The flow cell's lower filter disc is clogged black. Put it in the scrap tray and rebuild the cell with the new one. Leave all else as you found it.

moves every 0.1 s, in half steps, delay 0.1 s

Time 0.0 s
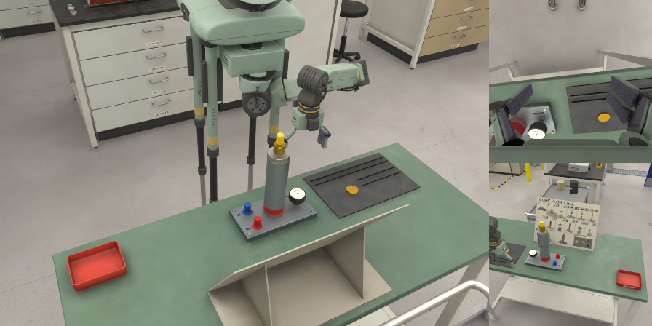C539 R551704524500600500594500534120e600673593

hold
R500494500
R500480500e500482500
R500466500e500464500
R500460500e500458500
R500464500e500462500
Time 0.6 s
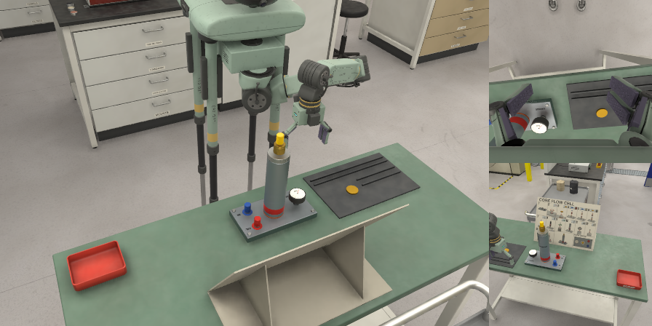C539 R551698524500600500594500534120e600669593

R500478500e500476500
hold
hold
hold
hold
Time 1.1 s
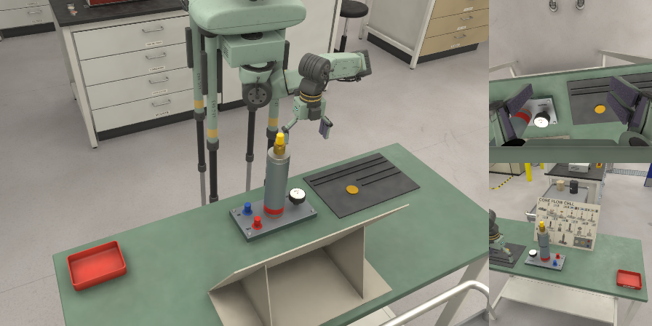C539 R551694524500600500594500534120e600664593

hold
B499497501
B497491503
B494485505
B492478507
B490473509
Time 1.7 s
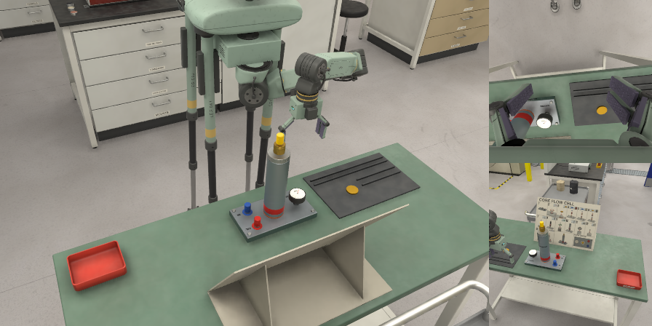C539 R546694525500600500594500535120e594664595

B488468511
B487465512
B486462513
B486460513
B486460513
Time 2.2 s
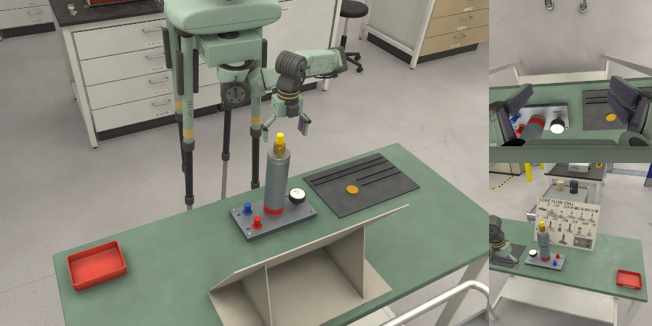C539 R531694527500600500592500539120e576664599

B486460513
B486462513
B487465512
B488469510
B491474509
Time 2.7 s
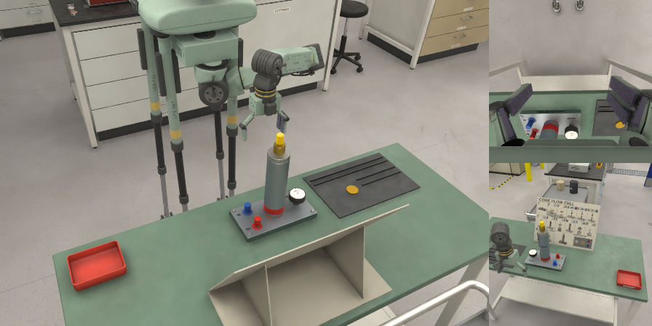C539 R517694529500600500590500543120e560664602

B493479507
B495486505
B497492503
hold
hold
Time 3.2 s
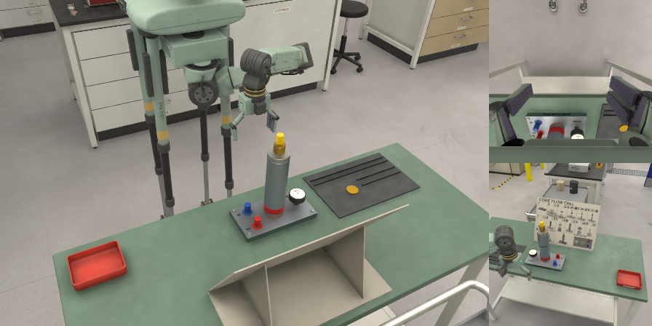C539 R510694529500600500589500545120e551664604

R503492486500500500466e492476498
R502482470e484456492
R505470453500502500500e483456468
R506462438
R507456427500502500500
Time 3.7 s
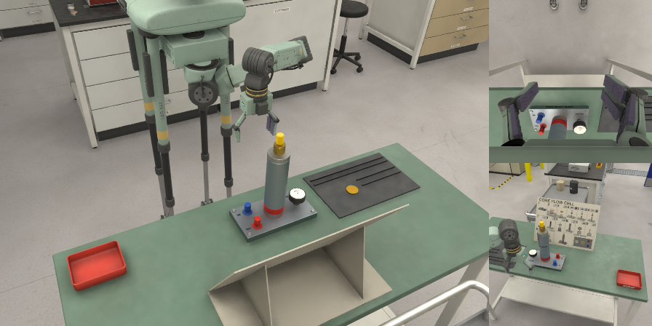C539 R512688519500600500590500544097e547655597

R509454423
R510454421498502499500
R510454421
R507458427498502499500e476488426
R505462435
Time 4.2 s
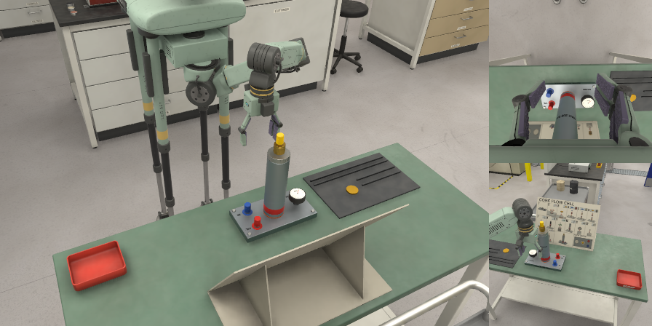C539 R514677500500600500590500543086e543650581

R506472451498502499500
R507482470
R504490484
R502496492
R501498498
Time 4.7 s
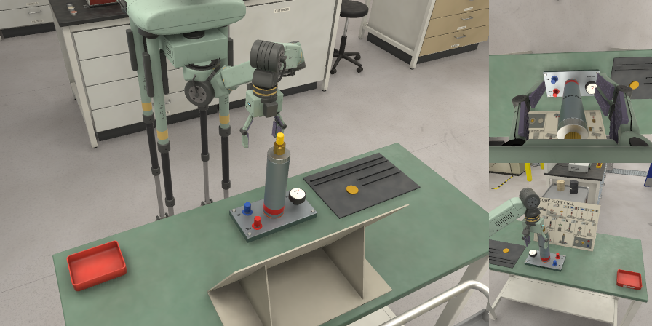C539 R515671490500600500591500542086e538648569

hold
hold
hold
R507502486500500500490
R515502472
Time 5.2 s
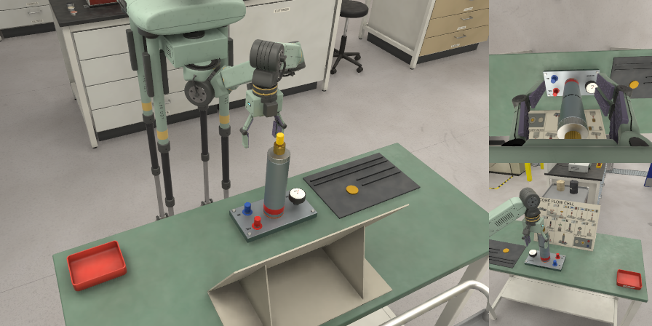C539 R515671490500600500591500542086e538648569

R522502458
R528502447
R532502440
R531502442
R527502453
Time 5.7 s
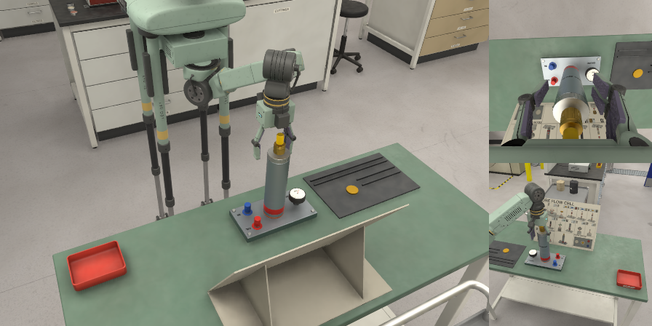C539 R522671477499600500591500542076e533649559

R520502467
R509502482
hold
R500500500
hold
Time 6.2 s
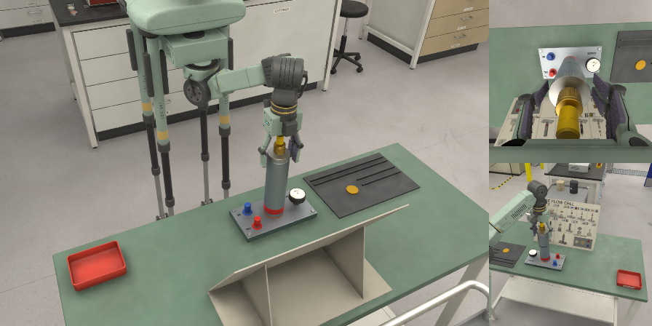C539 R526671471500600500591500542076e529649552

R500500500500506500500
R500500500500536500500
R500500500500562500500
R500500500500548500500
hold
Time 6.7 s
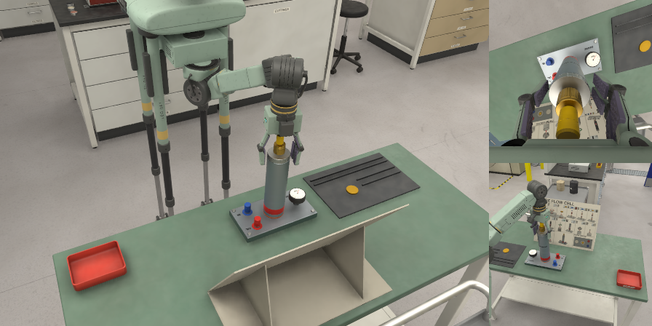C539 R526671471500600500599500512076e529651551

hold
R500500500501500498474
hold
hold
hold
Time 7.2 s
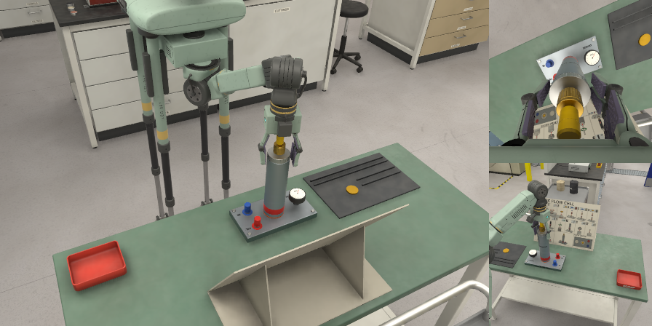C539 R526671471501600500599499510066e529650551

hold
hold
hold
hold
hold
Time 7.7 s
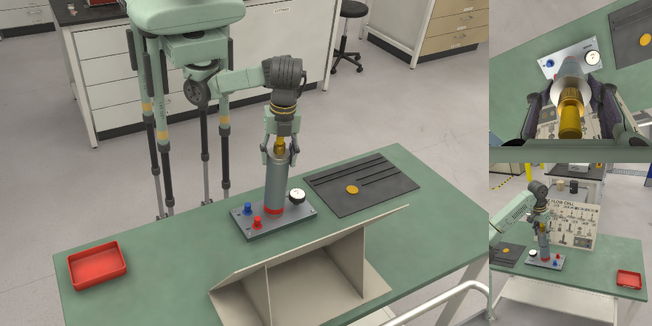C539 R525671471500600500599500510059e529650551

hold
R502500501500454500500
R502500501498408499500
R504500502500392500500
R504500502500390500500
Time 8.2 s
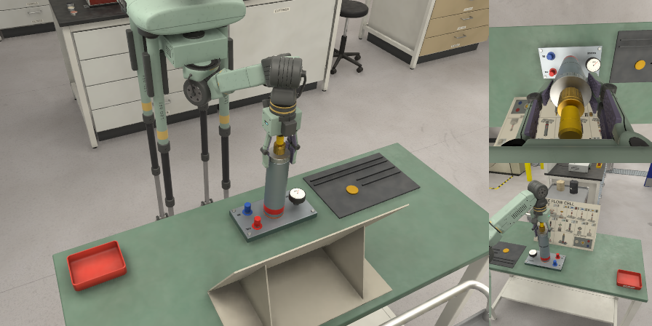C539 R525671470501600500586500551059e529649552

R504500502500390500500
R504500502500390500500
R505500503500388500500e493480512
R504500505500388500500
R504500505500388500500
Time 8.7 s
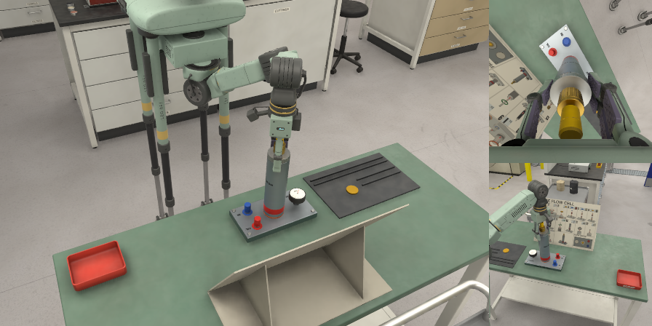C539 R525671470500600500501500600059e527646553

R504500505500390500500
R503500506501392498500
R503500506501392498500
R503500506502390501500e499498502
R503500506502390501500e503504499
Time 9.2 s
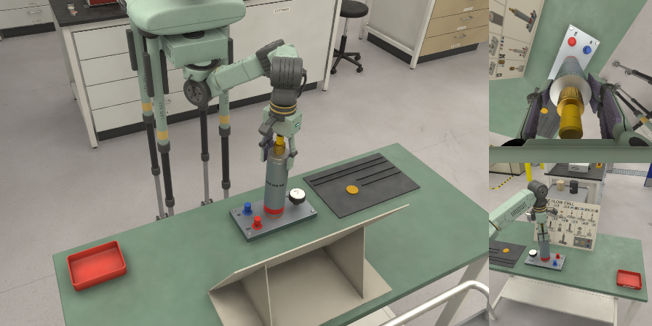C539 R525671470500600500415500552059e525641555

R502500505502390501500e503502499
R502500505502390501500
R502500505502390501500e500502500
R502500505502390501500
R502500505502392501500e501502498
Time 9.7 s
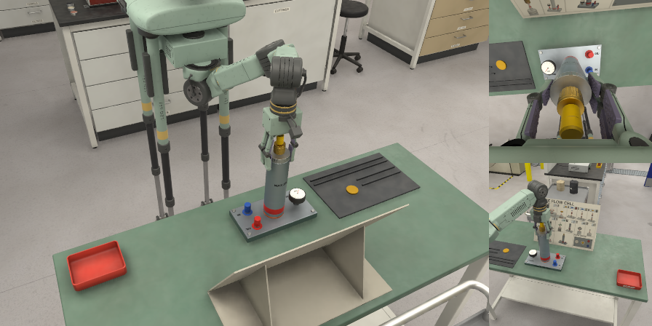C539 R526671470500600499411500453058e525642555

R502500505502392501500e504506500
R502502505501392503500
R500502504499390502500e504502502
R500502504500388500500
R500502504500392500500e504502502
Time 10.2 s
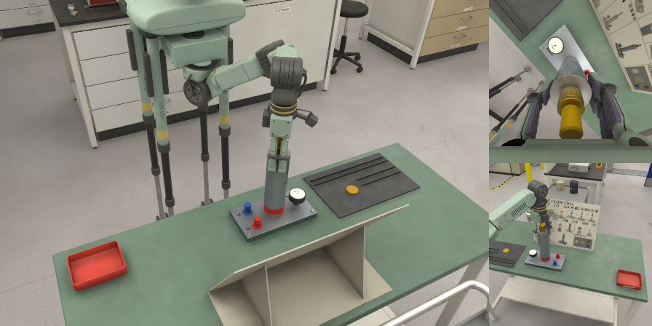C539 R526671470500600500494500400058e525642555

R501502503500392500500e506504501
R503502504500390500500e504502502
R503502504500392500500e501502503
R503502504500396500514
R503502504500432500510e504500502
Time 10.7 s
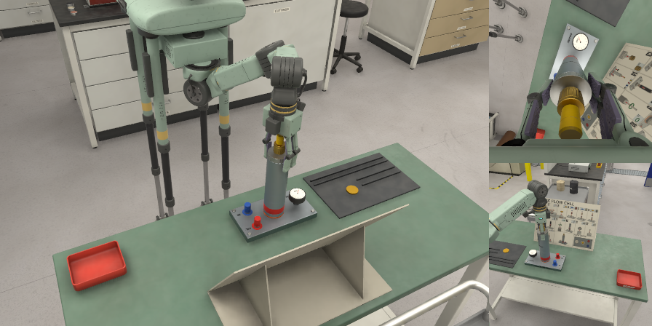C539 R526671470500600499586500450059e525642555

R503502504500478500500
R500502500500538500500
R500500500501584498500
R498498499500604500500
R498500499500608500500
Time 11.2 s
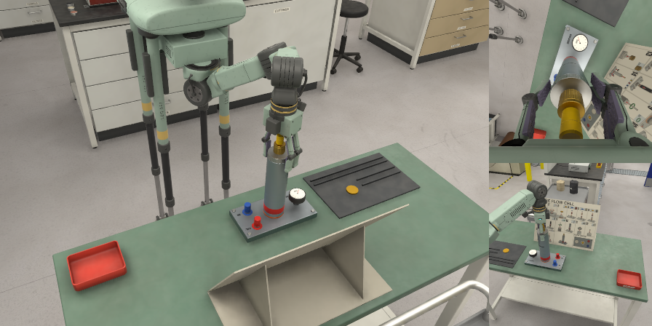C539 R526671471500600499568500427069e527643555

R500502500500610500500
R500500500500608500500
R500500500500608500500
R500500500501610498500
R500500500501610498500
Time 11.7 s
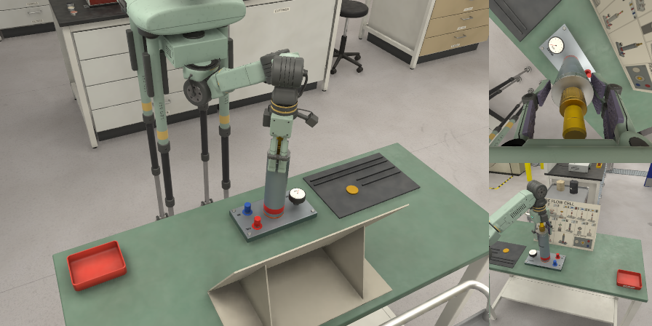C539 R526671471500600500461500408069e528648553

R500500500500606500500
R500500500500608500500
R500500500500610500500
R500502500500610500500
R500500500500608500500e500500500
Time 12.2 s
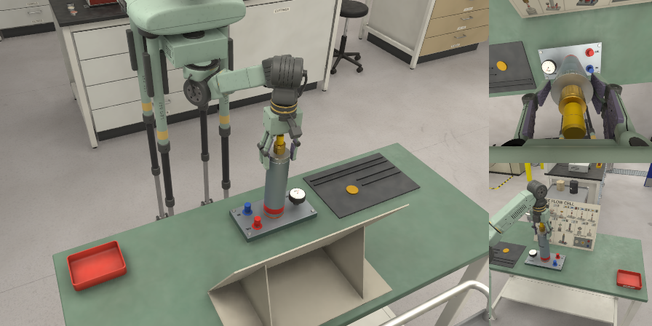C539 R526671471500600500403500476069e529650552

R500500500500606500500
R500498500500606500500e500498500
R500500500500606500500
R500500500500608500500e499498502
R500502500500610500500
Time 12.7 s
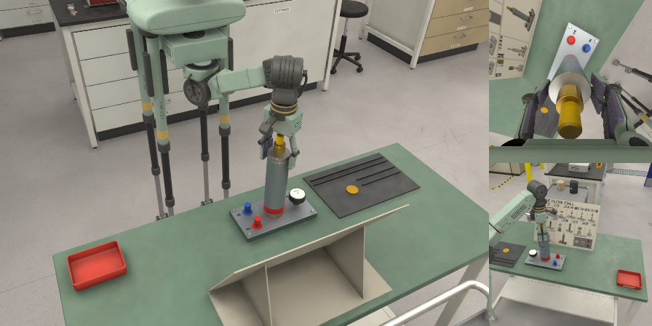C539 R526671471500600500436500577069e529651551

R500500500500608500500e498498499
R500500500500608500500
R500500500500608500500e500498500
R500500500500608500500
R500500500500610500500e499498502
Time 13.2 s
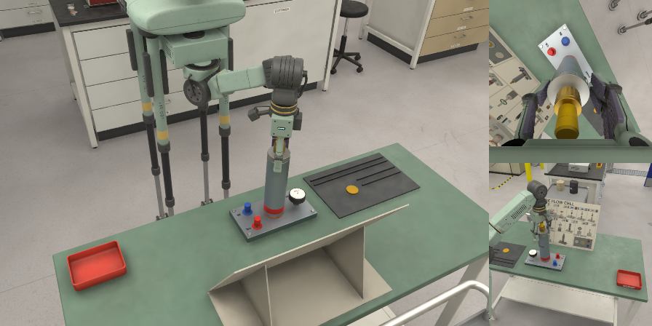C539 R526671471500600500523500597069e529651551

R500500500500608500500
R500500500500608500500e499498502
R500500500500610500500
R500500500500600500481e500498500
R500500500500568500500
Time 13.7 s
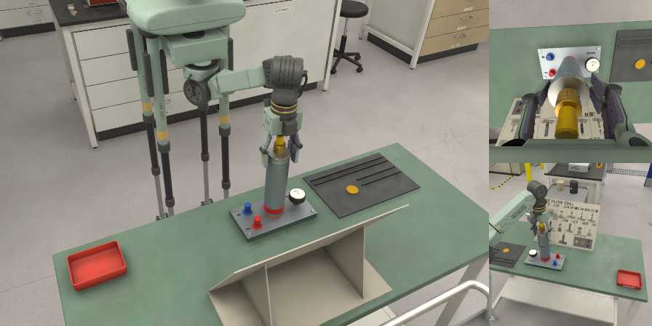C539 R526671471500600500595500531069e529651551

R500500500500530500500
hold
hold
hold
hold
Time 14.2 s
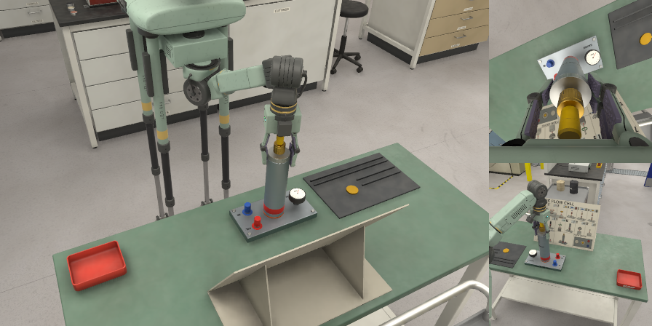C539 R525671471500600500600500509058e529651551

R502500501500454500500
R502500501500408500500
R504500502500390500500
R504500502500390500500
R504500502500390500500
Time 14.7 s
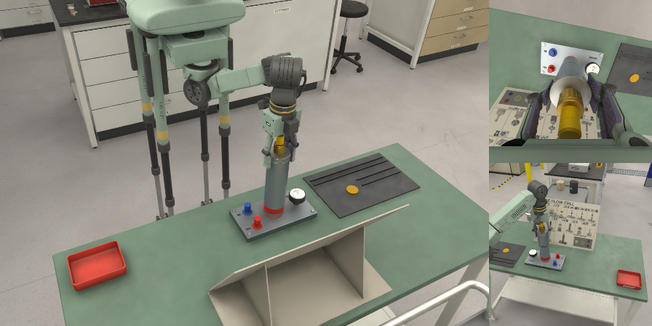C539 R525671471500600500574500567058e529649552

R505500503500388500500
R505502503500390500500
R507502504500388500500
R507502504500388500500
R506502506501388498500e492480511
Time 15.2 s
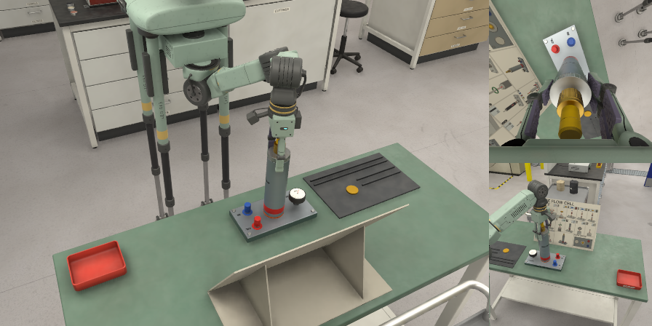C539 R525671470500600500482500598058e527646553

R506502506501388498500e490478511
R505502507503388499500e494486508
R505502507503388499500e499494506
R504502509503388499500e501498503
R504502509502390501500e503500504
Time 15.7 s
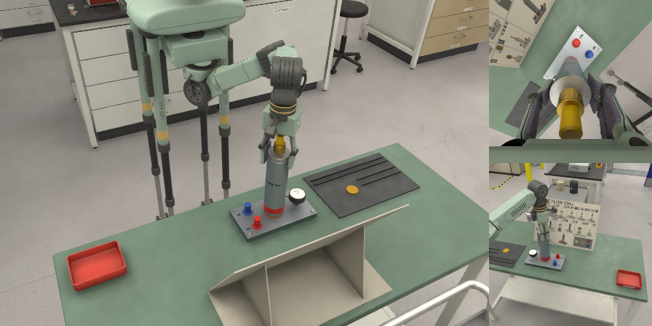C539 R525671469500600499403500524058e526642555

R504502509502390501500e504502502
R502502510504390502500e502502501
R502502510504388502500e500502500
R500502509504390502500e502502501
R500502509503390504500e504502502
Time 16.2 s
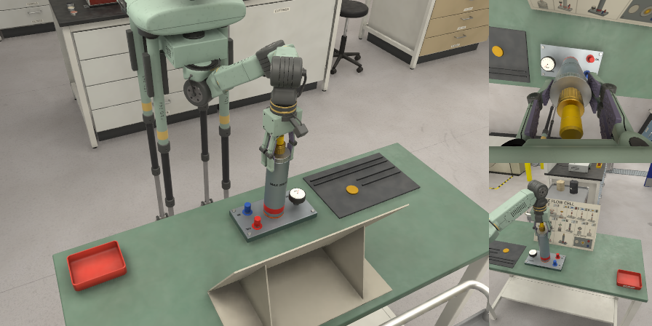C539 R526671470501600499422500437058e525642555

R499502506501390503500e504502502
R499502506502390501500
R499502506502392501500e503500504
R499502506502390501500e504506500
R498502504502388501500
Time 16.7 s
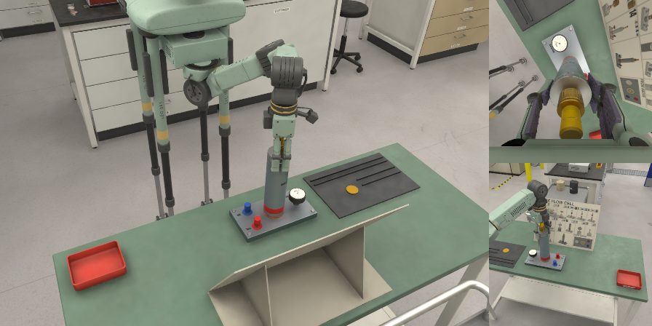C539 R526671470500600499524499403058e526642555

R498502504500390500500e502502501
R498504504500390500500
R499504502500396500515e504502502
R499504502500432500510
R500502500500478500500
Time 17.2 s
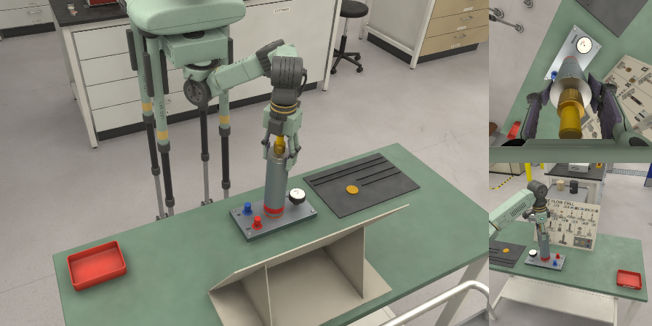C539 R526671471500600500590500456062e525642555

R502498501500536500500
R500498500500584500500
R500500500500604500500
R498500499500608500500
R500502500500608500500
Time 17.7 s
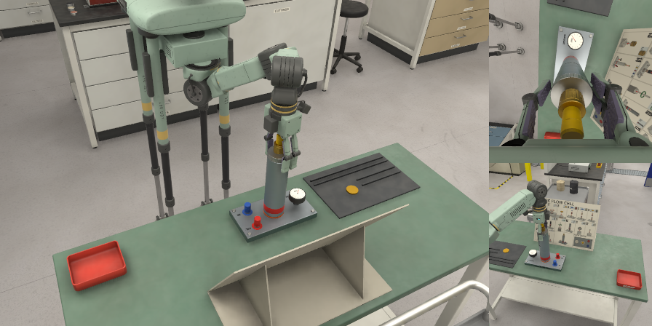C539 R526671471500600499551500414068e527644555

R500500500500608500500
R500500500500608500500
R500500500501610498500
R500500500501606498500
R500500500500608500500
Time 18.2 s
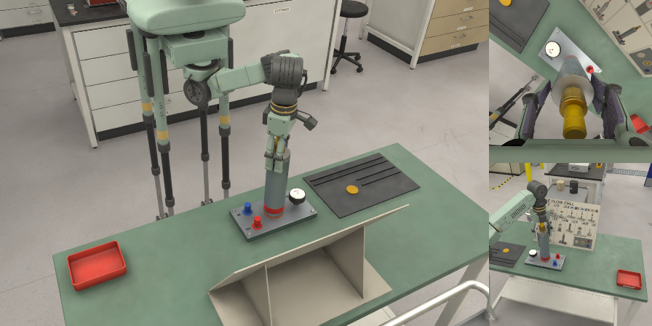C539 R526671471500600500444500417068e529648553

R500500500500608500500
R500500500500608500500
R498502499500610500500
R500500500500608500500e501504498
R500500500500606500500
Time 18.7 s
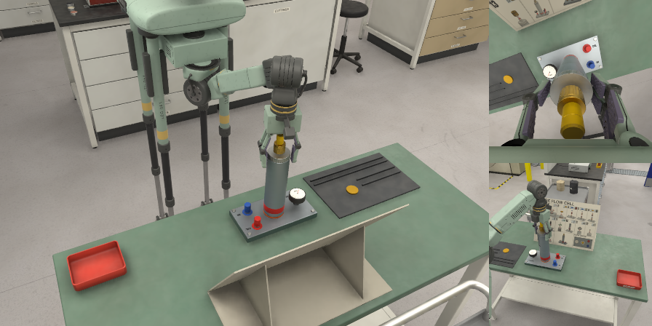C539 R526671471500600500400500496068e529651551

R500500500500606500500e499498502
R500500500500608500500
R502500501500608500500e499498502
R500500500500608500500
R500500500500608500500e498498499
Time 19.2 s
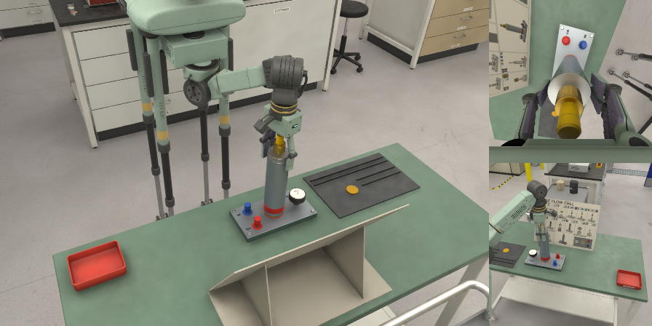C539 R526671471500600500452500588068e529651551

R500500500500610500500
R500500500500608500500e500498500
R500500500500610500500
R500500500500610500500e500498500
R500500500500608500500
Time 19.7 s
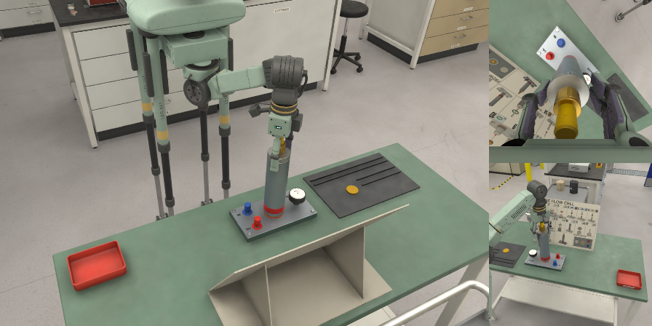C539 R526671471500600500551500586068e529651551

R500500500500608500500e499498502
R500500500500608500500
R500500500500602500481e499498502
R500500500500566500500
R500500500500526500500
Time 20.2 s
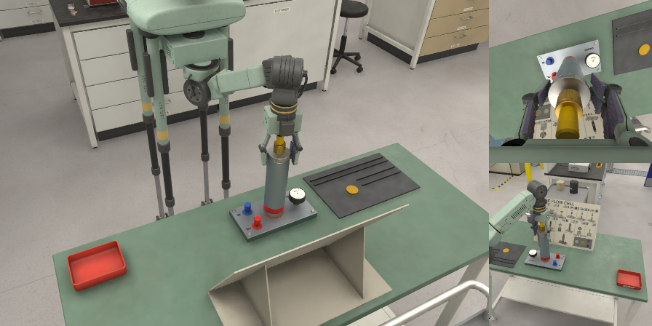C539 R526671471500600500599500514064e529651551

R500500500500508500500
hold
hold
hold
hold
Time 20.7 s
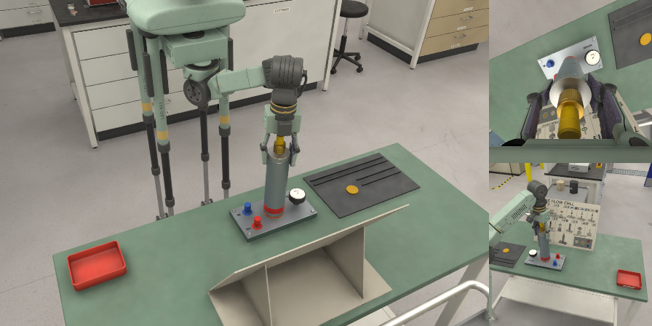C539 R525671471500600500600500510059e529651551

R503502499500454500500
R503502499500408500500
R503502499500392500500
R504502500501388498500
R504502500501390498500
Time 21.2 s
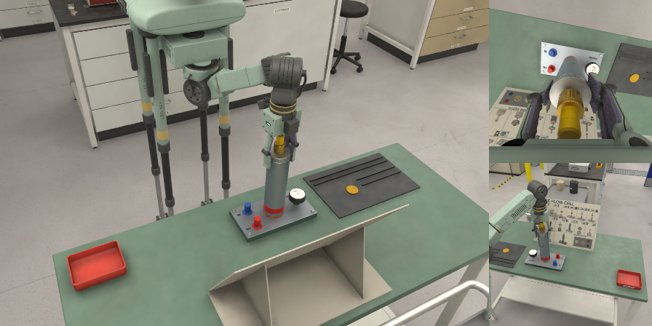C539 R525671471500600500574500567059e529649552

R506502501501388498500
R505502503501388498500
R505502503501390498500
R507502504500388500500e493480512
R506502506500390500500
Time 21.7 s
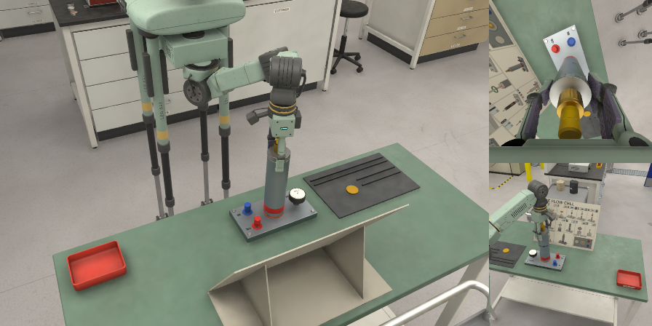C539 R525671470500600500481500598059e527646553

R506502506501388498500
R505502507503388499500
R503502506503388499500e498494504
R503502506503390499500
R503502506503390499500e502502501
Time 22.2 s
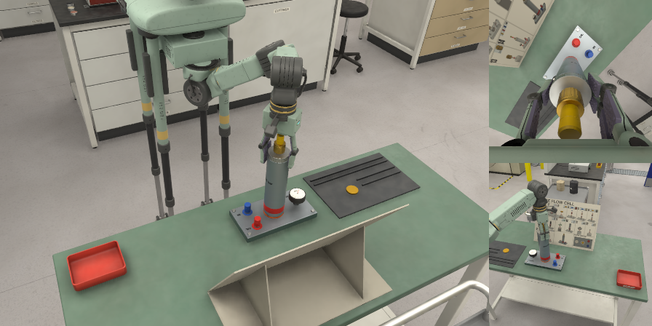C539 R525671470500600499406500534058e525642555

R502504508502390501500
R502504508502390501500e504502502
R501504507504390502500e503506499
R501502507504390502500e501504498
R501502507502390501500e502502501
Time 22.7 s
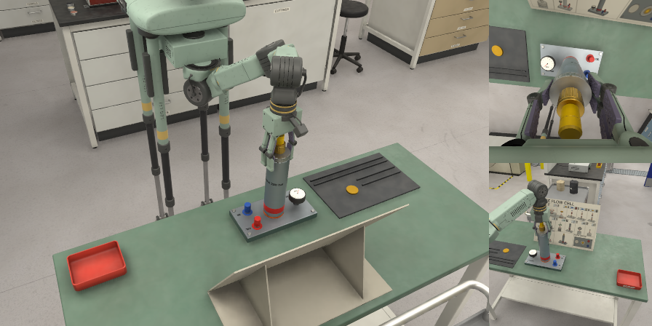C539 R526671470500600499422500437058e525642555

R501504507502390501500
R499504506501392503500e504502502
R500504504501388503500e506506501
R500504504501390503500e504504500
R500504504502390501500e504502502
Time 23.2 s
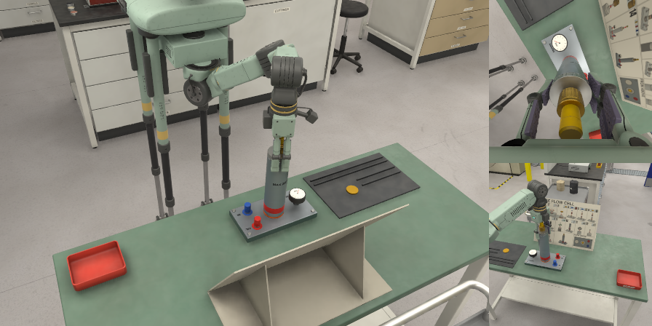C539 R526671470500600499514499401058e525642555

R500504504502390501500e504502502
R500504504502392501500e502502501
R500504504502396501514e502502501
R501504503502430501510
R501502503500478500500
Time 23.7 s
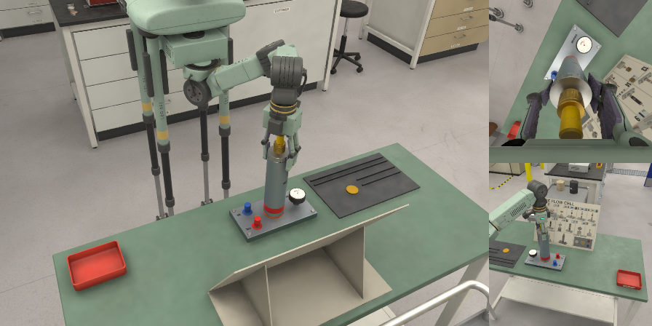C539 R526671471500600500589500455062e526642555

R500500500500536500500
R500500500500584500500
R500502500502606501500
R500500500500608500500
R500500500500606500500
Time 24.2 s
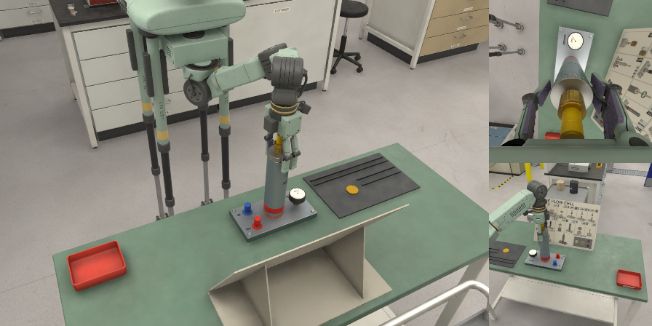C539 R526671471500600500550500414068e527644555

R500500500500606500500
R498500499500608500500
R500500500500610500500
R500500500500606500500
R500500500500610500500
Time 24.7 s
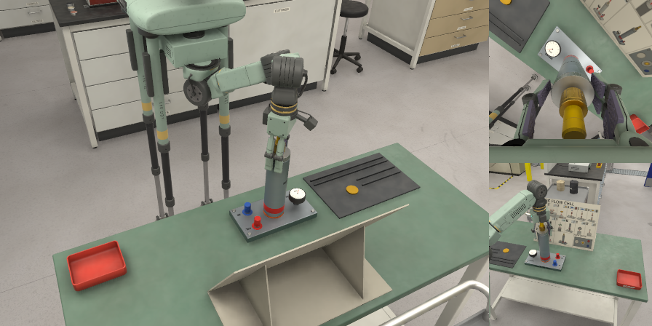C539 R526671471499600500444500417068e529648553

R500500500501610498500
R500500500500610500500
R500502500500606500500
R500500500500606500500e500502500
R500500500500608500500
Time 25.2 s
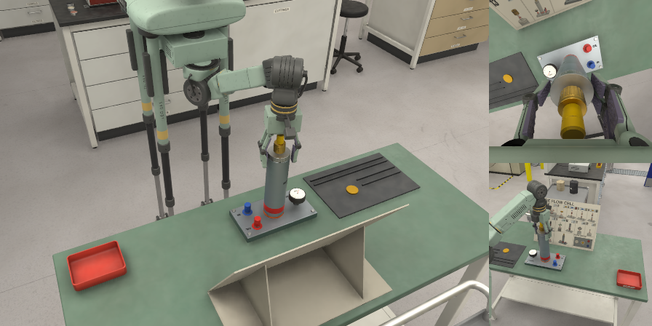C539 R526671471500600501400500506068e529651551

R500500500500608500500e500500500
R500500500500610500500
R500500500500606500500e499498502
R498500499500606500500
R500500500500606500500e499498502
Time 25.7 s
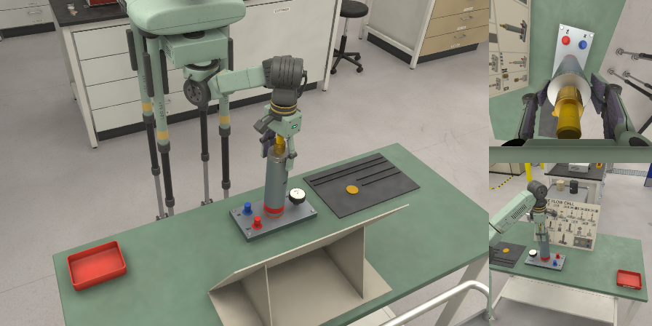C539 R526671471500600500445500583068e529651551

R500500500500608500500
R500500500500610500500e500498500
R500500500500606500500
R500500500500610500500e500498500
R500500500500608500500
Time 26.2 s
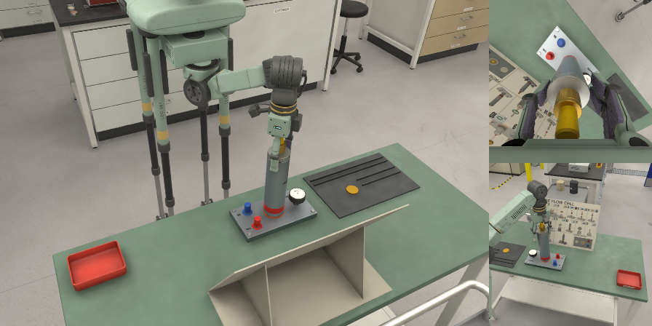C539 R525671471500600500552500586068e529651551

R500500500500608500500e498498499
R500500500500610500500
R500500500500602500481e500498500
R500500500500566500500
R500500500500528500500
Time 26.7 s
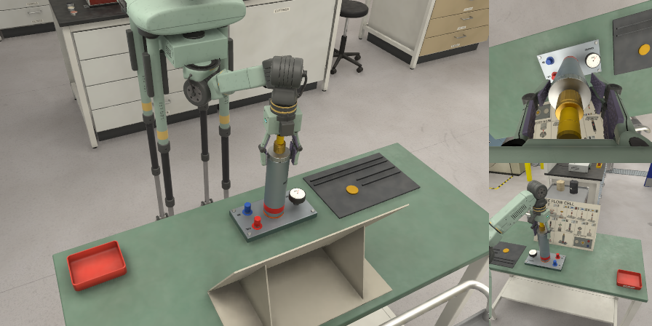C539 R526671471500600500599500517067e529651551

hold
hold
hold
hold
R503500499500454500500
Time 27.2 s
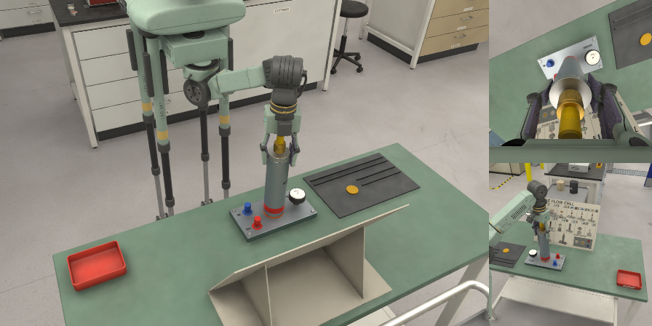C539 R525671471500600499600500510059e529651551

R503500499500408500500
R503500499500392500500
R504502500500392500500
R504502500500390500500
R504502500500388500500
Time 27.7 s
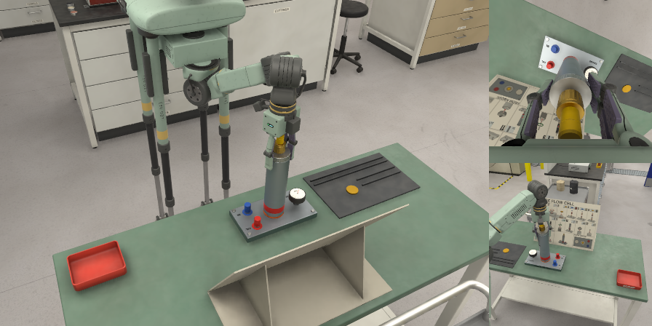C539 R525671470500600500551500586059e528648552

R505502503500388500500
R505502503500388500500e493480510
R507502504500392500500
R506502506500392500500
R506502506501390498500
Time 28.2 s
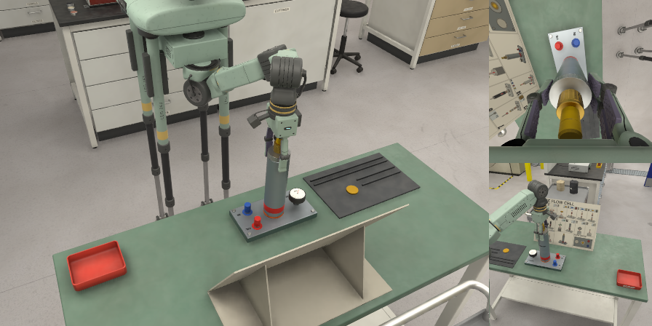C539 R525671470500600500461500592059e527645554

R505502507503390499500
R505502507503390499500e499492506
R505502507503390499500e503498504
R504502509503390499500e504500502
R502502508503392499500e502502501
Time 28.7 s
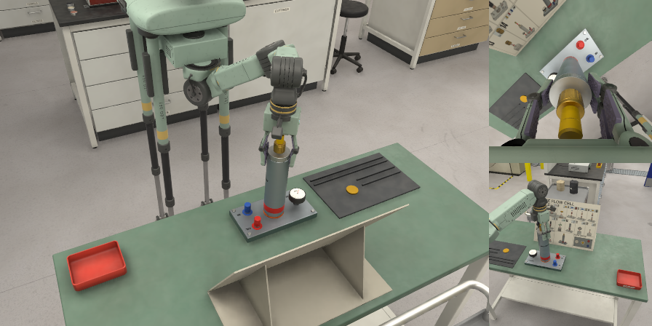C539 R526671469500600499401500514059e526642555

R502502508502390501500
R502502505503392499500e499500502
R502502505503388499500e501504498
R503502504502392501500
R503502504502390501500e500500500
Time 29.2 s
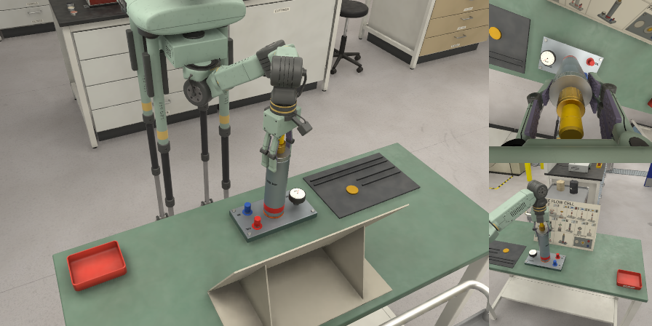C539 R526671470500600499445499417058e525641555

R503502504502390501500e503504499
R503502504502390501500e503504499
R503502504502392501500e502502501
R502502505502390501500e502502501
R502502505502390501500e501502503
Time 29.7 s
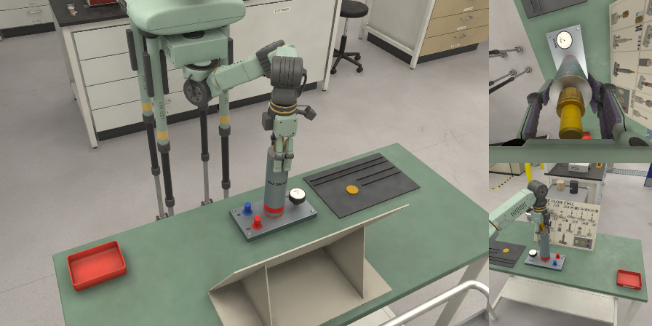C539 R526671470500600499533499406058e526642555

R502502505502390501500e502500501
R502502505503398499515e502500501
R502504505503430499510
R501502503500480500500
R500500500500538500500
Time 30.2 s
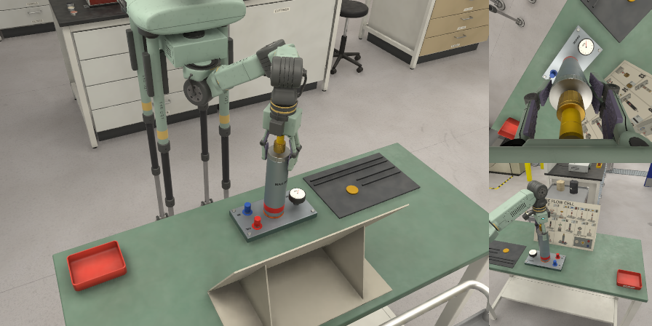C539 R526671471500600500591499459068e526642555

R500500500502584501500
R500500500502604501500
R500500500500610500500
R500500500500608500500
R500500500500608500500
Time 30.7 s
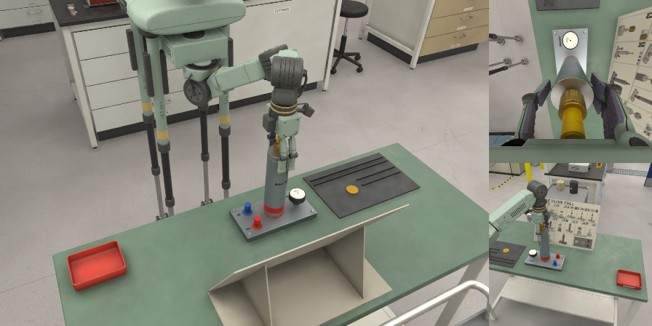C539 R526671471500600500532500405068e527645554

R498502499500610500500
R500500500500608500500
R500500500500608500500
R500500500500608500500
R500500500500608500500
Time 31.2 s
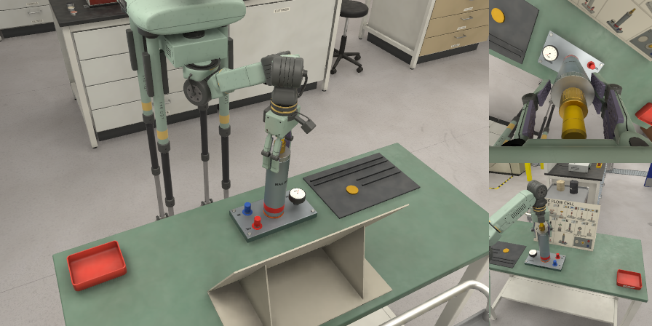C539 R526671471500600500428500430068e529649552

R501500498500610500500
R500502500500610500500
R500500500500608500500e500502500
R500500500500608500500
R500500500500606500500e499498502
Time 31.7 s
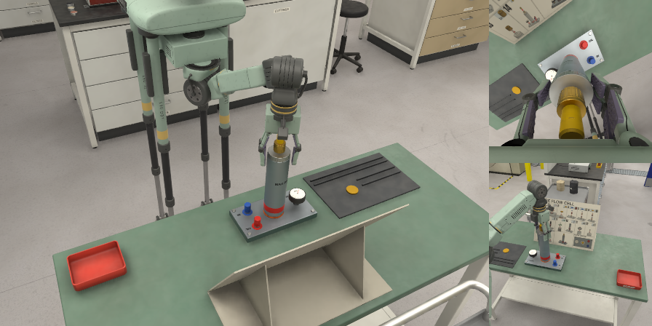C539 R526671470500600500401500516068e529651551

R500500500500608500500
R500498500500608500500e499498502
R500500500500606500500
R500500500500608500500e499500502
R500500500500610500500
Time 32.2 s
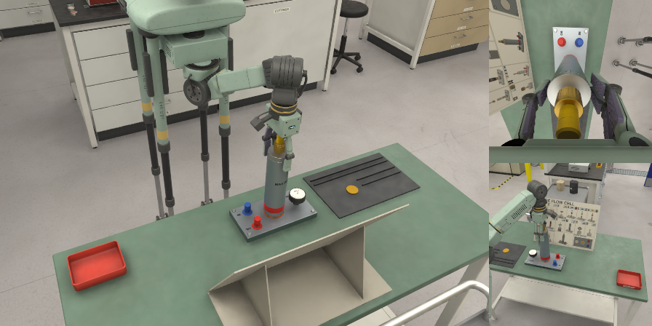C539 R526671471500600500473500596068e529651551

R500500500500608500500e499498502
R500500500500608500500
R500500500500606500500e500498500
R500500500500606500500
R500500500500610500500e500498500
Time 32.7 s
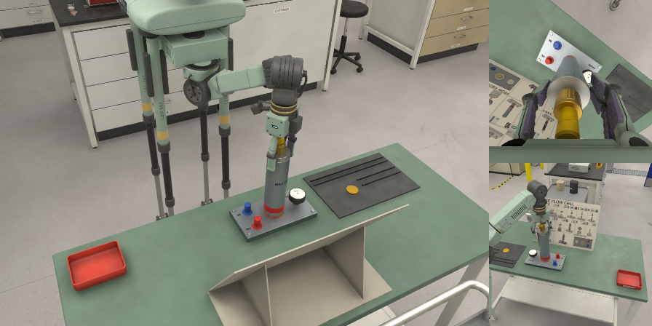C539 R526671471500600500560500580068e529651551

R500500500500610500500
R500500500500602500481e498498499
R500500500500568500500
R500500500500530500500
hold
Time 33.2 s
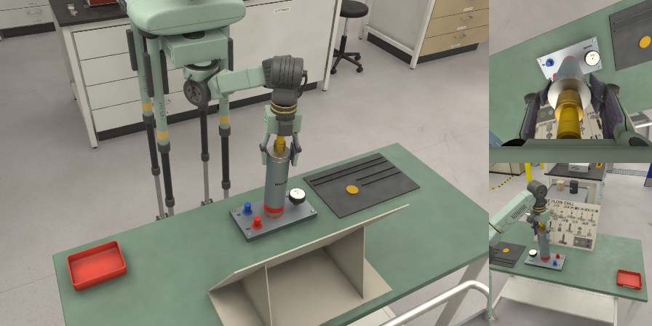C539 R525671471500600499600500510059e529651551

hold
hold
hold
R502502501500458500500
R502502501500416500500
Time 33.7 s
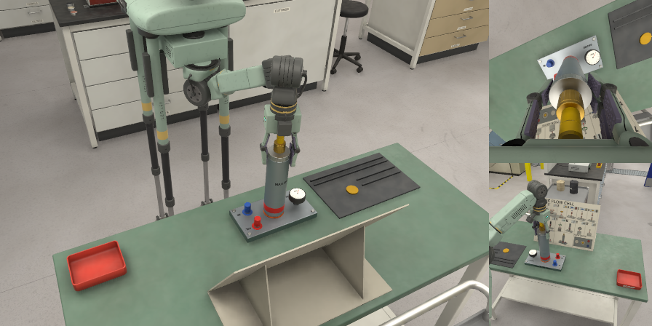C539 R525671471500600500599500513059e529651551

R502502501500398500500
R504502502500396500500
R504502502500398500500
R504502502500396500500
R505502503502398501500
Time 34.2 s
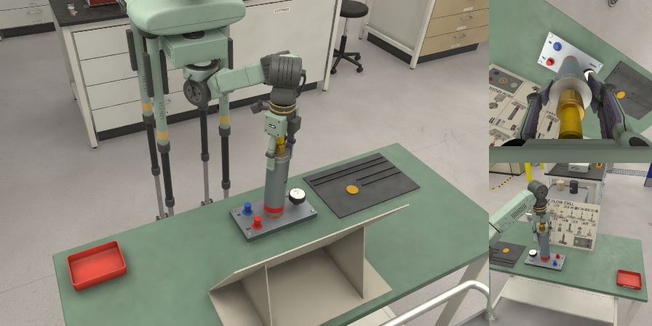C539 R525671470501600500549500587059e528648553

R505502503502396501500
R505502503500396500500e494482511
R506502506501398498500
R506502506501396498500
R505502507503396499500
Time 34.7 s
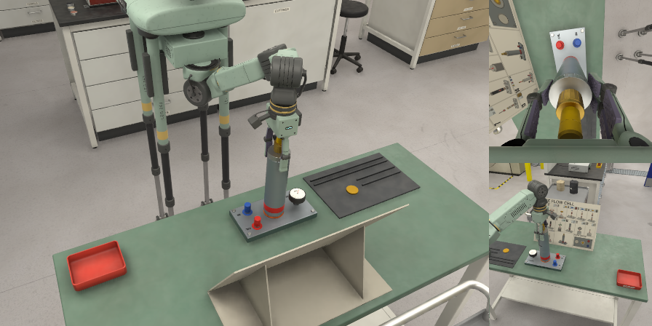C539 R525671470500600499448501586059e526643555

R503502506502398501500
R503502506502400501500e500494504
R503502506503398499500e502500501
R503502506503404499500
R503502506502440501500
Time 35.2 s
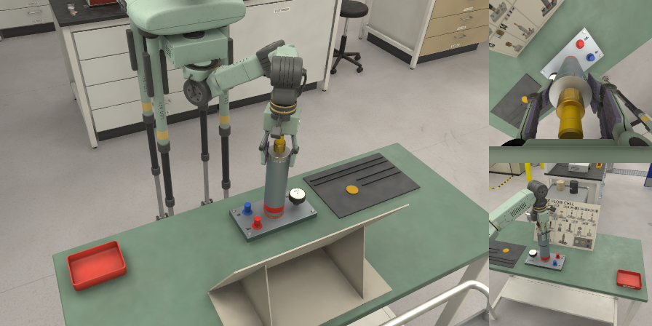C539 R526671470500600500400500510059e525641555

hold
hold
hold
R500502500502498501514
R500502500502498501510
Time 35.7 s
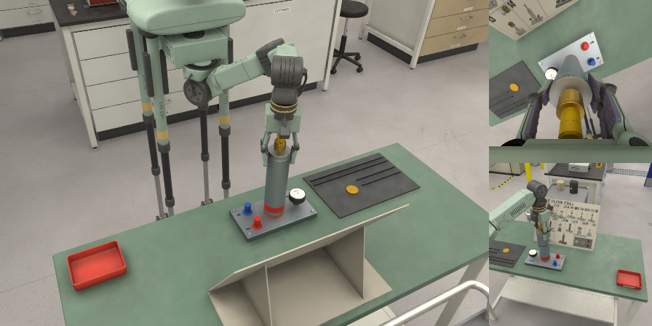C539 R526671471500600500400500500059e525641556

R500502500500500500500
hold
R500500500494500499507e515510510
R500498500482502500500e533516531
R501498503472502501500e550526551
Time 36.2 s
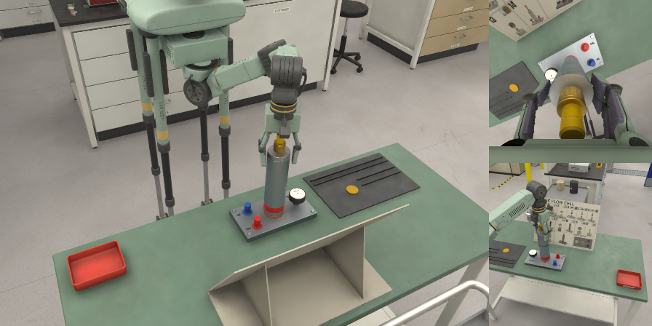C539 R526671470500600497400500500071e527642556

R500498504466502500500e559538556
R499500502463502501500e560554554
R500500500462504503500
R502504501464504504500
R501506503465504502500e541544560
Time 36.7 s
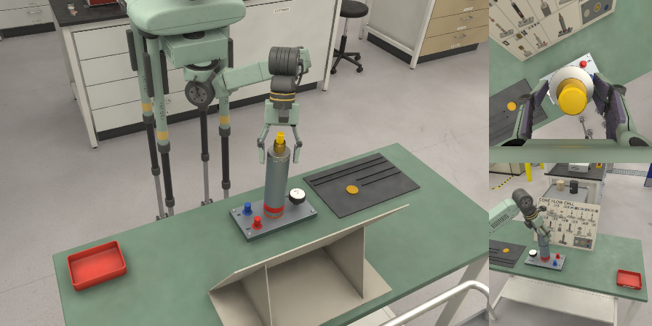C539 R526671471499592461400500503076e543654575

R499510502463504501500
R499512502462506503500
R501514503464506504500
R503516504464506504500
R501518503464508504500
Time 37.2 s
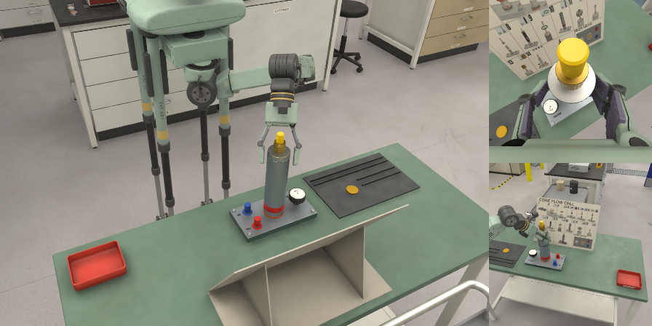C539 R526674472496576435400500507076e551667588

R500518500466508505500
R500518500466506505500
R499514502471504503500
R499510502480504503500
R502504501490502502500
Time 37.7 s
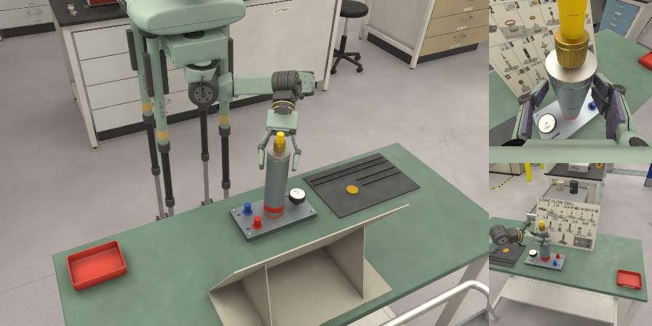C539 R526678472489551415401500513076e555689601

R500502500
hold
R500500500500500500474
hold
hold
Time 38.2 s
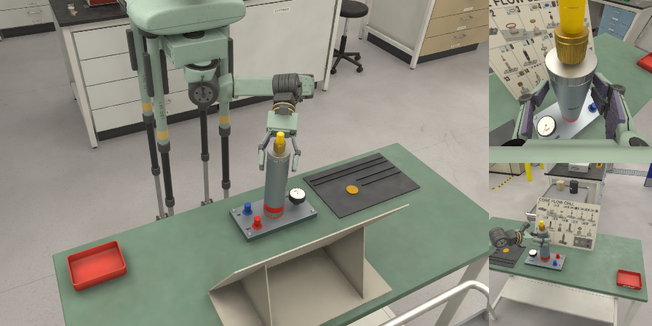C539 R526679472489550414401500513072e555691602

hold
hold
hold
hold
hold
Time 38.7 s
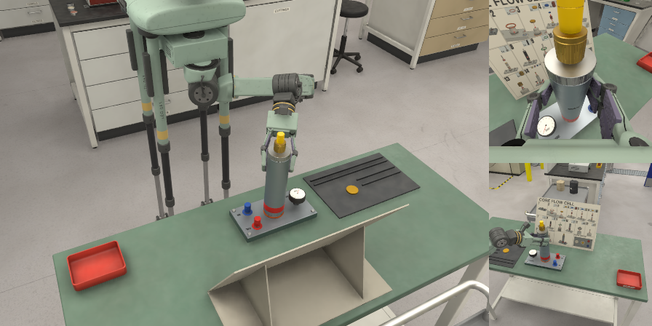C539 R526679472489550414401500513059e555691602

hold
hold
R500496500500488500500
R498494499500476500500
R497490501500468500500
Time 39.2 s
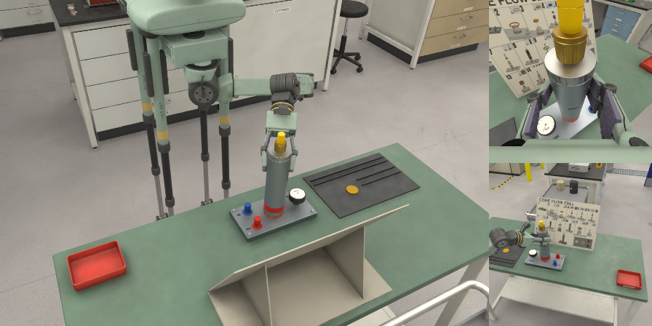C539 R526678472494550414400500506059e555689602

R497486501500466500500
R497482501498468499500
R496480503498474499500
R498484504498486499500
R499490502
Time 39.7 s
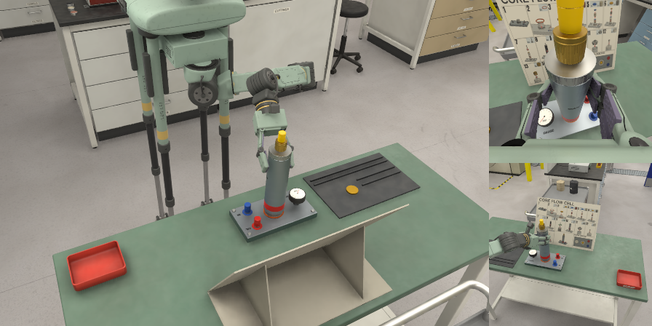C539 R526677472519551416402500478059e554676598

hold
hold
R498476504
R498458504
R499438502
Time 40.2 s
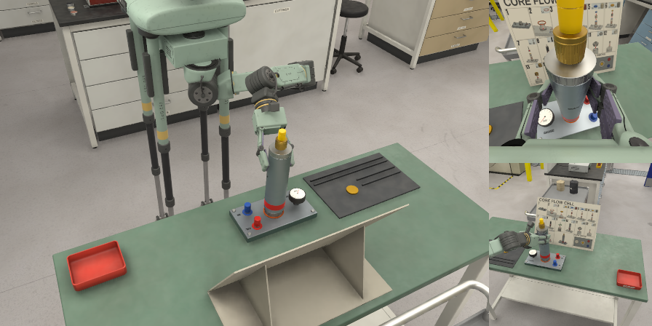C539 R526674472518551416402500478059e554676598

R499424502
R498406504
R498396504
R498394504
R499392502
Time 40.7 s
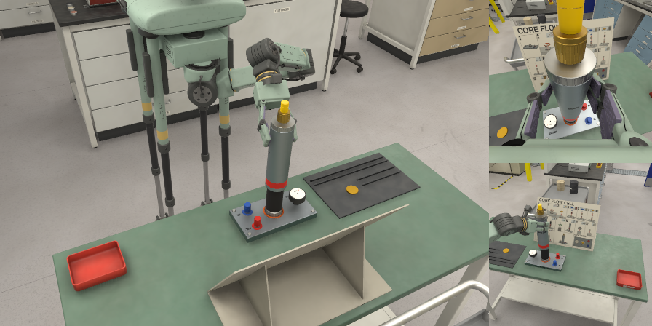C539 R525652472518552416402500479059e551665595

R500398504
R498400504
R498422504e487480473
R499444502e496502469
R502472501e501508480
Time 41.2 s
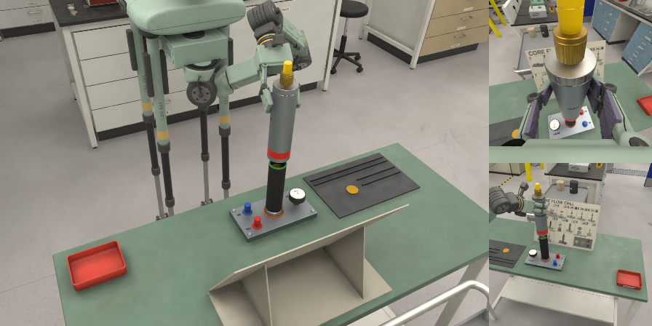C539 R525628472518552416402500479059e546653587

R501488503
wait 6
R498492504
hold
hold
hold
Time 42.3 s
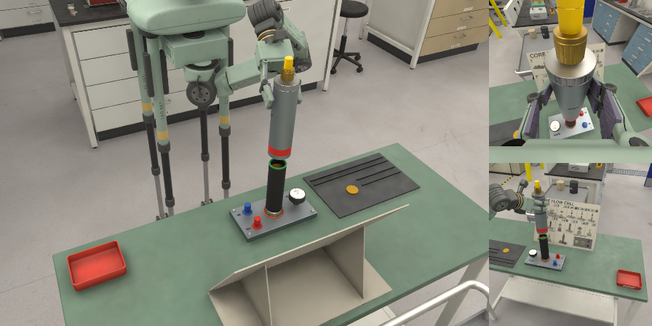C539 R526627472518551416402500478059e546654586

R517494511498496499500
R540494519498494499500
R566492528497492501500
R584492533497490501500
R593494538498488499500
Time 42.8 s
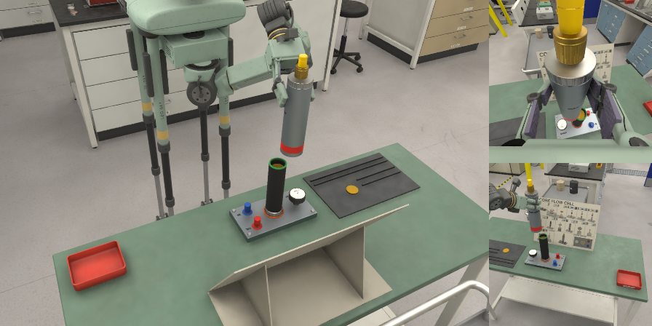C539 R536627476522551417404500474059e547655590

R598498538498486499500
R600506528496484498500
R596516515498484499500
R590534498498484499500
R582544482498484499500
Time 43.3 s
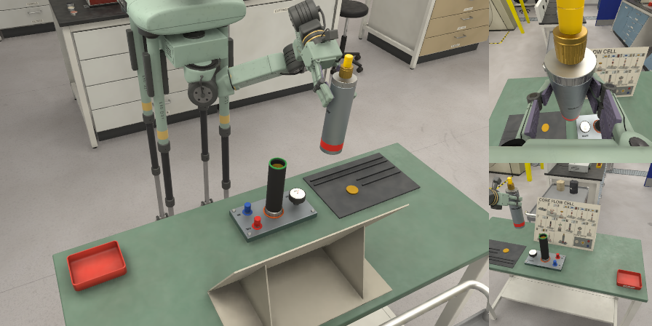C539 R566633482535551421409500459059e550662598

R571554468498486499500
R562560456498488499500
R552562448498488499500e507532461
R550562447498486499500
R550564447498486499500
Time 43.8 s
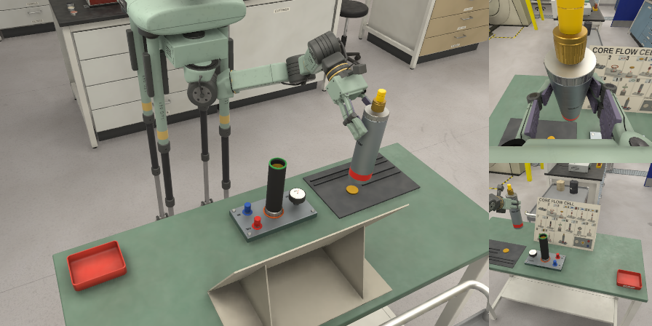C539 R582649471544551426414499449059e552668592

R552566448499488497500
R550564447498488499500
R549566449498488499500
R542568454499490497500
R534570461496490498500
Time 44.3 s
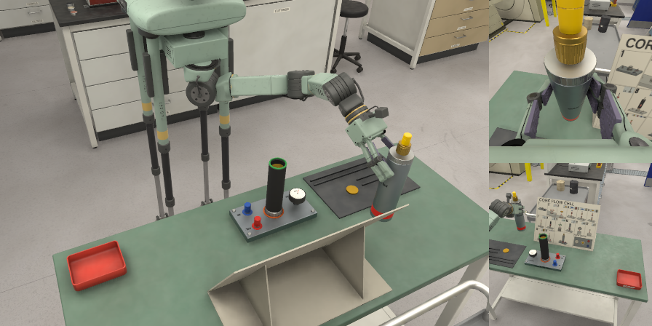C539 R600672455553551433422500438059e552678578

R517564477496494498500
R501552494
R493532501
R494516503
R495504502
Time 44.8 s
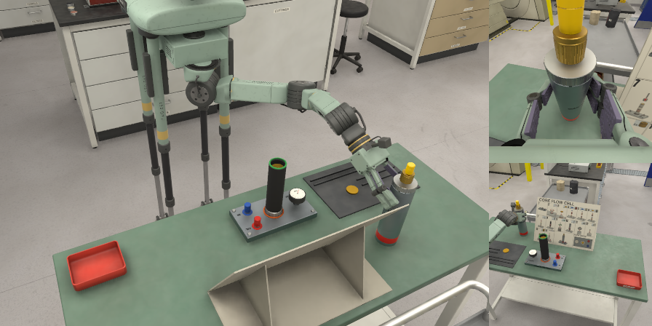C539 R602686452555550434423500436059e552685577

hold
hold
R499494502
hold
R498494504498500499500
hold
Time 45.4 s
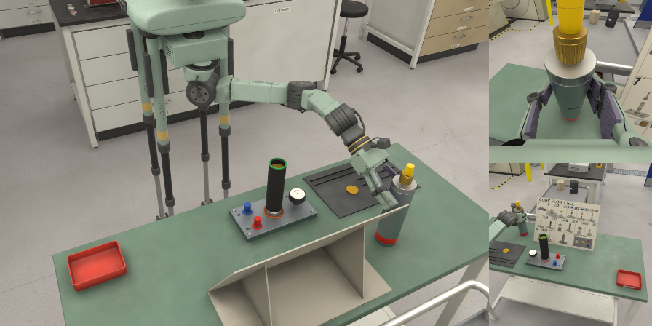C539 R602686452555550433423500436059e552685577

R499498502500500500514
R500498500500500500512
hold
hold
hold
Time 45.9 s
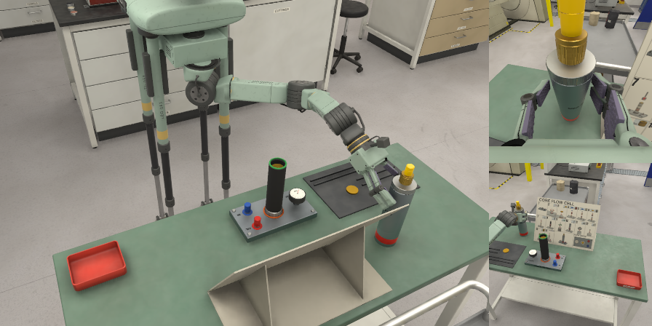C539 R602685452556549433423500436071e552685577

hold
R495498504500500500511
R484490517502500501500
R472478532
R459462551
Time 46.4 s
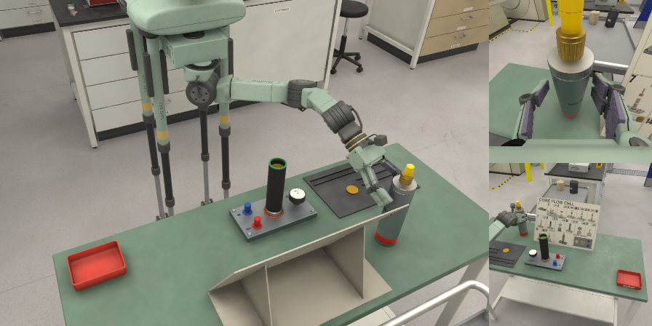C539 R599683456555550434423500436081e553684581

R448456563500502500493
R438462571500504500500
R430474572501508503500
R425488569501512503500
R422498570502516501500
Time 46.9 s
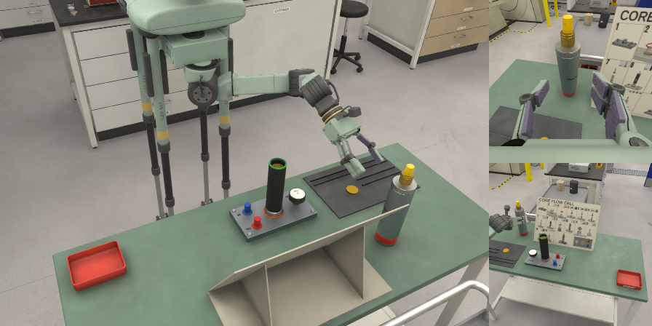C539 R583675473553550431420500439074e555682595

R421502569502516501500
R421502569502516501500
R421500569502518501500
R418500570501518503500
R416500564501518503500
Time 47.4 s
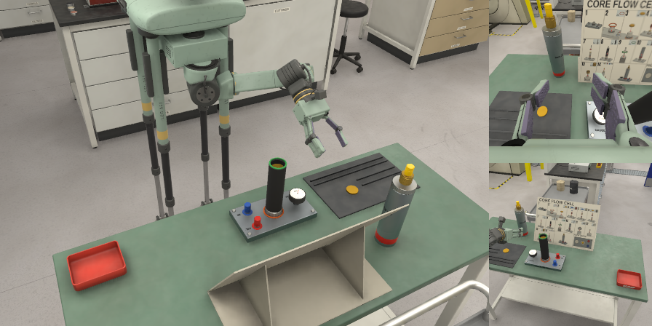C539 R562675492542550424412500452074e554687614

R413500553502520501500
R406500536502520501500
R400500513502520501500
R401500482502520501500
R409502459502518501500
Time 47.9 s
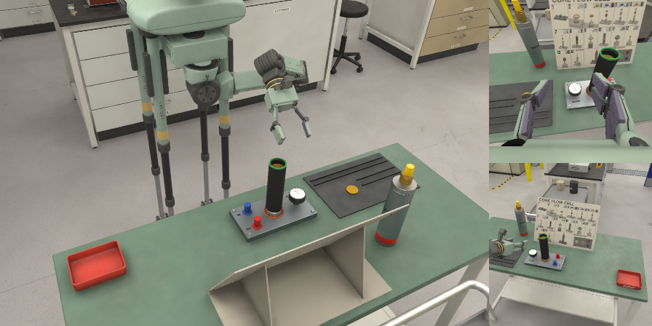C539 R536675501528550418405501468074e552689624

R423508444501516503500
R449514442499512502500
R478518452
R496516469500502500500
R499508484e500494491
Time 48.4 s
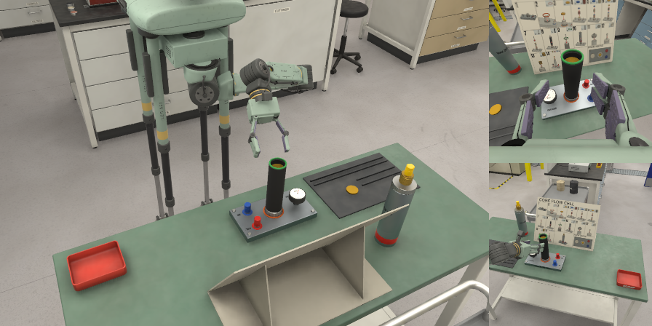C539 R522678487519550416402500478074e555686608

R501504494
hold
hold
hold
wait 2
R501500498
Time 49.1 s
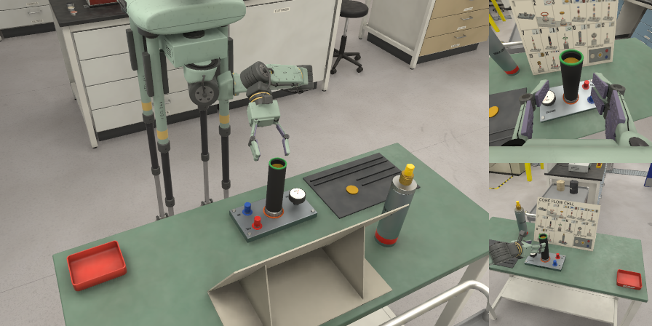C539 R522679486519550416402500478074e555685608

hold
hold
R502510483500500500490
R506520467
R509528453
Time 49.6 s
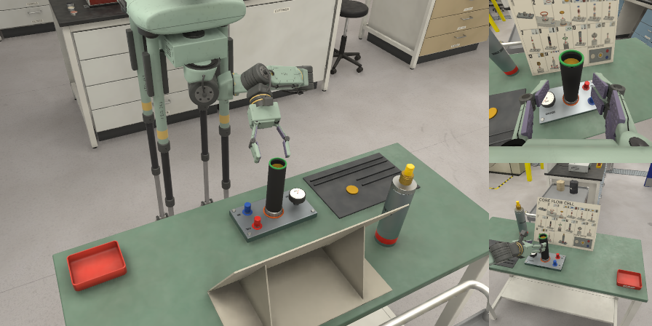C539 R523680484519550416402500478073e555685607

R511530449
R508528455
R507520465
R504512480
hold
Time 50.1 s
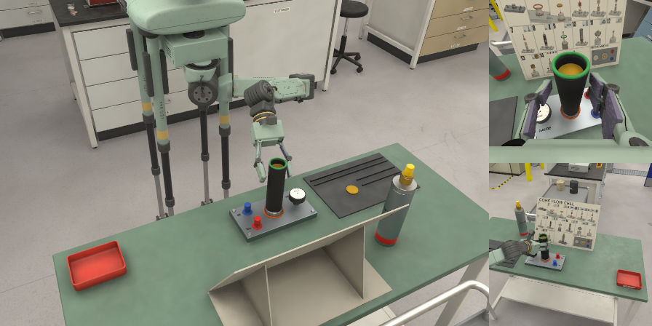C539 R525687472519550416402500478064e555688598

hold
R501500503500500500478
hold
R500500500
hold
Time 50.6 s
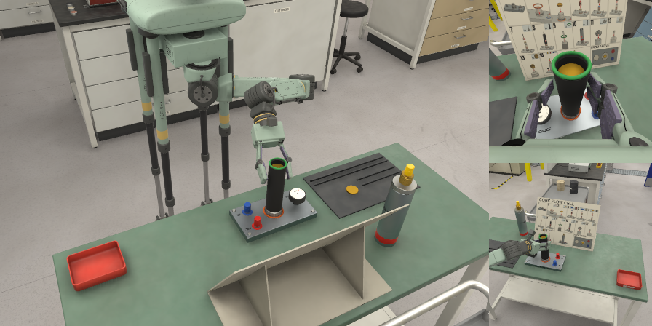C539 R525687472519550416402500478056e555689597

hold
hold
hold
R500500500500500500495
hold
hold
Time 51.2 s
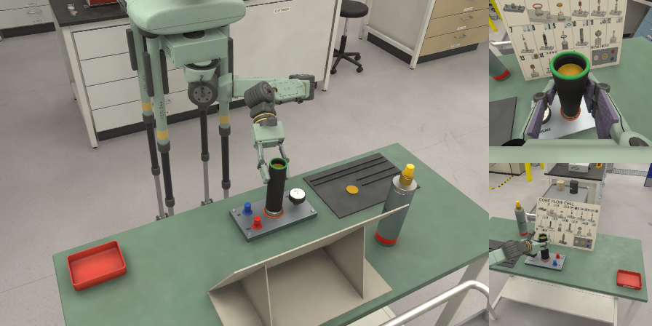C539 R525687472519550416402500478045e555689597

hold
hold
R500486500
R500472500
R499462502
R499458502
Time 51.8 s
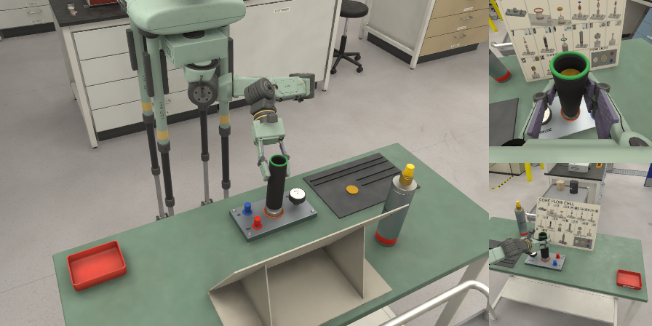C539 R525683472519551416402500478045e555687597

R500454500
R498446499
R500440500
R500438500
R500438500
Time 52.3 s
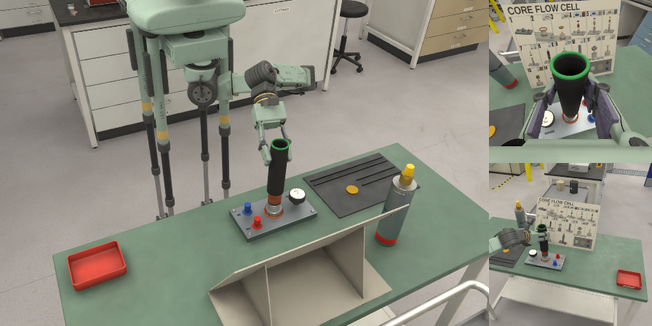C539 R525668472519551416402500478045e554677594

R500438500
R500442500
R500446500
R502456501
R502464501
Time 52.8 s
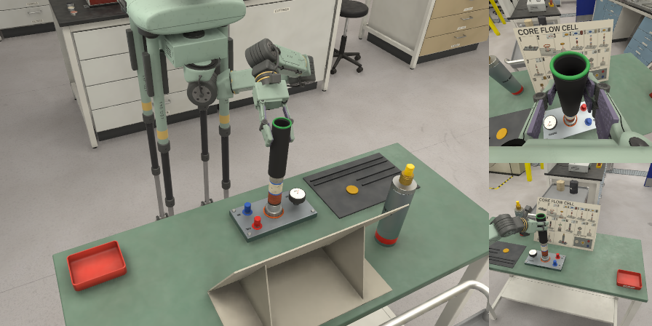C539 R525653472519551416402500478045e552668591

R500468500
R500468500
R498468499
R499470502
R499480502
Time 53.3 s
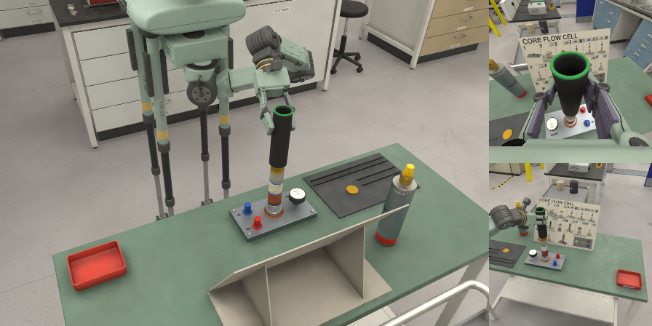C539 R525645472519551416402500478045e551664590

hold
hold
hold
R485498490
R467498478
R444500466
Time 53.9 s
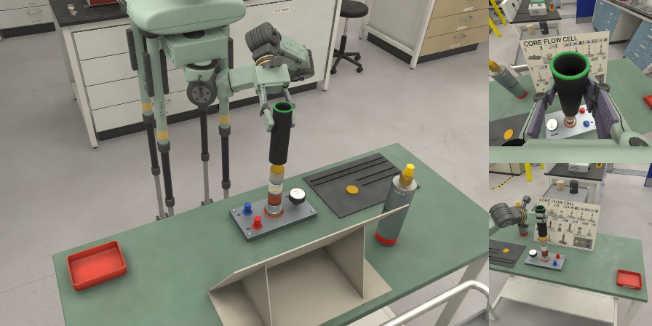C539 R523643470519550416402500478045e549661587

R429500455498502499500
R417502447498504499500
R415506443e471488422
R414516445500502500500e471506410
R417528447500504500500e470506423
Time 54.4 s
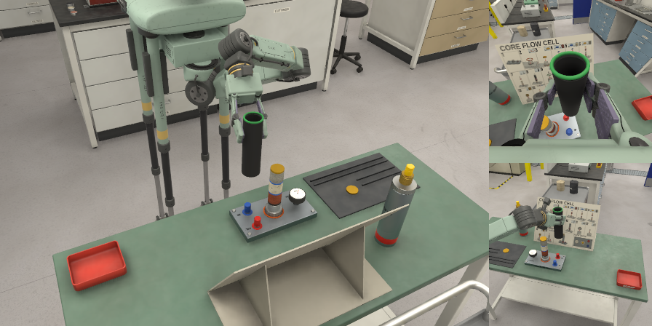C539 R502645457517550415402500480045e542657568

R424542451
R429556455
R430566456500504500500
R437568457
R436572459499504502500
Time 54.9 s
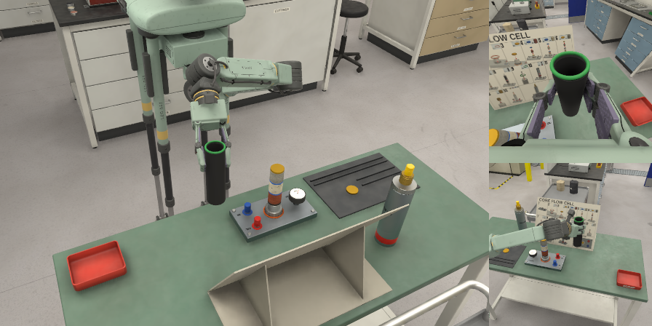C539 R484657445516550415402500482045e536658555

R436572459
R437574460500502500500
R440574464500502500500
R445578467500504500500
R456580472
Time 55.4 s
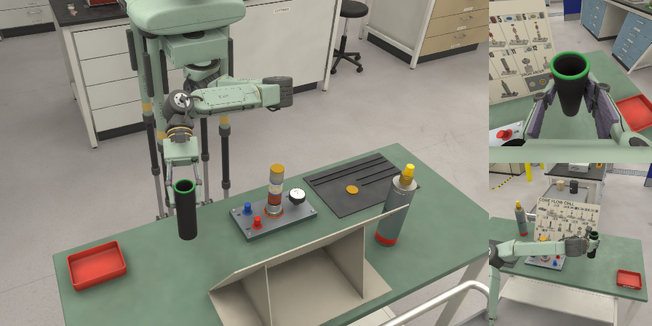C539 R466677433514550415401500484045e528664541

R474572484
R491560495e501518494
R500544500e505506503
R502528501e505504503
R501514503
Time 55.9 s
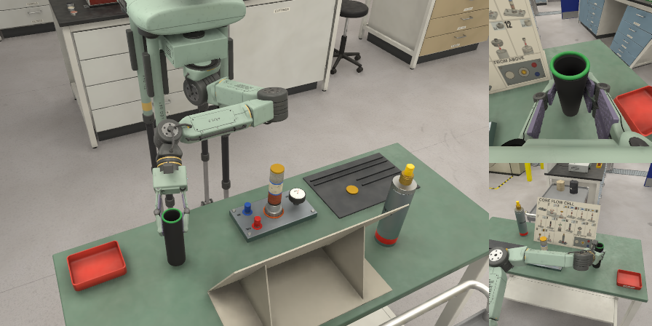C539 R460696429513550414401500485045e525671535

hold
hold
R500502500502500501514
hold
hold
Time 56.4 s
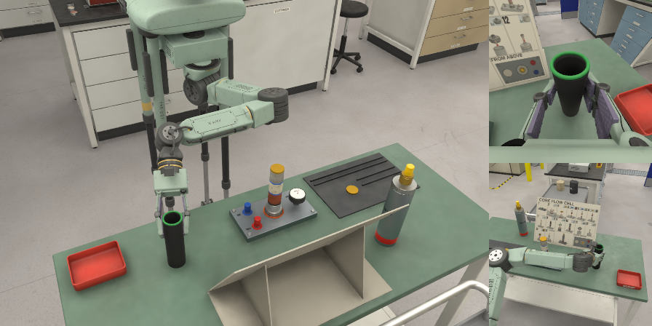C539 R460697430512550414401500486049e525671535

hold
hold
hold
R501498503500500500510
R498490517
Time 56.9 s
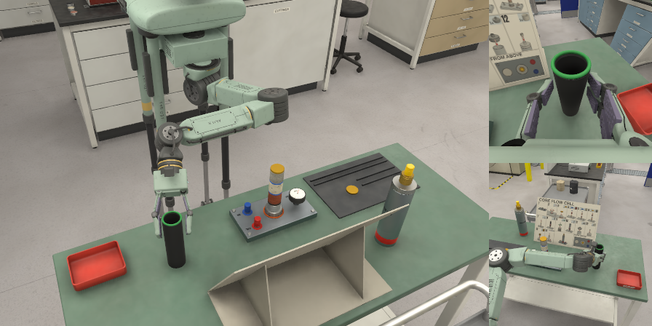C539 R460697430512551415401500485060e525671535

R496478534
R491464556
R490456574501500498494
R504450582509498500500
R524448578517496502500
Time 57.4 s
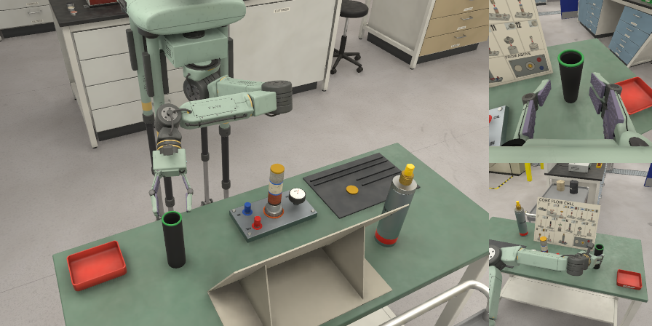C539 R459688444512551415401500486066e528666540

R546452563525494504500
R561456551533492506500
R570460544536492508500
R572462540536494508500
R573468534535494507500
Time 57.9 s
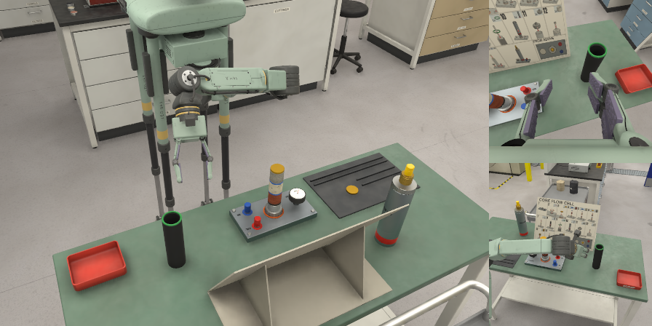C539 R473676459514572432402499480064e534658552

R576474531536492508500
R578482528536492508500
R583484523536492508500
R585490518534492509500
R586496514534492509500
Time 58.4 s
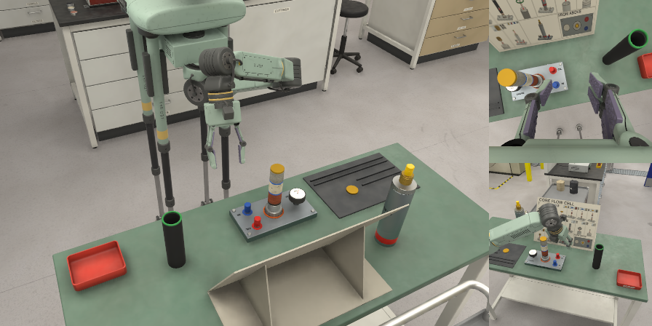C539 R494670467511591460404499474064e536655557

R589500511534492509500
R590502509534492509500
R588504508533492511500
R578504507529494509500
R558502506522494505500e477484483
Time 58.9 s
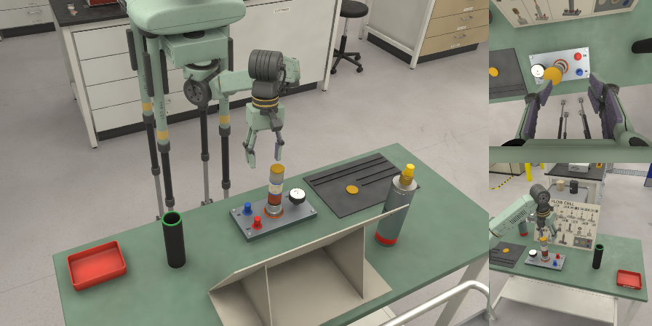C539 R518670470502600491406499467064e533654554

R538502502514496503500e480478491
R520500501e488482498
R509502500503500499500e495492502
R504500500
hold
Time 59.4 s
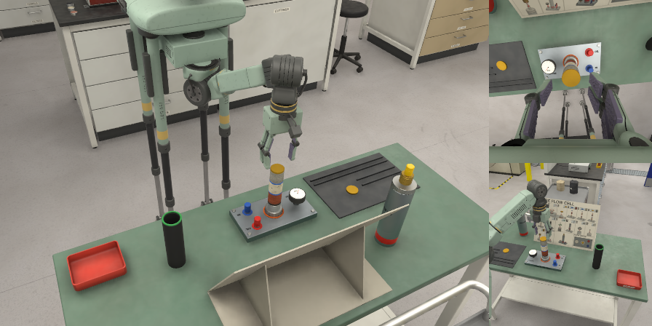C539 R526671471500600500406500465064e529650551

hold
R498520499
R497540496
R497556496
R496564498
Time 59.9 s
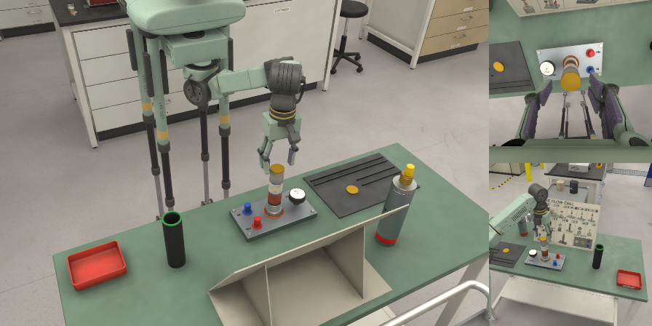C539 R526676470500600500406500465064e531652552

R497568501
R500568500500498500490
R500560500
R500550500
R500542500
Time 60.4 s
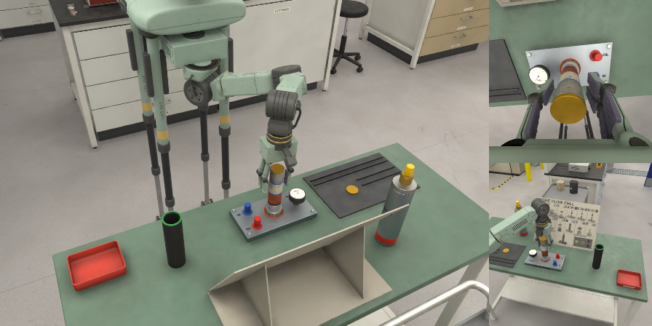C539 R525694470500600500407501464054e537660555

R500534500
R502520501
hold
hold
R498500499500502500480
hold
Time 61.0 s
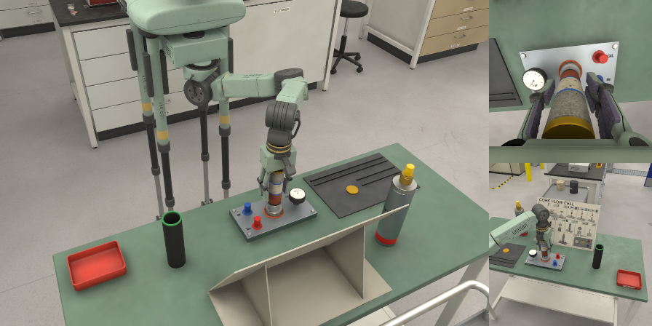C539 R525700470500600500407500464054e539664556

R500500500
hold
hold
hold
hold
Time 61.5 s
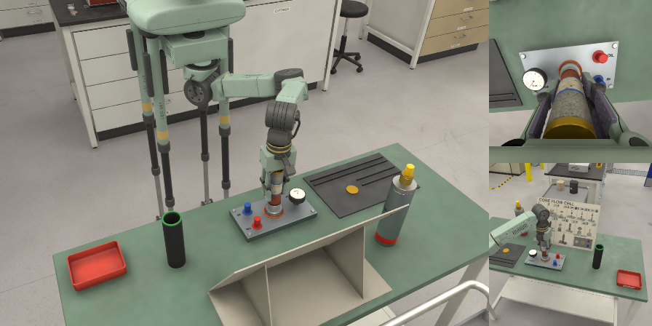C539 R525700470500600500406500465037e539664556

R500500500500500500496
hold
hold
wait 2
R500488500
R499474497
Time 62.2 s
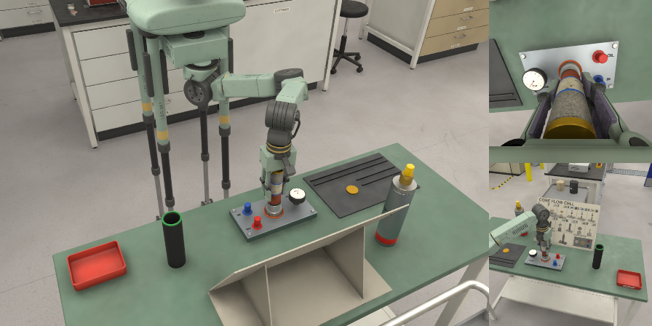C539 R525700470500600500406500465037e539664556

R491464495
R481462490
R462476478
R444492466
R433502460
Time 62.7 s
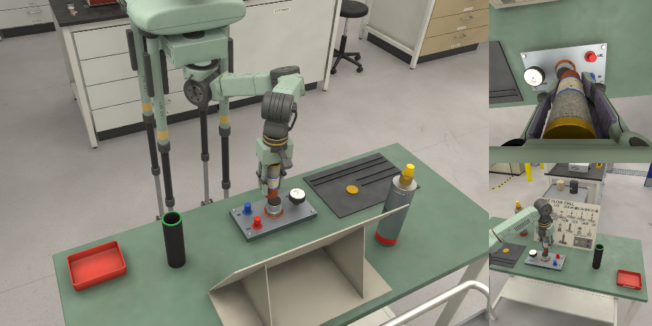C539 R521693467500600500406500465036e535660552

R430504461
R430506461
R432510462
R435520461
R442530465
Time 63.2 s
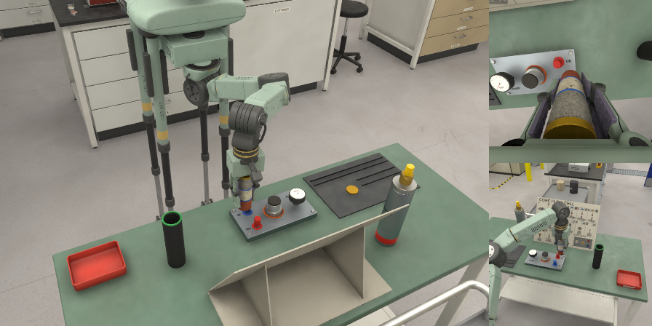C539 R502695456500600501406501465036e525660539

R448542470
R454550476
R465552481
R476550485
R488544493
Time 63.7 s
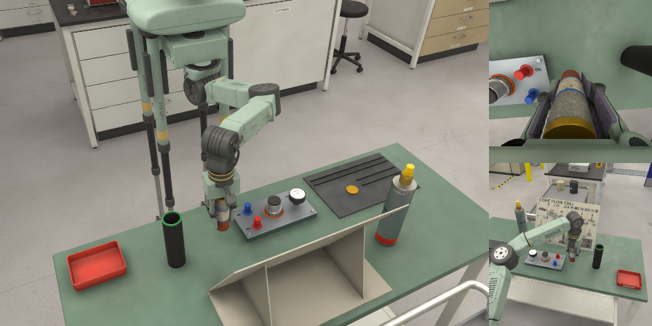C539 R489707448501600501406501465036e518666531

R496536498
R502526501
R500516500
R500508500
hold
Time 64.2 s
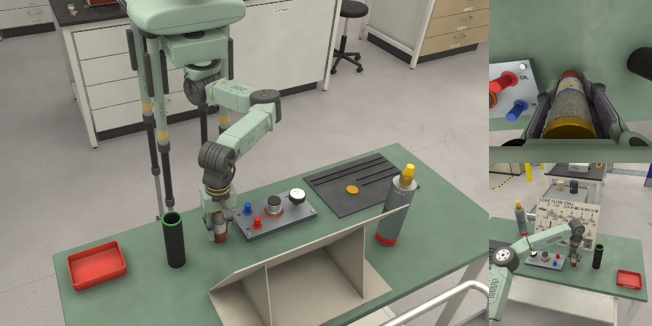C539 R487716447500600500406500465036e519670531

hold
R499502502500500500516
hold
hold
hold
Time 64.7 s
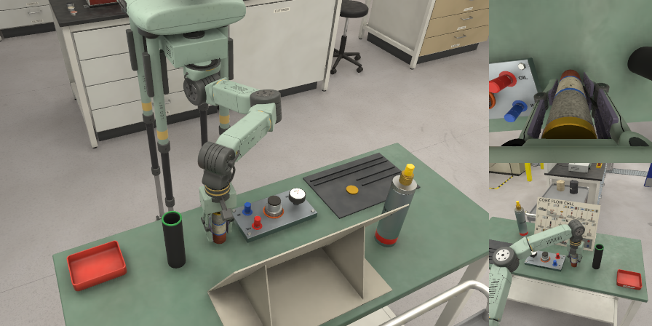C539 R487717448500600500406500465048e519670531

hold
hold
R497492505500500500513
R493482517
R488466532
R483450550
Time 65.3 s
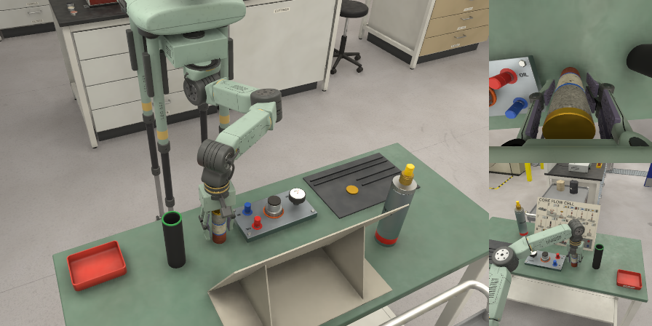C539 R486715449500600500406500465057e520669532

R485438558e523474530
R497434562
R525442556
R562458542
R587470528502498501490
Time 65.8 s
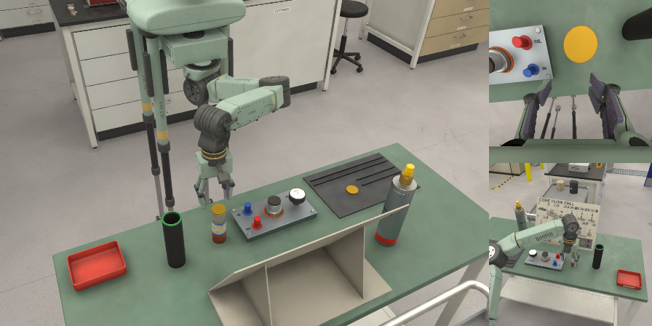C539 R486700464501600499406500465066e527662541

R596478519
R596486515502500501500
R600494512
R593502508
R590508505
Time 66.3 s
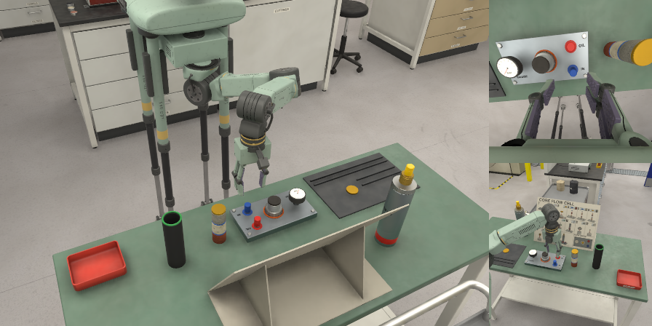C539 R514694470500600500407500464056e537661554

R566516503
R536524501
R512524499
R503514499
hold
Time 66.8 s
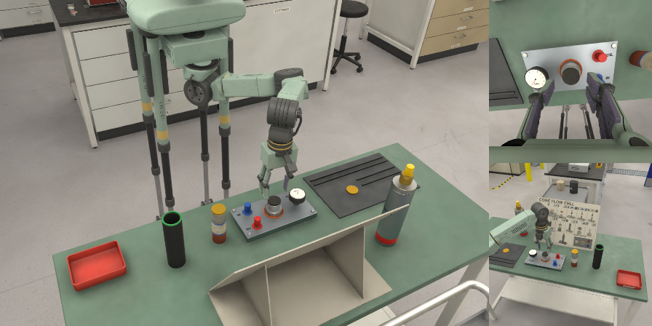C539 R526699470500600500407500464056e539664556

R500502500
hold
hold
hold
R498514499500500500496
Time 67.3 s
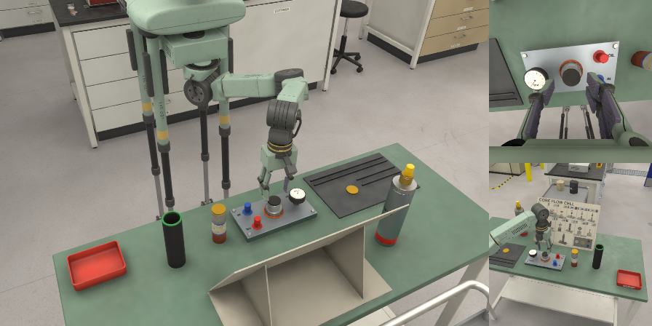C539 R526699470500600500407500464056e539664556

R496528498
R496534498
R496532500
R497518501
hold
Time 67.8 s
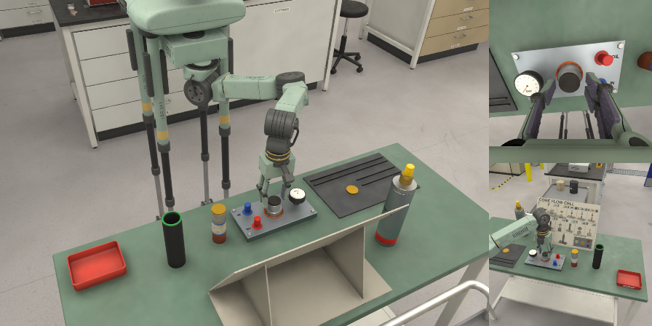C539 R525707470500600501407500464052e541667556

hold
R500500500500500500480
hold
hold
hold
hold
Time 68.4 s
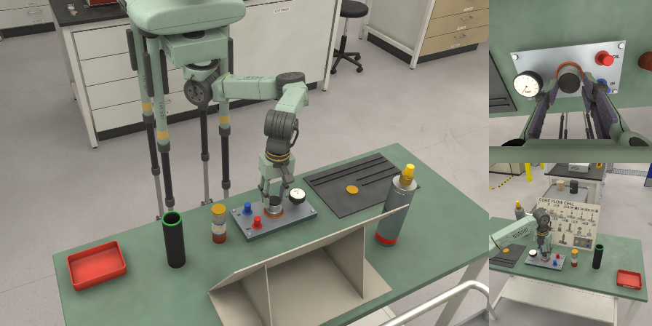C539 R525707470500600501407500464037e541667556

hold
hold
R498500499500500500493
R498500499500500500504
hold
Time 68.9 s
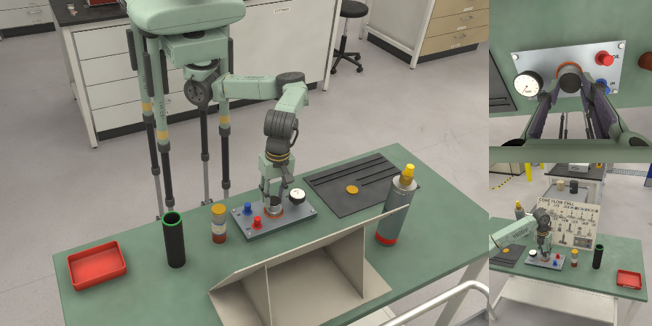C539 R525707470500600501407500464036e540667556

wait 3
R500482500
R496462500
R476450499497502501500
R452452497494504499500
R424466494493506496500
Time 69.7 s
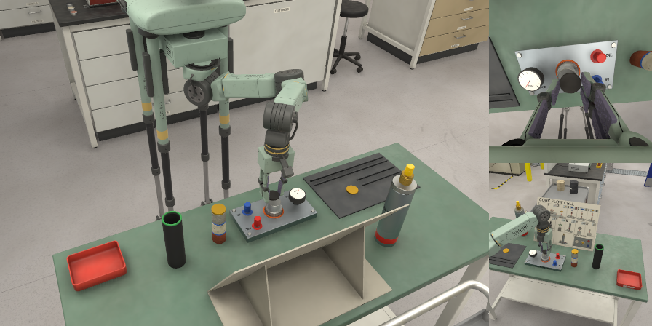C539 R523700470500600500406500465036e539664556

R404480494491508495500
R396488492490508497500e483492480
R392488490489508499500e478494473
R394490487489506499500
R394492482490508497500
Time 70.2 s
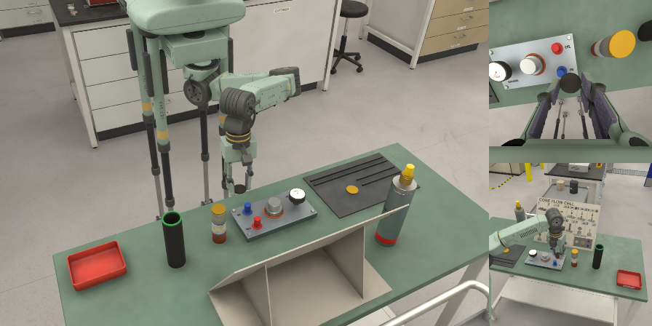C539 R497694468503600491404500471036e534660551

R398496475490508497500
R400498470489508499500
R403502465489508499500
R402504459489508499500
R402504455488508498500
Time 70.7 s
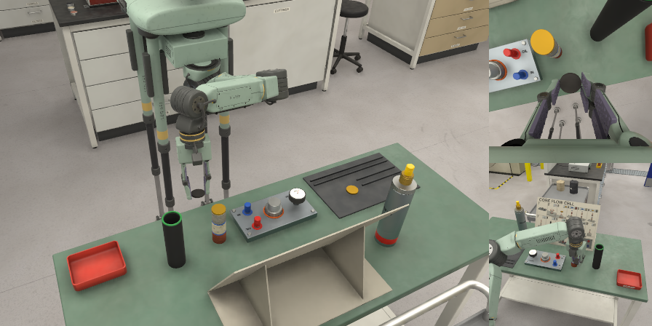C539 R467693460505598480402500479036e519656537

R404504456487508500500
R408506456488506501500
R405510452489508499500
R409518450492508498500
R412526449493508501500e429524455
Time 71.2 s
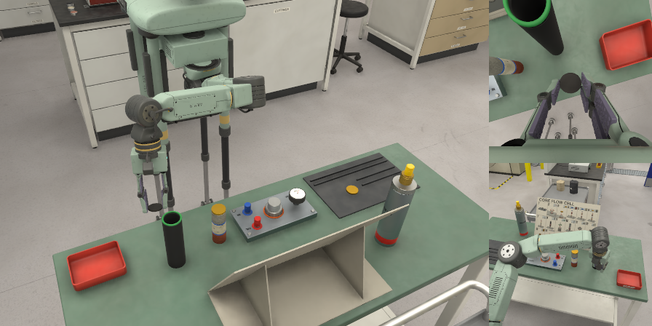C539 R443695448505596472401500485036e504656527

R415532446495508502500
R422536447496508500500
R422538447497508501500
R430538449498506499500
R448530461498504499500
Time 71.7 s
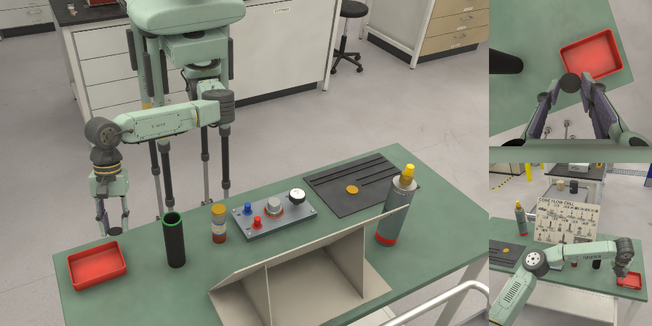C539 R420703434502595469400500492036e482663516

R466518475497504501500
R484510487
R494504494
hold
R500500500
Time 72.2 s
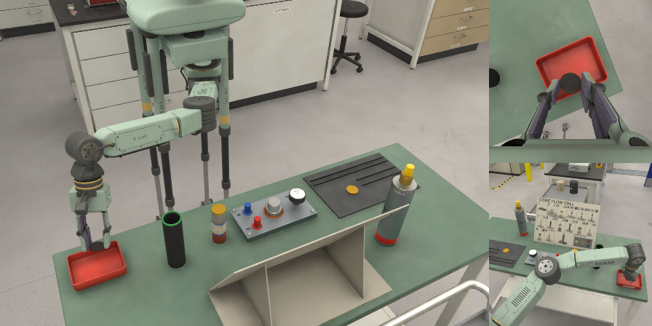C539 R411708428502595468400500495036e471666513

hold
hold
R502512483503500499500
R503524468504500500500
R503536465504500500500
R503540468503500499500
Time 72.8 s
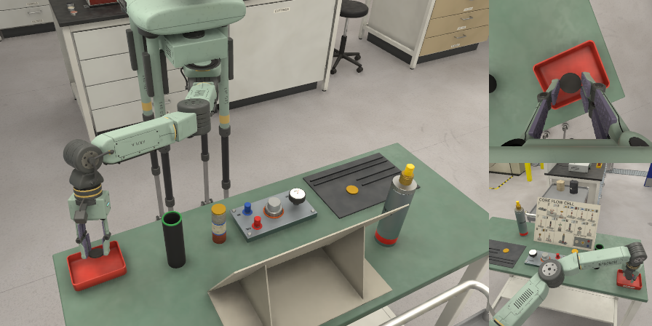C539 R411712424501595470400500495036e467668512

R503536477
R500528487
R501516494
hold
hold
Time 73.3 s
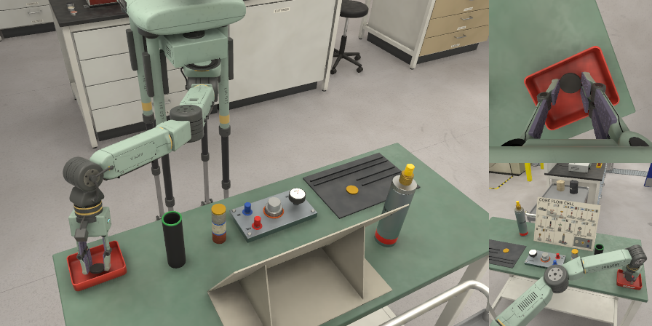C539 R412719419502596471400500495036e461673511

hold
R500500500500500500514
R500500500500500500510
hold
hold
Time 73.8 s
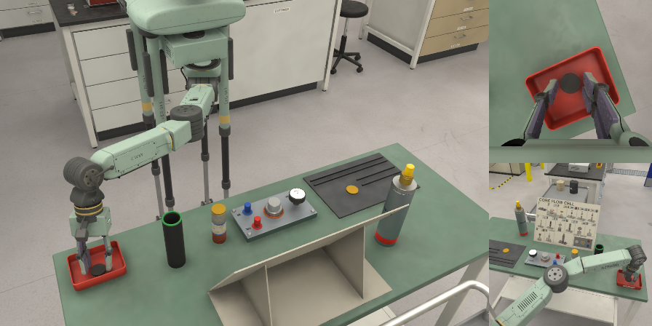C539 R412719419502596471400500495046e461673511

R499490506
R499474515497500501500
R500450530
R502428544496500500500
R515422553496500500507
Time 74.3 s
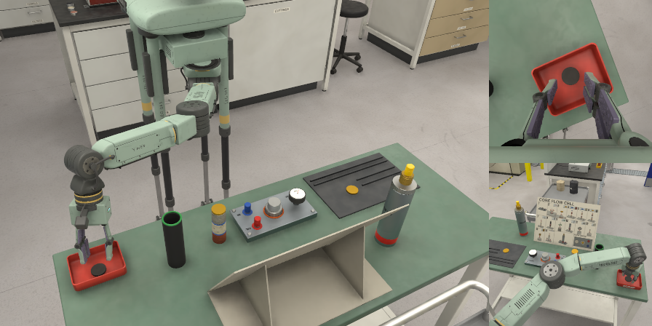C539 R412711424502595469400500495047e466670512

R536430560
R560450561504500500500
R577466559506500501500
R587474558509502500500
R591476559509502500500
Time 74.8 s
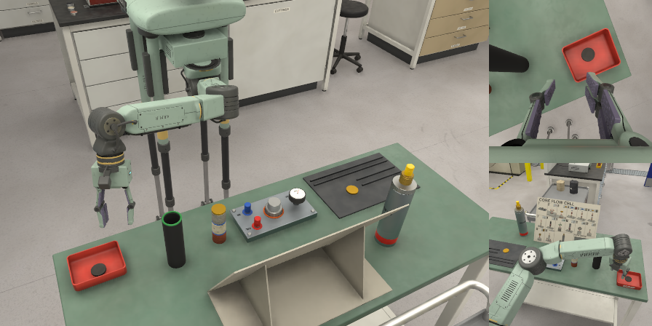C539 R426696440501595468400500495054e487659518

R591480559509500500500
R593484556509500500500
R594488550511500501500e575504542
R597494547511500501500
R597498543509500500500
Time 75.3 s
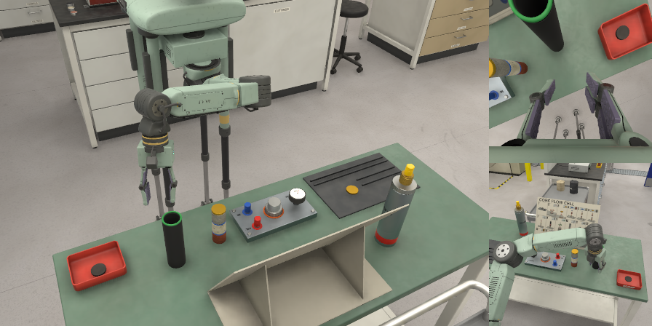C539 R451692455501597475400499496054e511656530

R599500543510500498500
R597502543509502500500
R598502541509502500500
R602500543509500500500
R597498543507500499500
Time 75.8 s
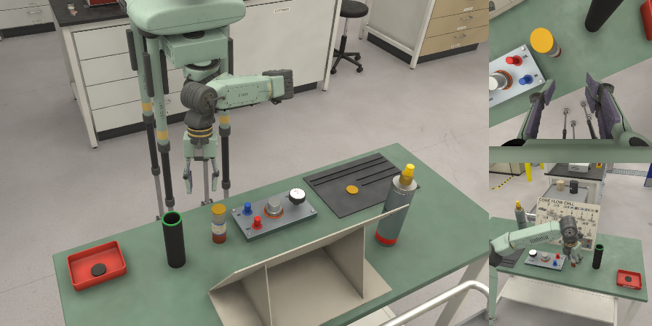C539 R477692467500598482400500497054e529658545

R599498543507500499500
R599500543509500500500e541520551
R600500542509500500500e536518551
R600500542507500499500
R600502542507500499500
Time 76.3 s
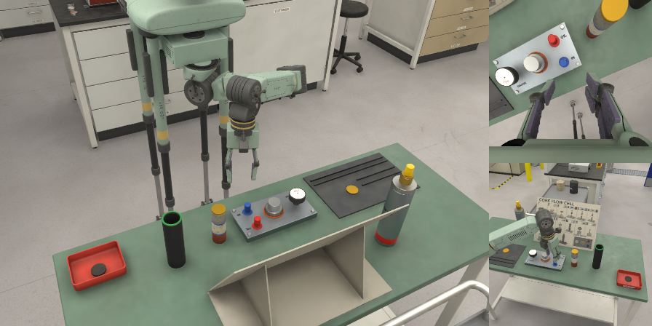C539 R505692478500599488400500497054e541662560

R598504538507502499500e519496553
R602504538507500499500e515484558
R602506538507500499500e514492550
R601508535
R603512532505500498500
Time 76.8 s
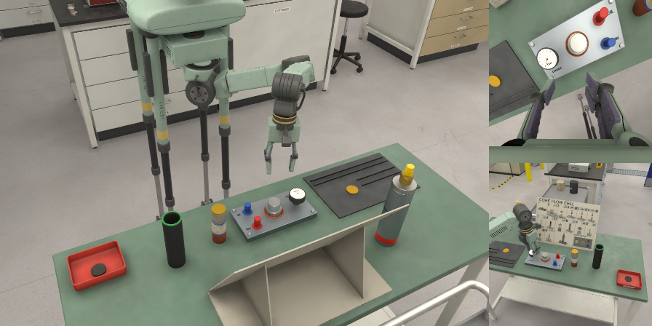C539 R535693490500600494400499498054e548663578

R603514527505500498500
R599516523504500500500e504500522
R599520523503500499500e500490521
R602520525503500499500e501496514
R605520524
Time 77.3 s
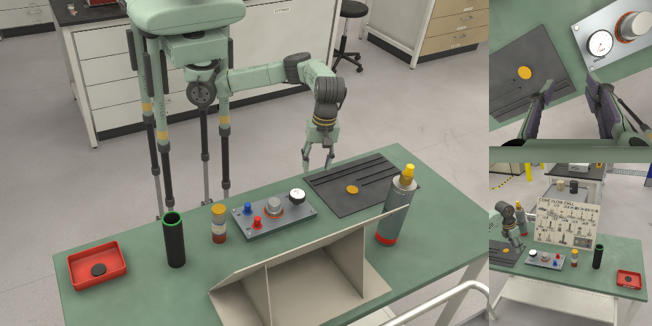C539 R560697496499600498400499498054e549663583

R601520522503502499500
R597526517504502497500
R587534510
R565540501
R534538491
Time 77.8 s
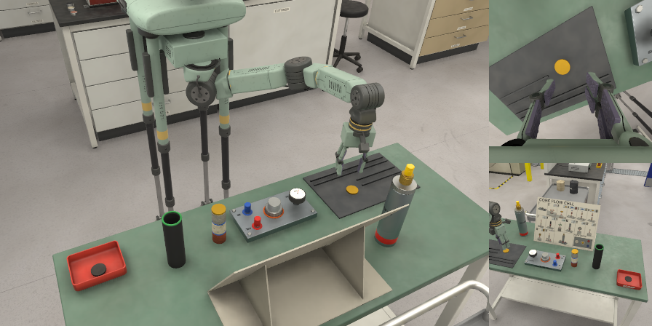C539 R588706501499600500400499499054e550668580

R511528488
R500516491501500498500
R499508497
hold
hold
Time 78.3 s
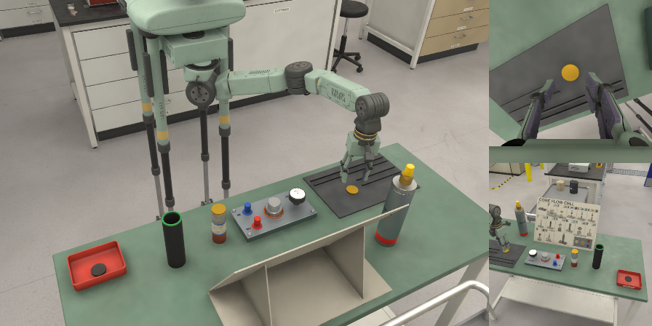C539 R589710500500600501400500499054e550670579

hold
R500512496500500500497
R498526490
R498536490
R498536492
R498532495
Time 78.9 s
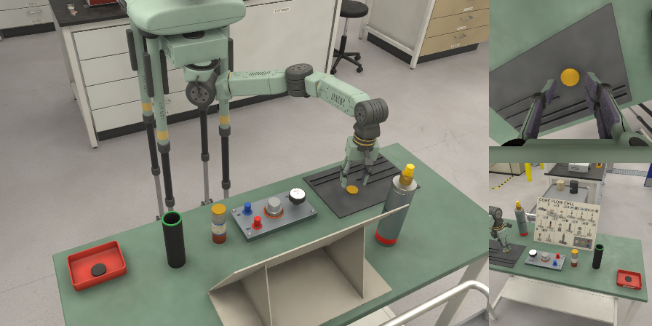C539 R589715498500600501400500499051e550672578

R501524498
R500514500
hold
hold
R500502500500500500481
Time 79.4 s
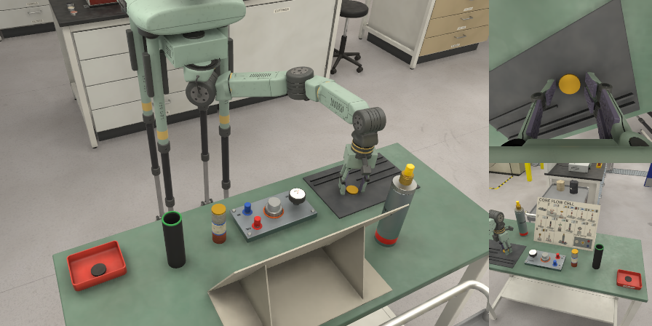C539 R589720498500600501400500499051e551675578

hold
hold
hold
hold
hold
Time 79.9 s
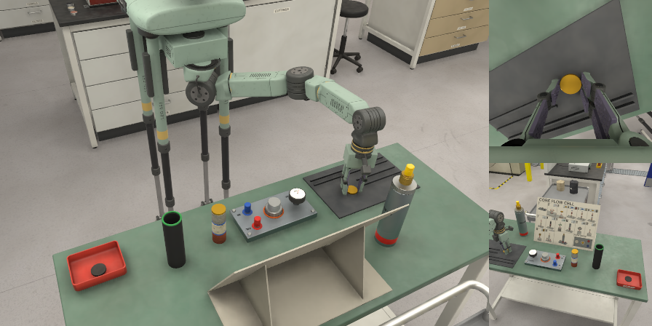C539 R589720498500600500400500499036e551675579

hold
R500502500500500500494
hold
hold
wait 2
R501482507
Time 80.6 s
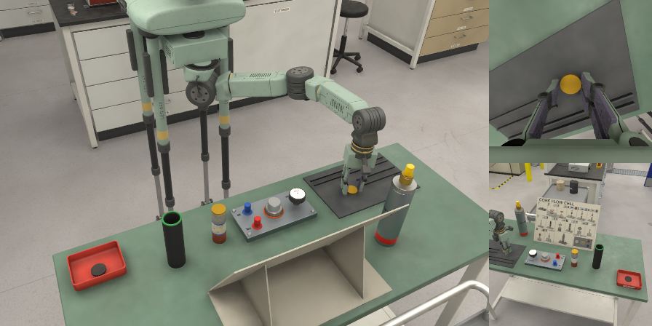C539 R589720498500600500400500499036e551675579

R501460514
R500436521
R497424523
R484424517500498500500
R468428506500494500500
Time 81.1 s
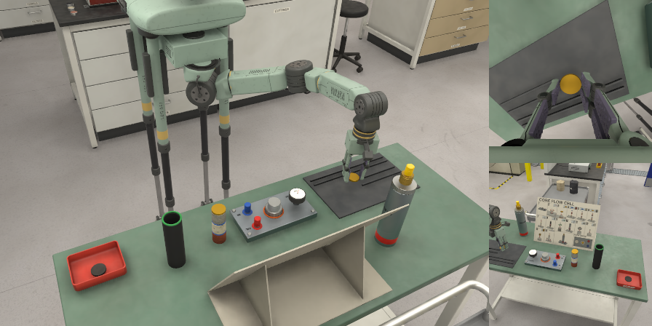C539 R588706502500600500400500498036e550666582

R443444483502490501500
R420466462502488501500
R409484450502486501500
R404488447500484500500
R404490447500484500500
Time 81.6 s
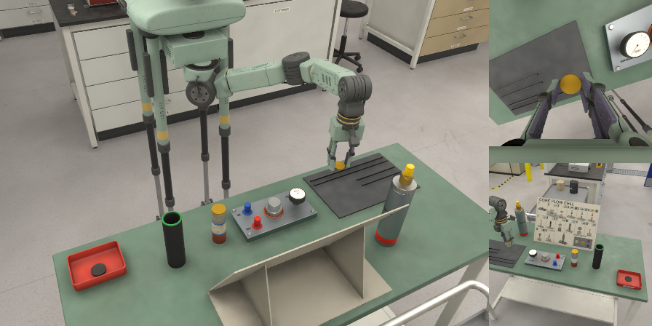C539 R569695494500600501401500487036e546660577

R405492448499486502500
R406492446499486502500
R405492448499486502500
R405492448500486500500
R408496447500486500500
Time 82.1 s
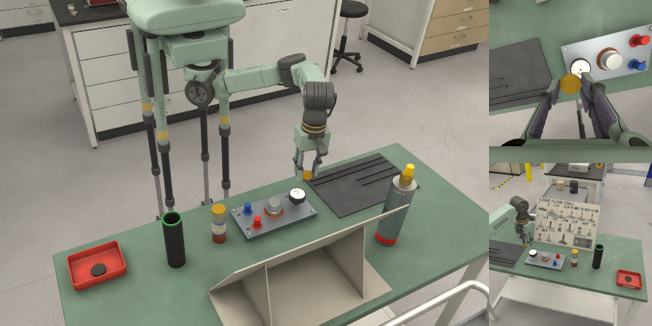C539 R543692480500600501403500474036e541657565

R418512454499486502500
R436530464499488502500
R464538479
R485536490
R496524498
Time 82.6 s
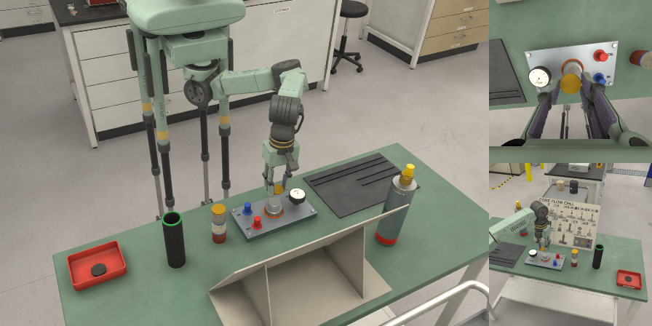C539 R526698470500600501406500465036e538659557

R500512500
hold
hold
hold
R500514500
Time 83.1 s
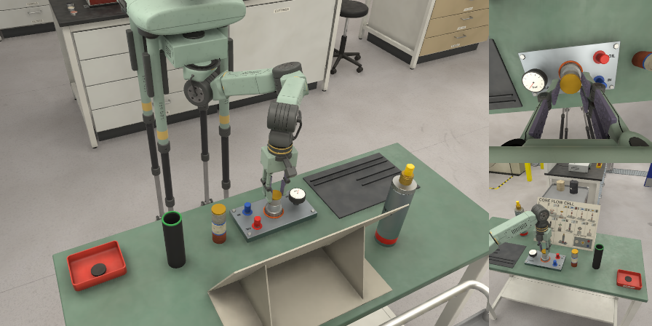C539 R526701470499600500406500465036e538660557

R498526499
R500528500
R500522500
hold
hold
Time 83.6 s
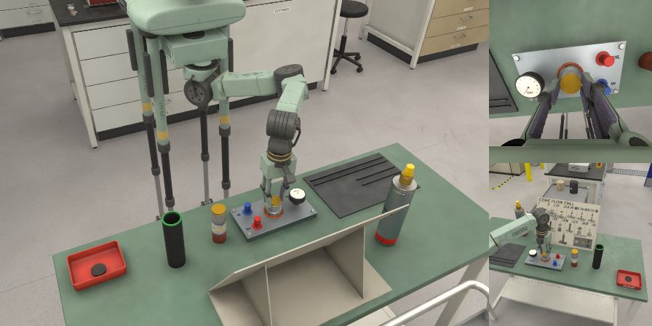C539 R526707470499600500406500465036e539662558

R500502500
hold
R500502500500500500515
R500502500500500500513
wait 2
R500496500500500500515
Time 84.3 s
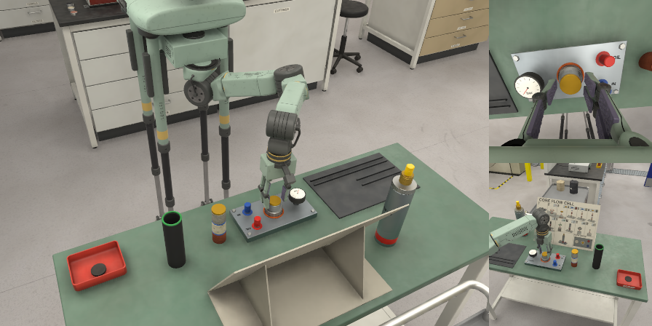C539 R526707470499600500406500465049e539662558

R500482500
R498462499
R495440497
R489424494
R469426481
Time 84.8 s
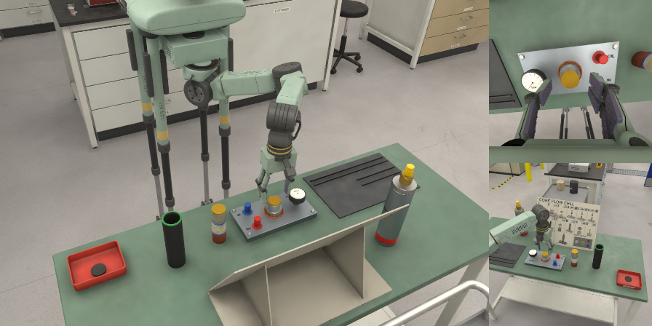C539 R525697470499600500406500465064e536657556

R444438468
R426466456
R419490452
R416502449
R416506449
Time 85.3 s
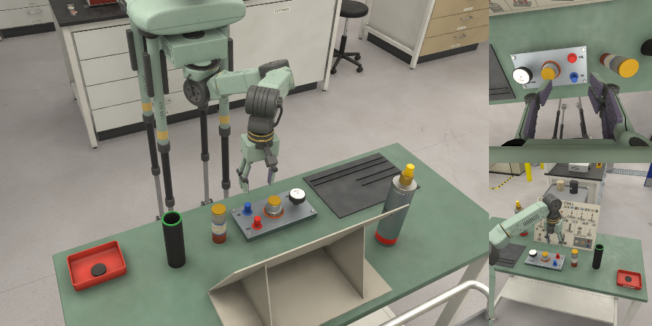C539 R507686459499600501406500465064e522653542

R421506453
R424506455498500499500
R446504469
R464502479
R483500489
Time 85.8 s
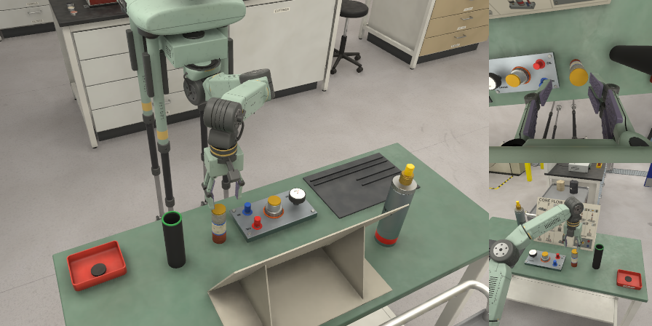C539 R490687449500600501406500465064e511654532

R491500495
hold
R500500500
hold
hold
R500520500
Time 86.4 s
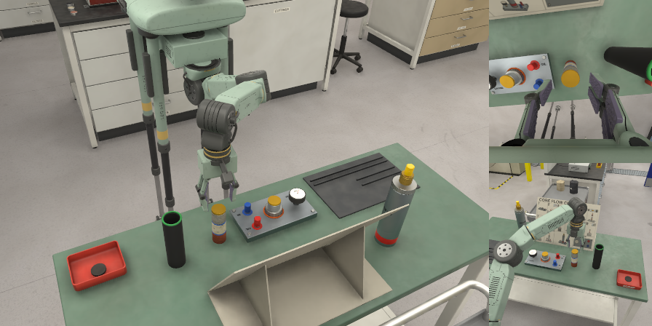C539 R487687447500600500406500465064e509654531

R500540500
R502558501
R500564500
R500568500
R500564500500500500490
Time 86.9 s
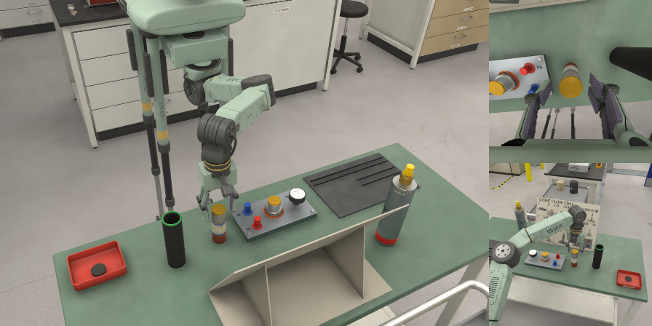C539 R487699447500600500406500465064e514658531

R500558500
R501550498
R500544500
R500534500
R500520500
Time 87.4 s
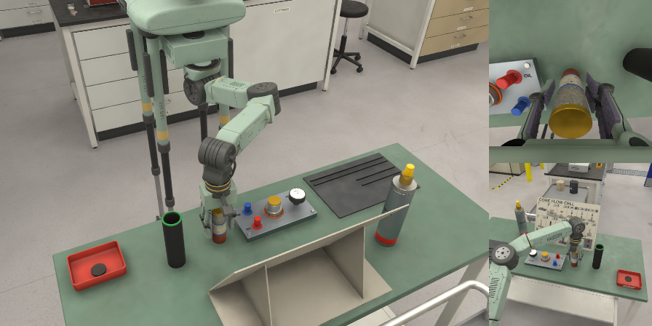C539 R487715447500600500406500465054e518666531

R500506500
hold
R500500500500500500480
R500500500
hold
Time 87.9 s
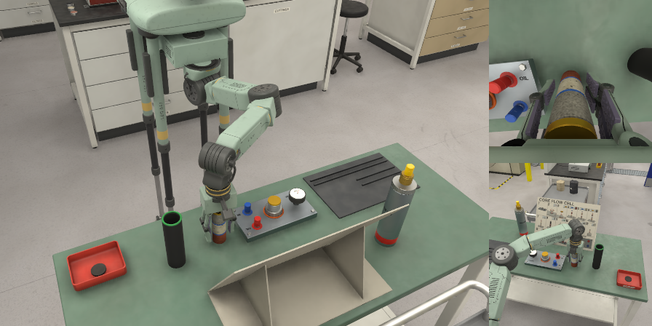C539 R487717447500600500406500465053e518666531

hold
hold
hold
R500500500500500500496
hold
hold
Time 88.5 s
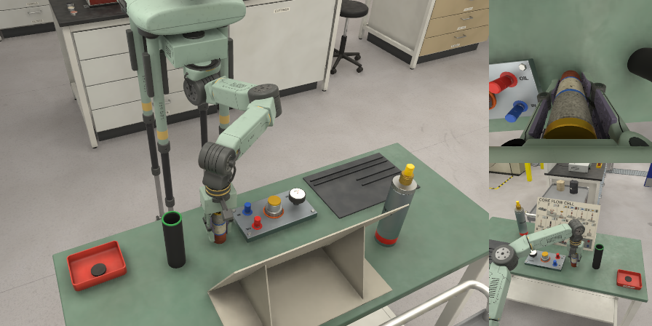C539 R487717447500600500406500465037e518666531

hold
hold
R502486501
R502472501
R500458500
R497450501
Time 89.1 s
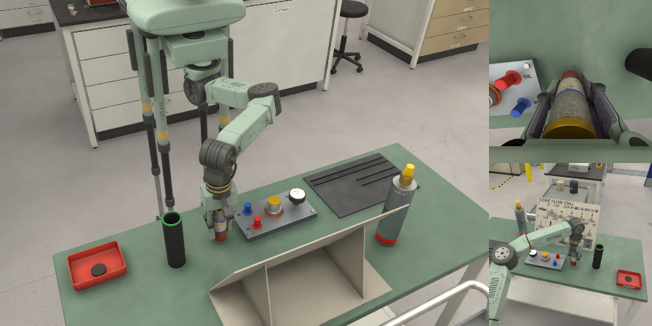C539 R488712447500600500406500465036e518664532

R498448499
R500448500
R502450501
R499452502
R497460501
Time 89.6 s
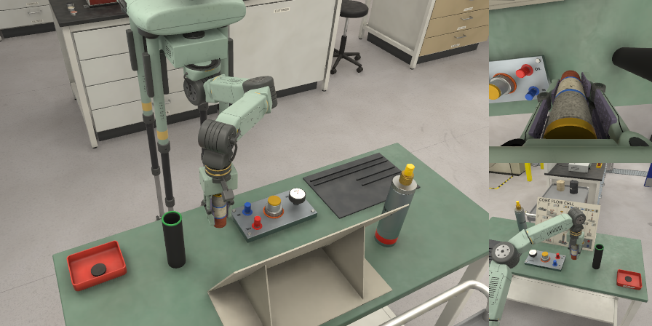C539 R487698447500600500406500465036e514658531

R498468499
R500482500
R500492500
hold
hold
R511498508
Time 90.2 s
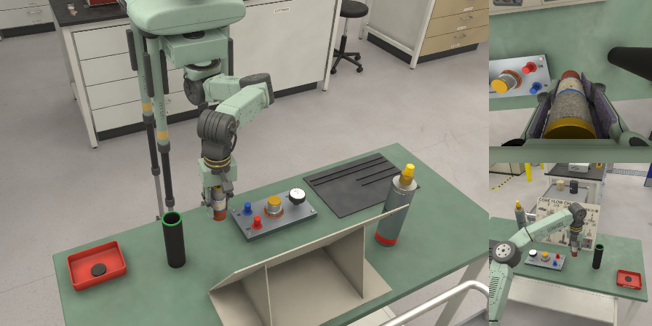C539 R487694447500600500406500465036e512656531

R527496517
R543494525
R551492532
R562492537e546502538
R569490541
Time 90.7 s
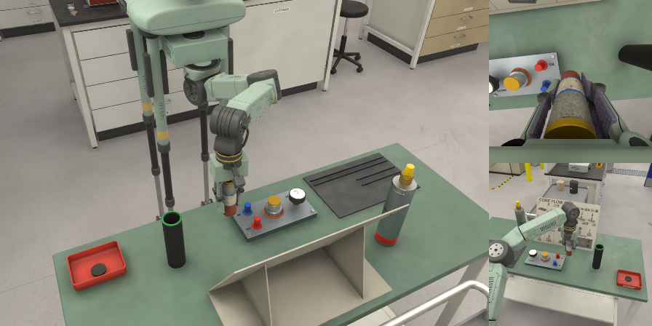C539 R497693453500600500406500465036e521656539

R572490540
R569490541
R570492544
R568492543
R562498537
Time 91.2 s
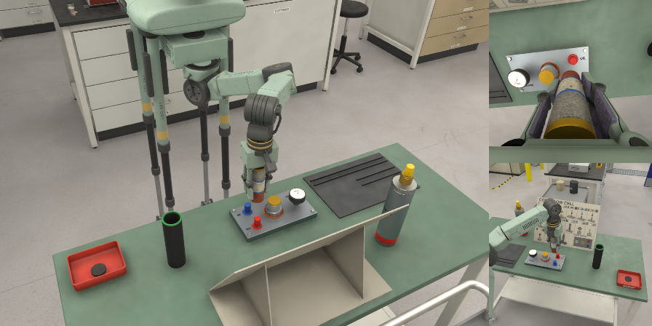C539 R516691465500600500406500465036e532655552

R550506529
R531514519
R511518508
R504512502
R500504500
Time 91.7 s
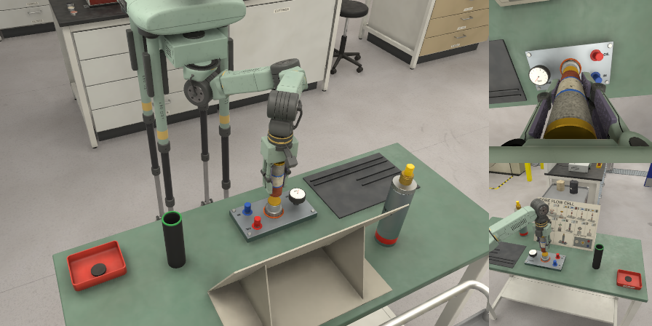C539 R526694470500600500406500465036e537657557

R500500500
hold
hold
hold
R498512499
R496524498
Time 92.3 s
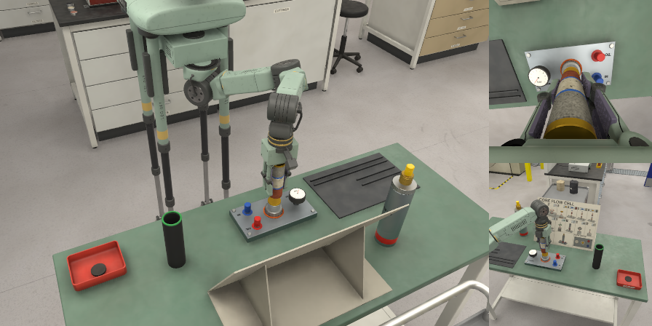C539 R526695470500600500406500465036e537657557

R498524499
R500516500
R500508500
hold
R500500500
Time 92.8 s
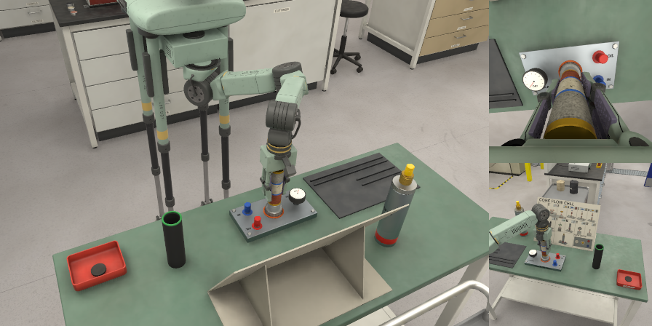C539 R525700470500600500406500465036e538660557

hold
R500502500500500500516
hold
hold
hold
hold
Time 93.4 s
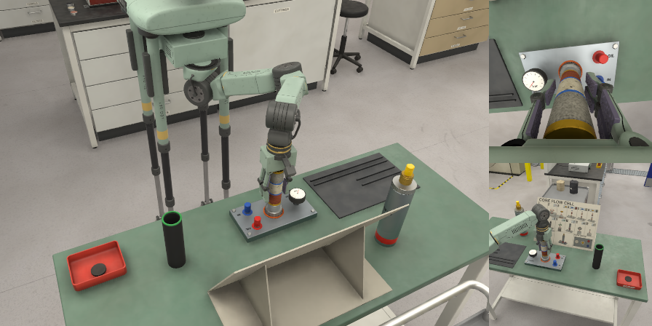C539 R525700470500600500406500465053e538660557

hold
R499498502500500500513
R494486515
R490470531
R483448550
R474436558499500502510
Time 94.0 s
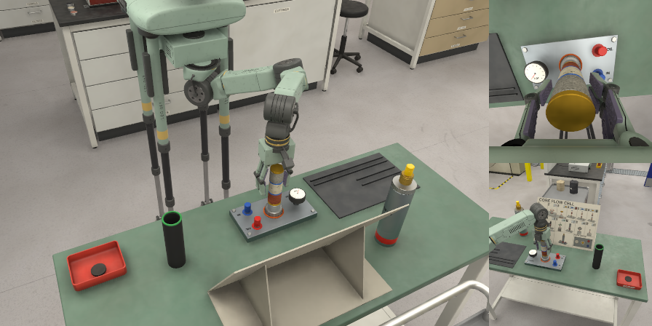C539 R524696475500600500406500465066e539658560

R453436550490502497500
R436450532481504492500
R421470504473506490500e501484523
R420490480471506491500e507516495
R418498470468508492500e505524482
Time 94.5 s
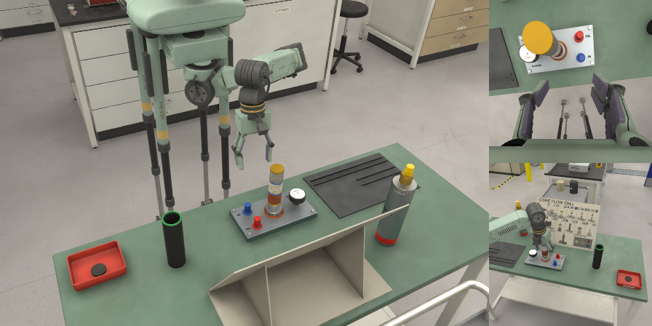C539 R508683482506598483405501468074e540650571

R416498467464508490500e503530472
R418496468464508490500e498522470
R420498467466508491500e496524464
R421500461464508492500e491526457
R426500456464508492500e487516461
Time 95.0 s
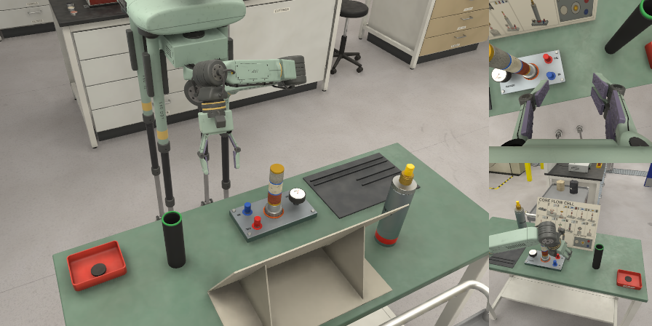C539 R485682473513587452403500475074e540656563

R428502453465508493500
R428502448464508492500e479504462
R433504447464508492500e481530447
R436506446465508493500e480538444
R442512438467508494500
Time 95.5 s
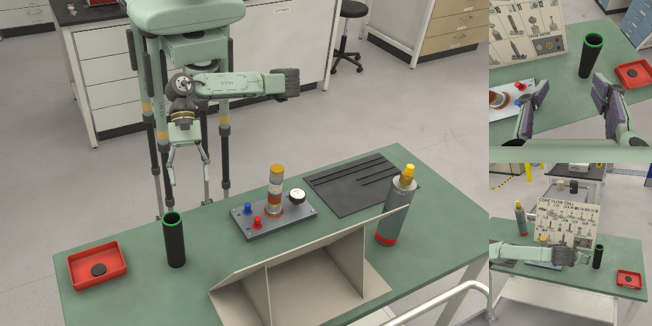C539 R464683458514562423402500482074e533662548

R451516434471508496500
R474518446481504497500
R496520461
R503514477
R504506488
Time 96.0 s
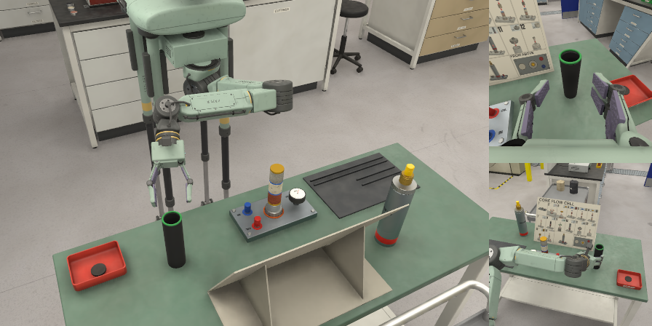C539 R458687446513551415401500485074e529666541

R502502496
hold
hold
hold
R501510480500500500489
R504522462
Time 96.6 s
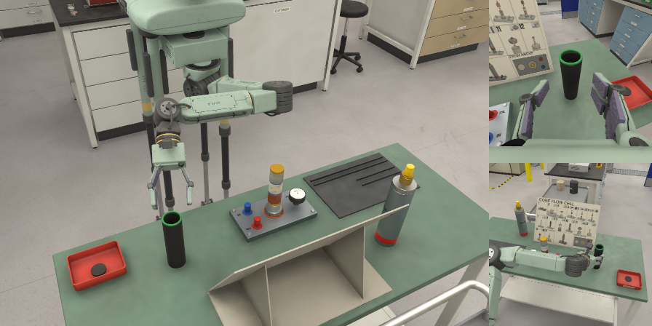C539 R458688444513550415401500485074e529667541

R507530449
R506532446
R505528453
R505522460
R505514478
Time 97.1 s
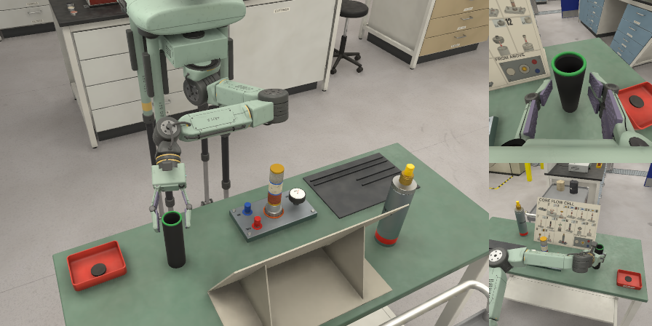C539 R459695431513551415401500485063e525672535

hold
hold
R500500500499500502479
hold
hold
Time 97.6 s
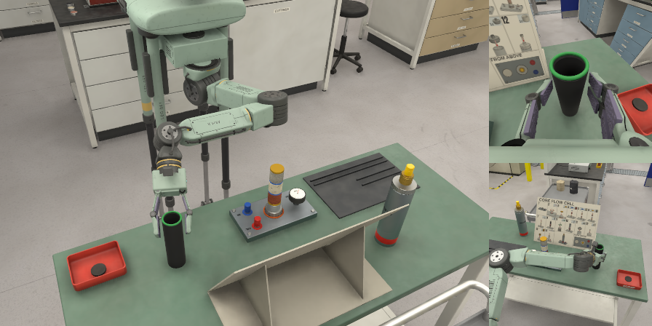C539 R460696429513550415401500485056e525673534

R500498500
hold
R500500500500500500495
hold
R500500500500500500495
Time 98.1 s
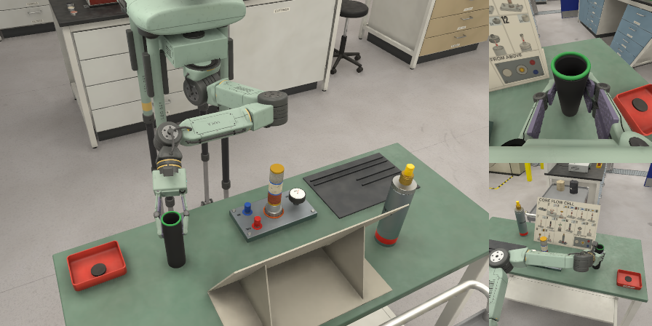C539 R460696429513550415401500485045e525673534

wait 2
R500482500
R500464500
R497448501
R497442501
R500438500498500499500e492462507
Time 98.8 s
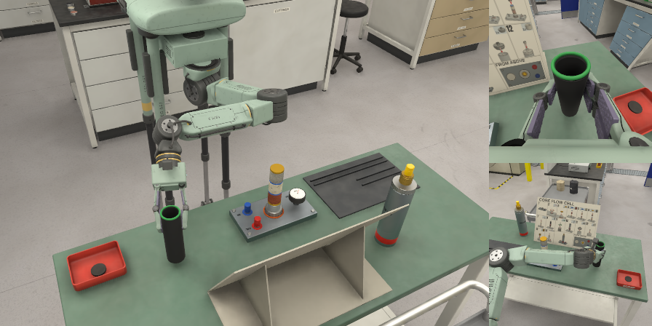C539 R460690429512551415401500485045e524670535

R500440500e492466507
R500446500
R500456500
R500474500
hold
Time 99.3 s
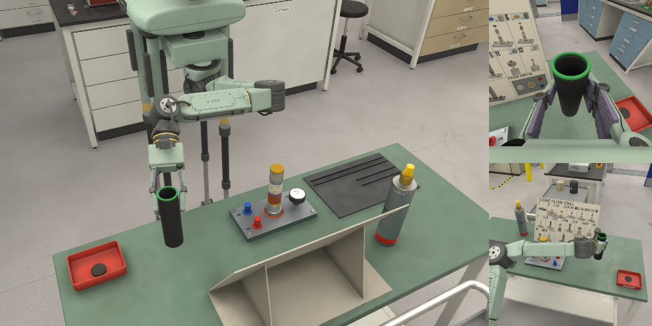C539 R460674429513550414401500485045e522662536

hold
hold
R511488508
R527474517
R544460528
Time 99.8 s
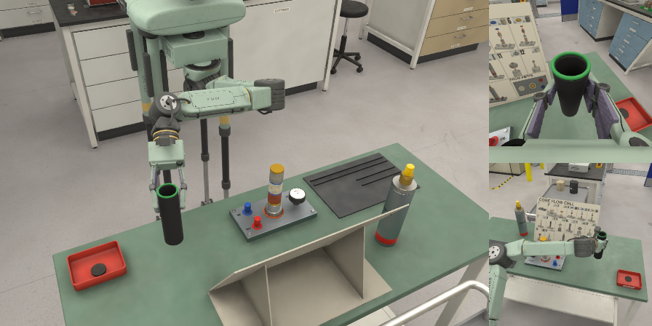C539 R461672430513550414401500485045e524661538

R556450534500498500500
R565442539500496500500
R568438543e535498541
R570438544500498500500e534514534
R572438543500496500500e531506539
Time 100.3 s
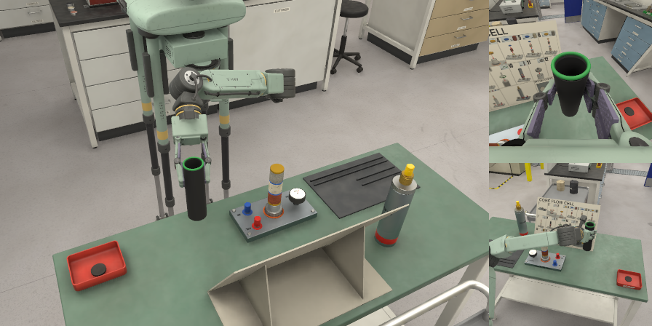C539 R476659440514550414401500484045e531659548

R571438545e526492545
R570438546500496500500e524488549
R572444547
R577452547500496500500
R580464549
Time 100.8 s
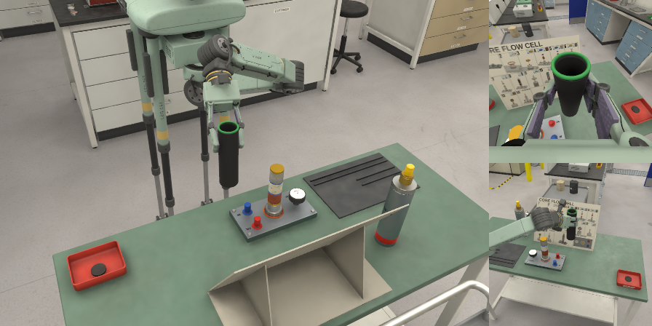C539 R495643452516550415402500481045e539659560

R582478550500498500500
R588488556500498500500
R585498554500496500500
R570514546
R552530534e521528550
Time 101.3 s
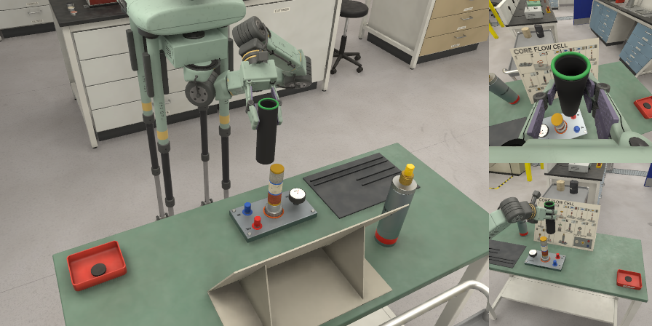C539 R520638468518550415402499479045e549665580

R529534518
R511530508
R501520503
R498510499
hold
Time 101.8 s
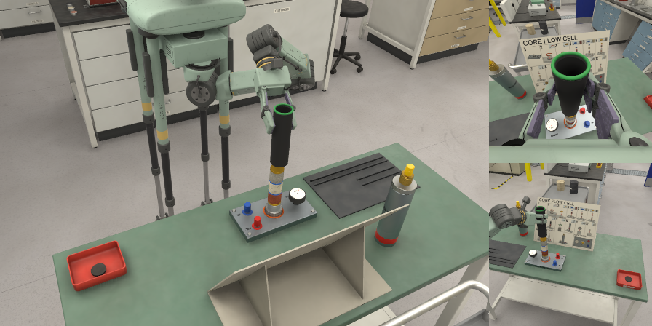C539 R525645472518550415402500478045e551670585

R500500500
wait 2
R500500500
R499504502
R497508501
R498510499
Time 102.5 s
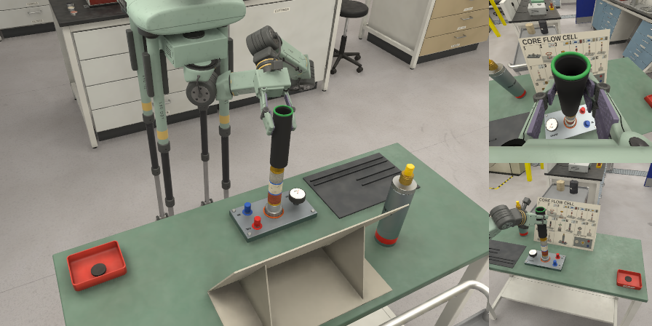C539 R525646472518550416402499478045e552670585

R498510499
R499510502
R499508502
R497508501
R497510501
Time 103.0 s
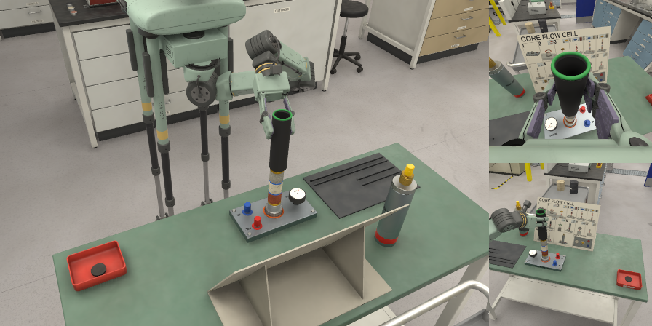C539 R525649472519550416402500478045e552672586

R499510502
R500508500
R500508500
R500510500
R502510501
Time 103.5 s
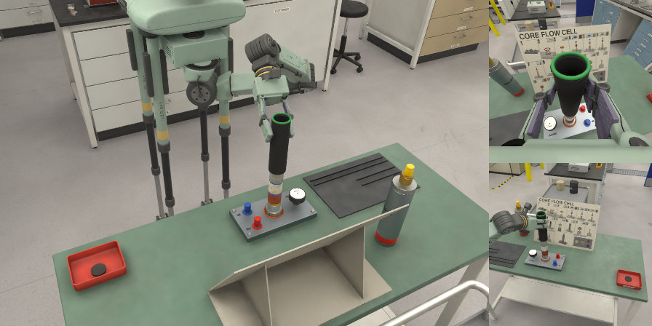C539 R525652472518550416402499478045e552674586

R502508501
hold
hold
hold
R499516502
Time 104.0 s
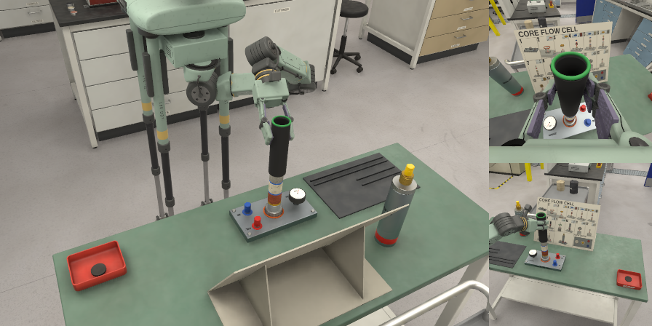C539 R525653472518550416402499478045e553675586

R499534502
R500546500
R501552498
R500556500
R500558500
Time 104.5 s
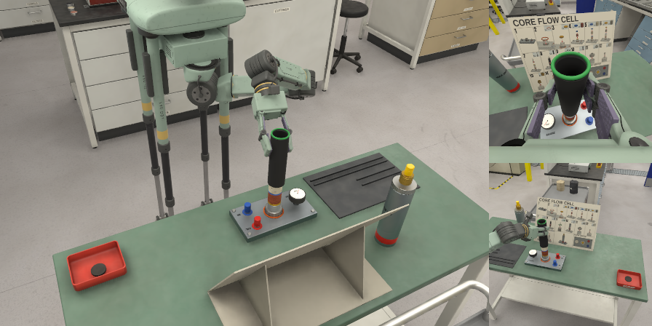C539 R525666472519550415402499478045e554683589

R500556500
R500554500
R501542503
R501534503
R500530500
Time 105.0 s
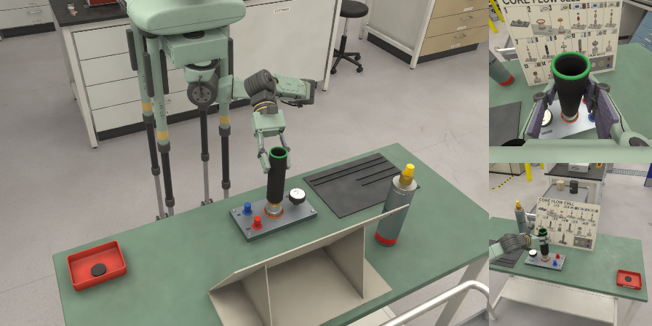C539 R525678472519550415402499478045e555690591

R500528500
R500526500501500498500
R500524500
R500518500
R500516500
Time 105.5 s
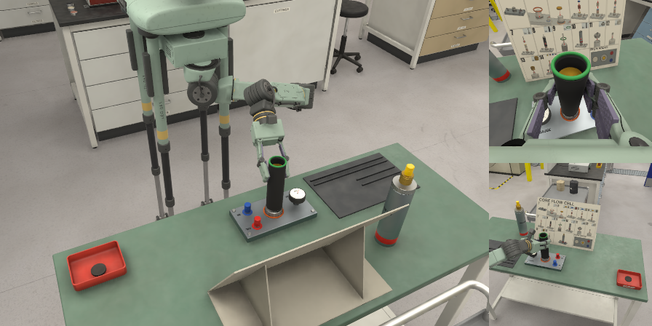C539 R525686472519550416402500478045e555696593

hold
hold
hold
R500504500502500501515
R500504500502500501513
hold
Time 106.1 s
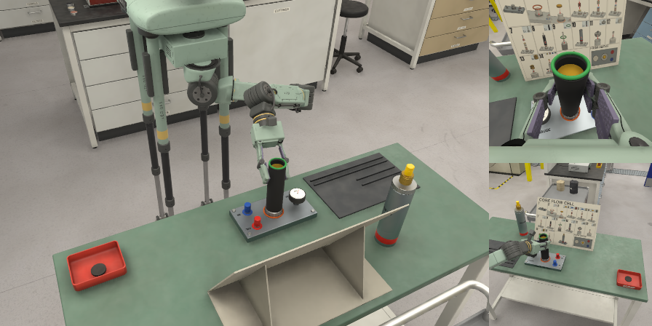C539 R525687472519550415402500478046e555697593

hold
hold
hold
R498494508500500500511
R494486524
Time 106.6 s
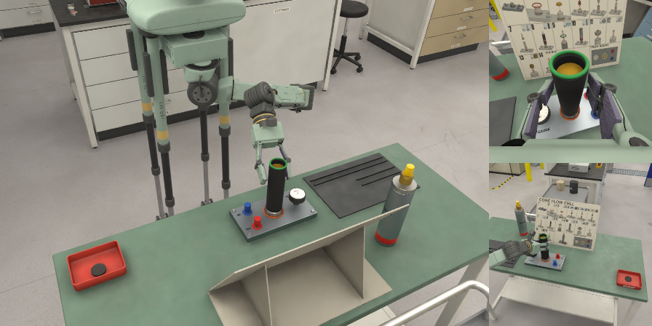C539 R525687472519551416402500478058e555697593

R492474545
R487462568
R495456579500498500516
R512460583500494500500
R538470579500490500500
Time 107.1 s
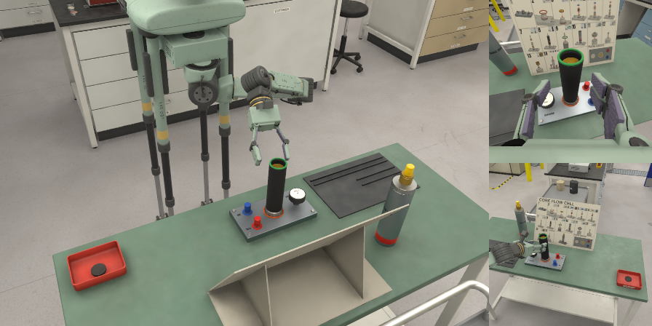C539 R523678488520550416403500477076e555693607

R566486564500486500500
R587494541502484501500
R595496517502482501500
R598496491500480500500
R595496466500480500500
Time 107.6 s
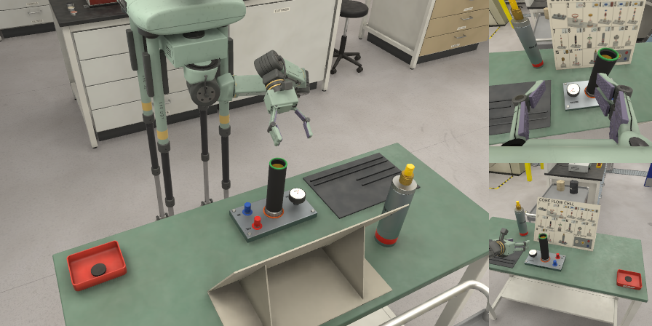C539 R541675500530550419406500465086e554696618

R588496449501480498500
R584496440501482498500
R581496437498482499500
R580496434498482499500
R577496436499482497500
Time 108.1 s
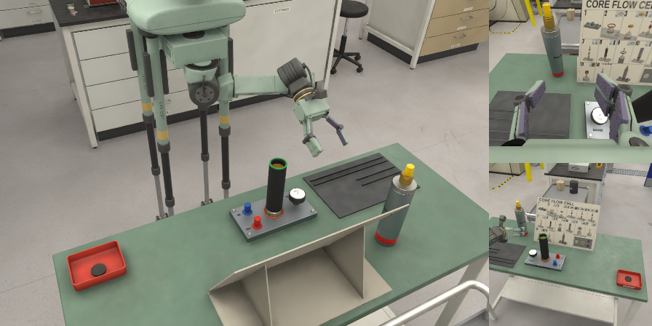C539 R568674485545551426415499448086e555690604

R578496437499482497500
R573500439498486499500
R569506439498488499500
R555512448498492499500
R535514464499496497500
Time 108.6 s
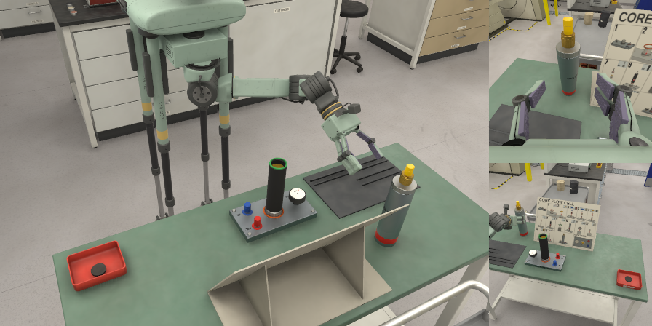C539 R588674469554551433422500437086e555686589

R517512477
R507506488
R502504492
R501502498500500500500
R500500500
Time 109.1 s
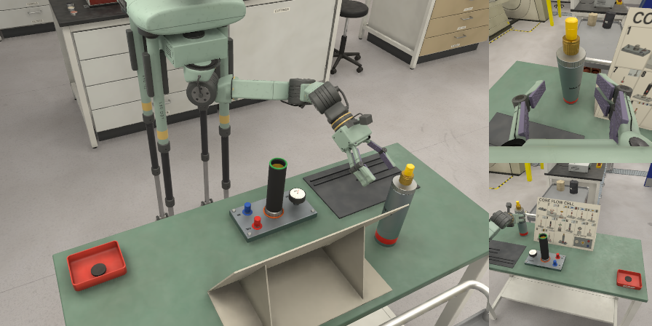C539 R592677464555550433423500436086e554687586

hold
hold
R507508490500500500490
R516516479
R523524469
R527528467
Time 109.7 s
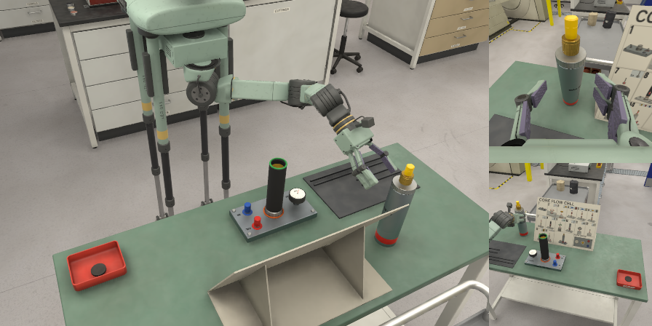C539 R593678462555550434423500436078e554688584

R528528465
R527528467
R524524472
R517516480
R508508489
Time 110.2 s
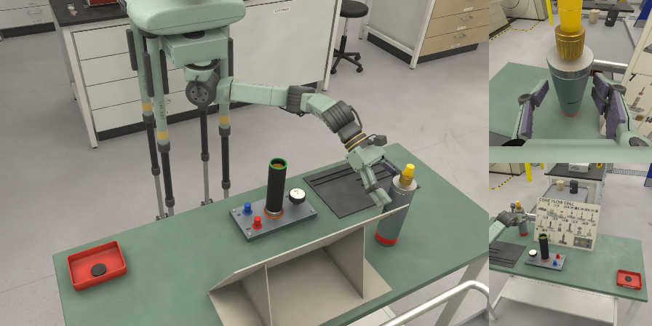C539 R601686453555551434423500436076e552690576

hold
hold
R500498500500500500474
hold
R500500500
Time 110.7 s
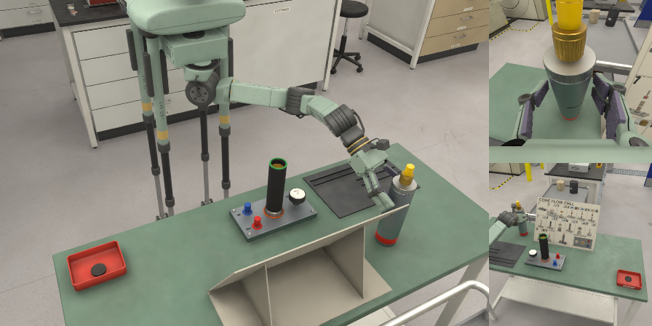C539 R602687452555550434423500436073e552690575

hold
hold
hold
hold
hold
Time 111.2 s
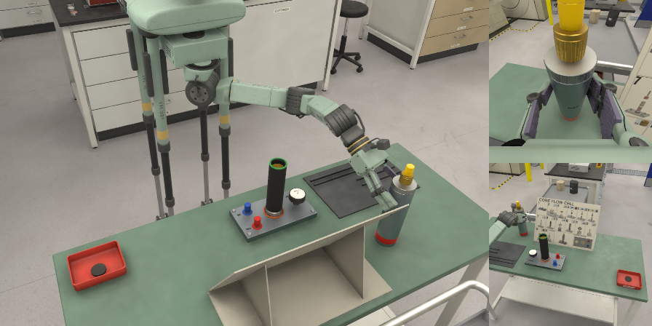C539 R602687452555550434423500436059e552690575

hold
hold
R498486499
R498468499
R498442499
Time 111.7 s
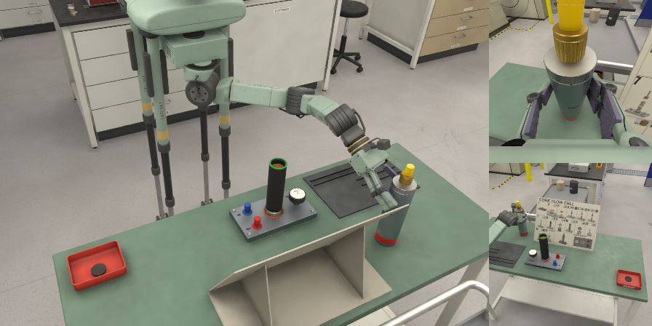C539 R602686452555552434423500436059e552690575

R498420504
R496412507
R496418503
R497432501
R498452504
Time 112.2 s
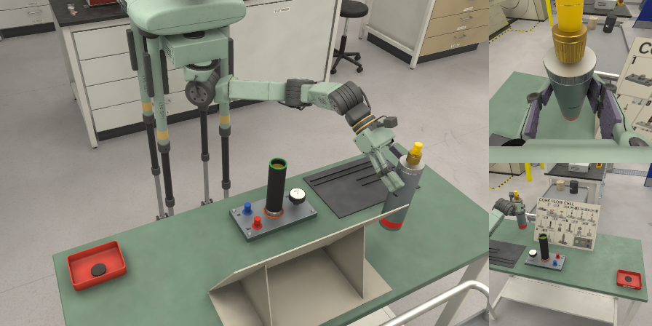C539 R602667451555552434423500436059e549678570

R498470504
R498486504496500498500
hold
hold
hold
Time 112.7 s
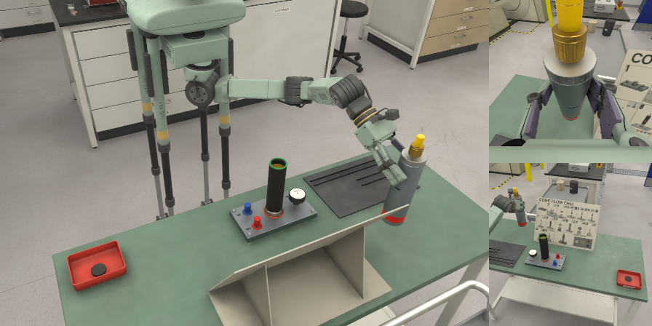C539 R602665452555551434423500436059e549676570

hold
hold
R496490503
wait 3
R488480514497502496500
R475466525497504496500
R459448539498508499500
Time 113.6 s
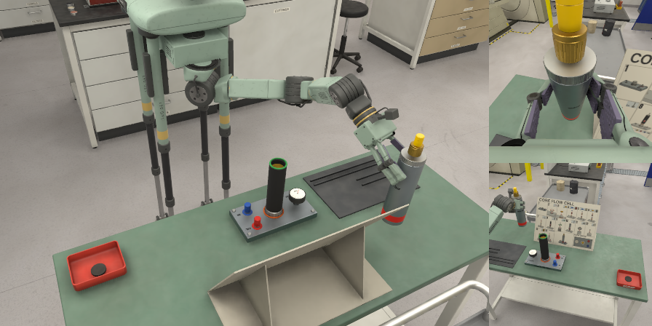C539 R601664452555550433423500437059e549676571

R446438546500512500500
R439432551498514499500
R437430555498514499500
R439430556500512500500
R437428555500512500500
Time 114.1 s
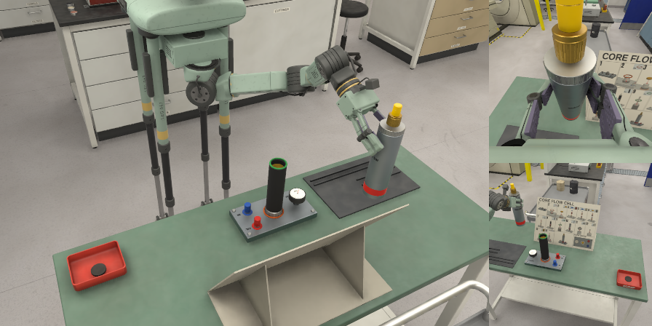C539 R587649464548550428416500445059e551672582

R438432553498514499500
R436432552498514499500
R432434548498514499500
R423436538498514499500
R413448524497514501500
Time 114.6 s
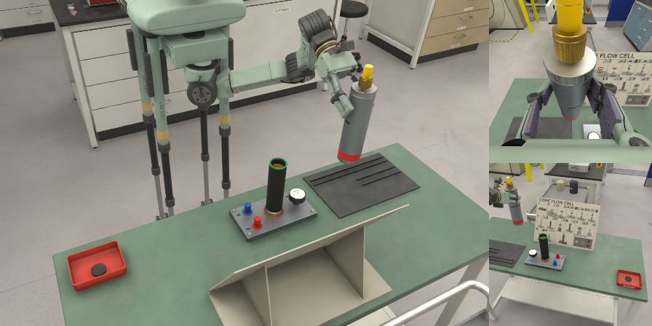C539 R568631479537550422410501457059e550663592

R404458510497516501500
R404470492500516500500e492484477
R404478481500514500500
R405486475498514499500
R404488472498514499500
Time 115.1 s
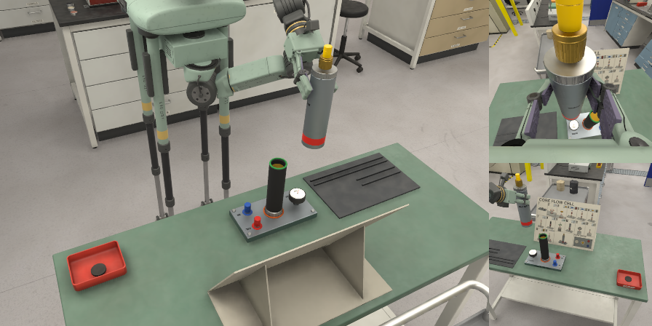C539 R542623478526551418405500470059e548658586

R418502475498512499500
R434518479497510501500
R464526488
R488524498
R498512504
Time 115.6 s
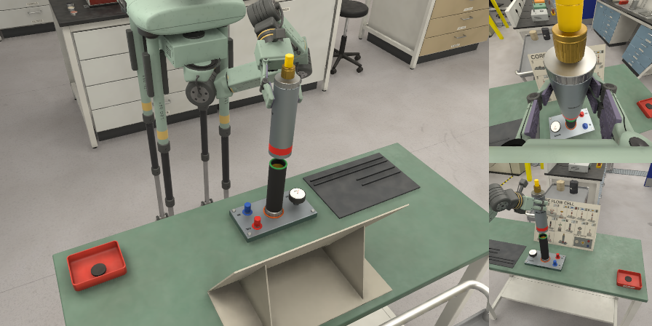C539 R525627472519550416403500478059e547658582

R500504504
hold
hold
hold
R500496504
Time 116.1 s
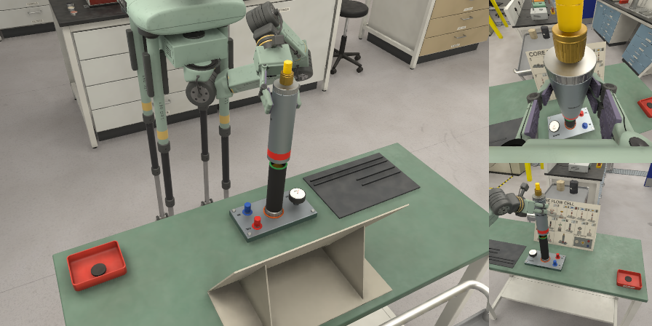C539 R525630472519550416403500478059e548659582

R500500504
R500502504
R498502504
R497502505
R499502506
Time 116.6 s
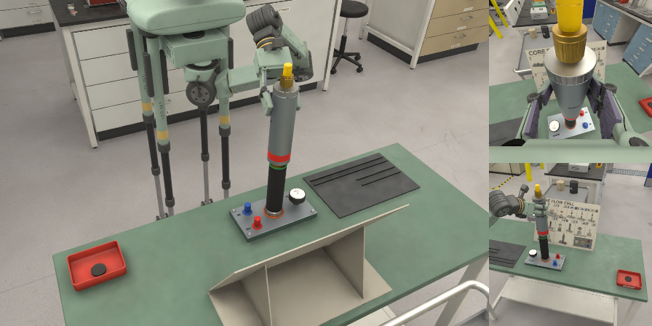C539 R525632472519550416403500478059e548660583

R501502507
R500504504
R498504504
R498502504
R500502504
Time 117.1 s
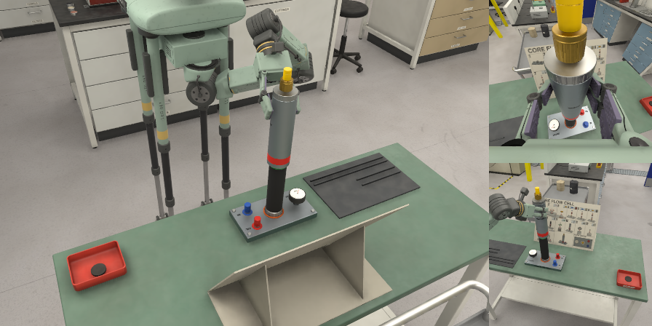C539 R525635473519550416403500478059e549662584

R500504504
R498504504
R498502504
R498502504
R500502504e504512497
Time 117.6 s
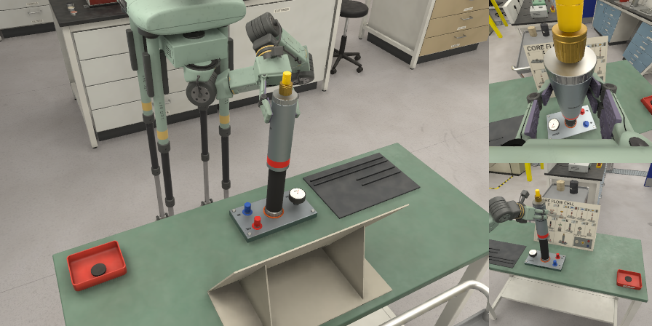C539 R525638473519550416403500478059e550664585

R498502504e502510496
hold
hold
hold
R501492503
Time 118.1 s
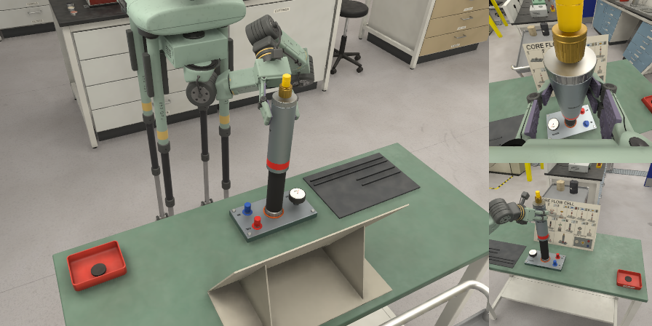C539 R525639473519550416403500478059e550666584

R501502503
R498522504
R498542504
R501556503
R498562504
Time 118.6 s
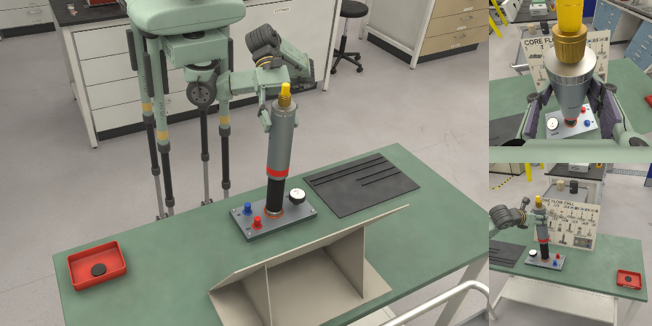C539 R525646473519550416403500478059e551669586

R498564504
R498564504
R500566504
R501556503
R500546504
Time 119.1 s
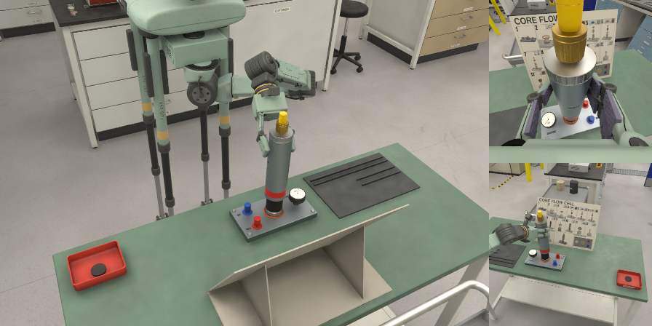C539 R526666473519550416403500478059e554682590

R498532504
R498522504
R498516504
R498514504
R501514503
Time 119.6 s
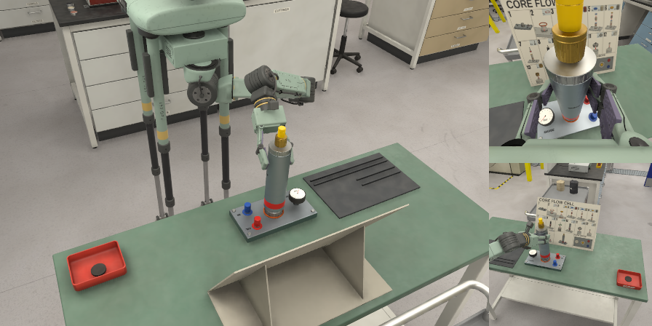C539 R525676473519550416402500478059e555688592

R501512503
R498508504
hold
hold
hold
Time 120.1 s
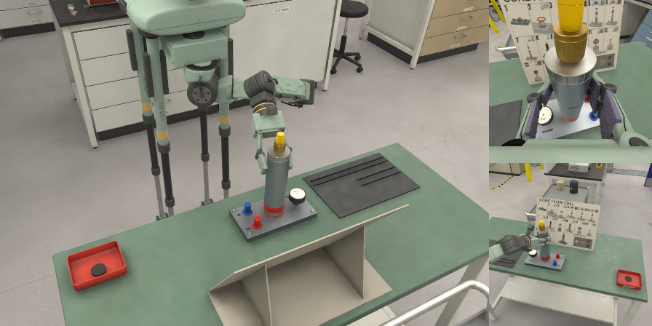C539 R525679473519550416402500478059e555691592

hold
R499494502
hold
hold
R500494504
R501498503500500500514
R501498503500500500512
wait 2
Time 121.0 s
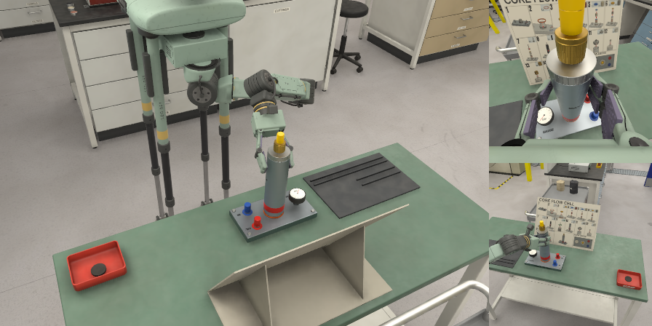C539 R525678473519550416402500478066e555691592

R498504499502500501505
R500498500510498503500
R503492499520498506500
R502486496530496507500
R502484496534494509500
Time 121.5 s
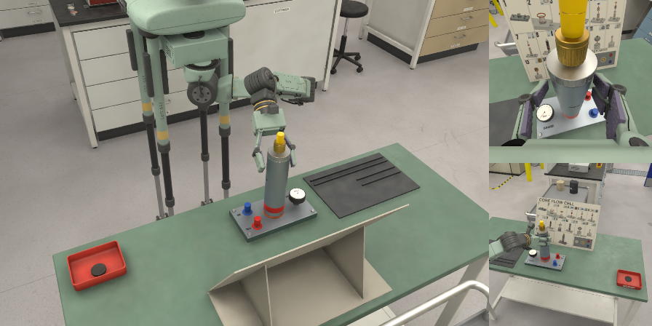C539 R526678473519559422403500477076e554683588

R499482497534494509500
R499482497536496510500
R499482497536496510500
R500484496536494510500
R500486496536494510500
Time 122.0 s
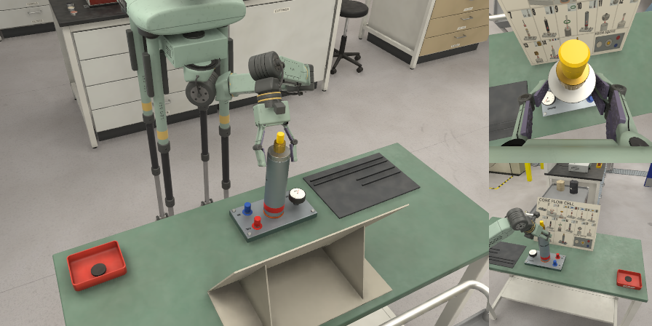C539 R525673472516581443404499473076e550669577

R499488497536496510500
R501492498534498509500
R499496497533498511500
R500498496535496512500
R502500496536498510500
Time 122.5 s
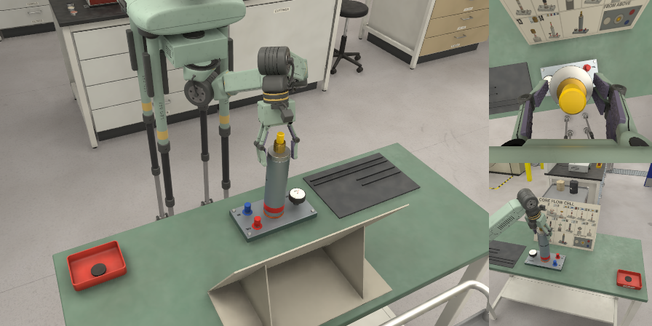C539 R525671471508596474405499470076e540658563

R501502498532498508500e456476450
R499504497526498507500e458464469
R501502498517486507500
R502498501505474503500e488484498
R502500501500478500500
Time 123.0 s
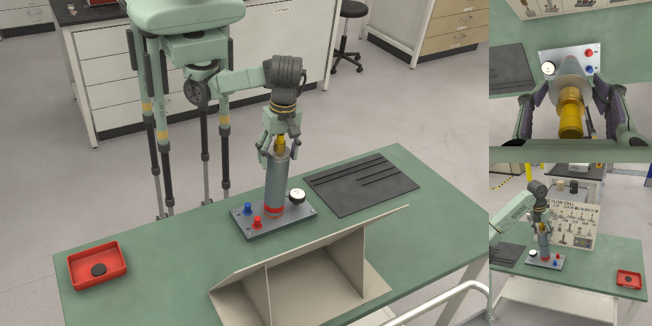C539 R526671470499600501408499462076e529650551

hold
hold
R500500500501500498474
R500500500
hold
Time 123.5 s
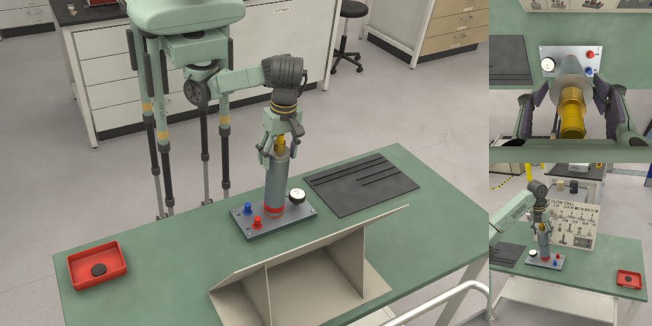C539 R526671470500600501411500455074e528650551

hold
hold
hold
hold
hold
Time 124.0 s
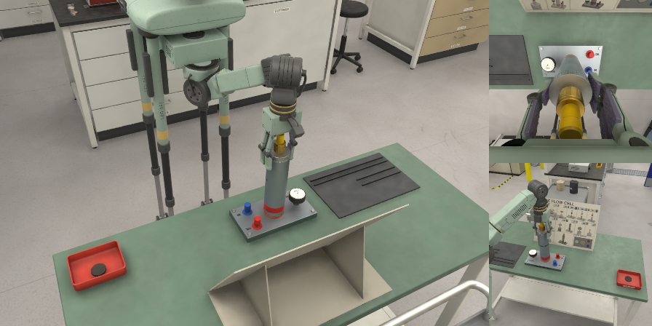C539 R525671470500600501410500455058e528650551

hold
hold
R502500501500542500500
R502500501500586500500
R500500500500602500500e502502501
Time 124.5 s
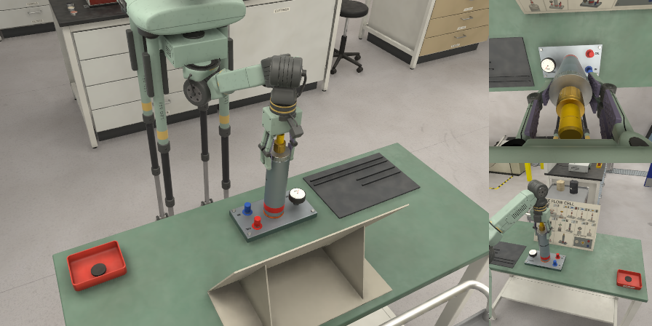C539 R526671470500600501403500476058e529651551

R500500500500600500500
R500500500500602500500e499498502
R500500500500602500500
R500500500500600500500e500498500
R497500501500604500500
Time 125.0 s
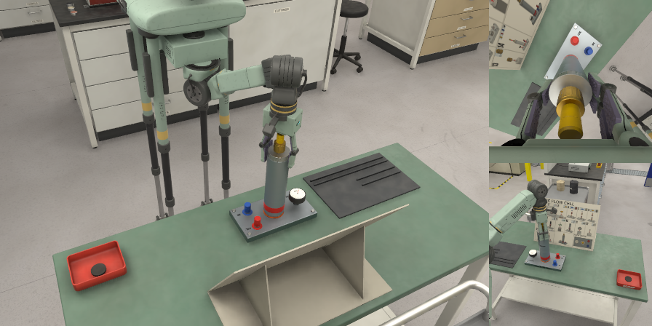C539 R526671470501600500425500566058e529650551

R497500501500600500500e500498500
R497500501502602501500
R496500503502600501500e498498499
R496500503502600501500
R496500503502602501500e498498499
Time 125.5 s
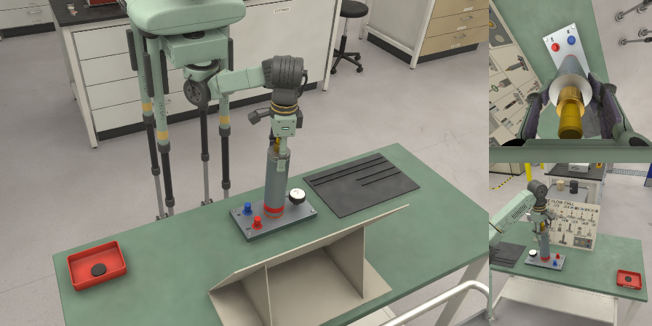C539 R526671470501600500510500599058e529650551

R497500505502604501500
R497500505500602500500e503498504
R497500505503602499500
R497500505503602499500e500500500
R497500505503596499515
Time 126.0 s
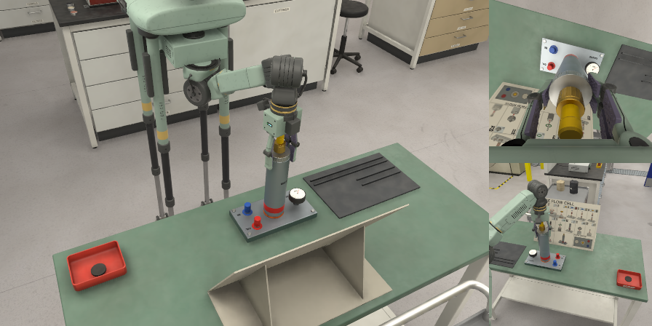C539 R526671470500600499583500556058e529650551

R499500506503562499510
R500500504503520499500
R500500500500462500500
R498500499500416500500e494484508
R500498500500394500500
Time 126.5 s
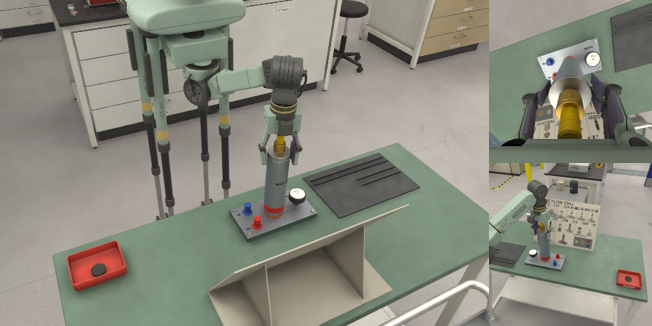C539 R525671471500600499597500524068e529651551

R500498500500392500500
R500500500500392500500
R500500500500390500500
R500500500500392500500
R500500500500392500500
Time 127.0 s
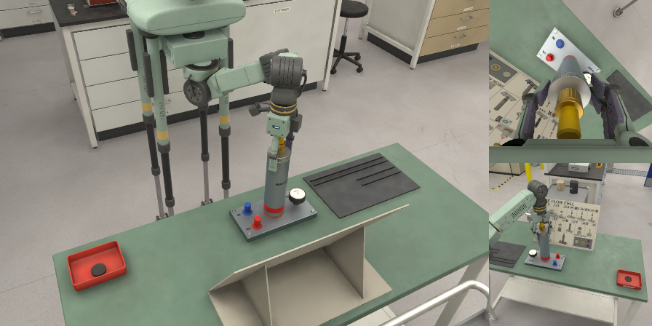C539 R525671470501600500530500595068e527646553

R501500498500394500500
R500500500500390500500
R500500500500390500500
R500500500498392499500
R500500500498390499500e499492506
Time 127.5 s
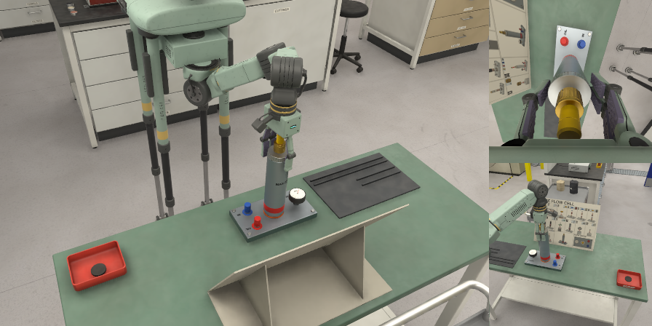C539 R526671470500600501427500568068e525642555

R500500500500392500500
R500500500500392500500e501502498
R500500500500392500500
R500500500500390500500e502502501
R500498500500390500500e502504501
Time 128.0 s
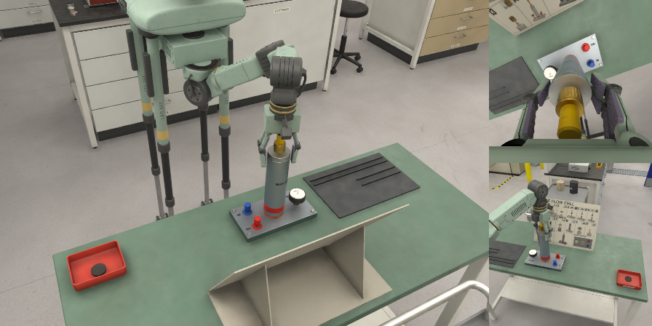C539 R526671470500600501404500472068e525642555

R500500500500392500500
R500502500500394500500e501500503
R500500500500392500500e503506499
R500500500500392500500
R500500500500394500500e499500502
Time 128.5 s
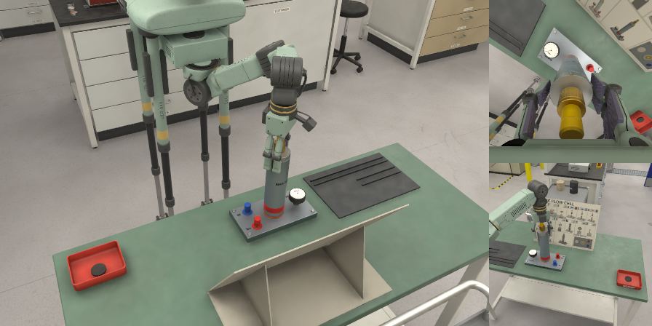C539 R526671470500600500465500406068e525642555

R499498502500392500500e503504499
R500500500500392500500e503502499
R500500500500390500500e500500500
R500500500500394500500e500500500
R500500500500398500481e500500500
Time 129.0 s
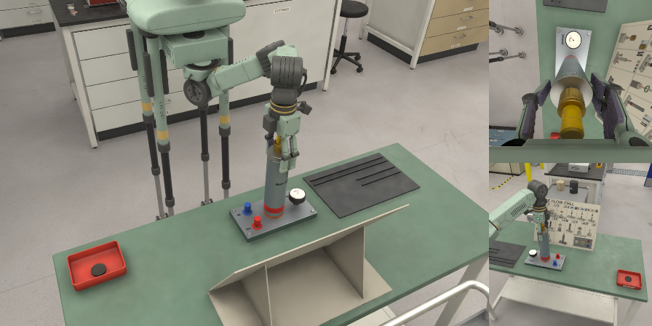C539 R526671471500600500561500421068e525642555

R500500500500432500500
R500502500500472500500
R500500500500492500500
hold
hold
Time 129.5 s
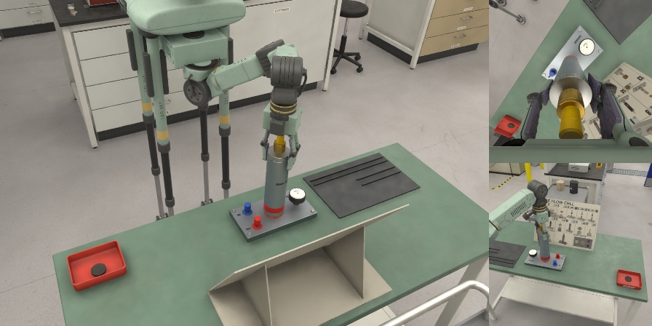C539 R526671471500600500593500463059e525642555

hold
R500500500500546500500
R500502500500590500500
R500500500500606500500
R499500502500608500500
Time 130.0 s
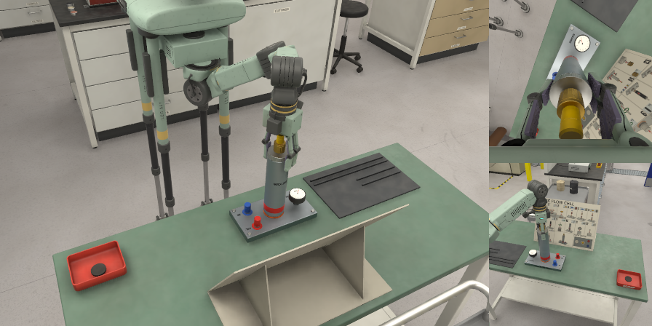C539 R526671470500600500568500427058e526644554

R499500502500606500500
R499500502500606500500
R497500501500608500500
R496500503500608500500
R498500504500608500500
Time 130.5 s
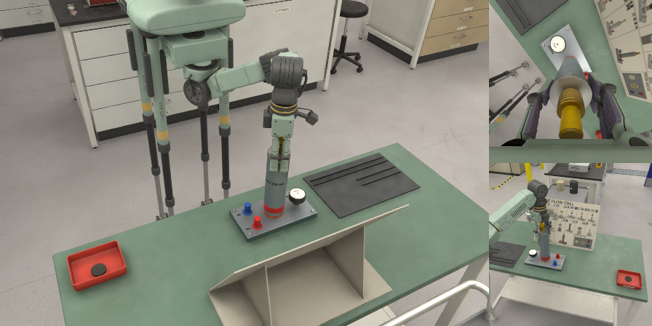C539 R526671470500600500473500404058e528647552

R498500504502606501500
R498500504502608501500
R498500504502606501500
R498500504502606501500
R500500504503606499500e500502500
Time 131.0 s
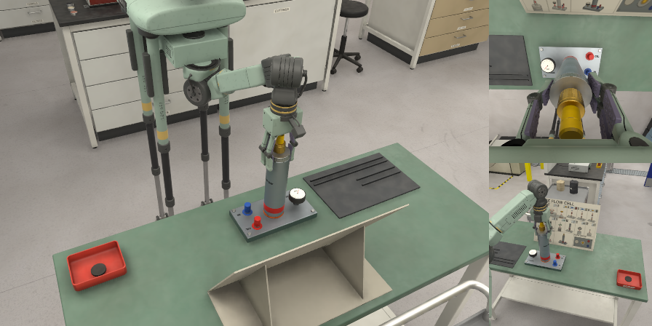C539 R526671470500600500407500463058e529650551

R499500506503608499500
R499500506501606498500e501498503
R500500504501608498500
R500500504501606498500e499498502
R502500505501608498500
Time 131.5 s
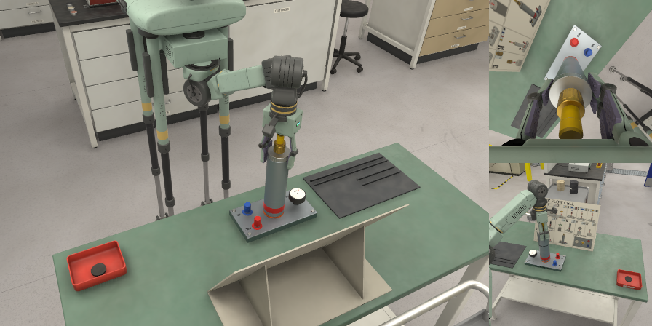C539 R525671470500600500419500559058e529651551

R502500505501608498500e501496503
R502500505501606498500
R503498504501608498500e499496502
R503498504501606498500
R503498504500606500500e501498503
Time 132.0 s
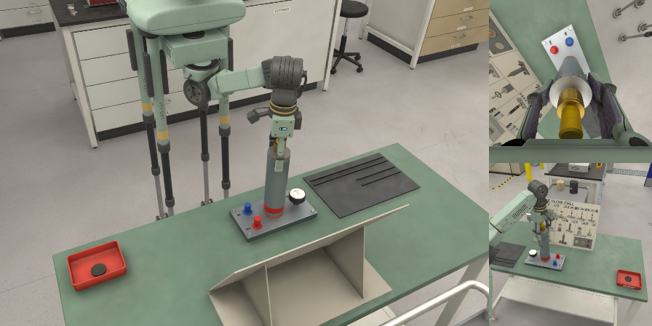C539 R525671470500600500509500600058e529651551

R504498502500606500500
R504498502498606499500e501496503
R504498502498606499500
R502498501500602500515e498496504
R502498501500566500510
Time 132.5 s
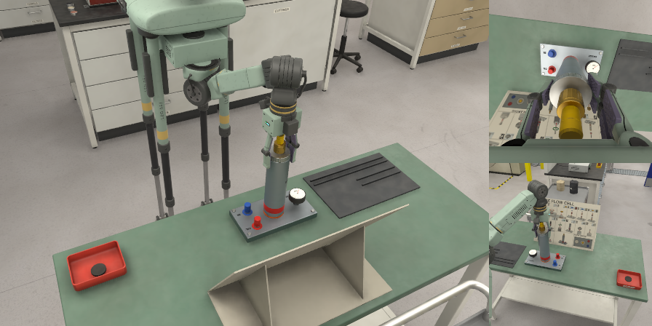C539 R525671470500600500593500536058e529650551

R502498501498518499500
R500500500500462500500
R500500500500416500500
R500500500500394500500
R502500501500390500500
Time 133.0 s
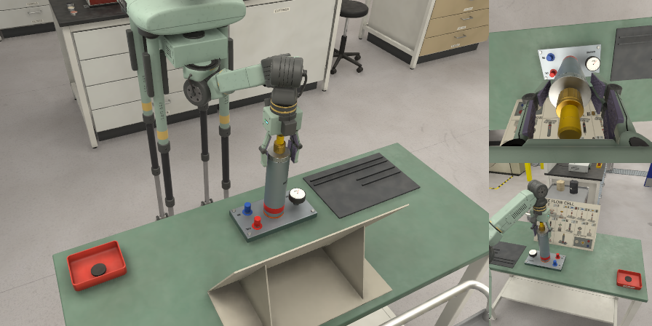C539 R525671470500600500589500546068e528649551

R501500498500392500500
R500500500500392500500
R498500499500390500500
R500500500498390499500
R500500500498394499500
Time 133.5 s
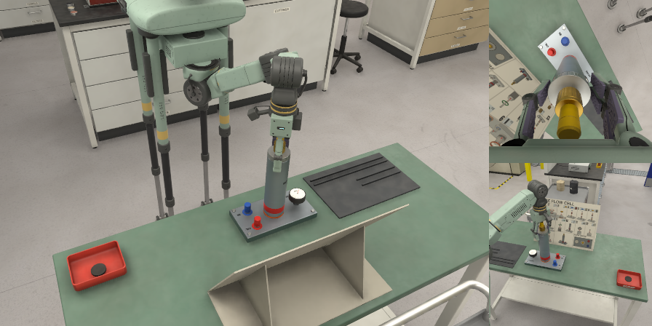C539 R525671470500600500494500600068e527645553

R501500503500392500500
R500498500499394502500
R500500500500392500500
R500500500500394500500
R498498499500392500500e496496503
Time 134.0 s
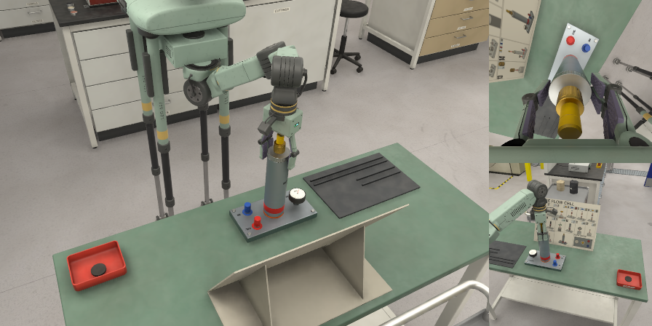C539 R526671470500600501417500556068e526642555

R500500500500390500500e503504499
R500502500500390500500
R500500500500392500500e500500500
R500498500500392500500e502506501
R500500500500390500500
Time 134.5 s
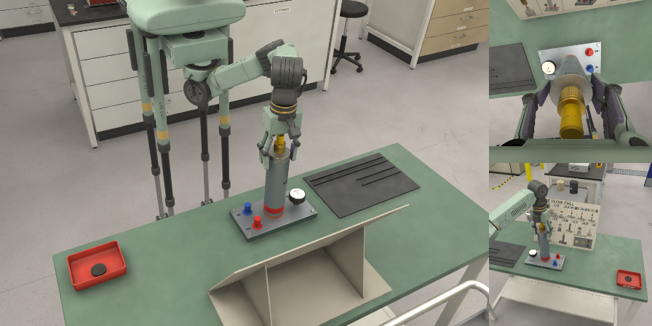C539 R526671470500600500409500458068e525642555

R500502500500392500500e500500500
R498500499500394500500e503504499
R500500500500390500500e503502499
R500500500500390500500e500500500
R500500500500390500500e500502500
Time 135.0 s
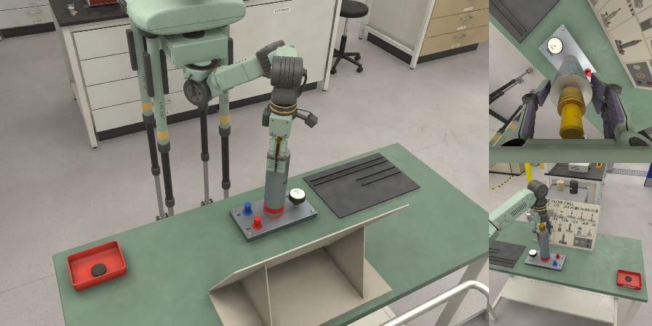C539 R526671470500600500489500401068e525642555

R500500500500394500500
R500500500500392500500e500500500
R500500500500394500500e503504499
R500502500500396500481e503504499
R500500500500432500500
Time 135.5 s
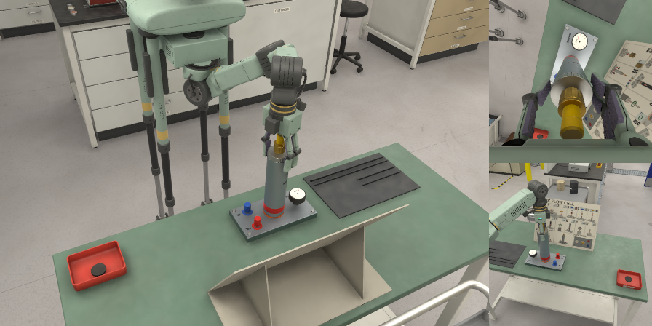C539 R525671471500600500580500439068e525642555

R500500500500474500500
R500500500500494500500
hold
R499500502500500500500
hold
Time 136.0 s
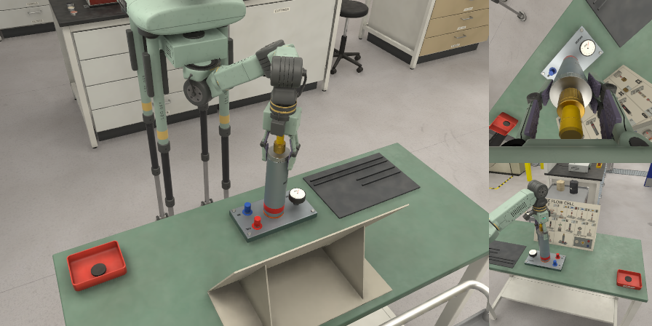C539 R526671471500600500594500467059e525642555

R499500502500508500500
R500500500500546500500
R500500500500586500500
R500500500500606500500
R499500502500610500500
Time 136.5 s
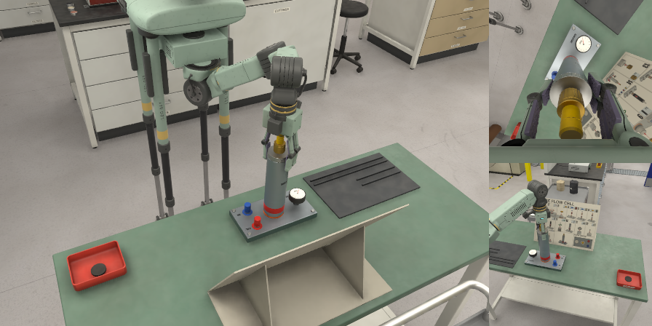C539 R526671470500600499571500430059e527644554

R499500502500606500500
R499500502500608500500
R499500502500610500500
R499500502500610500500
R498500504502610501500
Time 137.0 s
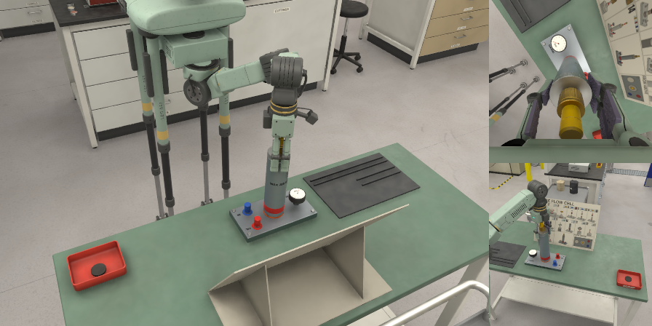C539 R526671470500600499478500403059e528648553

R498500504502610501500
R498498504502608501500
R498498504500608500500
R498498504500606500500
R498498504503610499500e498500499
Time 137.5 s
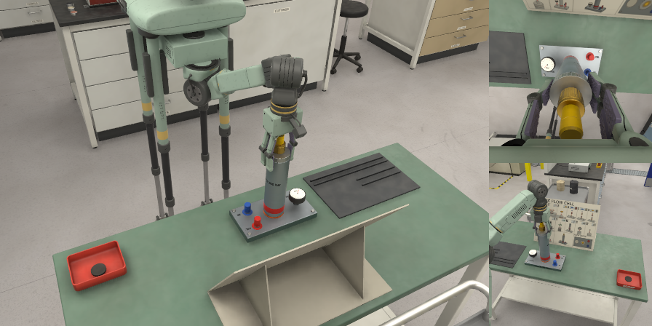C539 R526671470500600500409500459058e529650551

R500498504503608499500
R500498504501606498500e499498502
R500498504501606498500
R500498504501608498500e499496502
R500498504501608498500
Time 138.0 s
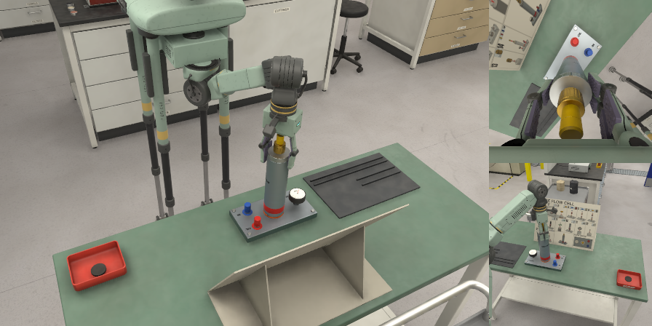C539 R525671470500600500424500565058e529651551

R500498504501608498500e499496502
R500498504500608500500
R500498504500608500500e501498503
R500498504500610500500
R501498503500608500500e500496504
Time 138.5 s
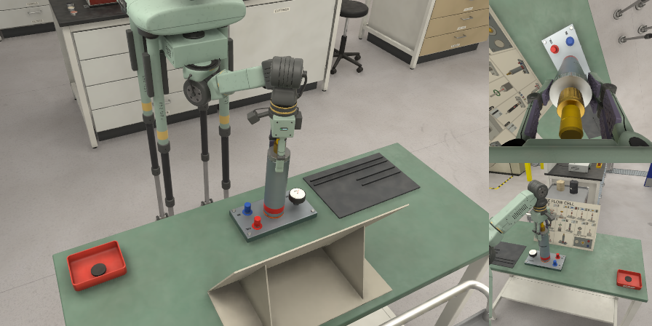C539 R525671470500600500517500598058e529651551

R501498503500608500500
R503498504500606500500e501498503
R501498503500608500500
R501498503500600500514e501498503
R501498503500566500510
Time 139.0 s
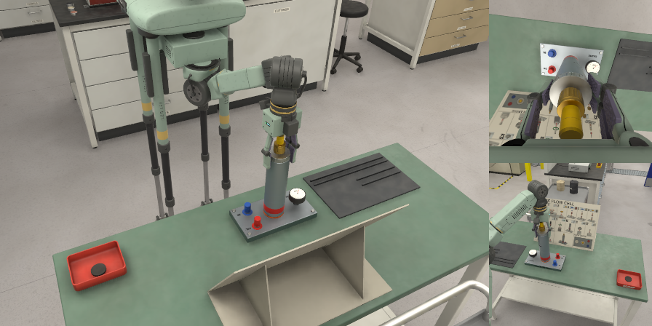C539 R525671470500600500589500545058e529651551

R501498503500520500500
R500500500500462500500
R501500498500414500500
R500500500500396500500
R500500500500392500500
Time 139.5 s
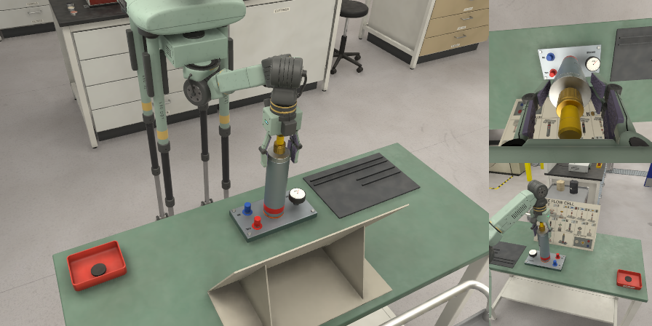C539 R525671470500600500588500548069e529650551

R500500500500394500500
R500500500500392500500
R500500500500392500500
R500500500500390500500e491480509
R500498500498390499500
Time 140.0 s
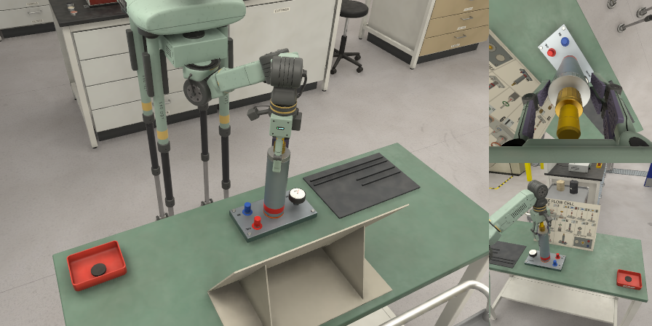C539 R525671470500600501505499600069e528646553

R500498500498392499500
R500500500500392500500
R500500500500392500500
R498498499500390500500e497498501
R500500500500390500500
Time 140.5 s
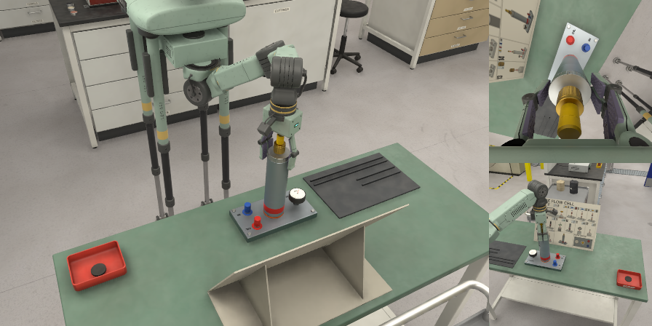C539 R525671470500600501417500556069e525642555

R500502500500392500500e502502501
R500500500498392499500e504504502
R500500500498392499500
R502500501500392500500e500500500
R502500501499392502500
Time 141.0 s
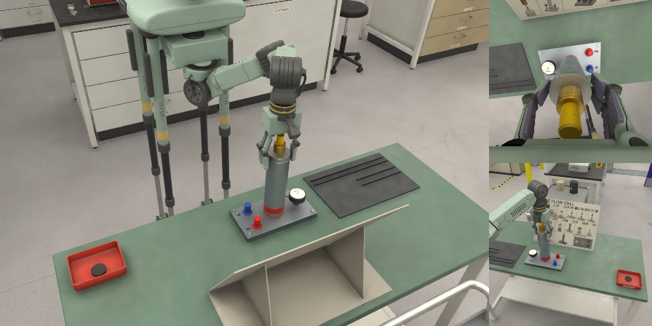C539 R526671470500600500409500458069e525642555

R500500500499390502500e503502499
R500500500500390500500e502504496
R500500500500394500500e501502498
R500500500500392500500e500500500
R500500500500392500500e500500500
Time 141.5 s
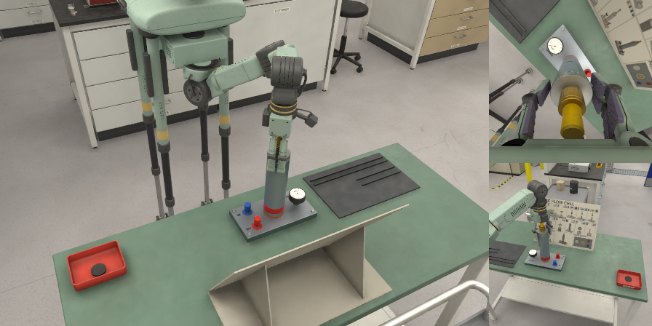C539 R526671470500600500489500401069e526642555

R500500500500392500500e500500500
R500500500500392500500e500500500
R500500500500390500500e500500500
R500500500500400500481
R500500500500434500500e500502500
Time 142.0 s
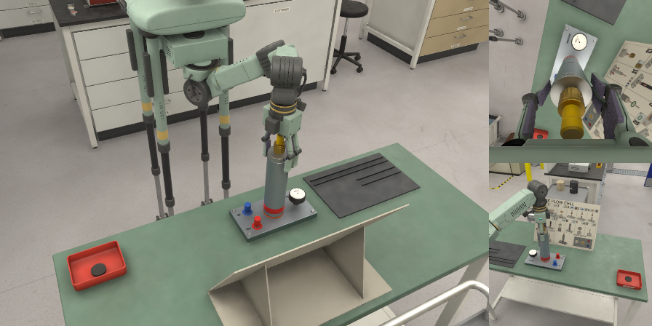C539 R526671471500600499580499440069e525642555

R500500500500472500500
hold
hold
hold
hold
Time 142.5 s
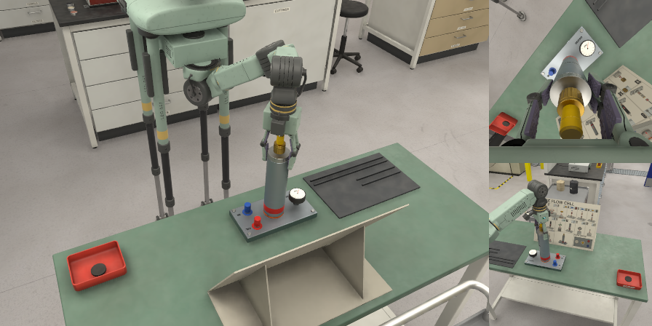C539 R526671471501600500595499468059e525642555

R500502500500546500500
R500502500500592500500
R500502500502608501500
R498500499502610501500
R497500501502610501500
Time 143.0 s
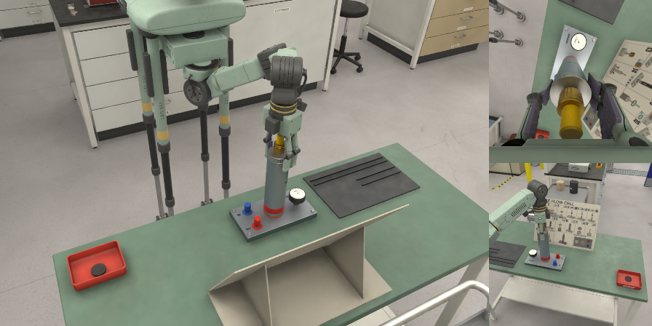C539 R526671470501600499556499417059e527645554

R497500501502608501500
R499500502502606501500
R498500504502608501500
R498500504502608501500
R498500504502608501500
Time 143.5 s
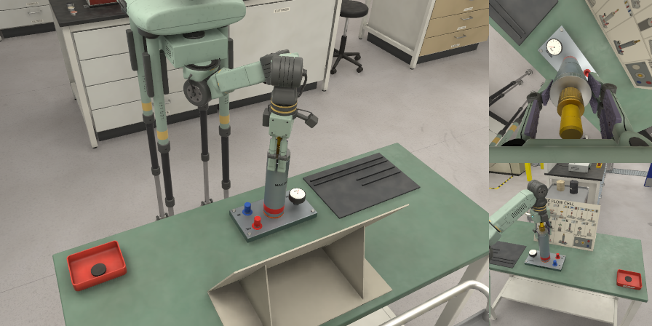C539 R526671470500600499458499409059e528648552

R498500504502610501500
R497500505503610499500
R497500505503610499500
R500500504503608499500e500500500
R500500504503608499500
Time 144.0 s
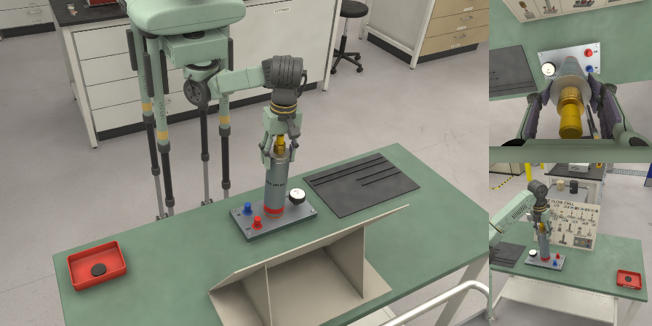C539 R526671470500600500401500490059e529650551

R500500504500606500500e501498503
R500500504500610500500
R500500504501608498500e499498502
R500500504501608498500
R501500503501608498500e501498503
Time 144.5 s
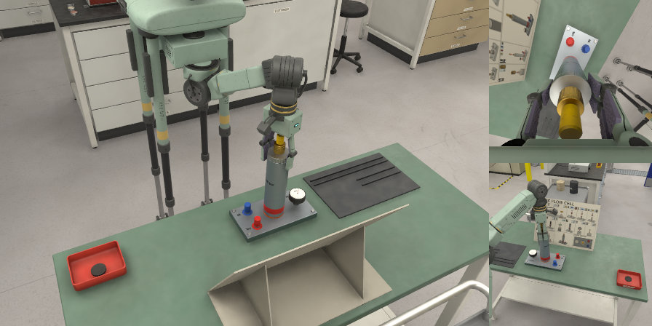C539 R525671470500600500432500573059e529651551

R501500503501606498500
R501500503500608500500e501496503
R501500503500608500500
R503500504500608500500e501498503
R501500503500608500500
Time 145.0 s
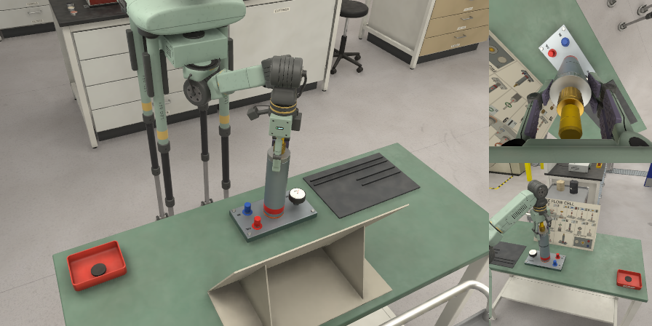C539 R525671470500600500528500596059e529651551

R501498503500608500500e500498500
R501498503500610500500
R501498503500600500514e499498502
R502498501501566498510
R502498501500520500500
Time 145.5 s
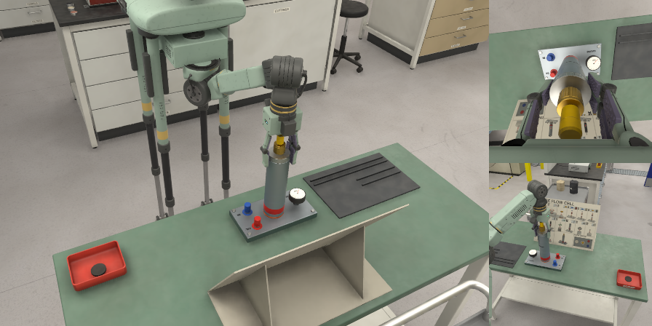C539 R525671470500600499596500527060e529651551

R500500500500462500500
R500502500500414500500
R498500499500396500500
R500500500500390500500
R500500500500392500500
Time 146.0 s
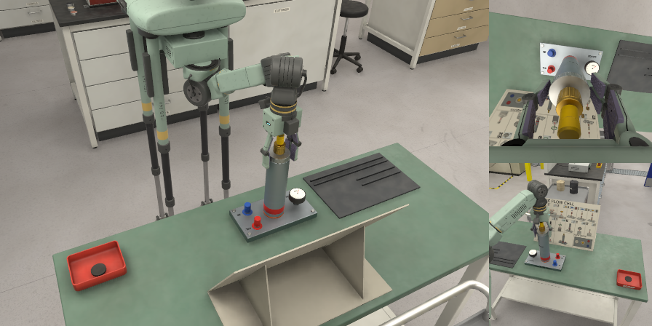C539 R525671471501600500577500564069e528649552

R502500501500392500500
R500500500500392500500
R500500500500392500500e493480510
R498498499498392499500
R500498500500392500500
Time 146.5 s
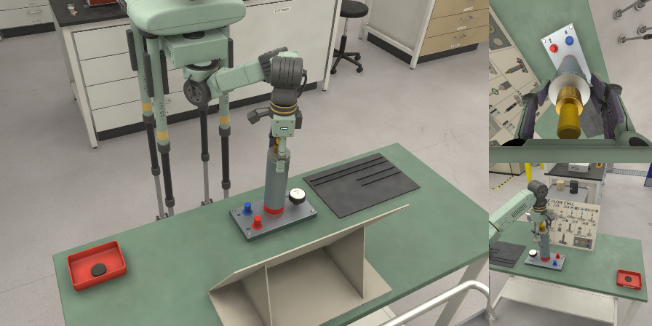C539 R525671470501600501485499599069e527645553

R500500500499390502500
R500502500500390500500
R500500500500392500500e499496502
R498500499498390499500e503502499
R500500500500392500500
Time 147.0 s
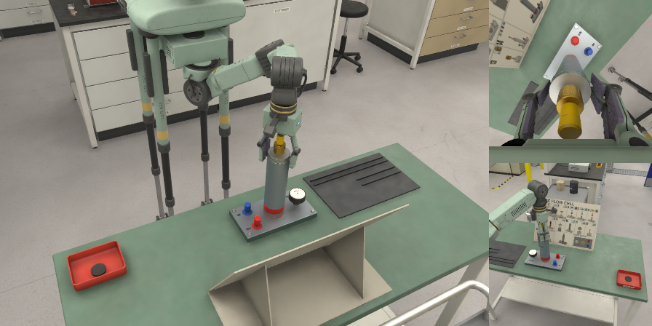C539 R525671470500600501404500528069e525642555

R502500501500392500500e500500500
R500498500500392500500e503504499
R500500500500394500500e503502499
R500500500500392500500e500500500
R500502500500392500500e499500502
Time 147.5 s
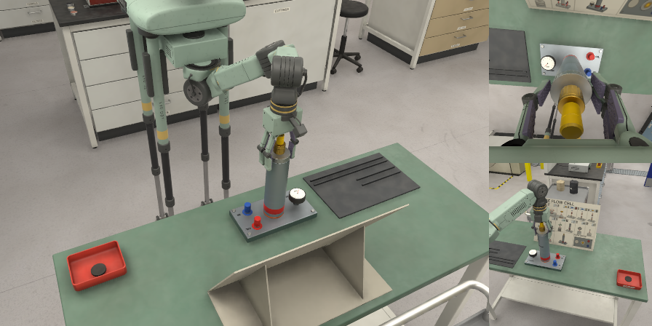C539 R526671470500600500426500432069e525642555

R500500500500392500500e500500500
R500500500500392500500e502502501
R500500500500394500500e502502501
R500500500500392500500
R500500500500392500500e500500500
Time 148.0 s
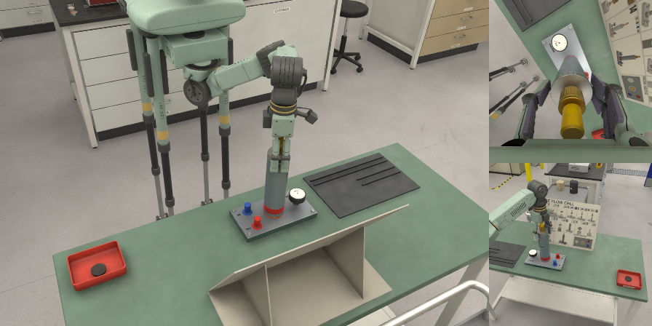C539 R526671471500600500510500401069e526642555

R499500502500394500500e501504498
R500500500500392500500e501502498
R500500500500396500481
R500500500500434500500e500500500
R500500500500474500500
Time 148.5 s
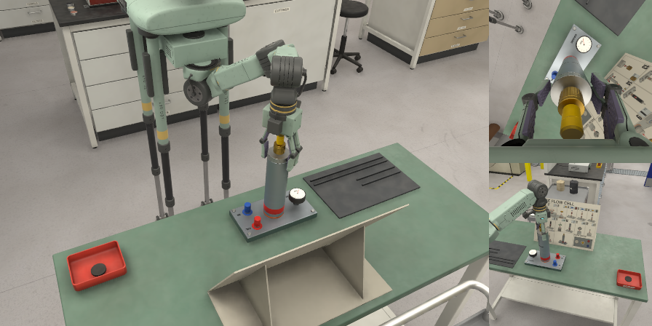C539 R526671471500600500592499461067e525642555

R500500500500492500500
hold
R500500500
hold
hold
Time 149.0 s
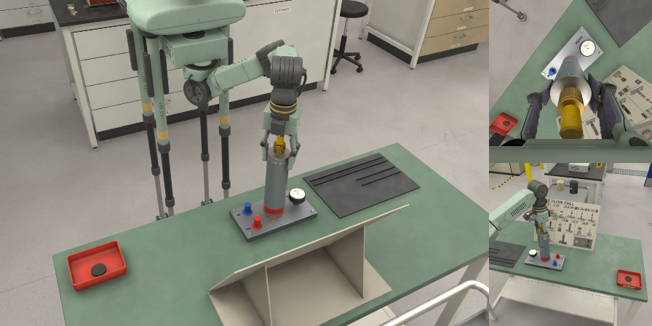C539 R526671471500600500595499467058e525642555

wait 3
R501504498
hold
hold
R501504498500546500500
R501504498500590500500
R501504498500604500500
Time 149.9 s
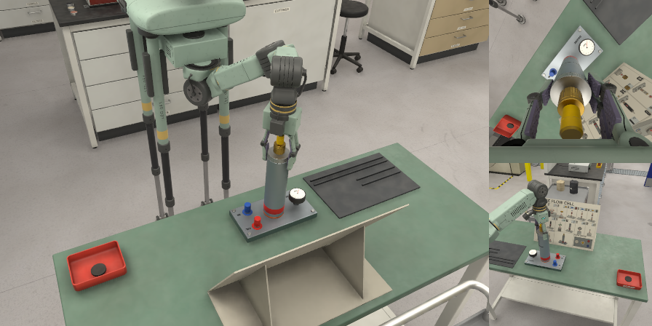C539 R526671471500600500584499446058e526643554

R501504498500606500500
R499504497500608500500
R498504499500608500500
R498504499502606501500
R498504499502610501500
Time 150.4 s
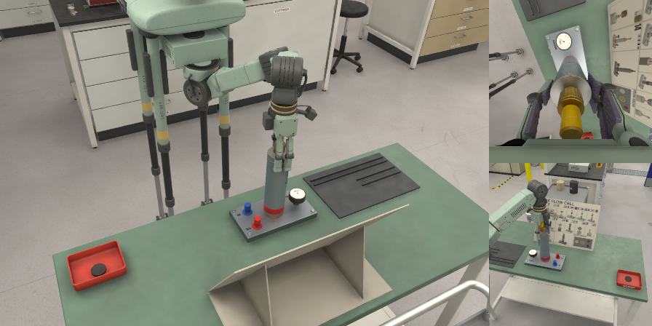C539 R526671470500600499511499401058e527646553

R497502501502606501500
R499502502502608501500
R499502502502608501500
R499502502500608500500
R498502504501608498500
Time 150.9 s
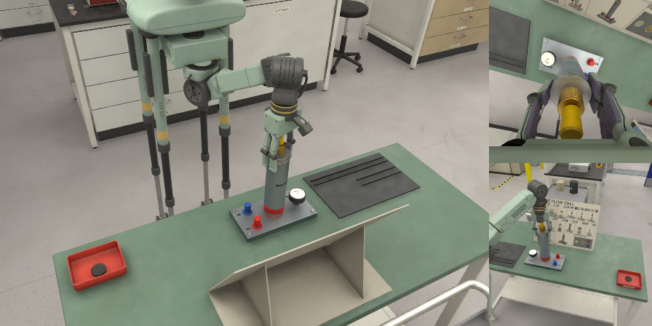C539 R526671470500600500421500438058e528649551

R498502504503608499500
R500502504503608499500e498500499
R500502504503608499500
R500502504501608498500e501498503
R501502503501608498500
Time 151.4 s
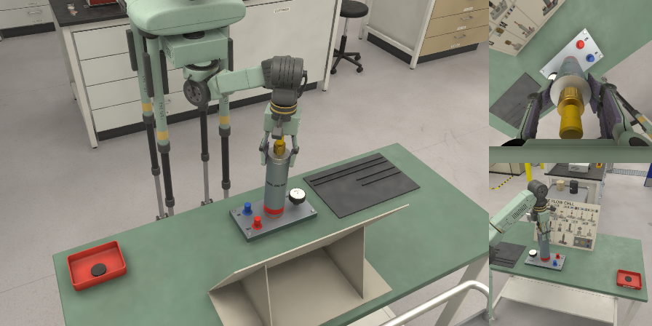C539 R525671469500600500409500542058e529651551

R503502504501608498500e501498503
R503502504501606498500
R503502504501608498500e503498504
R504502502501608498500
R504502502500608500500e501498503
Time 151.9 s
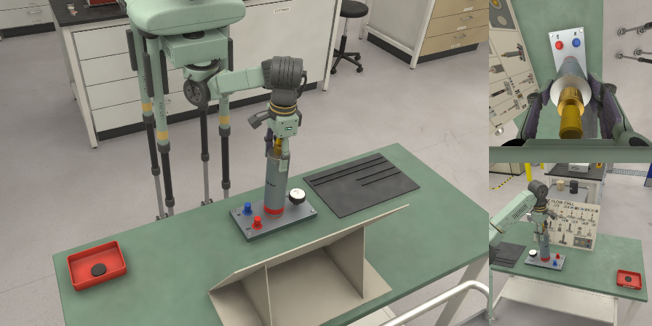C539 R525671470500600500478500597058e529651550

R504502502500606500500
R504502500500594500500e501498503
R504502500498578499500
R504500500498562499500
R504500500500550500500
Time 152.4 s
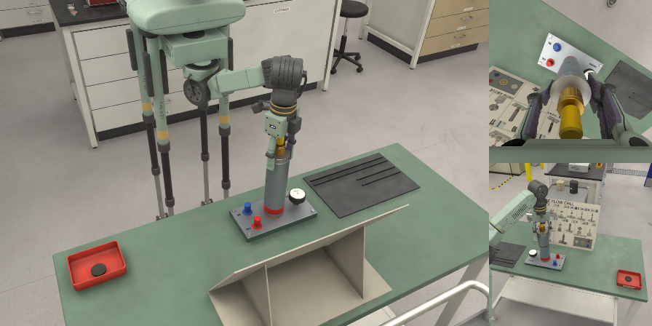C539 R525671470500600500563500578058e529651551

R504500500500530500500
hold
hold
R500500500500500500500
hold
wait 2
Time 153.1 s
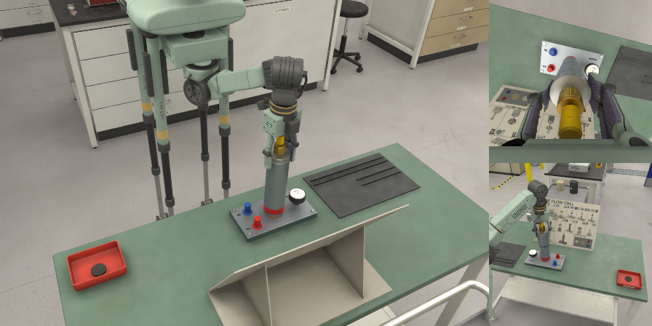C539 R525671470500600500578500563058e529651550

R502500501500500500514
hold
hold
hold
R498500499500500500527
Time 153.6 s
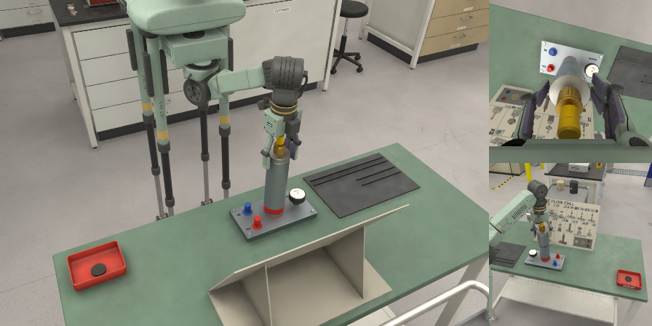C539 R525671471500600500578500563073e529651550

R493500510498504499500
R483502523
R469502542500502500500
R456500558e526492550
R450498569e527490555
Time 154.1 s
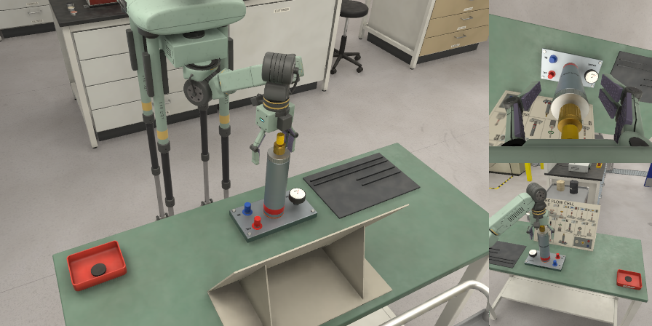C539 R520672477500600500579500561099e533651555

R446498576
R446498580
R451500580502500501500
R455500580
R460500576
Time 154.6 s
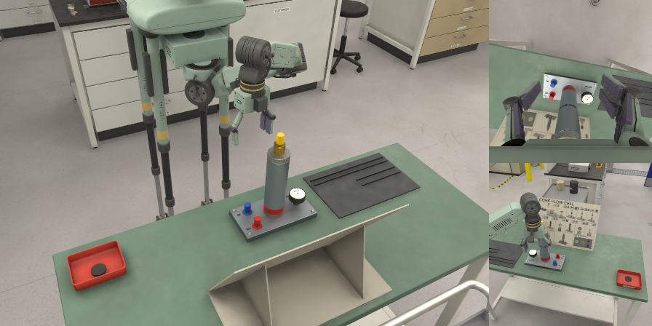C539 R506672498501600499579500561099e540650571

R471500559
R480500542
R488500523
hold
hold
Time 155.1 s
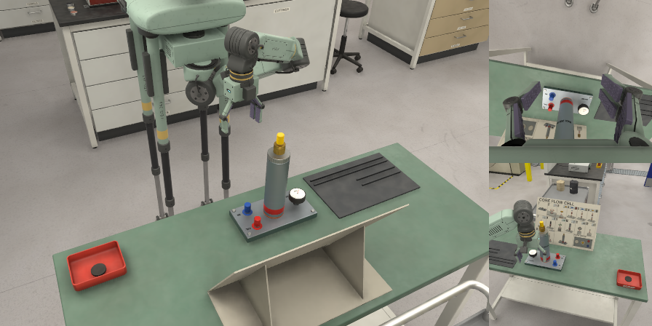C539 R500671510501600499579500561099e542650580

hold
hold
hold
hold
hold
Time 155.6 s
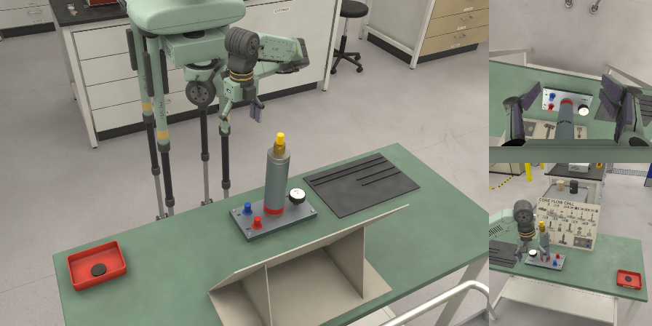C539 R500671510500600500579500561099e542650579

hold
hold
hold
hold
hold
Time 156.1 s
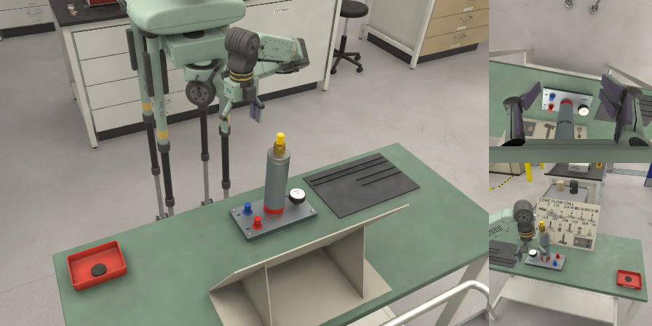C539 R500671510500600500579500561099e542650579

done
